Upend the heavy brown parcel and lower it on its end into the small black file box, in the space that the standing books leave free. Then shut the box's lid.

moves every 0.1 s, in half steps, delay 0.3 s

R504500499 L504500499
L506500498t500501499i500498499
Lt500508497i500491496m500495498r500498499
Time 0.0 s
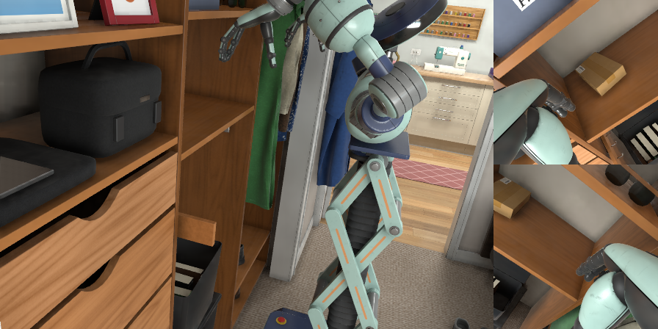C522 R551535614499600501405499531096t515488623i521606624m504606625r487607622e599499684 L504536511500600500595500468096t515512623i521394624m504394625r487393622e586537468

Lt499515492i500485492m500486492r500491495
Lt501520487i500480486m500484489r500485490
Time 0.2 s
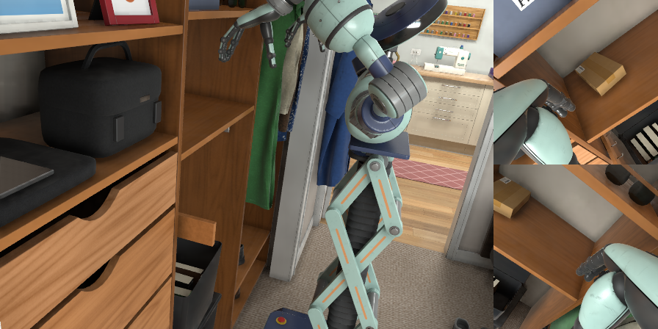C522 R551535614499600501405499531096t515488623i521606624m504606625r487607622e599499684 L504536511500600500595500468096t515512623i521394624m504394625r487393622e586537468

Lt501516487i500482486m500485489r500483488
Lt499509491m500491492r500489492
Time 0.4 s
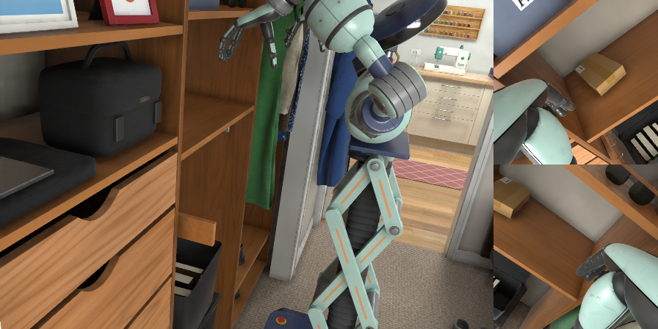C522 R551535614499600501405499531096t515488623i521606624m504606625r487607622e599499684 L505536511500600500595500468096t515520620i521388622m504388622r487390620e586537468

Lt499505495i500495495m500493494r500492494
Lt500501498r500495495
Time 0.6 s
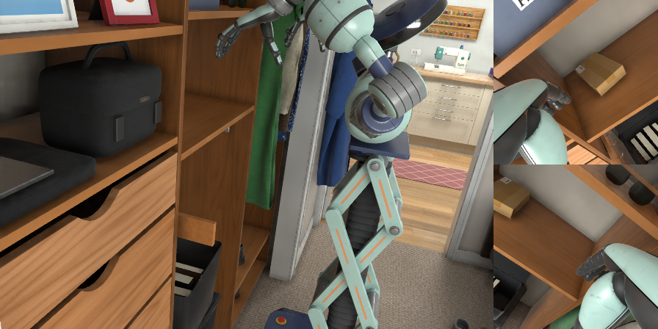C522 R551535614499600501405499531096t515488623i521606624m504606625r487607622e599499684 L505536511500600500595500468096t516531612i521375612m504377614r487378612e586537468

hold
L495516506499508506500i500500499
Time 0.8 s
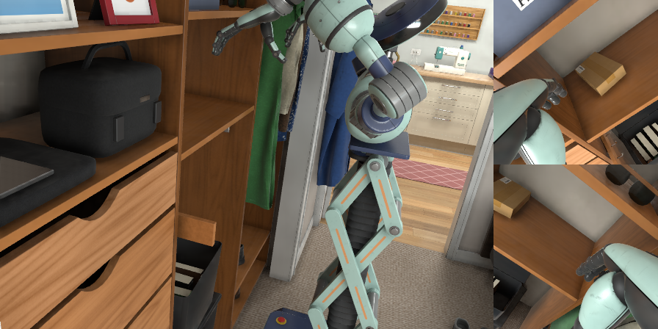C522 R551535614499600501405499531096t515488623i521606624m504606625r487607622e599499684 L505536511500600500595500468096t515536607i521371608m504372610r487373608e586537468

L482542519497522512500
L475560527495530516500
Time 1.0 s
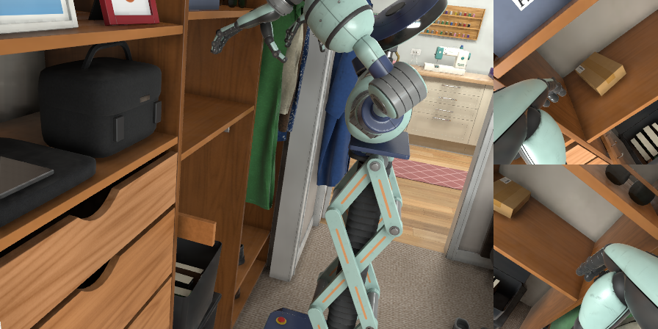C522 R551535614499600501405499531096t515488623i521606624m504606625r487607622e599499684 L505536511500600500595500468096t515536606i521370608m504370609r487370605e586537468

L474566528495530516500
L475568527495532516500
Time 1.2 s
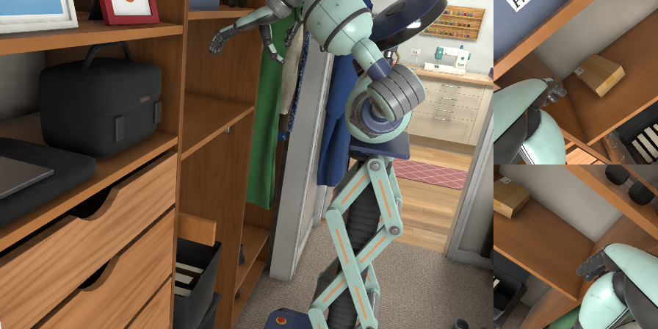C522 R551535614499600501405499531096t515488623i521606624m504606625r487607622e599499684 L502540513495600498592504461096t515536606i521371607m504370608r487369604e583542467

L477568526495532516500e441584502
L477568526496532518500e435590510
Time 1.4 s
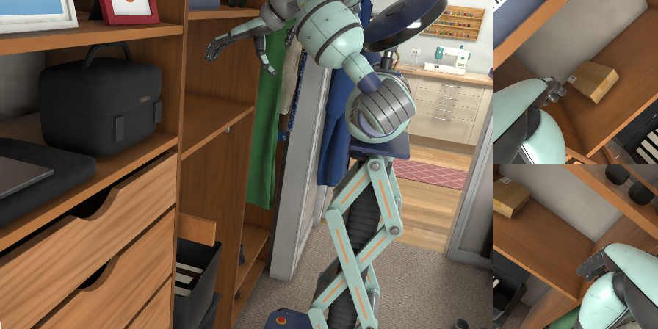C522 R551535614499600501405499531096t515488623i521606624m504606625r487607622e599499684 L498547517489599497587508451096t515536606i521371607m504370608r487369604e579550465

L472568526495532516500e455574514
R502498499 L469562529494534515500e492514503
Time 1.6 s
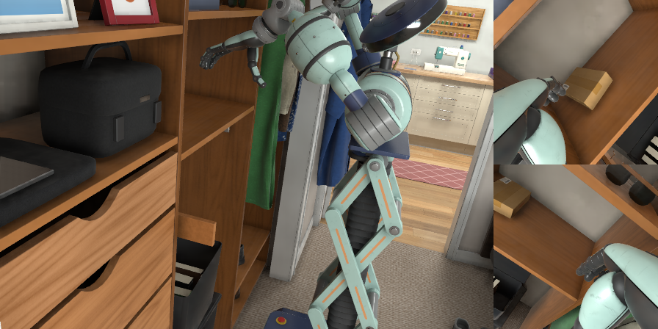C522 R551535614499600501405499531096t515488623i521606624m504606625r487607622e599499684 L494553520482598497580512441096t515536606i521371607m504370608r487369604e571562465

L467550533493534513500
L469542532493530511500e543380487
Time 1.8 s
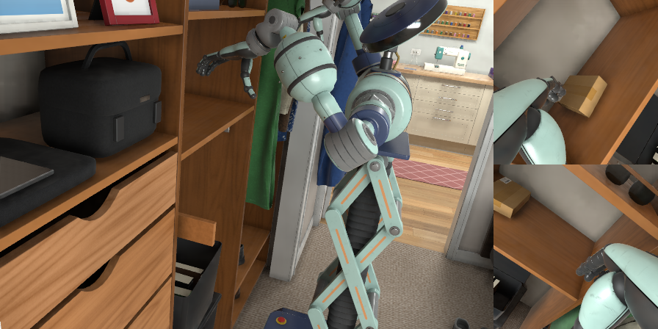C522 R551535614499600501405499531096t515488623i521606624m504606625r487607622e599499684 L490560523476597498571516432096t515536606i521371607m504370608r487369604e564574468

L468526527495524509500e546336500
L467520533496522508500e518338524
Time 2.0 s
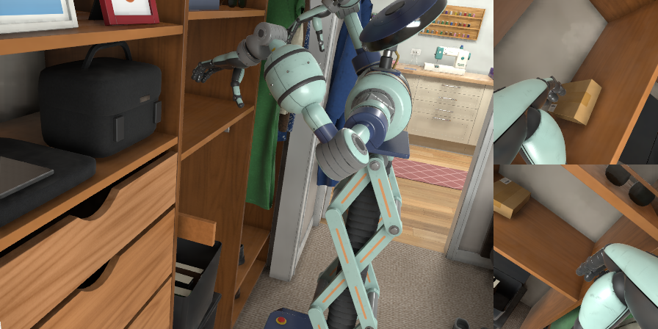C522 R551535614500600501405499531096t515488623i521606624m504606625r487607622e599499684 L484566528471596498561517422096t515536606i521371607m504370608r487369604e565572467

L458516535495520509500e483366543
L447520543495524509500e450402556
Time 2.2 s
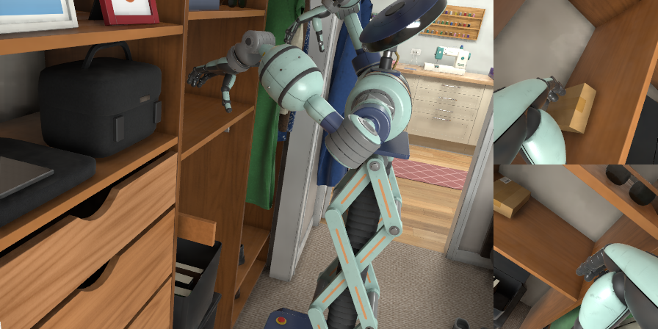C522 R551535614499600501405499531096t515488623i521606624m504606625r487607622e599499684 L480569531468595499552516416096t515536606i521371607m504370608r487369604e570559466

L439522549493528511500
L435524553493530511500
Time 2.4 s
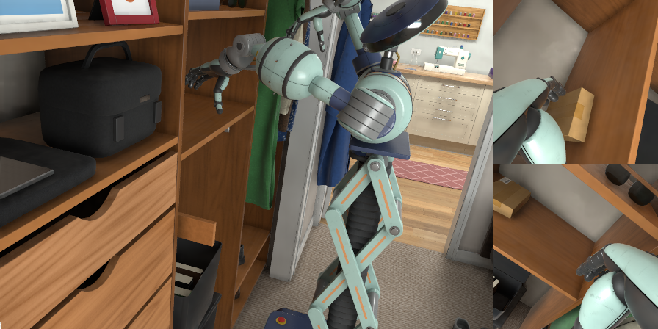C522 R551535614499600501405499531096t515488623i521606624m504606625r487607622e599499684 L475571535465594499545515412096t515536606i521371607m504370608r487369604e570546469

L433526554492532509500
L432524553492534509500
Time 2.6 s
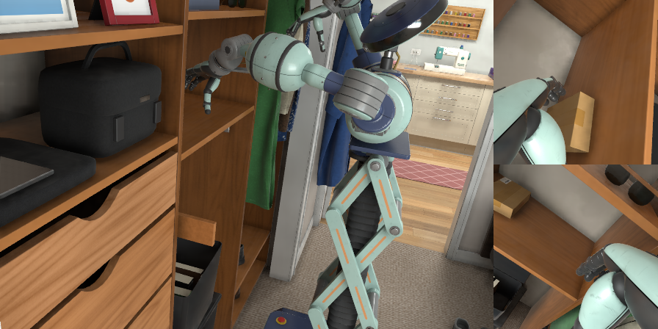C522 R551535614499600501405499531096t515488623i521606624m504606625r487607622e599499684 L468573541462593499535514407096t515536606i521371607m504370608r487369604e565539474

L429522549493534511500
L429516542495534509500
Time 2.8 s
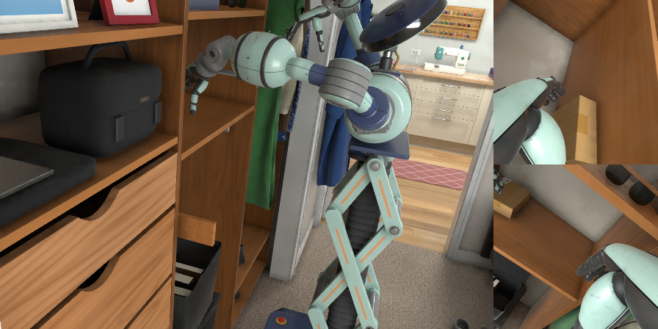C522 R551535614499600501405499531096t515488623i521606624m504606625r487607622e599499684 L460576546460592501524511404096t515536606i521371607m504370608r487369604e557537480

L430510537496532508500
L436506532498530507500
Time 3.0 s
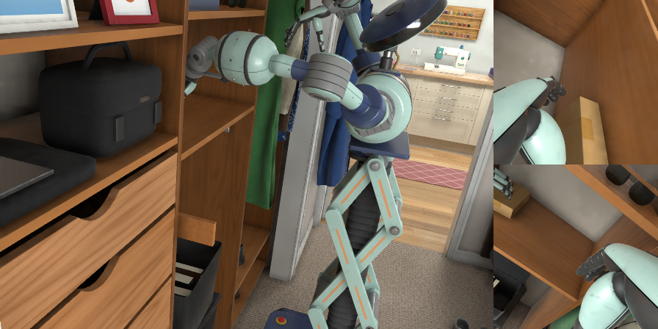C522 R551535614499600501405499531096t515488623i521606624m504606625r487607622e599499684 L452579552457590503511509401096t515536606i521371607m504370608r487369604e548537487

L441506528496528505500
L459506522496520505500
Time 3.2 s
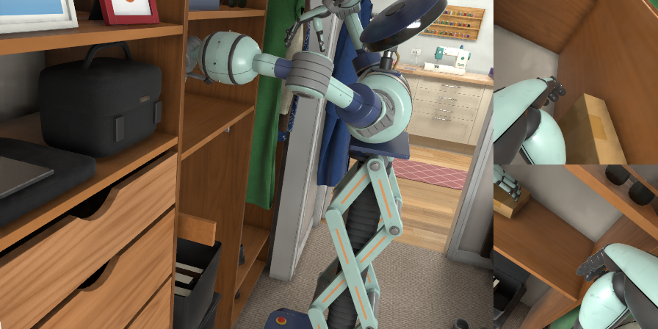C522 R551535614499600501405499531096t515488623i521606624m504606625r487607622e599499684 L443580556456589507498507400096t515536606i521371607m504370608r487369604e539538495

L484504512498510504500
hold
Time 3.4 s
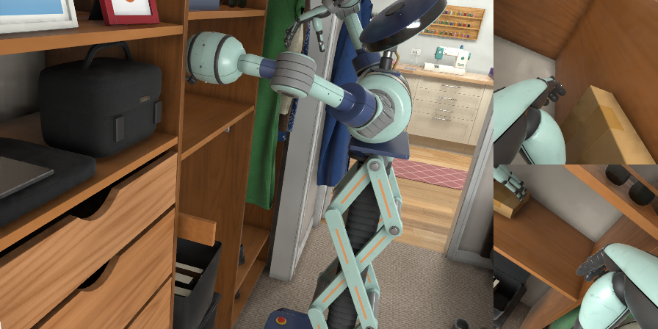C522 R551535614499600501405499531096t515488623i521606624m504606625r487607622e599499684 L436581559455589511487506401096t515536606i521371607m504370608r487369604e532541504

hold
hold
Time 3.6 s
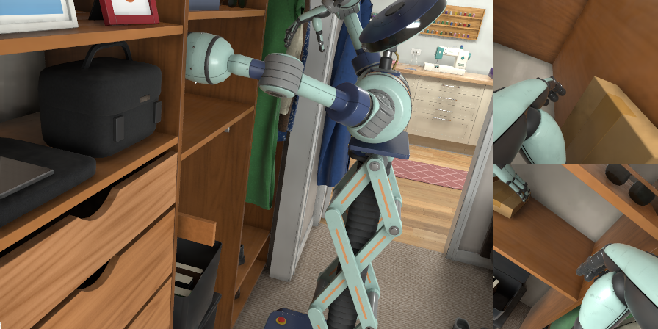C522 R551535615499600501405499531096t515488623i521606624m504606625r487607622e599499684 L433582561455588512483505402096t515536606i521371607m504370608r487369604e529542508

hold
hold
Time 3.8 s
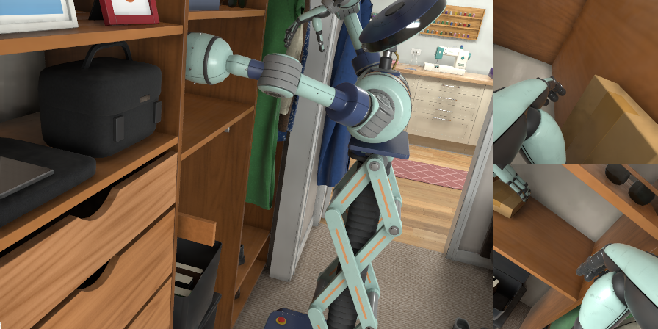C522 R551535614499600501405499531096t515488623i521606624m504606625r487607622e599499684 L433582561454588512483505402096t515536606i521371607m504370608r487369604e529542508

hold
L507496499
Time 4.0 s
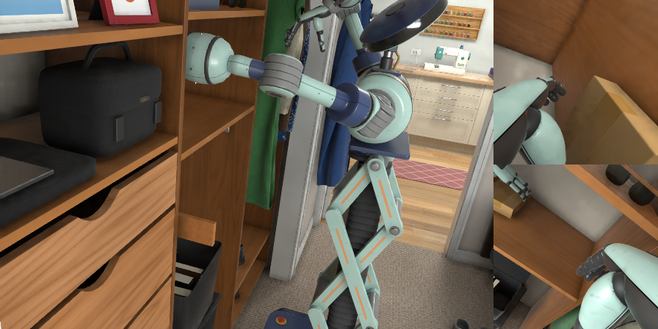C522 R551535614499600501405499531096t515488623i521606624m504606625r487607622e599499684 L433581561454588512483505402096t515536606i521371607m504370608r487369604e529542508

hold
hold
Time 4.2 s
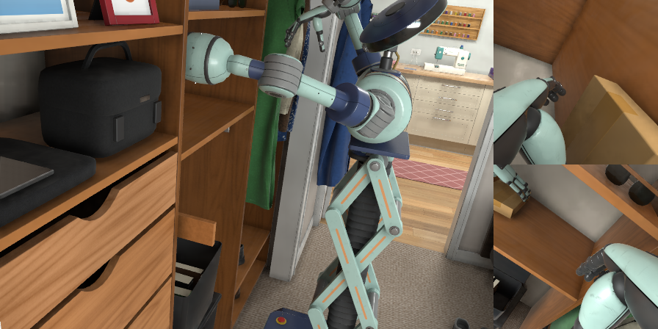C522 R551535615499600501405499531096t515488623i521606624m504606625r487607622e599499684 L433582561454588512483505402096t515536606i521371607m504370608r487369604e529542508

hold
L508512497
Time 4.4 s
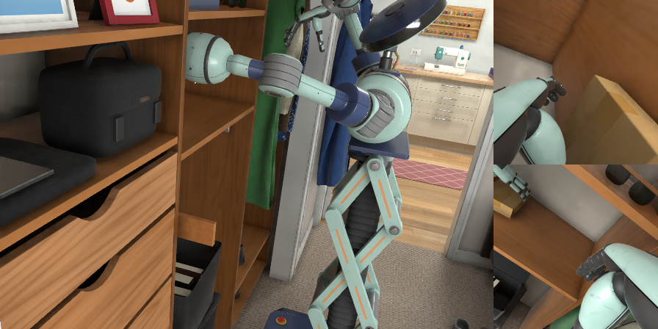C522 R551535614500600501405499531096t515488623i521606624m504606625r487607622e599499684 L433581561454588512483505402096t515536606i521371607m504370608r487369604e529542508

L512528496
L512536496
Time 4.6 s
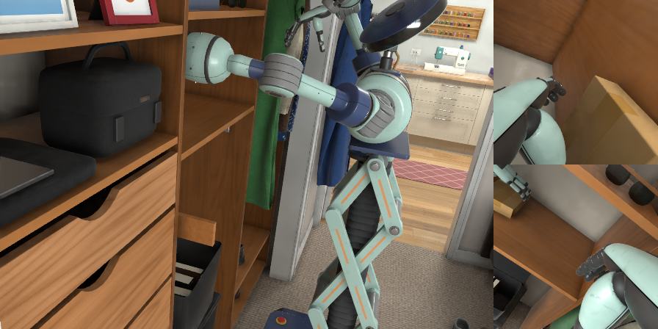C522 R551535614499600501405499531096t515488623i521606624m504606625r487607622e599499684 L433581561454588512483505402096t515536606i521371607m504370608r487369604e529542508

L511530494
L509518495
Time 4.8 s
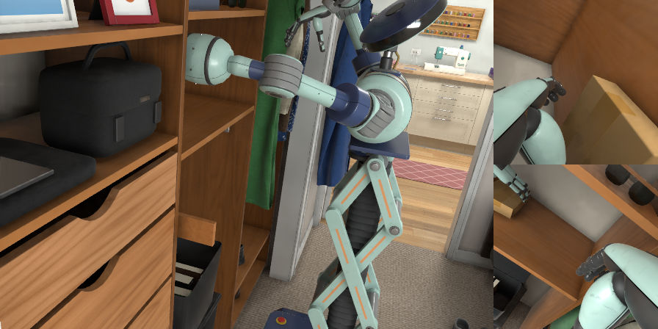C522 R551535615499600501405499531096t515488623i521606624m504606625r487607622e599499684 L434584561454588512483505402096t515536606i521371607m504370608r487369604e529543506

hold
hold
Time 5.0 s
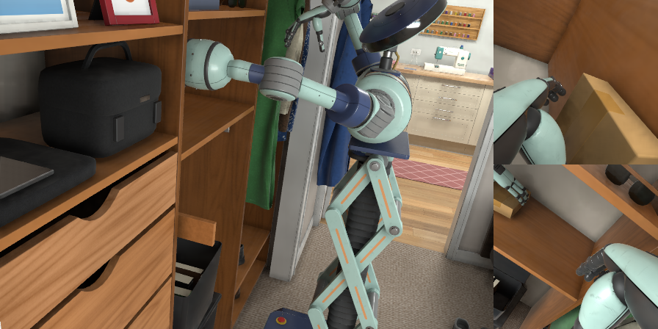C522 R551535614499600501405499531096t515488623i521606624m504606625r487607622e599499684 L434588560454588512483505402096t515536606i521371607m504370608r487369604e529544505

Li500501502m500502502r500501502
Li500505505m500505505r500505505
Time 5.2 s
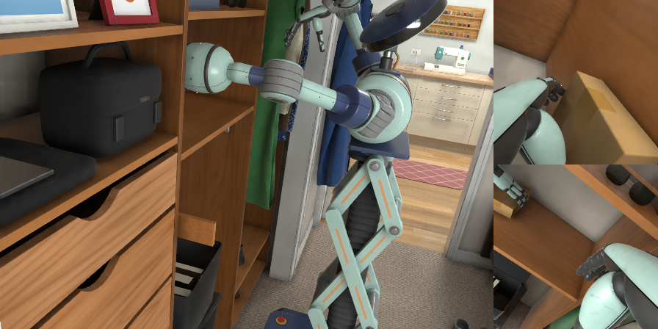C522 R551535614499600501405499531096t515488623i521606624m504606625r487607622e599499684 L434589560454588512483505402096t515536606i521371607m504370608r487369604e529545505

Li500508507m500508507r500508507
Li500510508m500510508r500510508
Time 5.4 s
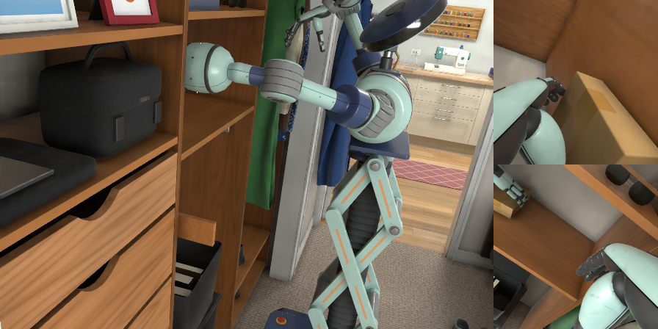C522 R551535614499600501405499531096t515488623i521606624m504606625r487607622e599499684 L434589560454588512483505402096t515536606i521371607m504370609r487370605e529545505

Li500501500m500511507r500511508
Lt500496503i500504502m500501500r500505504
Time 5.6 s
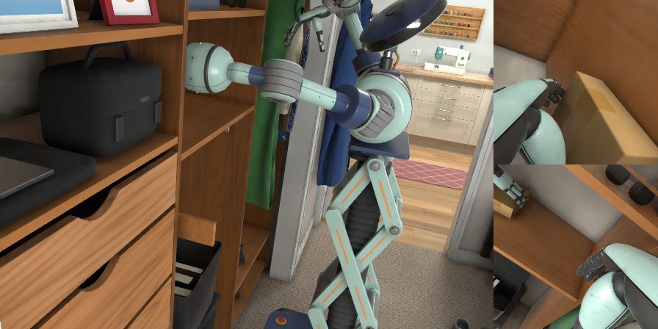C522 R551535614499600501405499531096t515488623i521606624m504606625r487607622e599499684 L434589560454588512483505402096t515536606i521374611m504375613r487374609e529545505

Lt500487509i500510504m500504499
Lt501477514i500517508m500508501
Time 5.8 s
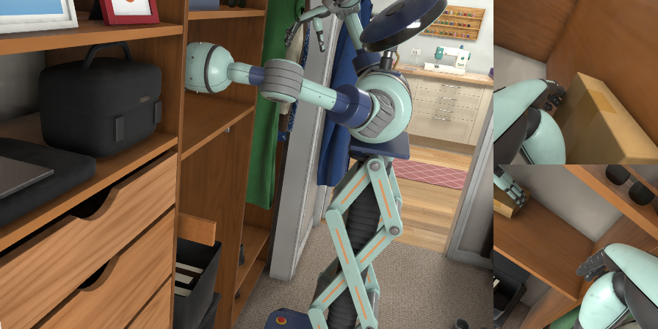C522 R551535615499600501405499531096t515488623i521606624m504606625r487607622e599499684 L435588561454588512483505402096t515537606i521376613m504379617r487381614e529545505

L505502496t501474514i499519508m500510502
Lt502475512i499520508m500511503
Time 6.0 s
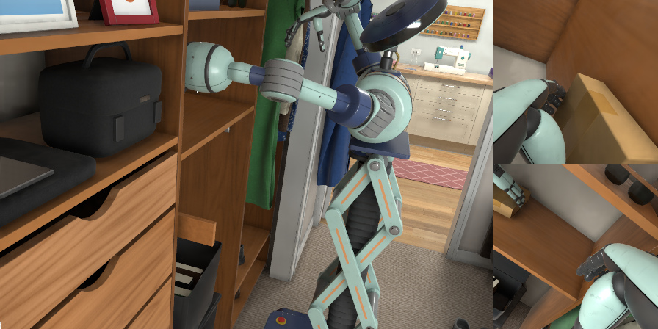C522 R551535615499600501405499531096t515488623i521606624m504606625r487607622e599499684 L435588561454588512483505402096t515534608i521377613m504379616r487383616e529545505

L508504497502502499500i500521508m500512503r500502501
L532504498502508499500m500513504
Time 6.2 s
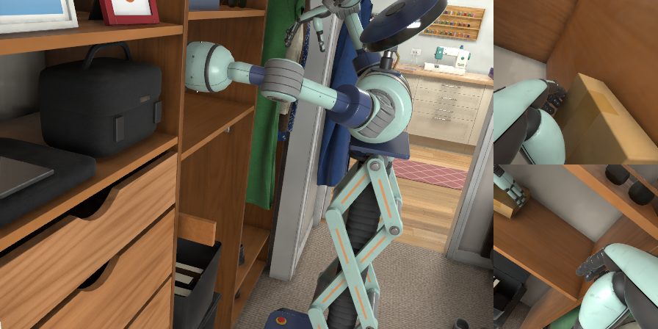C522 R551535615499600501405499531096t515488623i521606624m504606625r487607622e599499684 L435588561454588512483504402096t514528613i521378614m504380616r487383616e530544505

L563502500500514500500t501480508i500522509
L582500498500518500500
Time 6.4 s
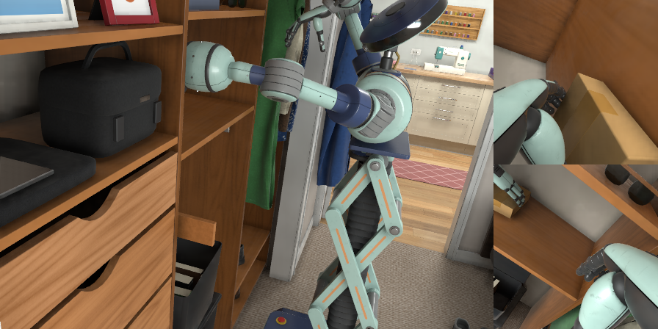C522 R551535615499600501405499531096t515488623i521606624m504606625r487607622e599499684 L435588561454588512482505402096t515525615i520379614m504380616r487383616e529544505

L585500495500520500500
L580500496498520501500
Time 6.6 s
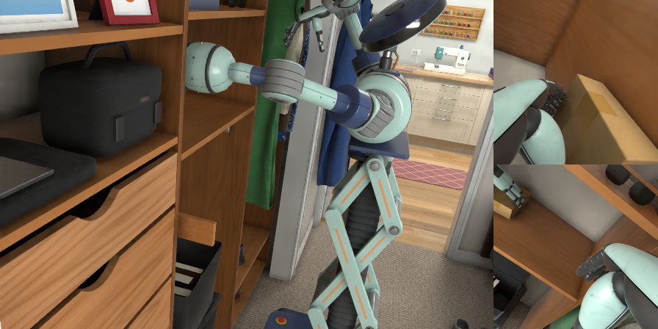C522 R550535615500600501405499531096t515488623i521606624m504606625r487607622e599499684 L440588561455588515478505403096t514526615i519380614m502382617r487384617e532544500

L576500500497520500500
L571502503497520500500t498480507i502520507
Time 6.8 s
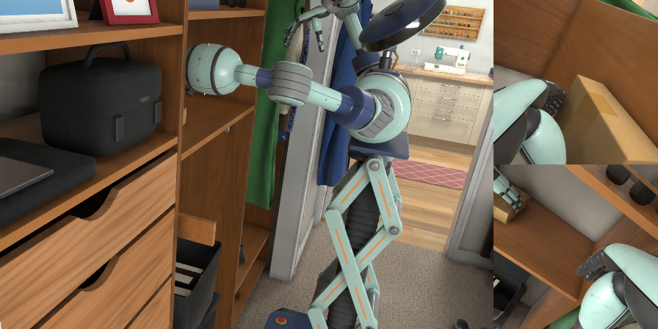C522 R551535614500600501405499531096t515488623i521606624m504606625r487607622e599499684 L448588561456588518472506404096t515526615i519381615m502382618r487384617e536545495

L568504503500518500500
L570502502500518500500t496481507m502511503
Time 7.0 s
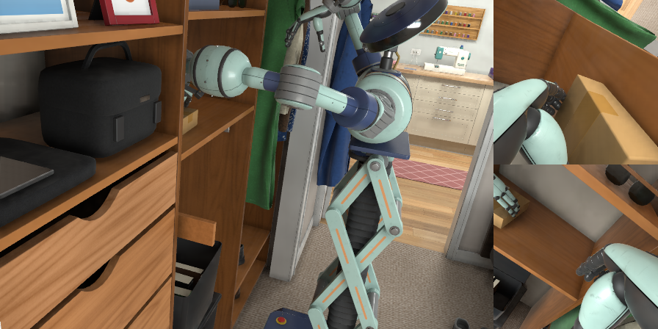C522 R551535614499600501405499531096t515488623i521606624m504606625r487607622e599499684 L456588561457588521465505406096t516525616i519381615m503382618r487384617e539545491

L570500499497518500500
L567500499497518500500t498483507i503521508
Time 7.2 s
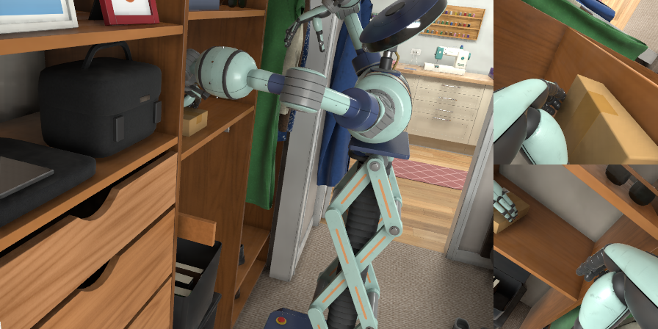C522 R551535615500600501405499531096t515488623i521606624m504606625r487607622e599499684 L462588562458588524460506409096t515524616i519380615m502382618r487384617e542546487

L563500500498516501500
L561500501498516501500
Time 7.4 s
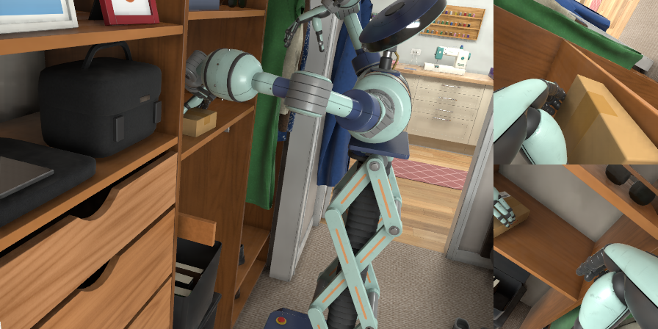C522 R551535614500600501405499531096t515488623i521606624m504606625r487607622e599499684 L469588562460588526454506411096t514524616i519380615m503382618r487384617e545548484

L560500502497516500500
L562500502497518500500t499483506
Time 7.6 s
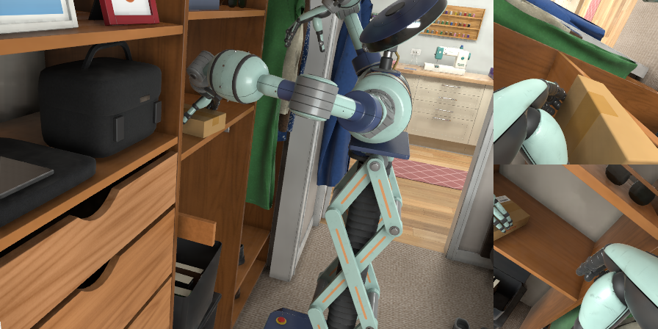C522 R551535614499600501405499531096t515488623i521606624m504606625r487607622e599499684 L475588563462588528450506414096t513525616i520381615m503382618r487384617e547549482

L562498502498516501500
L544498501
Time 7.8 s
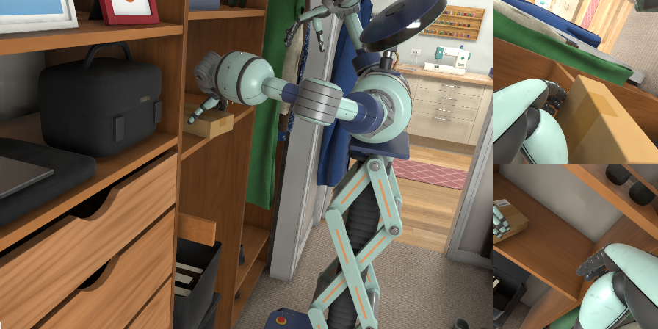C522 R551535614500600501405499531096t515488623i521606624m504606625r487607622e599499684 L480588563464588530445506417096t513526616i520381615m503382618r487384617e549550480

L522500498498504501500
Lt498485505i501522507m500512502
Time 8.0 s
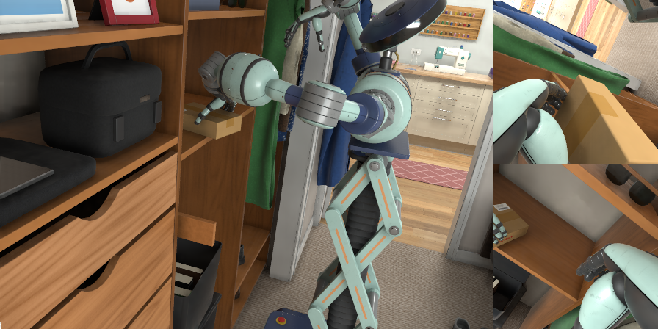C522 R551535614500600501405499531096t515488623i521606624m504606625r487607622e599499684 L486588564465588532440506420096t514525616i520381615m504382618r487384617e551551478

hold
L506498501t498488505i501516506m501510502
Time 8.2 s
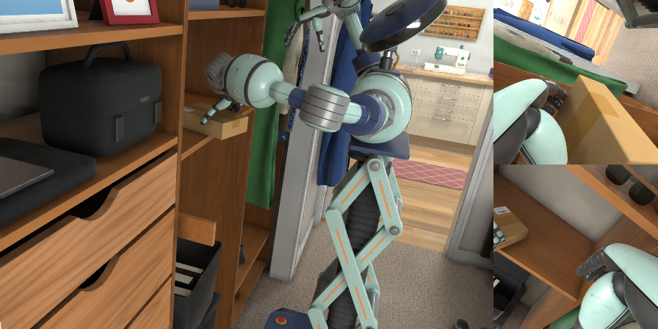C522 R551535614499600501405499531096t515488623i521606624m504606625r487607622e599499684 L488588564466588533440506420096t514525616i521381615m504382618r487384617e552552477

Lt499497502i500505503m500503501
L507498499t499501500i500499500m500499500
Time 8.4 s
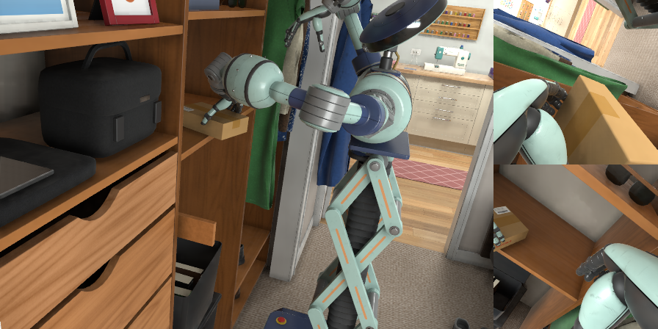C522 R551535614500600501405499531096t515488623i521606624m504606625r487607622e599499684 L488588564466588533440506421096t514524616i521381615m504382618r487384617e552552477

Lr500499499
Lt499501499i501501500m501500499r500498499
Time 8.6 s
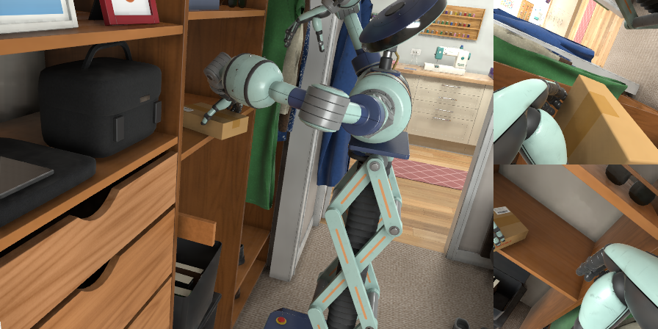C522 R551535614500600501405499531096t515488623i521606624m504606625r487607622e599499684 L488588564466588533440506421096t514525616i521380615m504382618r487384617e552552477

Lt498501499i501501500m501500499r500498499
Lt500503497i501499498m501498497r500496498
Lt500508492i501494494m500493493r500492494
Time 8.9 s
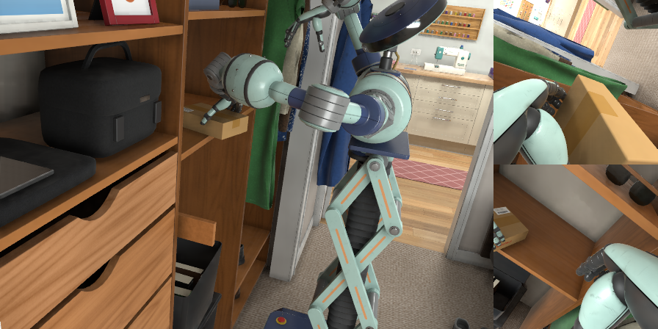C522 R551535614500600501405499531096t515488623i521606624m504606625r487607622e599499684 L488588564466588532439506421096t513526616i520378614m503380617r487384616e552552477

Lt501509489i501491492m500490491r500491492
Lt503506491i501494495m500492494
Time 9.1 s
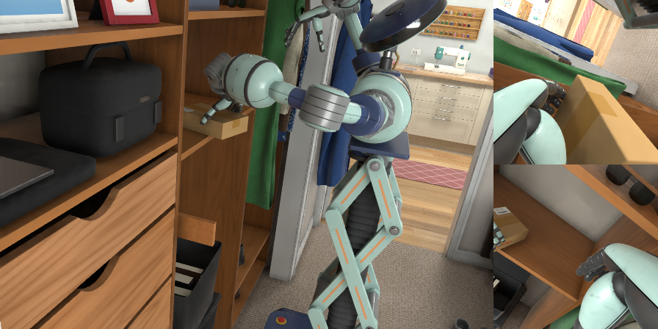C522 R551535614499600501405499531096t515488623i521606624m504606625r487607622e599499684 L488588564466588532439505421096t513528614i520377613m504379616r487382615e552552477

Li500498499r500493494
Lt504502497m500499500
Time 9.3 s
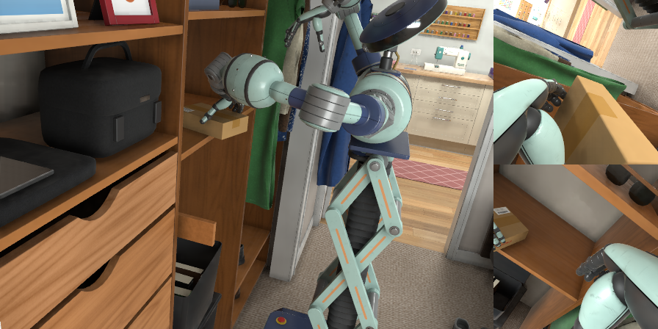C522 R551535614499600501405499531096t515488623i521606624m504606625r487607622e599499684 L489588564466588532439505421096t513535607i521372608m504373610r487376610e552552477

L505494496t504503497
L511474494503498500500t504503497
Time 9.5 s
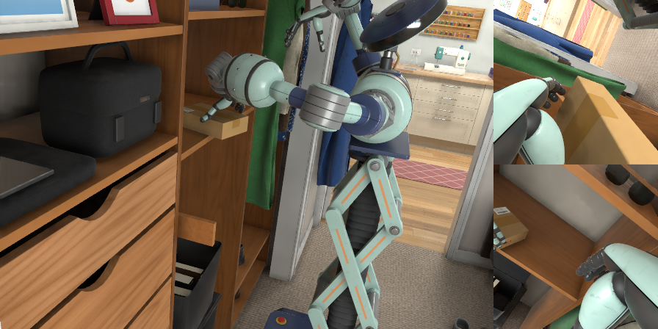C522 R551535615499600501405499531096t515488623i521606624m504606625r487607622e599499684 L489588564465588532439505421096t513536605i521370606m504370608r487372607e552552477

L517452489508496501500
L526448485517490499500t501500500
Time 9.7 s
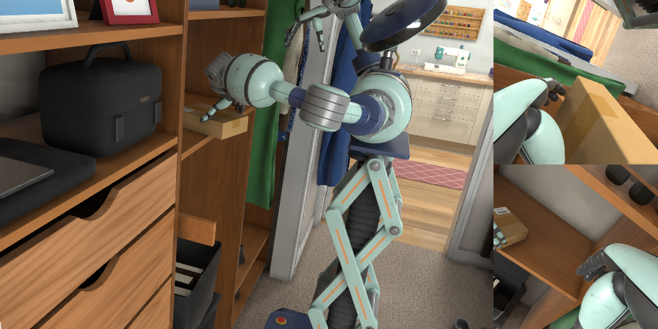C522 R551535614499600501405499531096t515488623i521606624m504606625r487607622e599499684 L489588564465588532439505421096t514536606i521370607m504369608r487369605e552552477

L530454480523486500500t500500501
R505498496 L533458474528484501500
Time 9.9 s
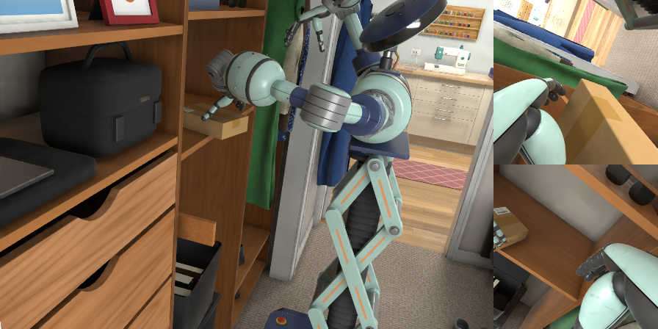C522 R551535615500600501405499531096t515488623i521606624m504606625r487607622e599499684 L490583563465587534440507420096t516537605i521370607m504369608r487369604e554552476

L535462473533482500500t499499501m500501500r500501500
L533472477533480497500
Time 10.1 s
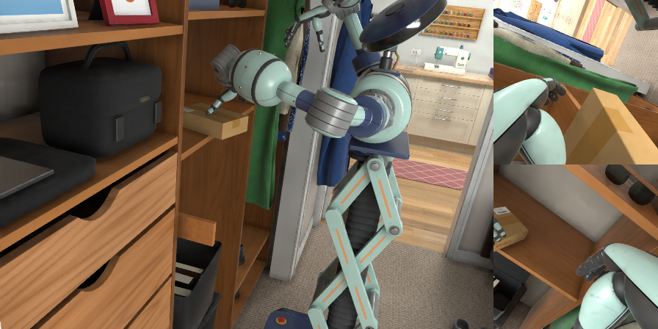C522 R551535615499600501405499531096t515488623i521606624m504606625r487607622e599499684 L493578562463584539444513418096t516537605i521370607m504369608r487369604e558556472

L531482481533482497500t500498502i500502502m500502502r500502502
L526494485533484497500t500499501i500502501m500500501r500503503
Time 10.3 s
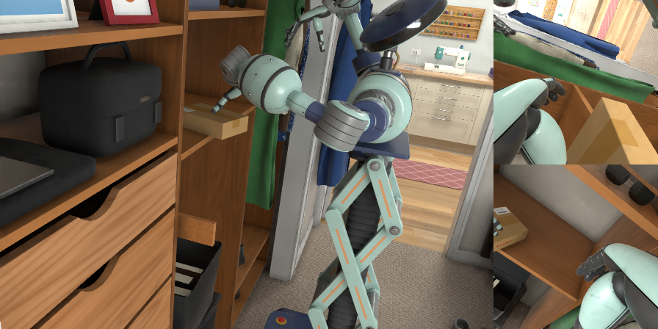C522 R551535614499600501405499531096t515488623i521606624m504606625r487607622e599499684 L496574559459579546450523417096t515537606i521370607m504370608r487369604e564564468

L523504484534484499500t500494505i500505503m500502501r500505505
L520514487534484499500t500498502i500503503m500502502r500502502
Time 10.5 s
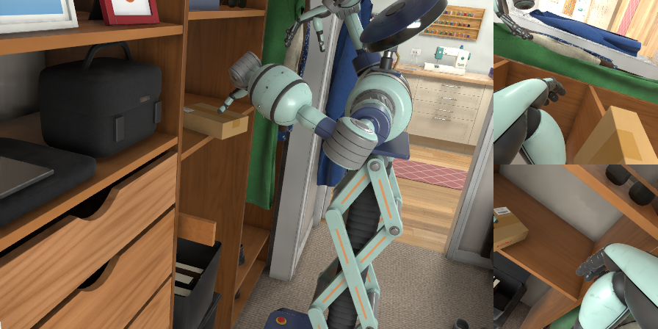C522 R551535614499600501405499531096t515488623i521606624m504606625r487607622e599499684 L498572557456573553456534417096t515536607i521370607m504371609r487370605e569572466

L519518488533484497500t500497503i500503503m500505504r500504503
L517522489533484497500t500498502i500504503m500504504r500505503
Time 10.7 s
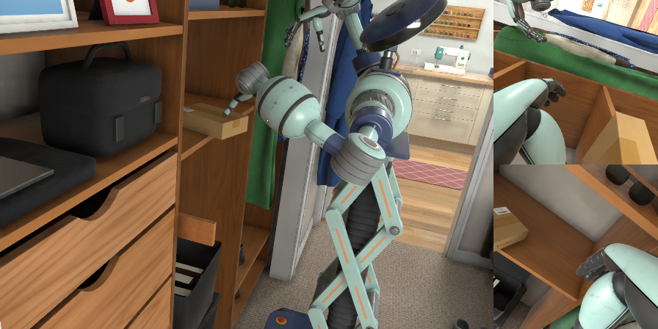C522 R551535614499600501405499531096t515488623i521606624m504606625r487607622e599499684 L500572556453566558462544419096t515534608i521373609m504371609r487373608e575580464

L517522489533484497500t500497503i500505504m500505504r500505504e530564510
L518522491535484496500t500497503i500504504m500505504r500504504e524580522
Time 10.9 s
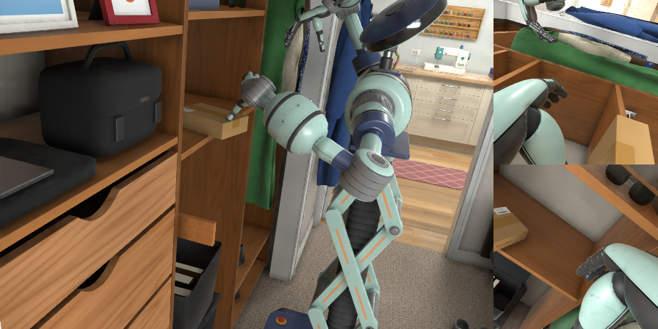C522 R551535614500600501405499531096t515488623i521606624m504606625r487607622e599499684 L502574555450559563467555423096t515532610i521375611m504373611r487374609e580588464

L518522494536484497500t500496503i500504503m500505504r500504503e524596534
L515524493534484499500t500494504i500506504m500505504r500505504e521602547
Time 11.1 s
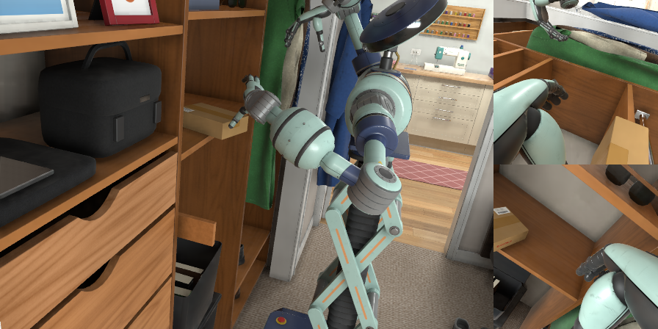C522 R551535614499600501405499531096t515488623i521606624m504606625r487607622e599499684 L503576554446552567473564428096t515530612i521378613m504376614r487378612e586596465

L514520495534486499500t500496502i500506504m500505504r500506504e518594552
L510520497534486499500t500495502i500505503m500505503r500505503
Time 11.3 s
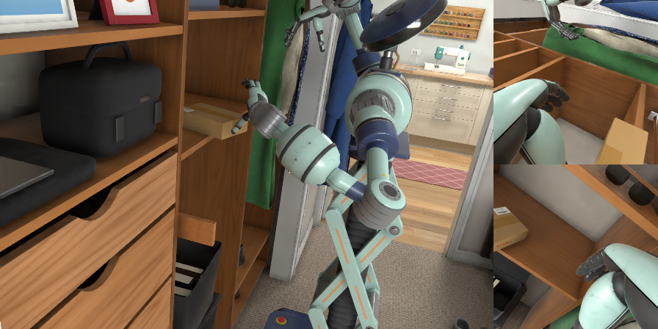C522 R551535614499600501405499531096t515488623i521606624m504606625r487607622e599499684 L504578553442543569478574436096t515528614i521380616m504380617r487380614e592608468

L507522499534484499500t500493504i500505503m500506503r500505503
L504522499533484497500t500493504i500505503m500506503r500504502
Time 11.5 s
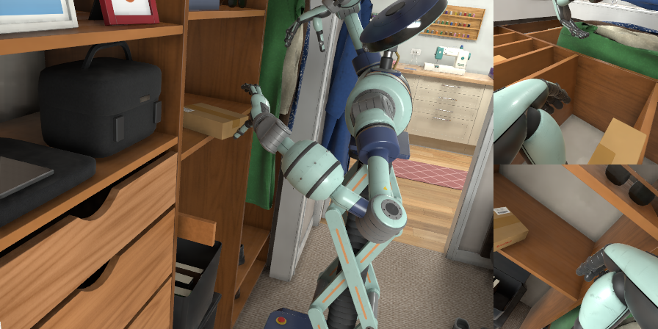C522 R551535614499600501405499531096t515488623i521606624m504606625r487607622e599499684 L505581552438534571482581445096t515524616i521384618m504383619r487384617e596619474

L506520501535486496500t500497502i500504503m500505503r500505502
L506520501536486497500t500498501i500505503m500504503r500504502
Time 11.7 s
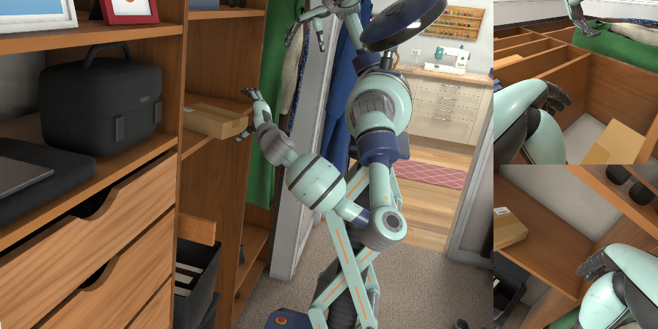C522 R551535614499600501405499531096t515488623i521606624m504606625r487607622e599499684 L505583552434526571485588454096t515521618i521387620m504386621r487387618e601627481

L504520502534484499500t500498501i500505503m500505502r500504502
L505520504533484497500t500496502i500505502m500505501r500504501
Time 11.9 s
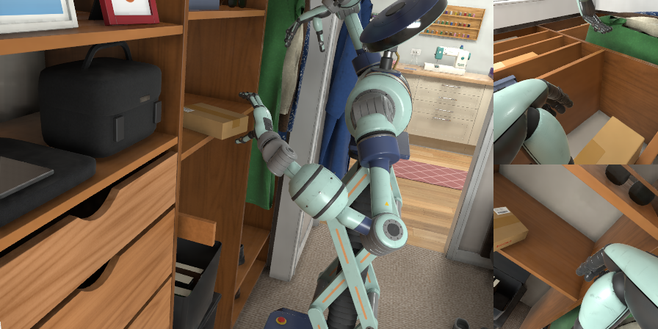C522 R551535614499600501405499531096t515488623i521606624m504606625r487607622e599499684 L505585552431518570489593465096t515517620i521390622m504390623r488390620e605635488

L505520504533484497500t500496502i500504501m500505500r500504500e512558607
L505520504534484499500t500496502i500503501m500504500r500504500
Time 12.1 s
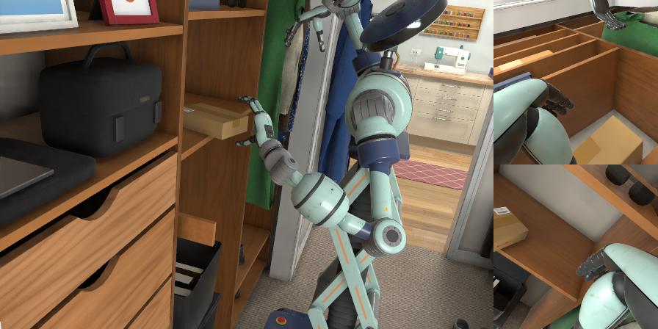C522 R551535614499600501405499531096t515488623i521606624m504606625r487607622e599499684 L505587553427509567491597477096t515516621i521393624m504393625r488393621e609642498

L504518502533486497500t500496502i500503501
L503512500520492497500t500496501
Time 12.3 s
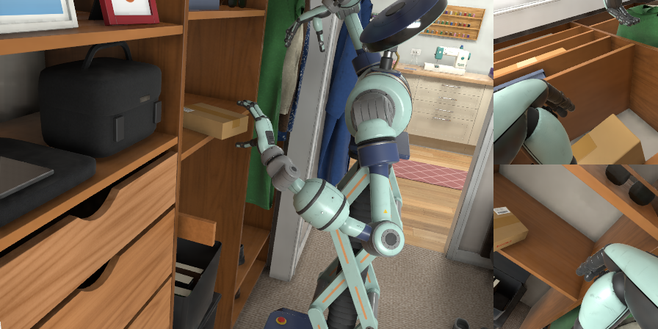C522 R551535614499600501405499531096t515488623i521606624m504606625r487607622e599499684 L505589553423501563493599489096t515514622i521396625m504396625r488396621e613648510

Lt500497501
Lt500498501
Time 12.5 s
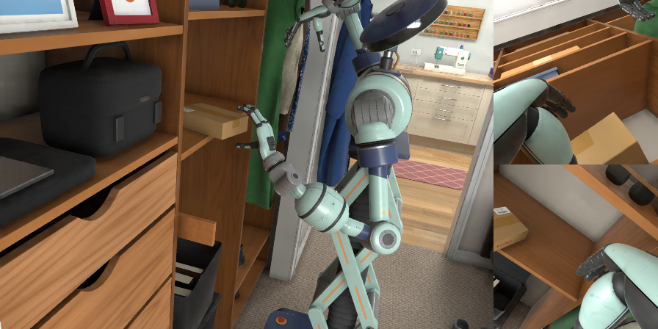C522 R551535614499600501405499531096t515488623i521606624m504606625r487607622e599499684 L505591553419494559494600501096t515511623i521398625m504398625r488398621e616653522

hold
hold
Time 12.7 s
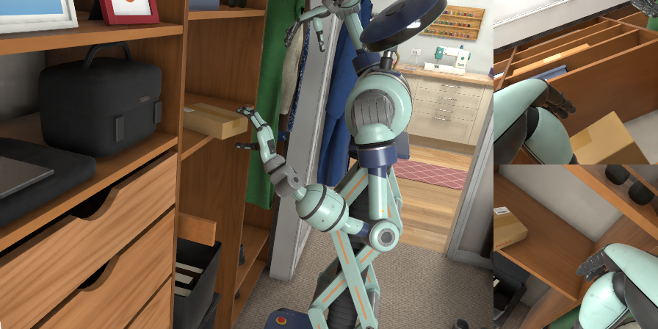C522 R551535615499600501405499531096t515488623i521606624m504606625r487607622e599499684 L505591553419493558494600504095t515509624i521399626m504398625r488398621e616653525

hold
hold
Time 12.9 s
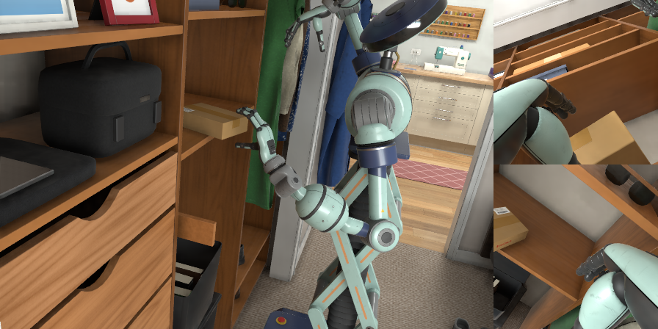C522 R551535614499600501405499531096t515488623i521606624m504606625r487607622e599499684 L505591553419493558494600504094t515508624i521399626m504398625r488398621e616653525

hold
L505500496
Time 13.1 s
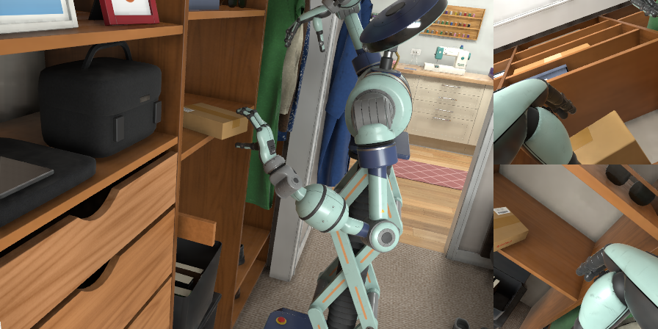C522 R551535614499600501405499531096t515488623i521606624m504606625r487607622e599499684 L505591553419493558494600504094t515508624i521399626m504398625r488398621e616653525

hold
hold
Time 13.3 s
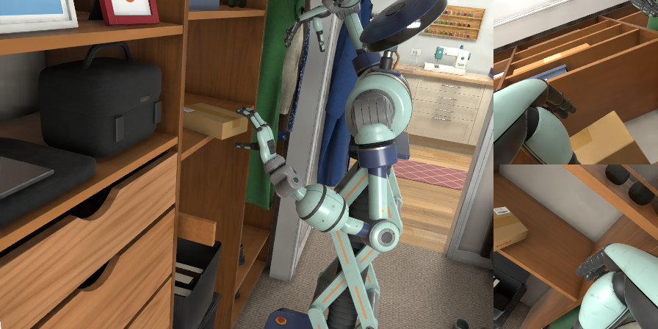C522 R551535615499600501405499531096t515488623i521606624m504606625r487607622e599499684 L505591553419493558495600504094t515508624i521399626m504398625r488398621e616653525

hold
L487498510501498502500t500497500i500502500m500503500r500503500
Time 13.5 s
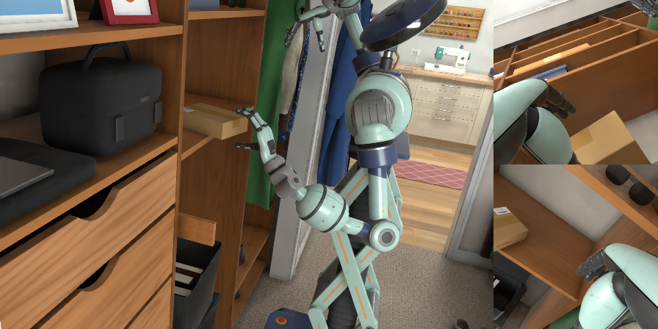C522 R551535614499600501405499531096t515488623i521606624m504606625r487607622e599499684 L505591553419493558495600504094t515508624i521399626m504398625r488398621e617653525

L473498521t500495501m500502500r500506500
L466500524500498500500t500483503i500508502m500506501
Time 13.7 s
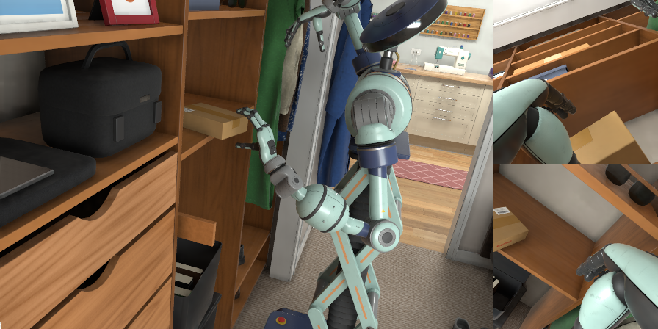C522 R551535614499600501405499531096t515488623i521606624m504606625r487607622e599499684 L505591553419493558495600504094t515508624i521399626m504398625r488398621e617653525

L466500524t500499499i500501499m500503500r500502500
L466500521500498500500t500501499i500501499m500505500r500503500e442506504
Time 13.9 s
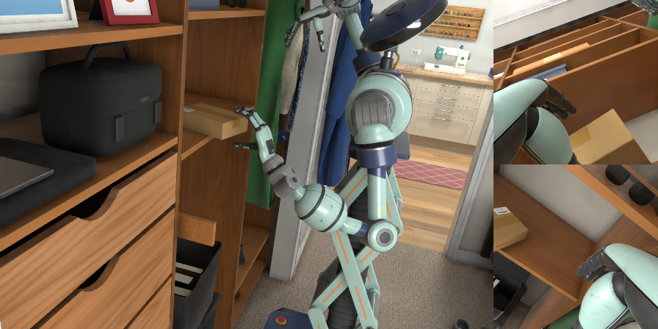C522 R551535614499600501405499531096t515488623i521606624m504606625r487607622e599499684 L502591555418492557494600504089t515505625i521401626m504400625r488401621e613654526

L471500518500498500500t500504498m500504500r500504500e445504504
L483500511t500498499i500503499e460502503
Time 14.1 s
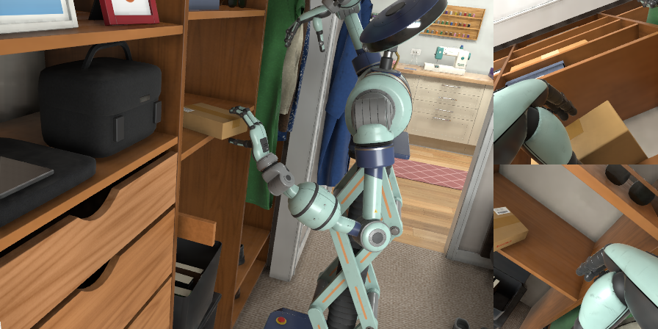C522 R551535614499600501405499531096t515488623i521606624m504606625r487607622e599499684 L498592558418493556494600504077t515497626i520405627m504404626r488403621e609655527

Lt500494501i500504501
Lt500485501i500509501m500505500
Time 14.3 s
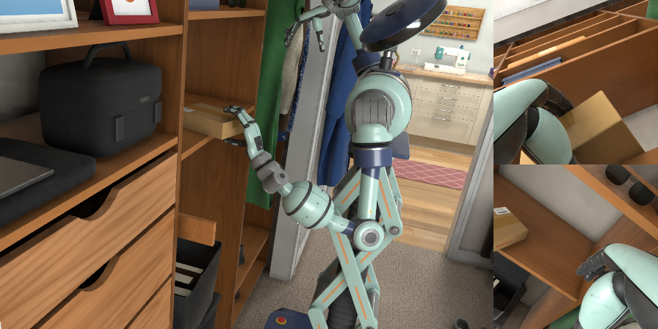C522 R551535614499600501405499531096t515488623i521606624m504606625r487607622e599499684 L494592560417493556494600504081t515501625i521404625m504406625r488406621e605655527

Lt500499500i500502500m500502500r500502500
Lt500500499i500504499m500504500r500505500
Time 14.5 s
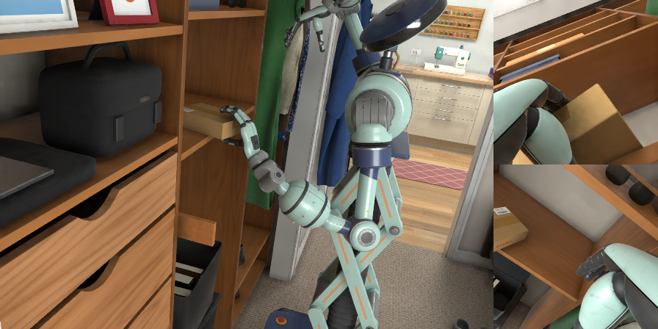C522 R551535614499600501405499531096t515488623i521606624m504606625r487607622e599499684 L493592561417493556494600504076t515498625i521407625m504407626r488407621e604655527

Lt500499499i500505499m500506500r500508500
Lt500493500i500509500m500509500r500510500
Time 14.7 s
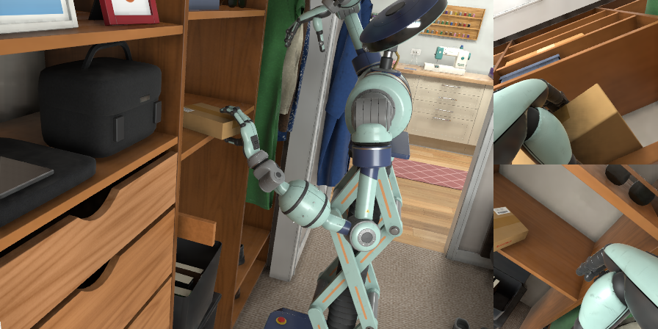C522 R551535614499600501405499531096t515488623i521606624m504606625r487607622e599499684 L493592561417493556494600504065t515491625i521411626m504410626r488408621e604655527

Lt500490500i500510500m500511500r500511500
Lt500490500i501510500m500511500r500511500
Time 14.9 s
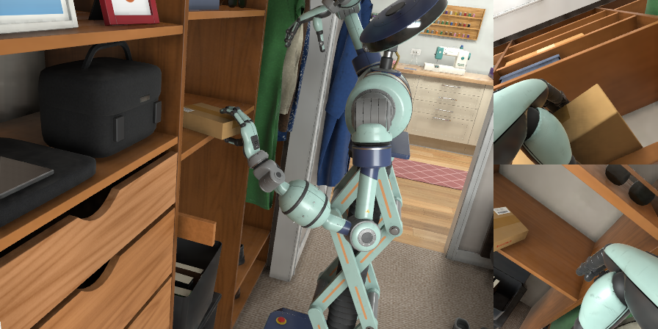C522 R551535614499600501405499531096t515488623i521606624m504606625r487607622e599499684 L493592561417493556494600504065t515493625i521413625m504413626r488412621e604655527

Lt500491500i500510500m500511500r500511500
Lt500501500i500501500m500501500r499500500
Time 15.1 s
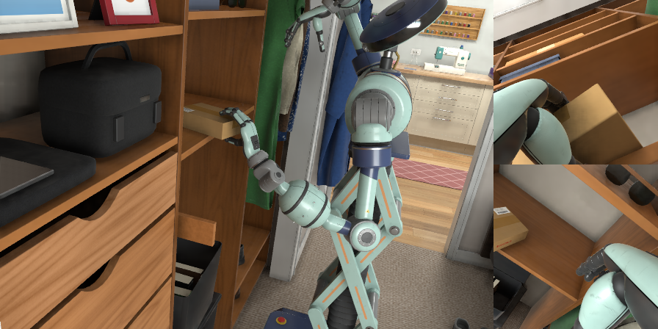C522 R551535614499600501405499531096t515488623i521606624m504606625r487607622e599499684 L493592561417493556494600504052t515487625i521420625m504420626r488419621e604655527

Lt501486498i500506499m500503498r500502500
Lt502471493i500514497m500507497r500504499
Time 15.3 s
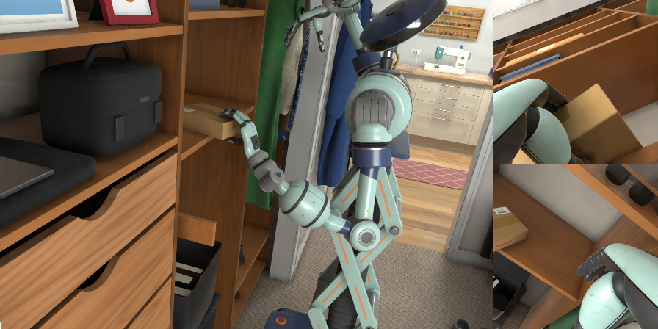C522 R551535614499600501405499531096t515488623i521606624m504606625r487607622e599499684 L493591561417493556494600504046t515485625i521424626m504424626r488424622e604655527

Lt503463489i499520495m500511496r501506499
hold
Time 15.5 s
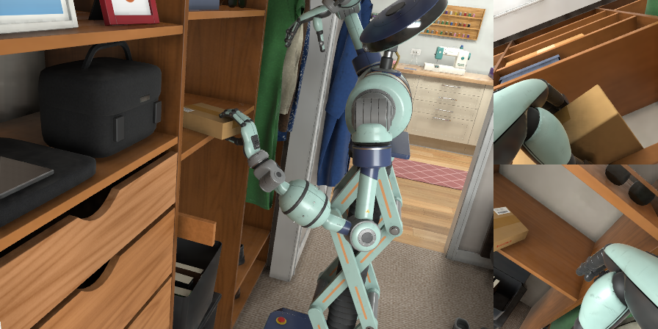C522 R551535614499600501405499531096t515488623i521606624m504606625r487607622e599499684 L493591561417493556494600504046t515485625i521424626m504424626r487423622e604655527

Lt503463488i499523494m500514496
hold
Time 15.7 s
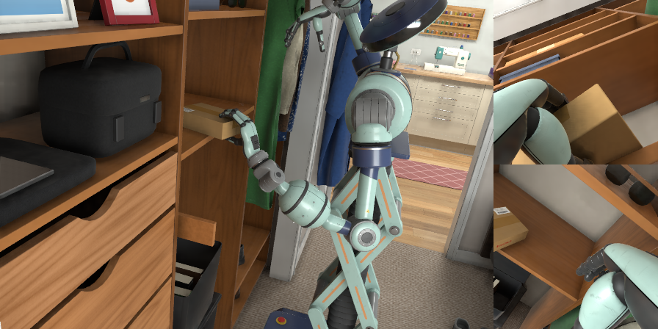C522 R551535614499600501405499531096t515488623i521606624m504606625r487607622e599499684 L493592561417493556494600504044t515483624i520424625m504424625r488423622e604655527

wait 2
L504480495494500492500
L505458494491500485500e461468394
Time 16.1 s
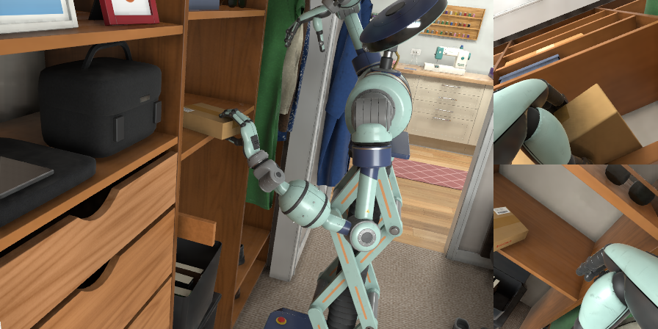C522 R551535614499600501405499531096t515488623i521606624m504606625r487607622e599499684 L493592561417493556494600504044t515483624i520424625m504424625r488424622e604655527

L508444491489502483500t503461488i500519495m500511497e449442355
L512444486488506484500e445412338
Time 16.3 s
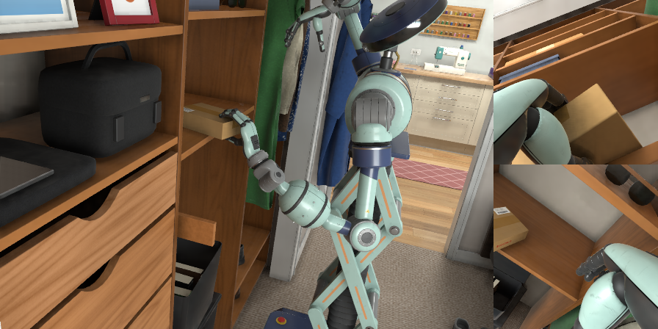C522 R551535615499600501405499531096t515488623i521606624m504606625r487607622e599499684 L493591561417496556497600501044t515485624i520426625m504426625r488425621e604654523

L514444479486508485500
L513440475487510487500
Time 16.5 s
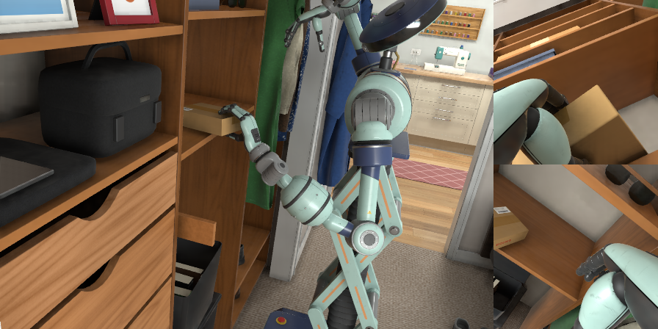C522 R551535614500600501405499531096t515488623i521606624m504606625r487607622e599499684 L493586560418505556504600497044t515486624i520427625m504427625r488426621e602648507

L512438463487514487500
L512436450486520485500
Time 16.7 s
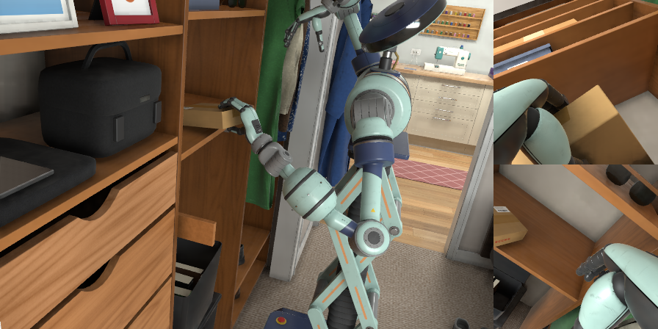C522 R551535614500600501405499531096t515488623i521606624m504606625r487607622e599499684 L494582558420514559511599491044t515486624i521427625m504427625r488426621e599635488

L513434445485524484500
L513432445485526484500e472420464
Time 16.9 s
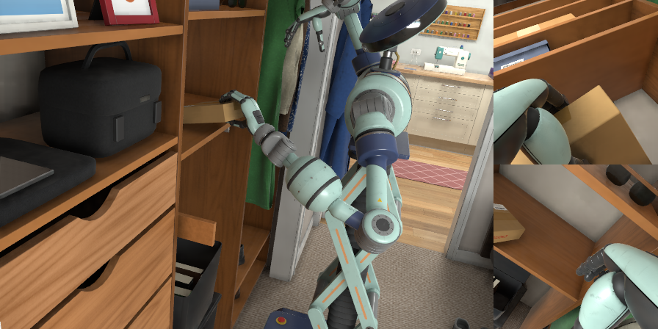C522 R551535614500600501405499531096t515488623i521606624m504606625r487607622e599499684 L495576555425522562516597485044t516486624i520427625m504427625r488426621e597620475

L515436448485524484500e467438477
L520440454484520482500m501509498r500504499e462446484
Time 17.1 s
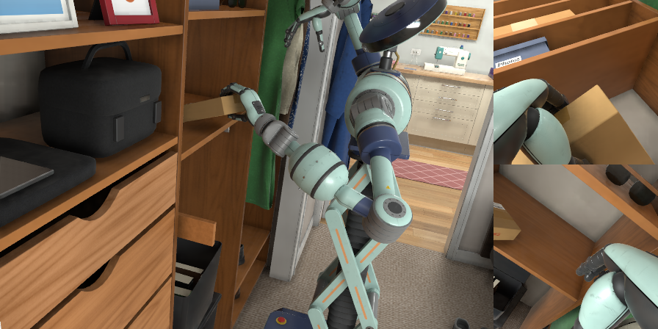C522 R551535614500600501405499531096t515488623i521606624m504606625r487607622e599499684 L496571550433532567522595477044t516486624i520427625m504427625r488426621e598607468

L530448467483514481500e469454486
L538454478481506479500e471456489
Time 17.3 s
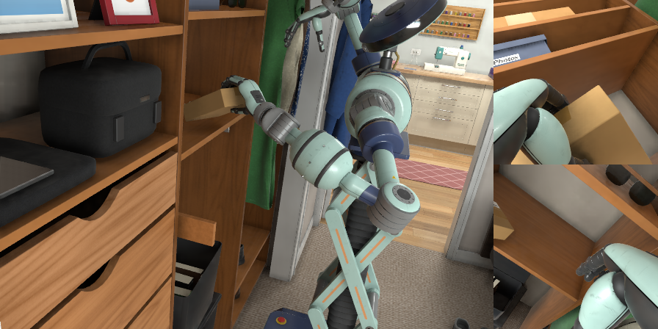C522 R551535614500600501405499531096t515488623i521606624m504606625r487607622e599499684 L497565545442542570527591468044t516486624i520427625m504427625r488427621e597600465

L545466490480500477500e475462491
L552474498477496477500e472470494
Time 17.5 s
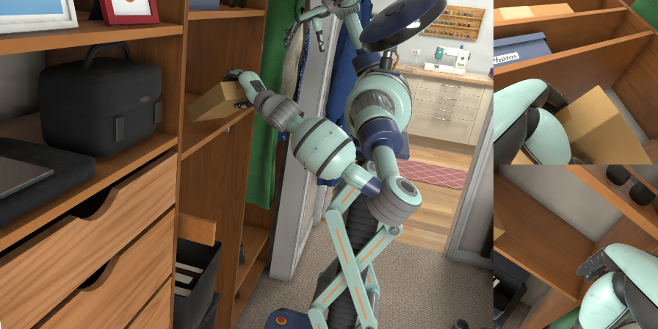C522 R551535614500600501405499531096t515488623i521606624m504606625r487607622e599499684 L499561541451552570532585459044t516486624i520427625m504427626r488427621e596596464

L555478503477496477500e468468494
L554482504479496476500e471460492
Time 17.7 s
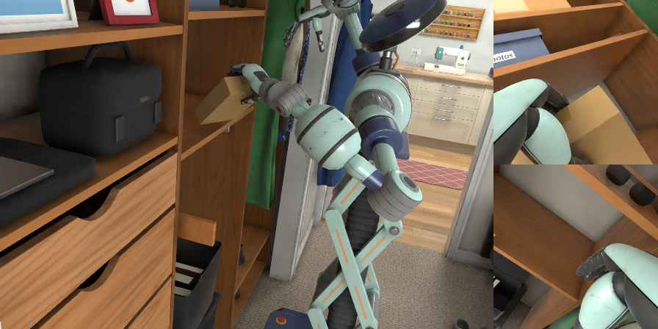C522 R551535614500600501405499531096t515488623i521606624m504606625r487607622e599499684 L504559540456562565540578452044t516486624i520427625m504427626r488427621e595593463

L544504501483496481500
L533526497485498487500
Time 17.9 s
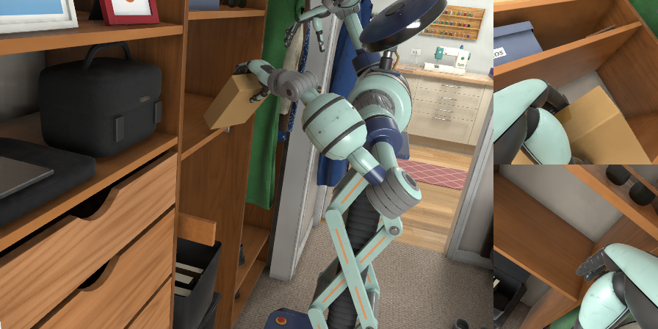C522 R551535614500600501405499531096t515488623i521606624m504606625r487607622e599499684 L509558540461572558548569446044t516486624i520427625m504427626r488427621e594591462

L522556496488502491500e495514504
L512578496494506495500e511528504
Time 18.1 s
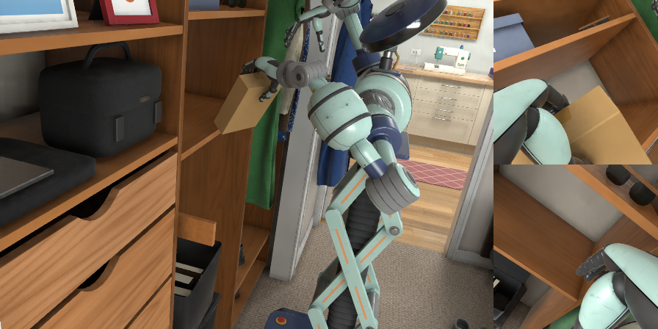C522 R551535614500600501405499531096t515488623i521606624m504606625r487607622e599499684 L514559541467579551554560442044t516486624i520427625m504427626r488427621e593589462

L509594498496508498500e522528506
L509598498497508500500e529522505
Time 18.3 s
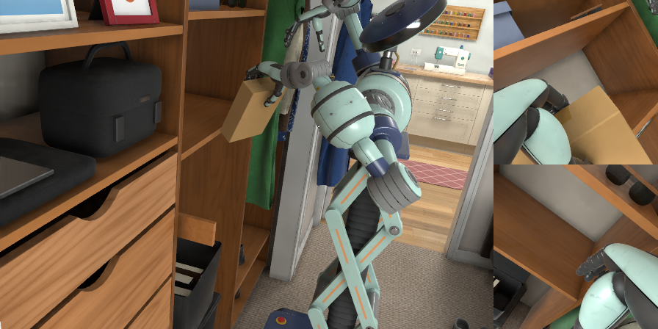C522 R551535614500600501405499531096t515488623i521606624m504606625r487607622e599499684 L516565540470583547556555438044t516486624i520427625m504427626r488427621e594592462

L507600499497508500500e526520505
L505598496496508501500e513530510
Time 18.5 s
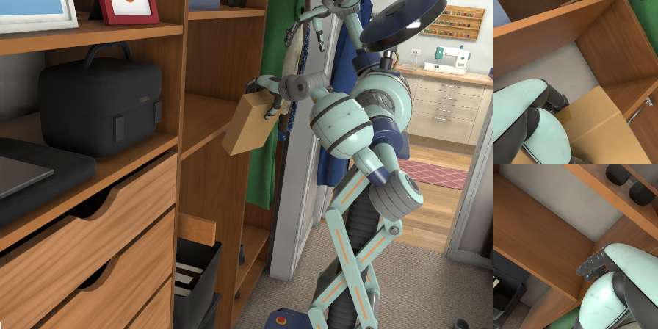C522 R551535614500600501405499531096t515488623i521606624m504606625r487607622e599499684 L516576540473584546555553436044t516486624i520427625m504427626r488427621e599597464

L505566496t501459488e495526509
L503520498
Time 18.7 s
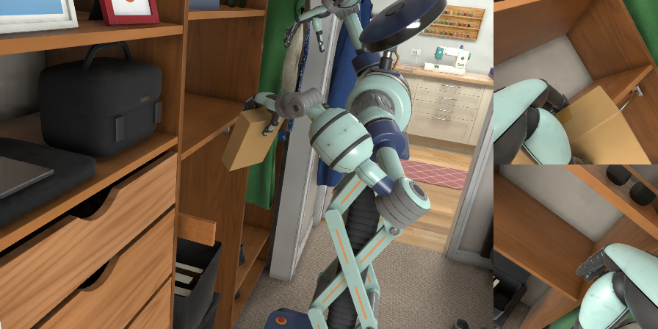C522 R551535614500600501405499531096t515488623i521606624m504606625r487607622e599499684 L517588540475585546554552434044t516486624i520427625m504427626r488427621e604601465

hold
hold
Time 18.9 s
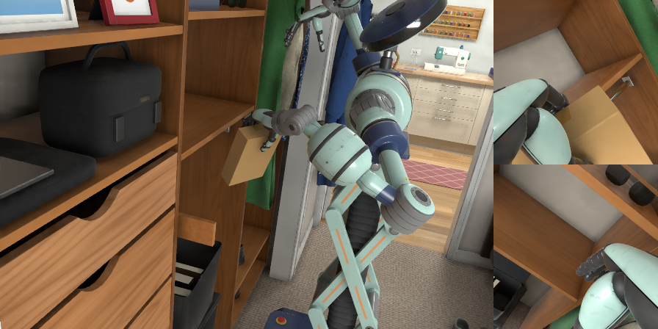C522 R551535614499600501405499531096t515488623i521606624m504606625r487607622e599499684 L517597540476586545552551432044t516486624i520427625m504427626r488427621e607606467

hold
R507502499 L506494498
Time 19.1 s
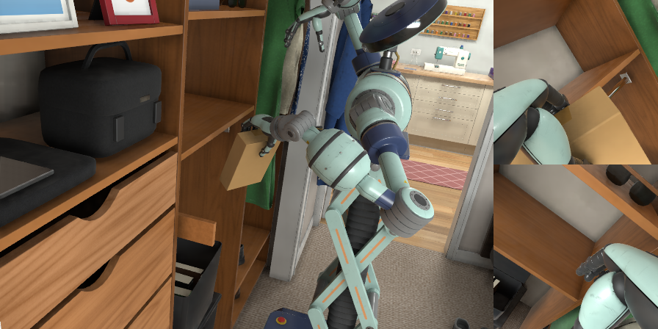C522 R551535614500600501405499531096t515488623i521606624m504606625r487607622e599499684 L516598540476586545552551432044t515486624i520427625m504427626r488426621e607606467

R506510498e484524505 L506504498e475498491
R504522499e484536505 L506516498e474510492
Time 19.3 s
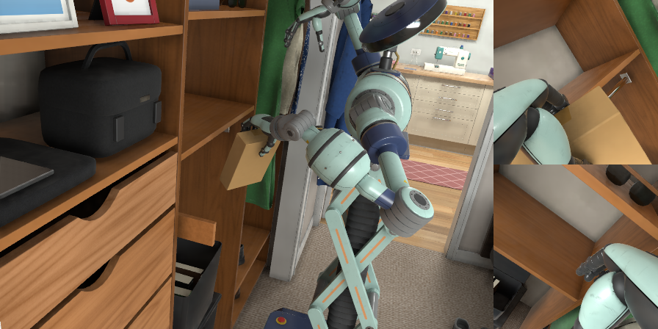C522 R551535614500600501405499531096t515488623i521606624m504606625r487607622e599499684 L516597540476586545552551431044t515486624i520427625m504427626r488426621e606606467

R504534499e485548504 L506526498e474522492
R504538499e485552507 L505532496e474526492
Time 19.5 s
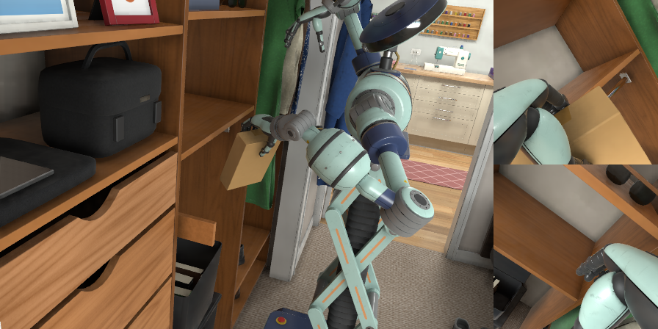C522 R551536614499600501405499531096t515488623i521606624m504606625r487607622e599499684 L516598540476586545552551431044t515486624i520427625m504427626r488426621e607606467

R506546501e483556508 L506540498e478532494
R507550499e482556509 L506542498e480532493
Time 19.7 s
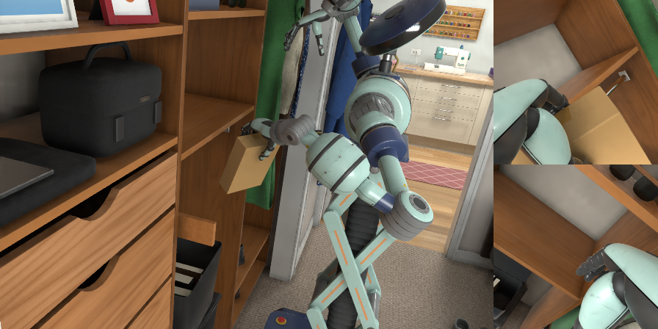C522 R551540614500600501405499531096t515488623i521606624m504606625r487607622e599503684 L516602540476586545552551431044t515486624i520427625m504427626r488426621e607610467

R507544499e483554508 L506536498e477528493
R504538499e484552505 L506532498e477528493
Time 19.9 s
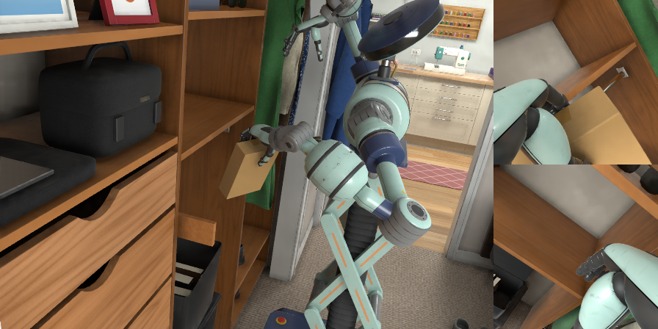C522 R551545614500600501405499531096t515488623i521606624m504606625r487607622e599508685 L516608540476586545552550431044t515486624i520427625m504427626r488426621e607615467

R504538499e485552507 L506532498504500502500e477528493
R504540499e485552507 L506534498e477528493
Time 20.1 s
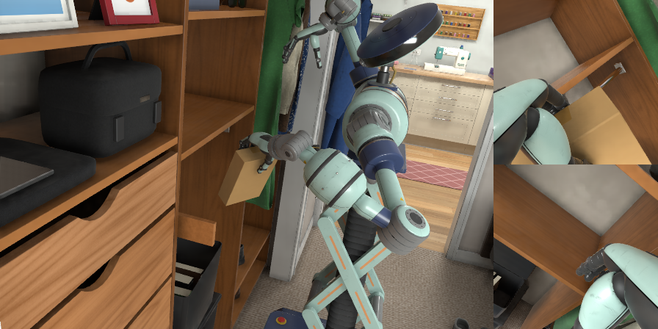C522 R551550614500600501405499531096t515488623i521606624m504606625r487607622e599513685 L516613540476586545552551431044t515486624i520427625m504427626r488426621e607620467

R506538501e486552505 L505532496e474528492
R506538501e486552505 L506532498e471528492
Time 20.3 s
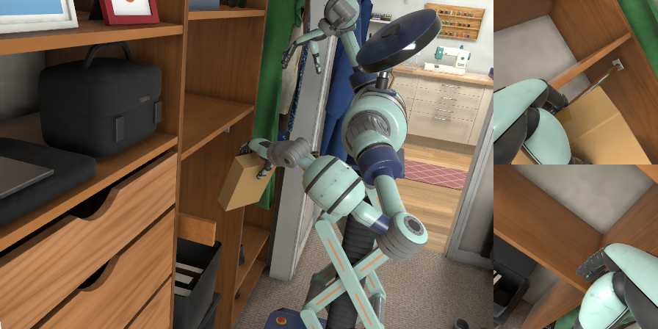C522 R551555614500600501405499531096t515488623i521606624m504606625r487607622e599518685 L517617540475586545552551432044t515486624i520427625m504427626r488426621e607624467

R504540499e484554505 L506534498e474528492
R506542498e484554505 L504536499e474530492
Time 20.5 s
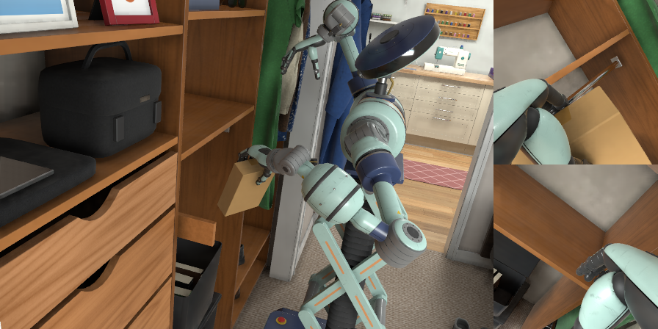C522 R551559614500600501405499531096t515488623i521606624m504606625r487607622e599522685 L517622540476585546552551432044t515486624i520427625m504427626r488426621e607629467

R506542498e485554507 L504536499e474530492
R506542501e486552505 L506534498e474530492
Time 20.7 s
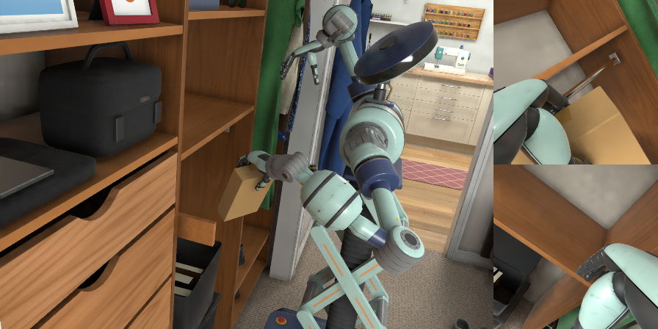C522 R551564614500600501405499531096t515488623i521606624m504606625r487607622e599527685 L517627540476585546552551432044t515486624i520427625m504427626r488426621e607634467

R506540501e486552505 L506534498e475528494
R506538501e486552505 L506532498e474528492
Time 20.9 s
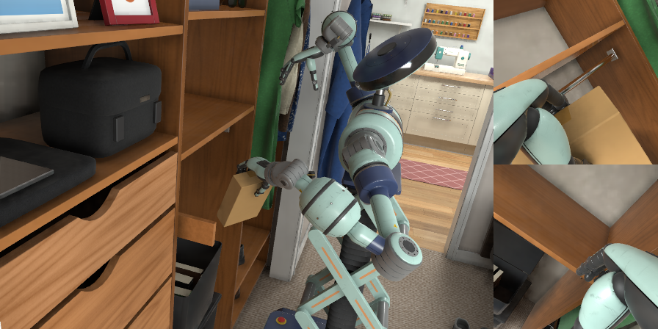C522 R551569614500600501405499531096t515488623i521606624m504606625r487607622e599532685 L516631540476585546552551432044t515486624i520427625m504427626r488426621e607639467

R504540499e484554505 L505536496e475530494
R504540499e484554505 L505534496e475530494
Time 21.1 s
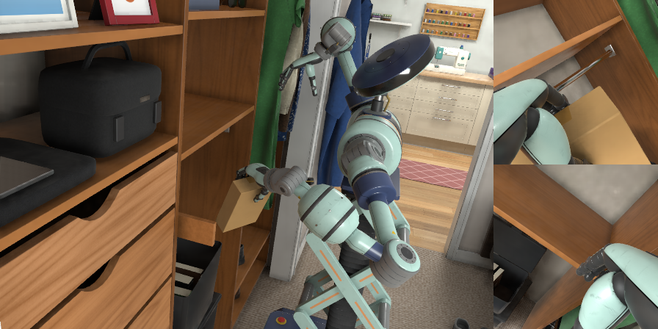C522 R551574614500600501405499531096t515488623i521606624m504606625r487607622e599536685 L517636540476585546552551432044t515486624i520427625m504427626r488426621e607643467

R504542499e484552505 L506534498e475530494
R504540499e486552505 L504532499t503460488m500510496r500503499e475528494
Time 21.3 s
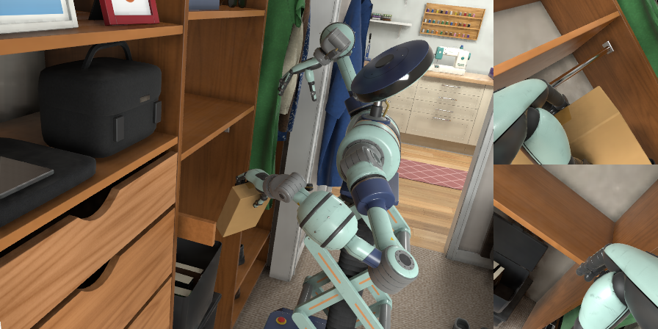C522 R551578614500600501405499531096t515488623i521606624m504606625r487607622e599541685 L517641540476585546552551432044t515486624i520427625m504427626r488426621e607648467

R504536499e488550504 L504530499e474528492
R506530498e490550503 L506524498e471526492
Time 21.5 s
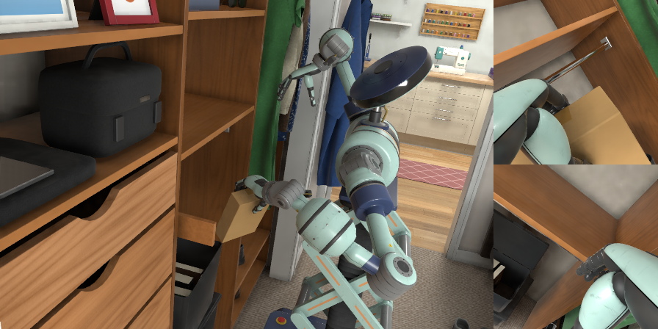C522 R551583614500600501405499531096t515488623i521606624m504606625r487607622e599546685 L517645540476585546552551432044t515486624i520427625m504427626r488426621e607652467

R504520499e488538504 L506512498e474516492
R506508501e486522505 L506502498
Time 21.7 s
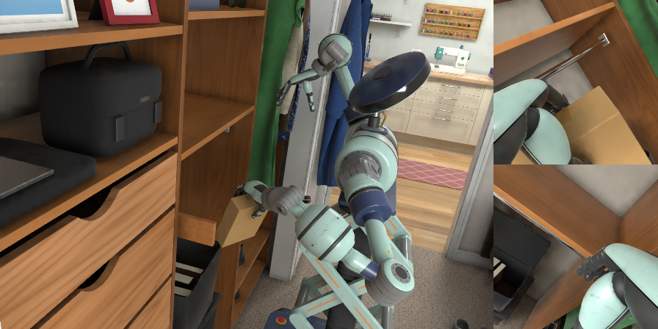C522 R551587614500600501405499531096t515488623i521606624m504606625r487607622e599550685 L516650540476585546552551432044t515486624i520427625m504427626r488426621e607657467

R506500501
hold
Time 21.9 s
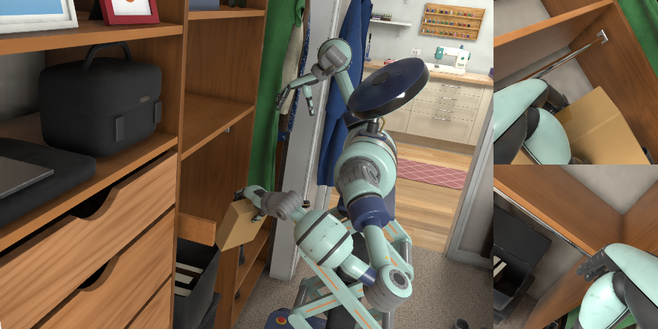C522 R551590614500600501405499531096t515488623i521606624m504606625r487607622e599554684 L517652540476586546552551432044t515486624i520427625m504427625r488426621e606661467

hold
hold
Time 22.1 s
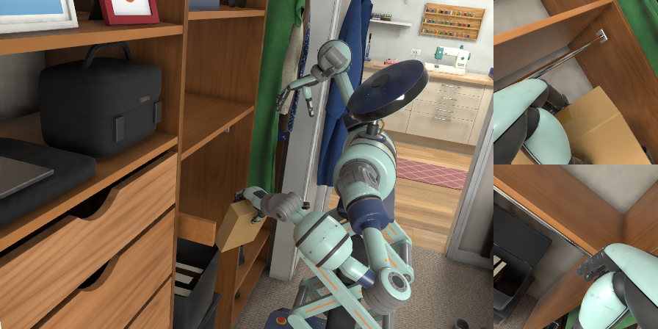C522 R551589614500600501405499531096t515488623i521606624m504606625r487607622e599554684 L517652540475585546552551432044t515486624i520427625m504427625r488426621e606661467

R504502499 L503494498
R504512499e485524507 L503506498e477498493
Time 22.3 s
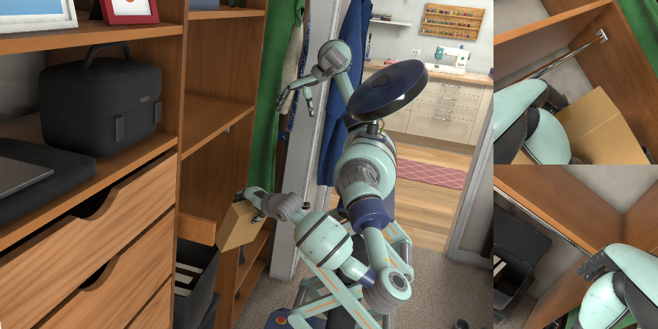C522 R551590614500600501405499531096t515488623i521606624m504606625r487607622e599554684 L517652540475585546552551432044t515486624i520427625m504427625r488426621e606661467

R504528499e486540505 L504522499e477516493
R504540499e486552505 L506534498t503459488r500503500e477530493
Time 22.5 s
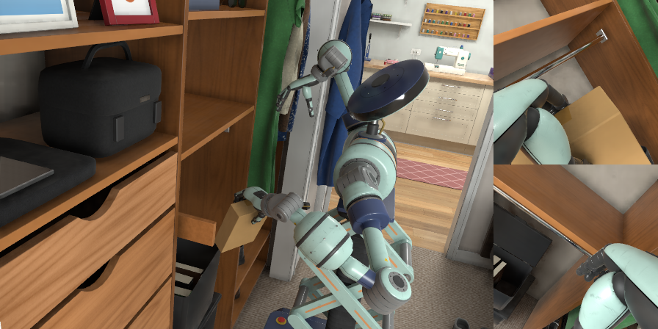C522 R551590614500600501405499531096t515488623i521606624m504606625r487607622e599554684 L517652540475585546552551432044t515486624i520427625m504427625r488426621e606661467

R504540499e486552505 L505532496e477530493
R504530499e486544505 L505524496e477522493
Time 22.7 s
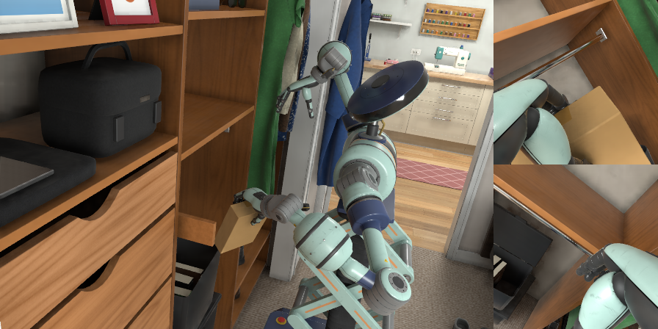C522 R551593614500600501405499531096t515488623i521606624m504606625r487607622e599557684 L517656540476586546552551432044t515486624i520427625m504427625r488426621e606663467

R506514501 L504508499e481506495
Le479492496
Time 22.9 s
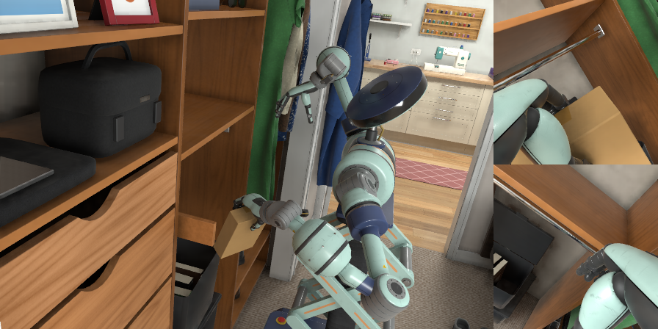C522 R551598614500600501405499531096t515488623i521606624m504606625r487607622e599562684 L517660540476586546552551432044t515486624i520427625m504427625r487426621e606668467

hold
R504500499
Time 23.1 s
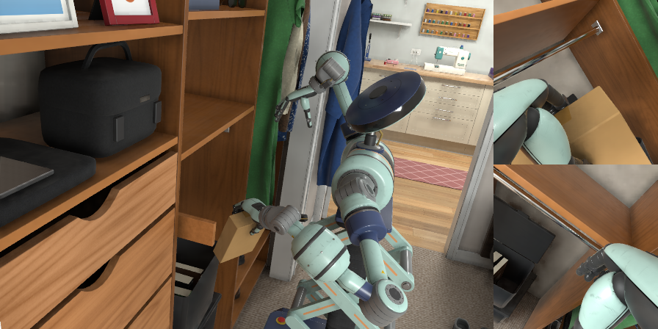C522 R551600614500600501405499531096t515488623i521606624m504606625r487607622e599564684 L516662540476585546552551432044t515486624i520427625m504427625r487426621e606671467

hold
L503494500501502502500
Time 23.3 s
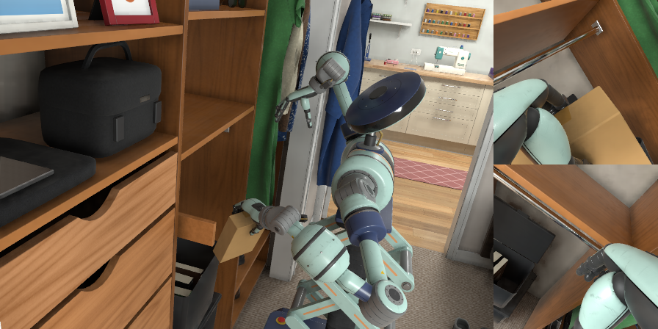C522 R551599614499600501405499531096t515488623i521606624m504606625r487607622e599564684 L517662540475585546552551432044t515486624i520427625m504427625r487426621e606670467

L485508514507508512500
L465524530514516522500
L452532542514518522500
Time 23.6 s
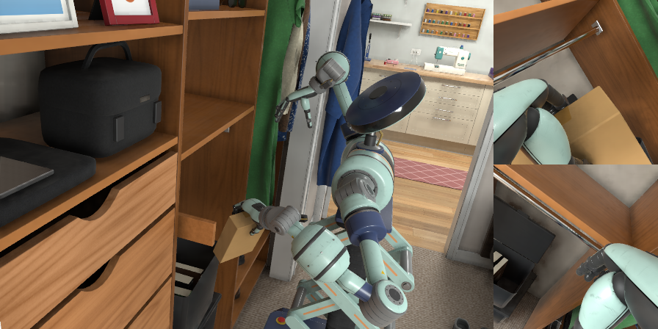C522 R551600614500600501405499531096t515488623i521606624m504606625r487607622e599564684 L516662540475585546552551432044t515486624i520427625m504427625r487426621e606670467

L449530552508518517500
L449524565500514510500
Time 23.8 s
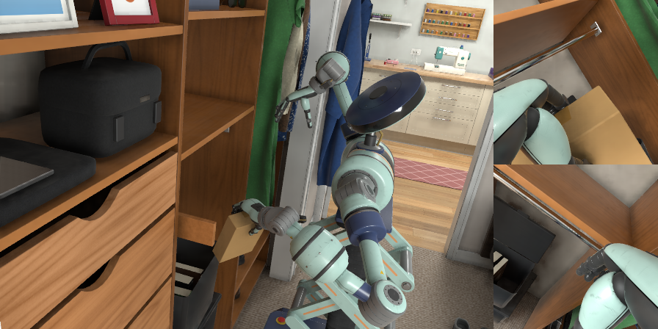C522 R551599614499600501405499531096t515488623i521606624m504606625r487607622e599564684 L514664543473583549546556431044t515486624i520427625m504427625r487426622e603673468

L451518574495512506500e383418486
L467508556495508504500e404418491
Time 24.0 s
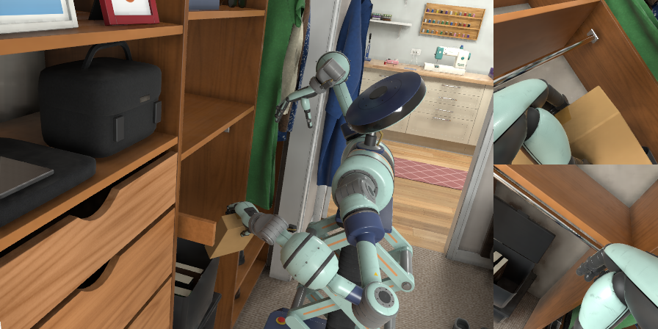C522 R551600614500600501405499531096t515488623i521606624m504606625r487607622e599564684 L508668548471579555538562431044t515486624i520427625m504427625r487426622e596673468

L486500528497502502500e439446499
L498494514498500501500t502460488m501510497r500504499e458464502
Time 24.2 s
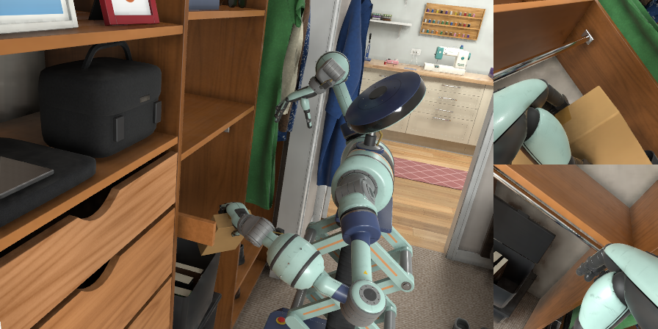C522 R551600614499600501405499531096t515488623i521606624m504606625r487607622e599564684 L501672555472579555533562428044t515486624i520427625m504427625r487426622e586666466

L503492513500502503500
L501492514
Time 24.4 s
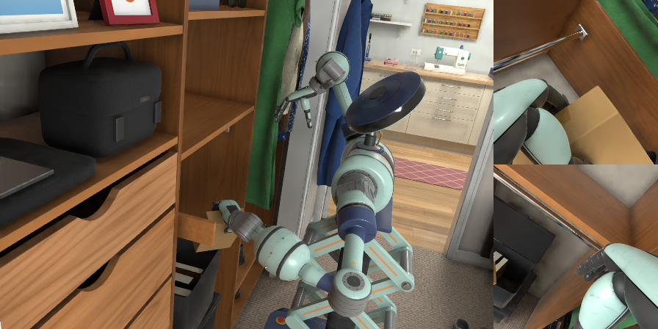C522 R551600615500600501405499531096t515488623i521606624m504606625r487607622e599564684 L498674561474580554531560426044t515486624i520427625m504427625r487426622e581661466

L499494516500502500500
L499494516500502500500
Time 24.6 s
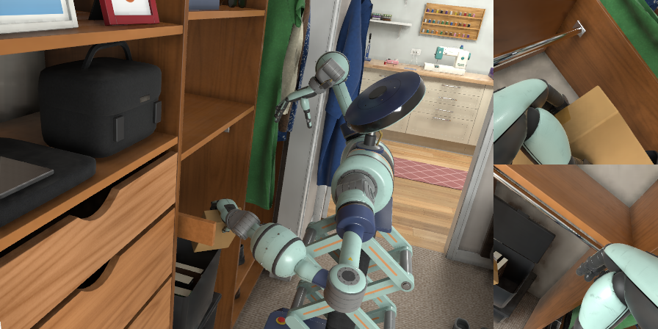C522 R551600614499600501405499531096t515488623i521606624m504606625r487607622e599564684 L497674562474581553530559425044t515486624i520427625m504427625r487426622e578659466

L501494512498502501500
L501496507e465466507
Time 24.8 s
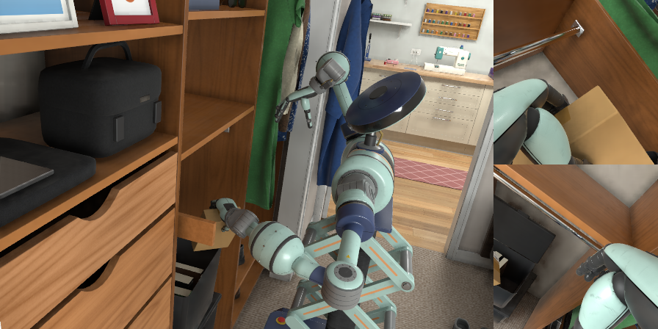C522 R551600614500600501405499531096t515488623i521606624m504606625r487607622e599564684 L496674564474581553530559425044t515486624i521427625m504427626r487426622e576656466

L499496506498502501500e467486510
L499494506e467480510
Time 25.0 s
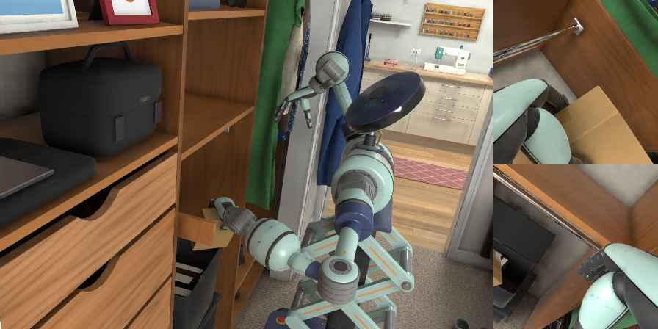C522 R551600614500600501405499531096t515488623i521606624m504606625r487607622e599564684 L495675566475582552529558424044t515486624i521427625m504427626r487426622e573652466

L489474511499500506500e461476512
L488496524496502501500e453542531
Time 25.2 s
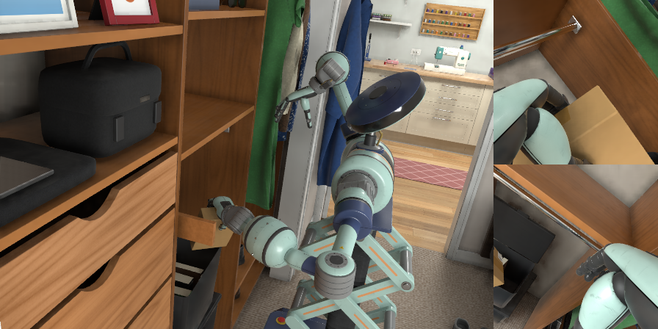C522 R551600614499600501405499531096t515488623i521606624m504606625r487607622e599564684 L493675568475582551529557423044t515486624i521427625m504427626r487426622e570650467

L484502538493504501500e444596548
L479504549493506501500e435618566
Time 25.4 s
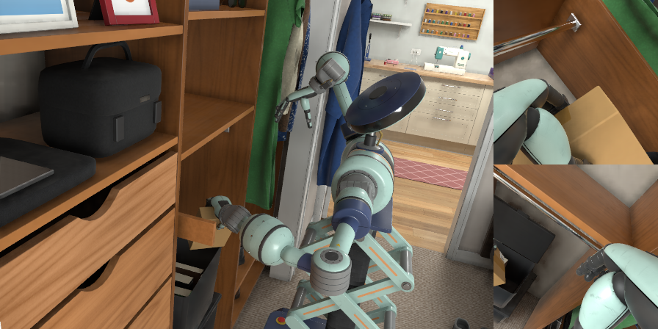C522 R551600614500600501405499531096t515488623i521606624m504606625r487607622e599564684 L492676570476583551529556422044t515486624i521427625m504427626r487426622e567646467

L469496549494508502500e430604577
L463494554487512500500e417586595
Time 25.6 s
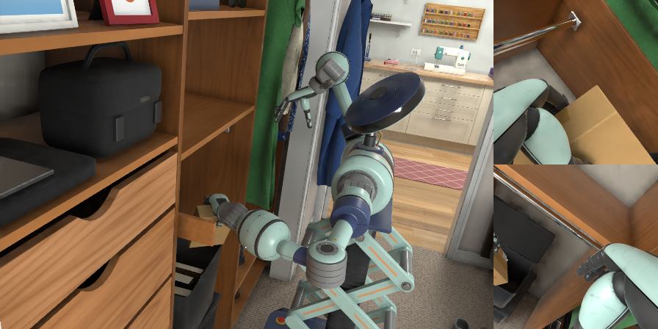C522 R551599614499600501405499531096t515488623i521606624m504606625r487607622e599564684 L490676572477584549528554421044t515486624i521427625m505427626r487426621e563653470

L460496556482518499500e405560606
L459498549478522497500e407528605
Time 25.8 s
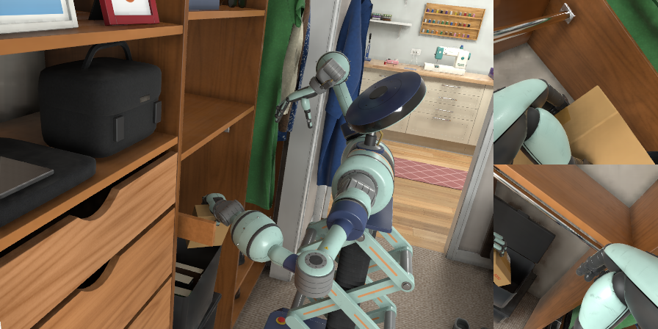C522 R551600614500600501405499531096t515488623i521606624m504606625r487607622e599564684 L487678578479586546527551418044t515486624i521427625m505427626r487426622e556663477

L465504540478524497500t503459487
L471512535480524497500
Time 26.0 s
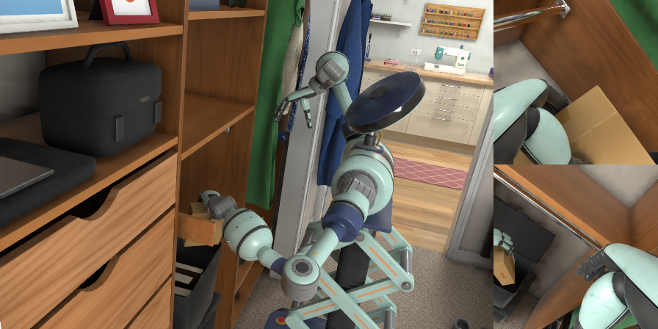C522 R551600614499600501405499531096t515488623i521606624m504606625r487607622e599564684 L482679584483589542523545414044t515486624i521427625m505427626r487426621e547669487

L479526532482524496500
L484540525486522495500t502460488
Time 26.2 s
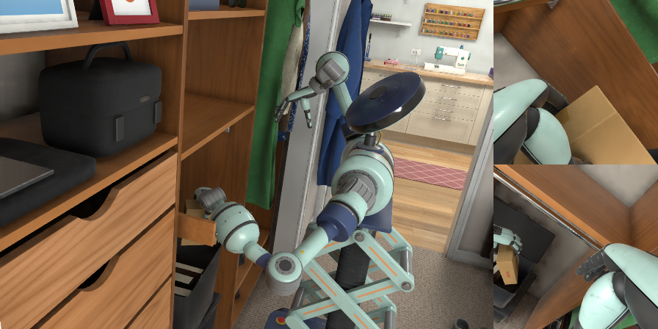C522 R551600614500600501405499531096t515488623i521606624m504606625r487607622e599564684 L478681589488593535516536408044t515486624i521427625m505427626r487426622e539670496

L489554519489520496500
L491560517491518495500
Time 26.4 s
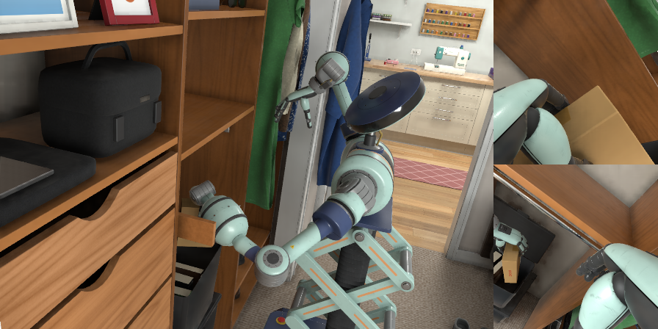C522 R551600614500600501405499531096t515488623i521606624m504606625r487607622e599564684 L475684592493596529507529405044t515486624i521427625m505427626r487426621e534670503

L492562516491518495500
L495562514492518493500
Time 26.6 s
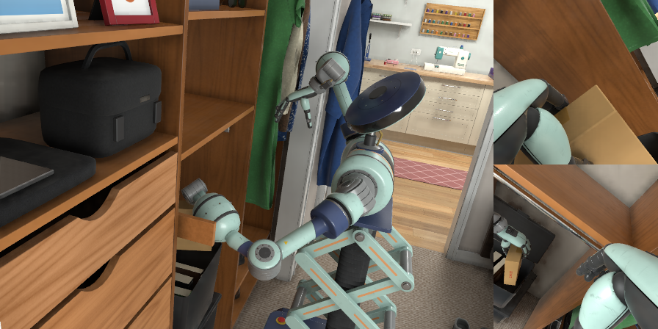C522 R551600614500600501405499531096t515488623i521606624m504606625r487607622e599564684 L473690595498597524500524403044t516486624i521427625m505426626r487426621e531671509

L499566511491516495500
L501564512493514498500
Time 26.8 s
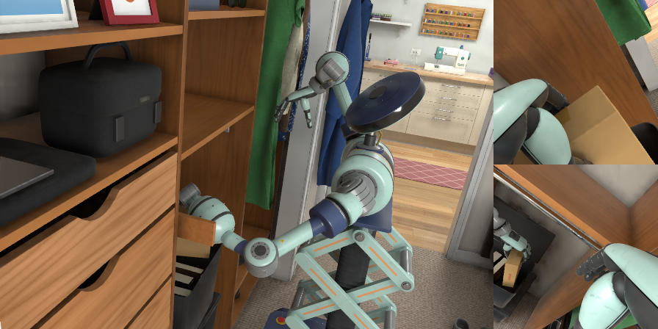C522 R551600614500600501405499531096t515488623i521606624m504606625r487607622e599564684 L472698597502598521494521402044t516486624i521427625m505426626r487426621e529673514

L502564509494512499500
L504568505496512501500
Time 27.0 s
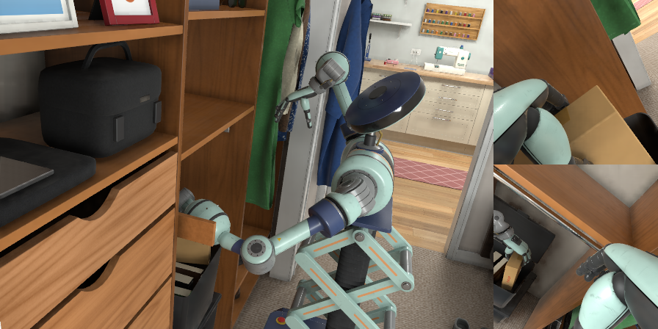C522 R551600614500600501405499531096t515488623i521606624m504606625r487607622e599564684 L471706598506598517488518402044t515486624i521426625m505426626r487426621e528675519

L503572500494510502500
L502570499495508504500
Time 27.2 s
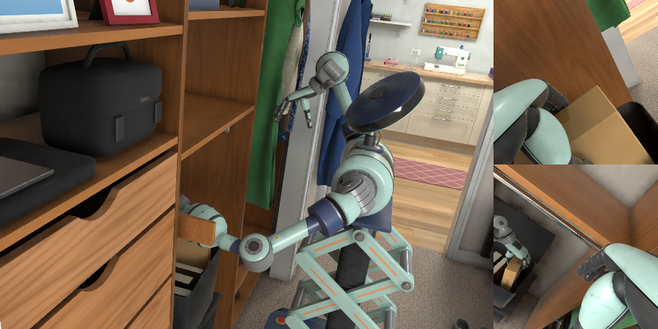C522 R551600614500600501405499531096t515488623i521606624m504606625r487607622e599564684 L471714599508599515483516403044t515485624i521426625m505426626r487426621e528677524

L502566499497506502500
L504564499497504502500
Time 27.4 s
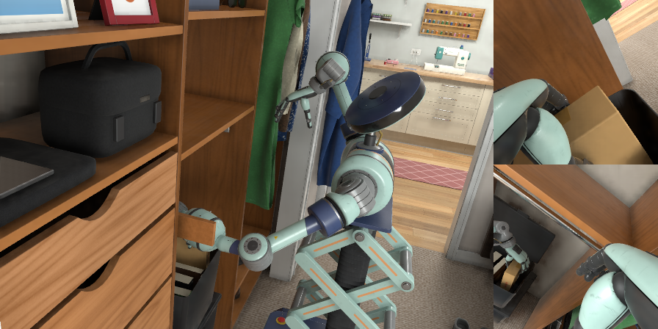C522 R551600614500600501405499531096t515488623i521606624m504606625r487607622e599564684 L471723600508599512478514403044t515485624i521426625m505426626r487426621e528679527

L507560499
L509550498
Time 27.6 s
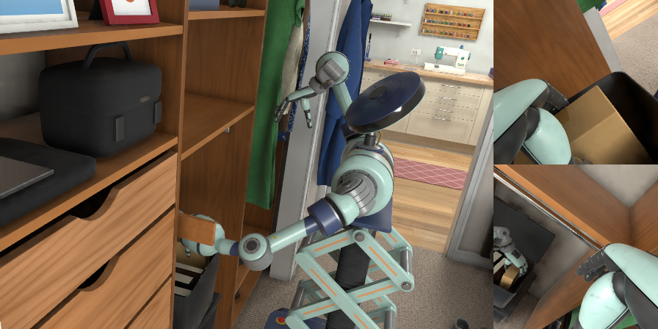C522 R551600614500600501405499531096t515488623i521606624m504606625r487607622e599564684 L470732600508599511476512404044t515485624i521426625m505426626r487426621e528681531

L509536498
L507524499
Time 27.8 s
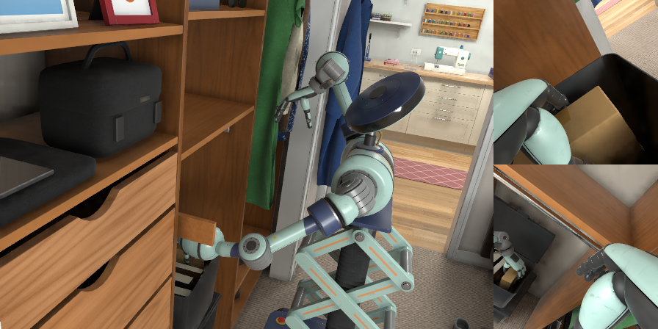C522 R551600614500600501405499531096t515488623i521606624m504606625r487607622e599564684 L470740600508599509474511404044t515485624i521426625m505426626r487426621e529683534

L506520501
L506516501
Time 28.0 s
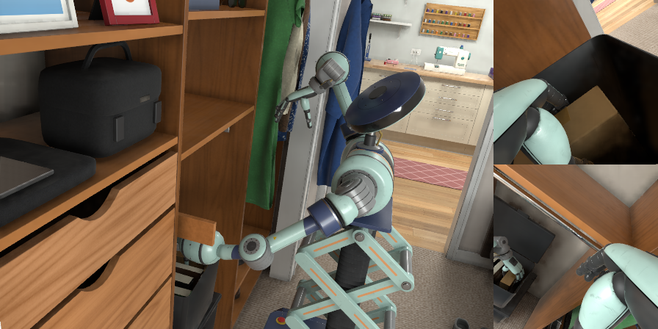C522 R551600614500600501405499531096t515488623i521606624m504606625r487607622e599564684 L471746600508599509474511404044t515485624i521426625m505426626r487426621e529684536

L506510498
L508500497
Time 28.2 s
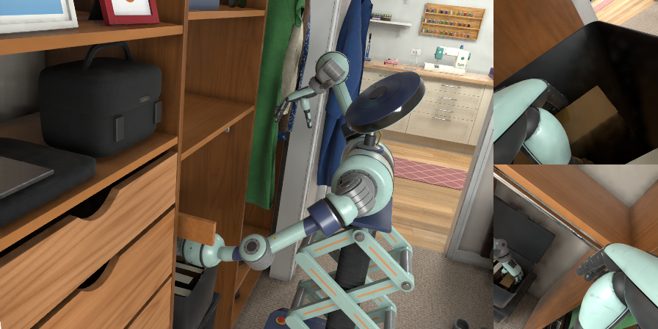C522 R551600614500600501405499531096t515488623i521606624m504606625r487607622e599564684 L471750600508599509475511404044t515485624i521426625m505426626r487426621e530685538

L508496497
hold
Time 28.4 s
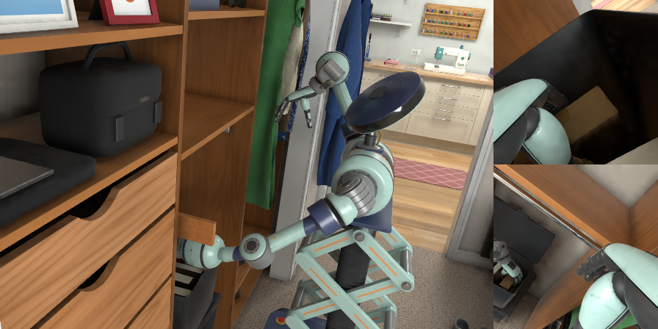C522 R551600614500600501405499531096t515488623i521606624m504606625r487607622e599564684 L471752600507599509474511404044t515485624i521426625m505426626r487426621e530685539

hold
L508502497499500498500t500475495i500512498m500507498r501503499
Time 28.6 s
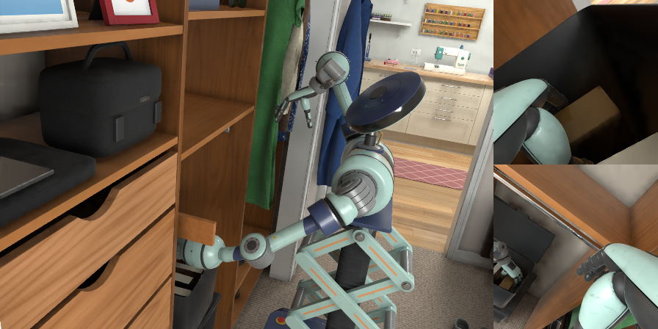C522 R551600614499600501405499531096t515488623i521606624m504606625r487607622e599564684 L471752600507599509474511404044t515485624i520426625m505426626r487426621e530685539

Lt500496500i500502500m500501500r500501500
Lt500501500i500499500m500499500r500499500
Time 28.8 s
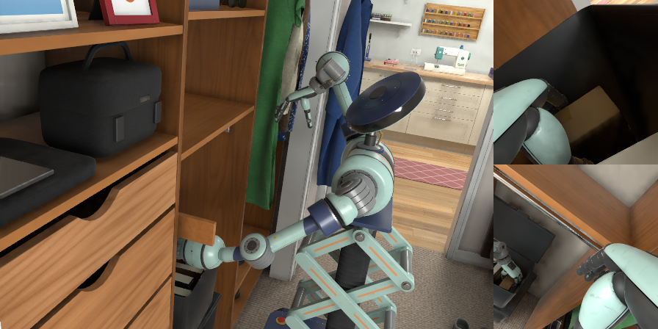C522 R551600614499600501405499531096t515488623i521606624m504606625r487607622e599564684 L471753600507599509474511404044t515485624i520426625m505426626r487426621e530685539

hold
Lt500500499m500499500r500499500
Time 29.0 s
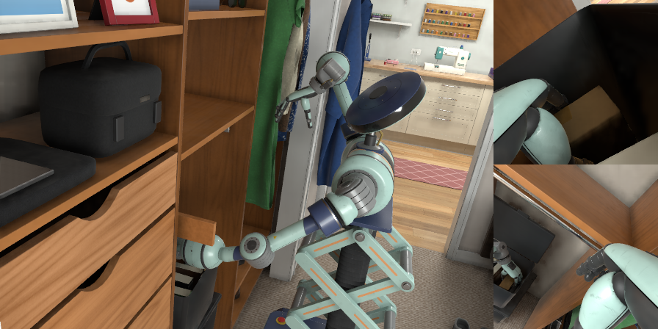C522 R551600614499600501405499531096t515488623i521606624m504606625r487607622e599564684 L471753600507599509474511404045t515486624i521425625m504426626r487426621e530685539

Lt500501500i500499500m500499500r500499500
Lt500504500i500496500m500496500r500496500
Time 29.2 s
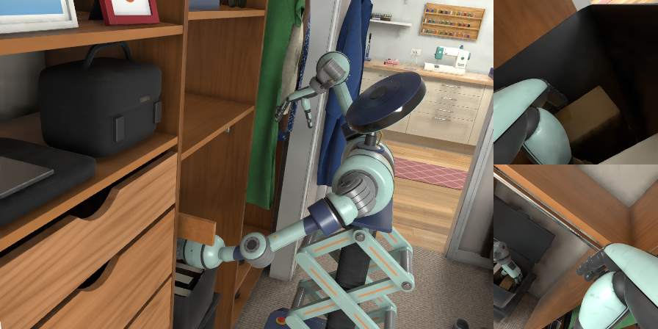C522 R551600614499600501405499531096t515488623i521606624m504606625r487607622e599564684 L471753600508599509474511404048t515487624i521424625m504424626r487425621e530685540

Lt500505500i500492500m500493500r500493500
Lt500505500i500490500m500491500r500490500
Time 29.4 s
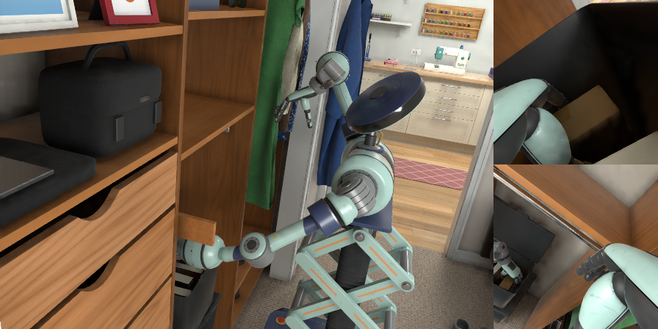C522 R551600614499600501405499531096t515488623i521606624m504606625r487607622e599564684 L471753600508599509474511404049t515488624i521423625m504424626r487424621e530685540

hold
Lt500501500i500498500
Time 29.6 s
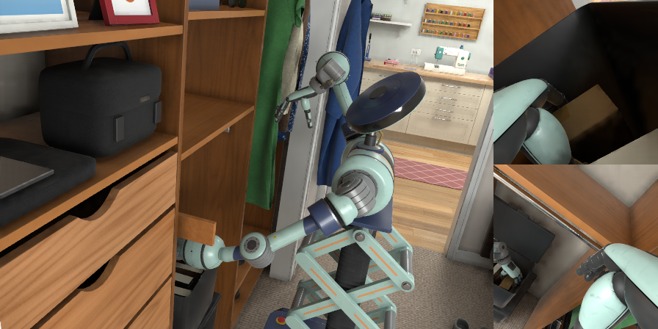C522 R551600614499600501405499531096t515488623i521606624m504606625r487607622e599564684 L471753600508599509474511404056t515491624i521419625m504420626r487420621e530685540

hold
L504484499
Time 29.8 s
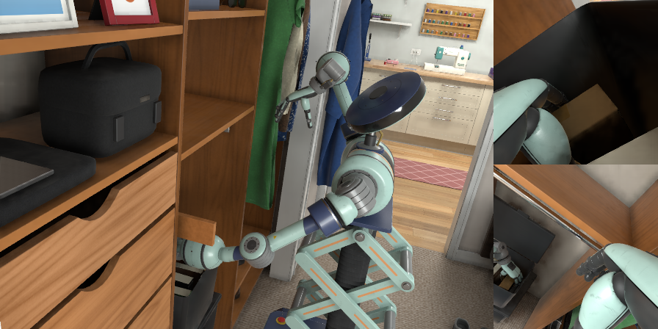C522 R551600614499600501405499531096t515488623i521606624m504606625r487607622e599564684 L471753600508599509474511404064t515493624i521413625m504415626r487414621e530685540

L503460500e486478508
L503438500e484474495
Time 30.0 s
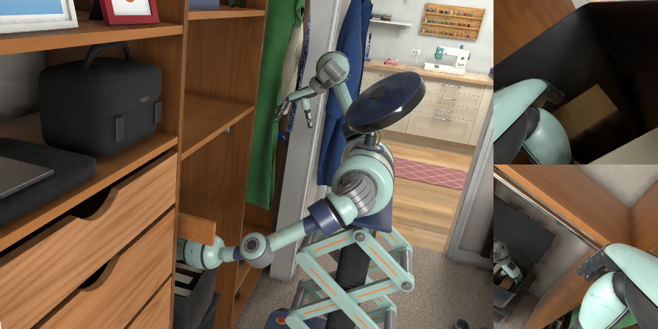C522 R551600614499600501405499531096t515488623i521606624m504606625r487607622e599564684 L471753600508599509474511404064t515493624i521413625m504414626r487413621e530685540

L503428500
L506426501
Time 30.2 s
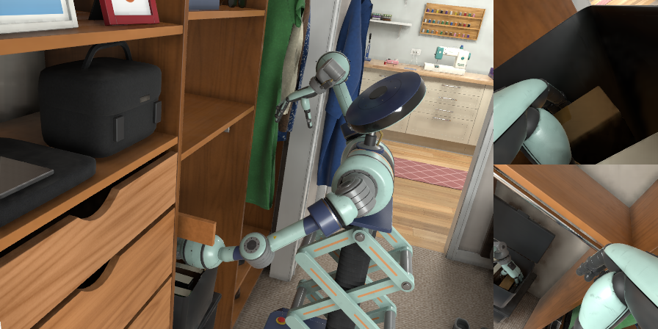C522 R551600614499600501405499531096t515488623i521606624m504606625r487607622e599564684 L471750600508599509474510404064t515493624i521414625m504414626r487413621e529684538

L505420504
L506412505
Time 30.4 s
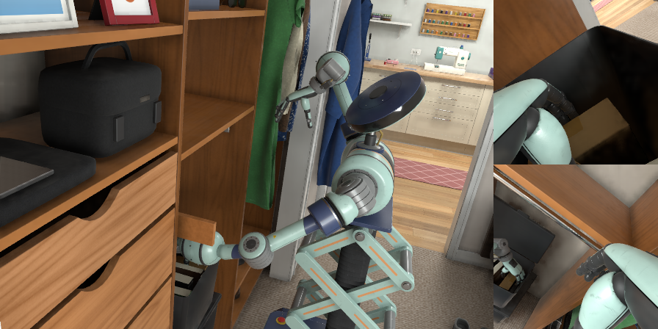C522 R551600614499600501405499531096t515488623i521606624m504606625r487607622e599564684 L471743600508599509474510404064t515493624i521414625m504414626r487413621e529682534

L505402504
L503412500
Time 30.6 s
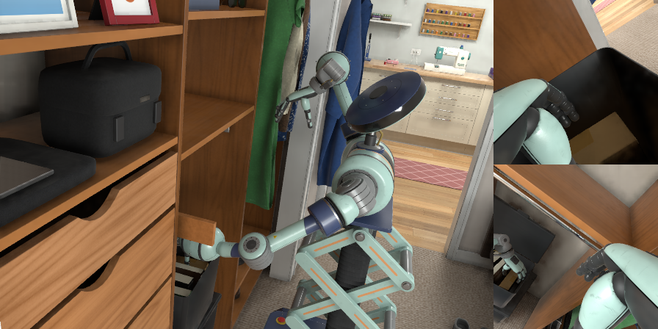C522 R551600614499600501405499531096t515488623i521606624m504606625r487607622e599564684 L471735600508599509474510404064t515493624i521414625m504414626r487413621e528680531

L503452500
hold
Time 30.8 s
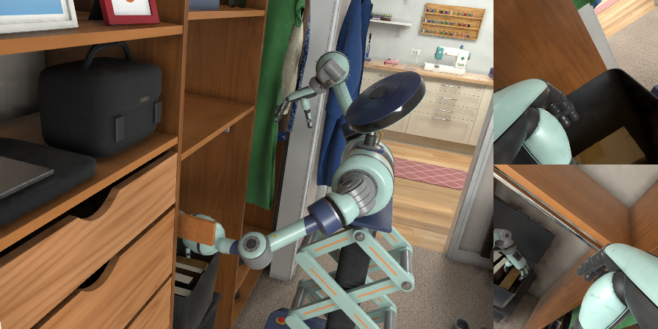C522 R551600614500600501405499531096t515488623i521606624m504606625r487607622e599564684 L471724601507599509474510404064t515493624i521414625m504414626r487413621e527677528

hold
hold
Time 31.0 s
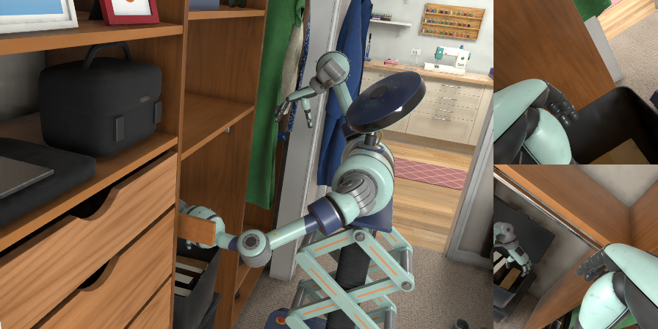C522 R551600614499600501405499531096t515488623i521606624m504606625r487607622e599564684 L471718601507599509474510404064t515493624i521414625m504414626r487413621e526676527

L501470534505486496500t500502500i500498500m500498499r500498500
L498440570509470493500t500501500i500499500m500499499r500499500
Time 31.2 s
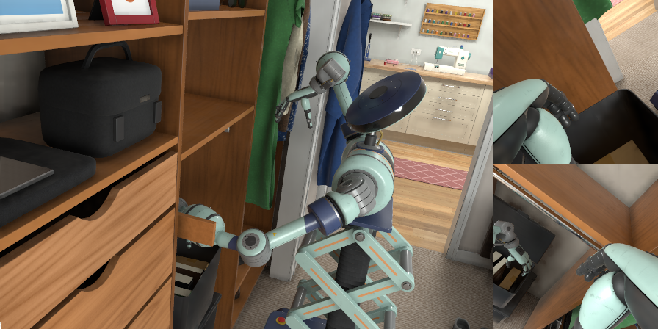C522 R551600614499600501405499531096t515488623i521606624m504606625r487607622e599564684 L471718601508599509474510404064t515493624i521414625m504414626r487413621e526676528

L497424581511464491500t500504500i500496500m500496500r500496500e482482539
L499424577510464490500t500501500i500499500m500499500r500499500
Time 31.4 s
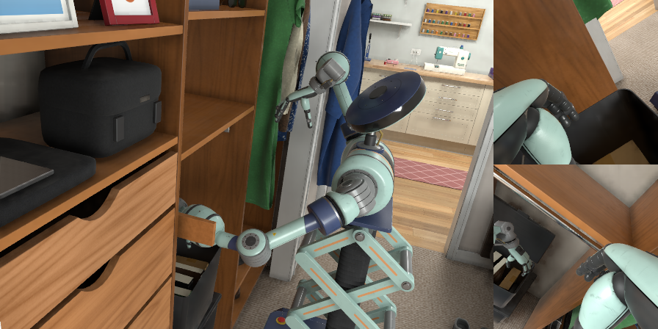C522 R551600614500600501405499531096t515488623i521606624m504606625r487607622e599564684 L471716604509599510479512403065t515494624i521413625m504413626r487413621e526676528

L496426574510464490500t500504500i500496500m500496500r500496500
L492430572509464488500t500504500i500496500m500496500r500496500
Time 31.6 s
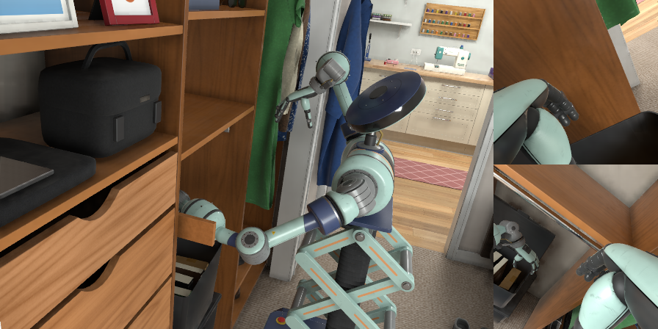C522 R551600614499600501405499531096t515488623i521606624m504606625r487607622e599564684 L470708613510598515492516402068t515495624i521412625m504412625r487411621e525674531

L489436567509466485500t500503500
L485438562509466483500
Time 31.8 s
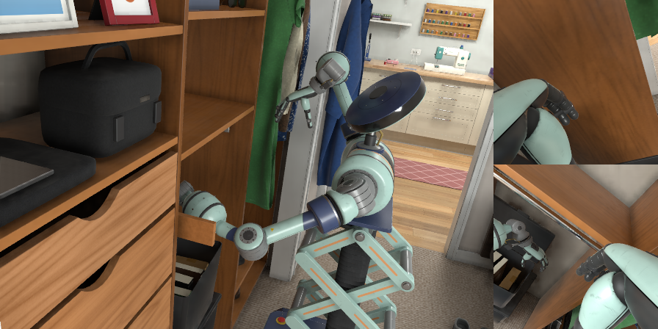C522 R551600614499600501405499531096t515488623i521606624m504606625r487607622e599564684 L470701621512597520506520402071t515496624i521410626m504410625r487410621e523672533

L478442560508466481500
L474442558508468481500
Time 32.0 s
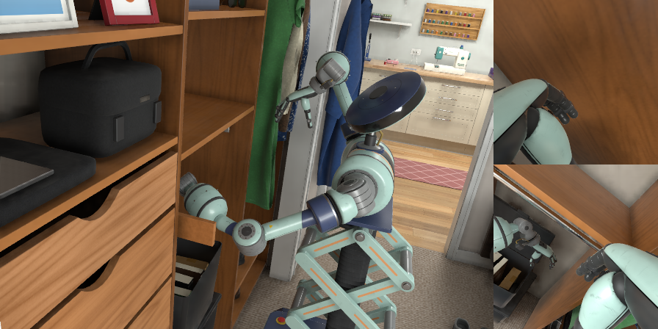C522 R551600614499600501405499531096t515488623i521606624m504606625r487607622e599564684 L468694629514596525520522404077t515499624i521407626m504407625r487407621e522670537

L474442561507468480500
L475442562507468480500
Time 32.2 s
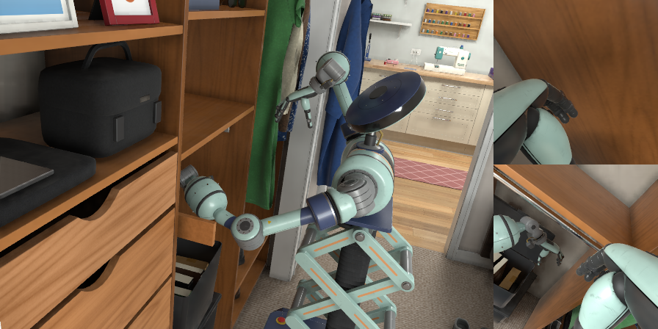C522 R551600614499600501405499531096t515488623i521606624m504606625r487607622e599564684 L465688636518594530533523408077t515499624i521407626m504407625r487406621e520668542

L476444561507468482500
L475448552505468484500
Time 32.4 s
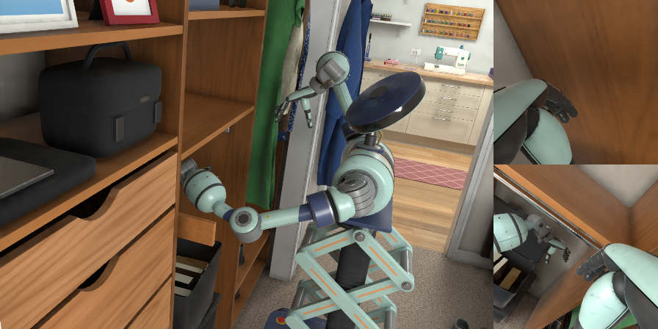C522 R551600614499600501405499531096t515488623i521606624m504606625r487607622e599564684 L462682642522591534546522414077t515499624i521407626m504407625r487406621e519664548

L474460528505472486500
L473474501501478489500
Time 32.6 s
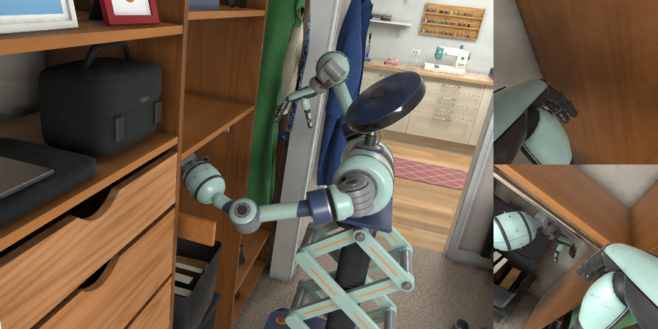C522 R551600614499600501405499531096t515488623i521606624m504606625r487607622e599564684 L459676649524589539557520420077t515499624i521407626m504407625r487406621e518660554

L469494463498484494500
L468508436497488500500
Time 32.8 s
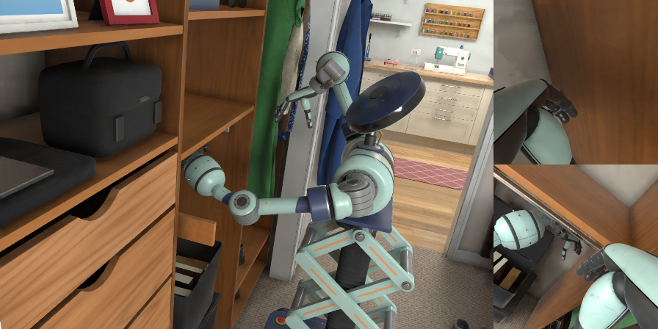C522 R551600614499600501405499531096t515488623i521606624m504606625r487607622e599564684 L456671653525587543566517427077t515499624i521407626m504407625r487406621e517656559

L466520420496490501500
L468520416493492501500
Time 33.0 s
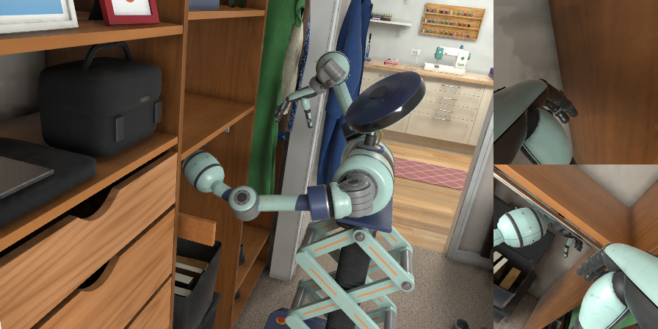C522 R551600614499600501405499531096t515488623i521606624m504606625r487607622e599564684 L452670651525586544571515431077t515499624i521407626m504407625r487406621e517654558

L468522416493492501500e496492478
L468522419493492501500e498490481
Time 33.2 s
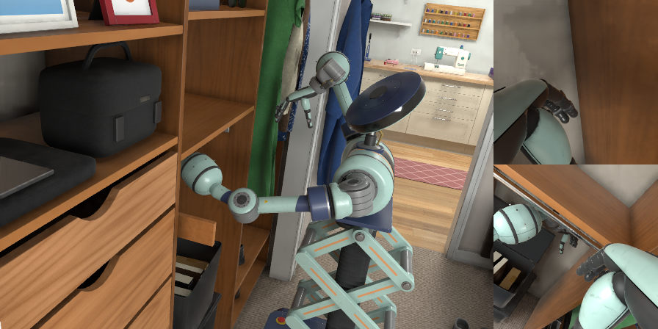C522 R551600614499600501405499531096t515488623i521606624m504606625r487607622e599564684 L448672642523587544574514434077t515499624i521407626m504407625r487406621e517656553

L469518420494492502500e497492487
L478514426494494502500t500497500i500501500m500502500r500503500
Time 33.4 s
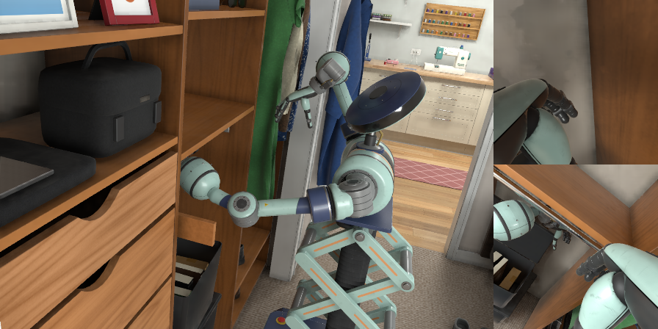C522 R551600614499600501405499531096t515488623i521606624m504606625r487607622e599564684 L444675633522588542575512436077t515499624i521407626m504407625r487406621e516656548

L498508438494494502500t500496500i500504500m500504500r500504500
L520500454497496502500t500492501m500502500r500505500
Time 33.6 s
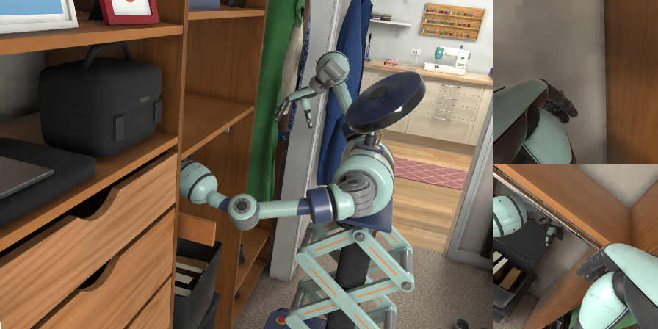C522 R551600614499600501405499531096t515488623i521606624m504606625r487607622e599564684 L440677625520589540577511438077t515499624i521407626m504407625r487406621e516656544

L547494466502498506500t500498500i501500500r500502500
L572492472506500508500t500499500i500502500m500502500r500501500
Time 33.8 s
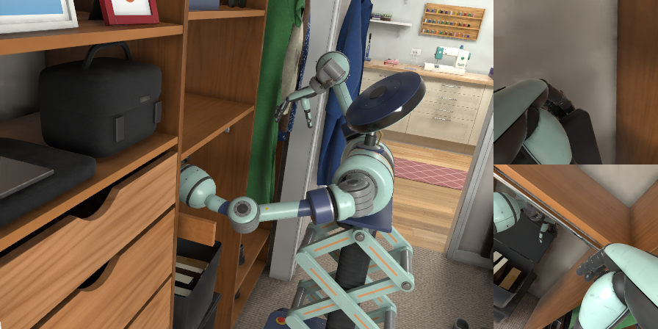C522 R551600614499600501405499531096t515488623i521606624m504606625r487607622e599564684 L439679618518590539579510439073t515497624i521408625m504409625r487409621e517657539

L586492471509502511500t500493500i500506501m500503500r500504500
L594494471509504511500t501483499i500512500m500505499
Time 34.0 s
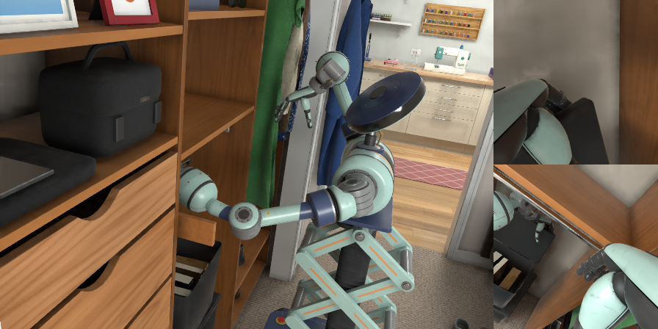C522 R551600614500600501405499531096t515488623i521606624m504606625r487607622e599564684 L443678614516590539579512440069t515493625i521409625m504410625r487411621e519660532

L592504472509504511500t501482498i500513500m500505499e538528428
L590514473510504513500t499508500i500500499m500499501r500498500
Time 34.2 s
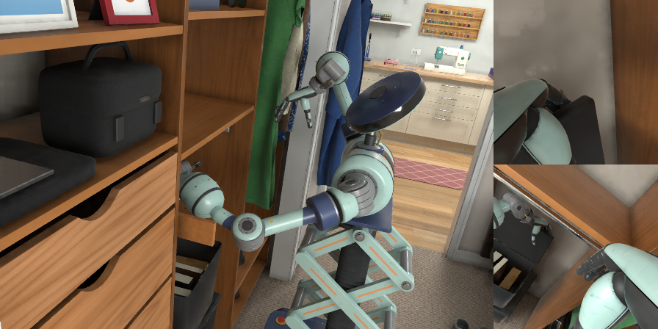C522 R551600614500600501405499531096t515488623i521606624m504606625r487607622e599564684 L452678612512590542578517440067t515492625i521409625m504411625r487412621e523664522

L586524474510502513500m500497501
L584534475511502511500i500495500
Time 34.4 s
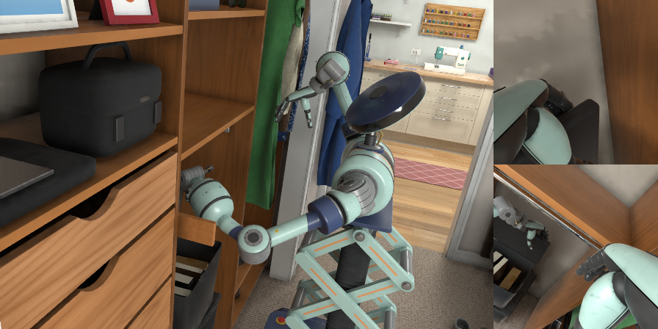C522 R551600614500600501405499531096t515488623i521606624m504606625r487607622e599564684 L461678609508589544576523440048t516479624i521417626m504415625r487415621e527667512

L579542474510504510500t500505500
L576552474509504511500
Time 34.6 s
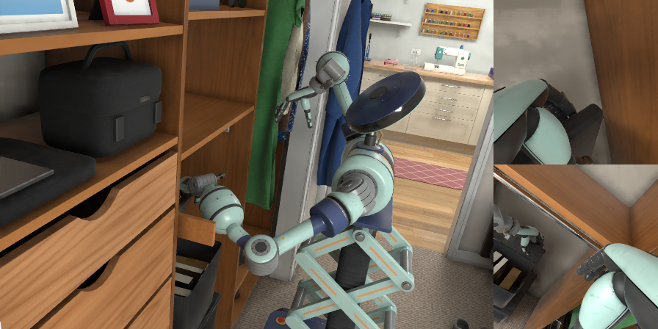C522 R551600614500600501405499531096t515488623i521606624m504606625r487607622e599564684 L470681606504588547575529440061t515489625i521412625m504413626r487413621e533670504

L568558480510504513500
L562562485510504513500
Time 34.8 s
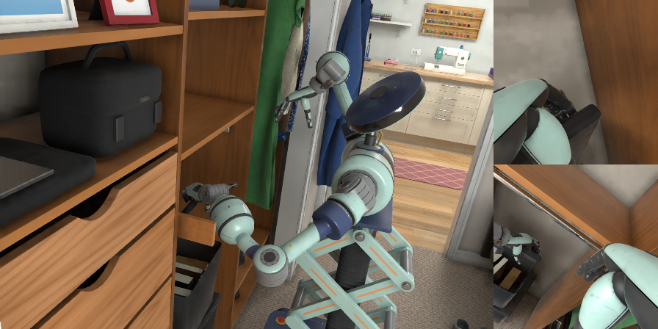C522 R551600614500600501405499531096t515488623i521606624m504606625r487607622e599564684 L478685604501586551573534441067t515493625i521410625m504412626r487412621e540673497

L557568486510502513500i500501500m500501500
L553574487509502511500i500501500
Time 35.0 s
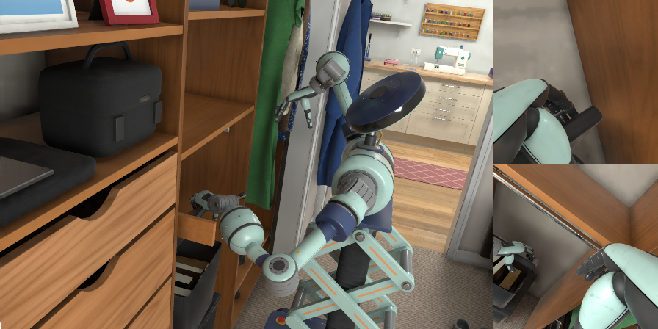C522 R551600614500600501405499531096t515488623i521606624m504606625r487607622e599564684 L486691602497584554570540441068t515494625i521411625m504412626r487412621e547675491

L546574487507502512500i500501500
L539570488507502512500
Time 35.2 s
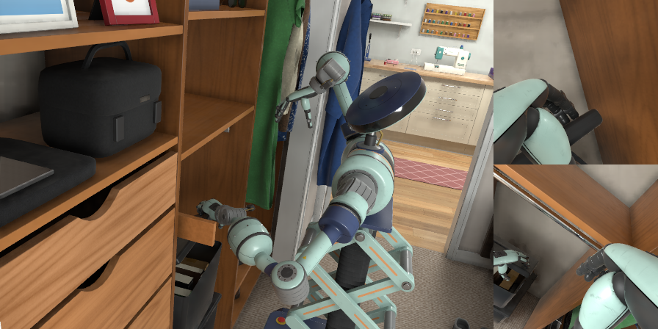C522 R551600614500600501405499531096t515488623i521606624m504606625r487607622e599564684 L491698600493582557568546442068t515494625i521411625m504411625r487412621e553677487

L528560491506502508500
L519548495505502506500
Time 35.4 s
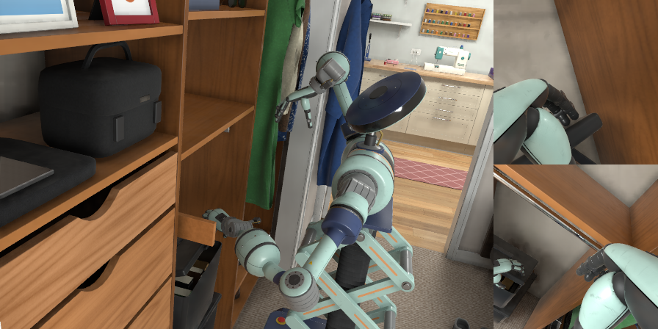C522 R551600614499600501405499531096t515488623i521606624m504606625r487607622e599564684 L496706599490580559565550443067t515494625i521412625m504412626r487412621e559681485

L513540497504500505500
L512534499504500505500
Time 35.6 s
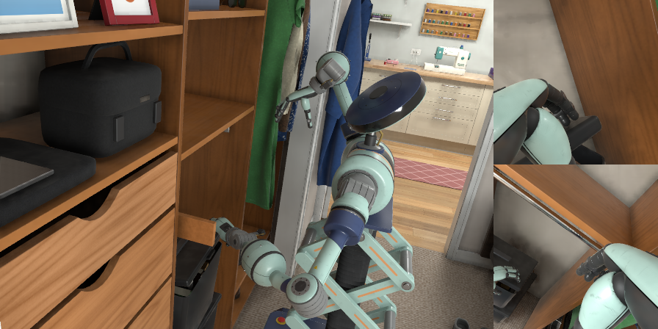C522 R551600614499600501405499531096t515488623i521606624m504606625r487607622e599564684 L499713598488578561563554444067t515494625i521412625m504412626r487412621e563683484

L508520497
hold
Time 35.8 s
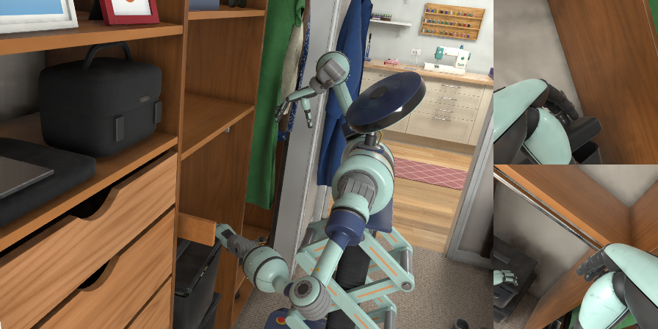C522 R551600614499600501405499531096t515488623i521606624m504606625r487607622e599564684 L500717598486577562561556444067t515494625i521412625m504412626r487412621e565685484

L503500500
hold
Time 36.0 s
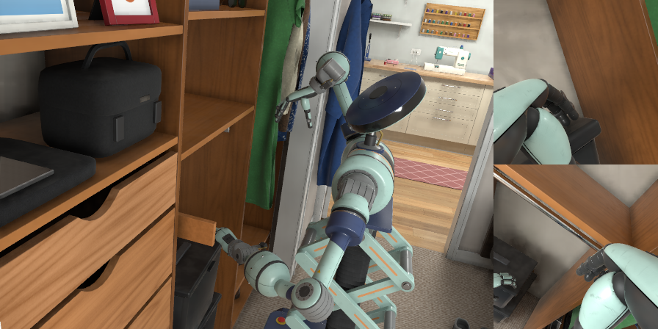C522 R551600614499600501405499531096t515488623i521606624m504606625r487607622e599564684 L500720598485576563560558445067t515494625i521412625m504412626r487411621e566686484

L506496501r500501501
L516476495
L530454490
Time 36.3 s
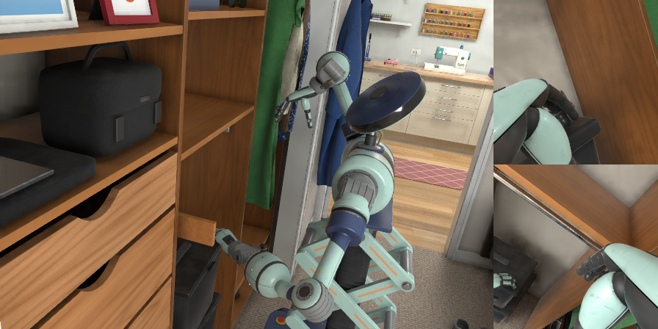C522 R551600614499600501405499531096t515488623i521606624m504606625r487607622e599564684 L500720598485576563560558445067t515494625i521412625m504412625r487411621e566686484

L541442488
L549440488
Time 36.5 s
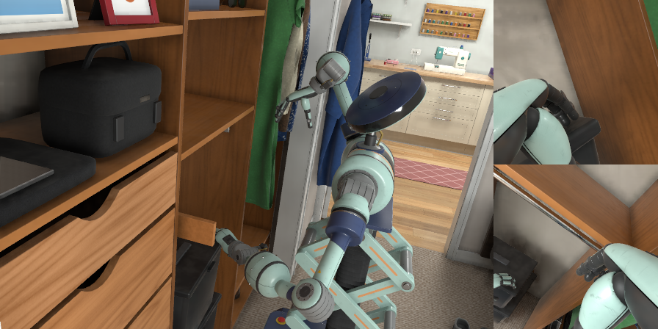C522 R551600614500600501405499531096t515488623i521606624m504606625r487607622e599564684 L501718597485576563561557445067t515494625i521412625m504412626r487412622e567686484

L553440484
L552446482
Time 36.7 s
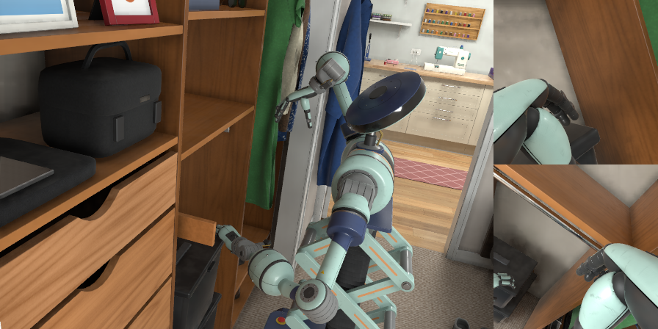C522 R551600614499600501405499531096t515488623i521606624m504606625r487607622e599564684 L505712596485576563561557445067t515494625i521412625m504412626r487412622e570684481

L534466489
L515486496
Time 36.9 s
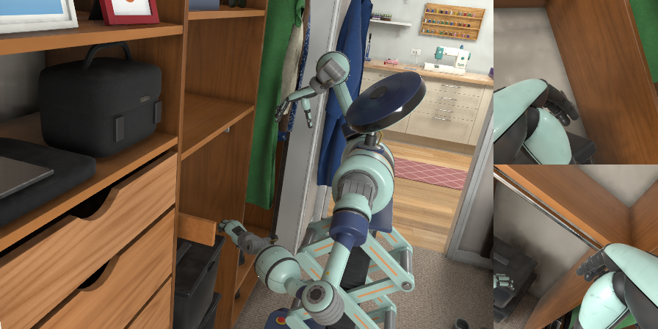C522 R551600614499600501405499531096t515488623i521606624m504606625r487607622e599564684 L510706594485576563561557445067t515494625i521412625m504412626r487412622e574683478

hold
hold
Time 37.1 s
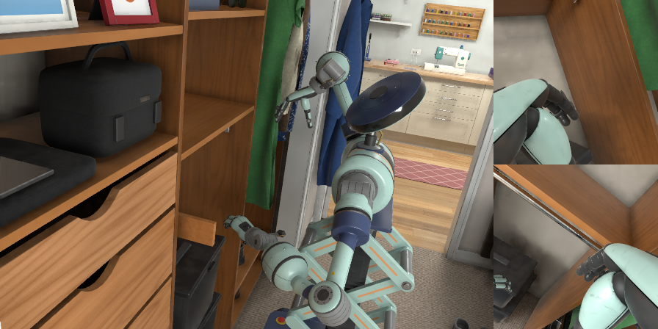C522 R551600614499600501405499531096t515488623i521606624m504606625r487607622e599564684 L514702593485576563561557445067t515494625i521412625m504412626r487412622e576681476

hold
hold
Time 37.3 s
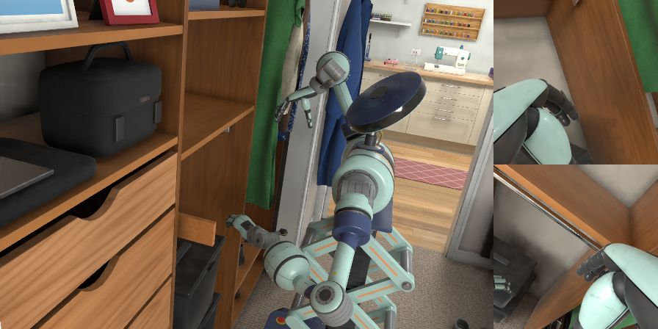C522 R551600614499600501405499531096t515488623i521606624m504606625r487607622e599564684 L515702593485576563561557445067t515494625i521412625m504412626r487412622e576681476

hold
hold
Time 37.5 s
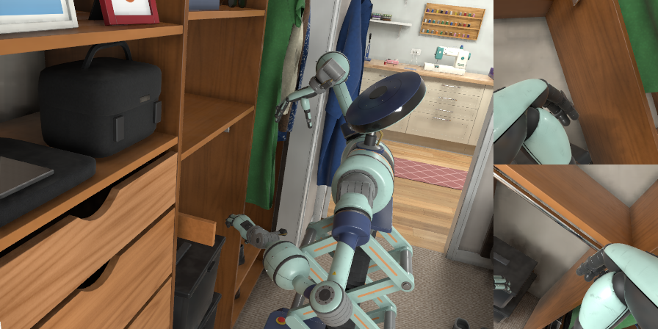C522 R551600614500600501405499531096t515488623i521606624m504606625r487607622e599564684 L515702593485576563561557445067t515494625i521412625m504412626r487412622e576681476

hold
hold
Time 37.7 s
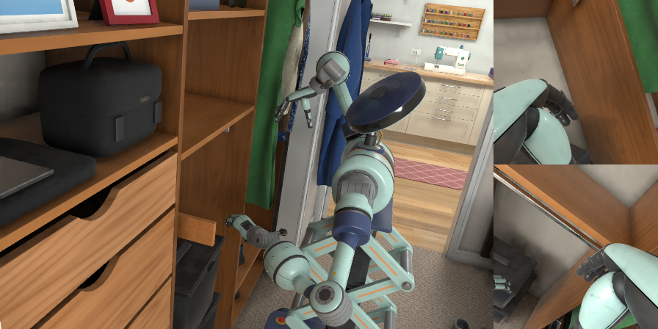C522 R551600614499600501405499531096t515488623i521606624m504606625r487607622e599564684 L515702593485576563561557445067t515494625i521412625m504412626r487412622e576681476

hold
hold
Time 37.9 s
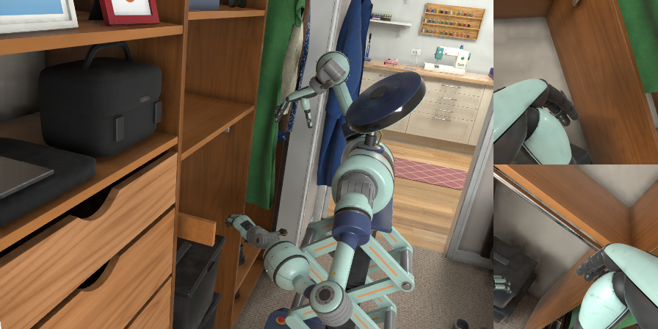C522 R551600614499600501405499531096t515488623i521606624m504606625r487607622e599564684 L514702593485576563561557445067t515494625i521412625m504412626r487412622e576681476

hold
hold
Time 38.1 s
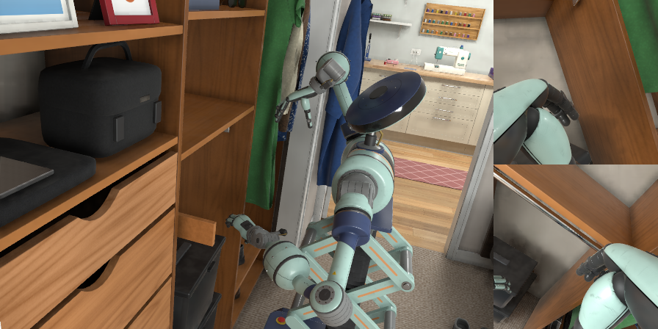C522 R551600614499600501405499531096t515488623i521606624m504606625r487607622e599564684 L515702593485576563561557445067t515494625i521412625m504412626r487412622e576681476

hold
hold
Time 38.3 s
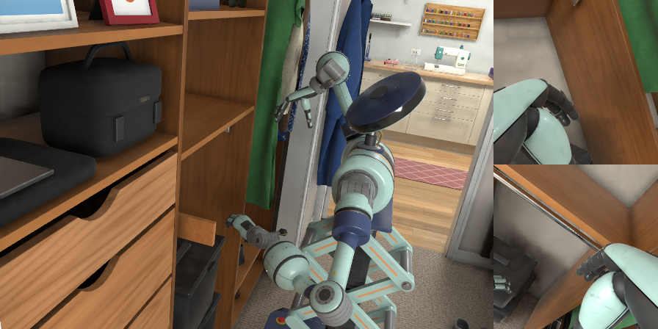C522 R551600614499600501405499531096t515488623i521606624m504606625r487607622e599564684 L514702593485576563561557445067t515494625i521412625m504412626r487412622e576681476

done
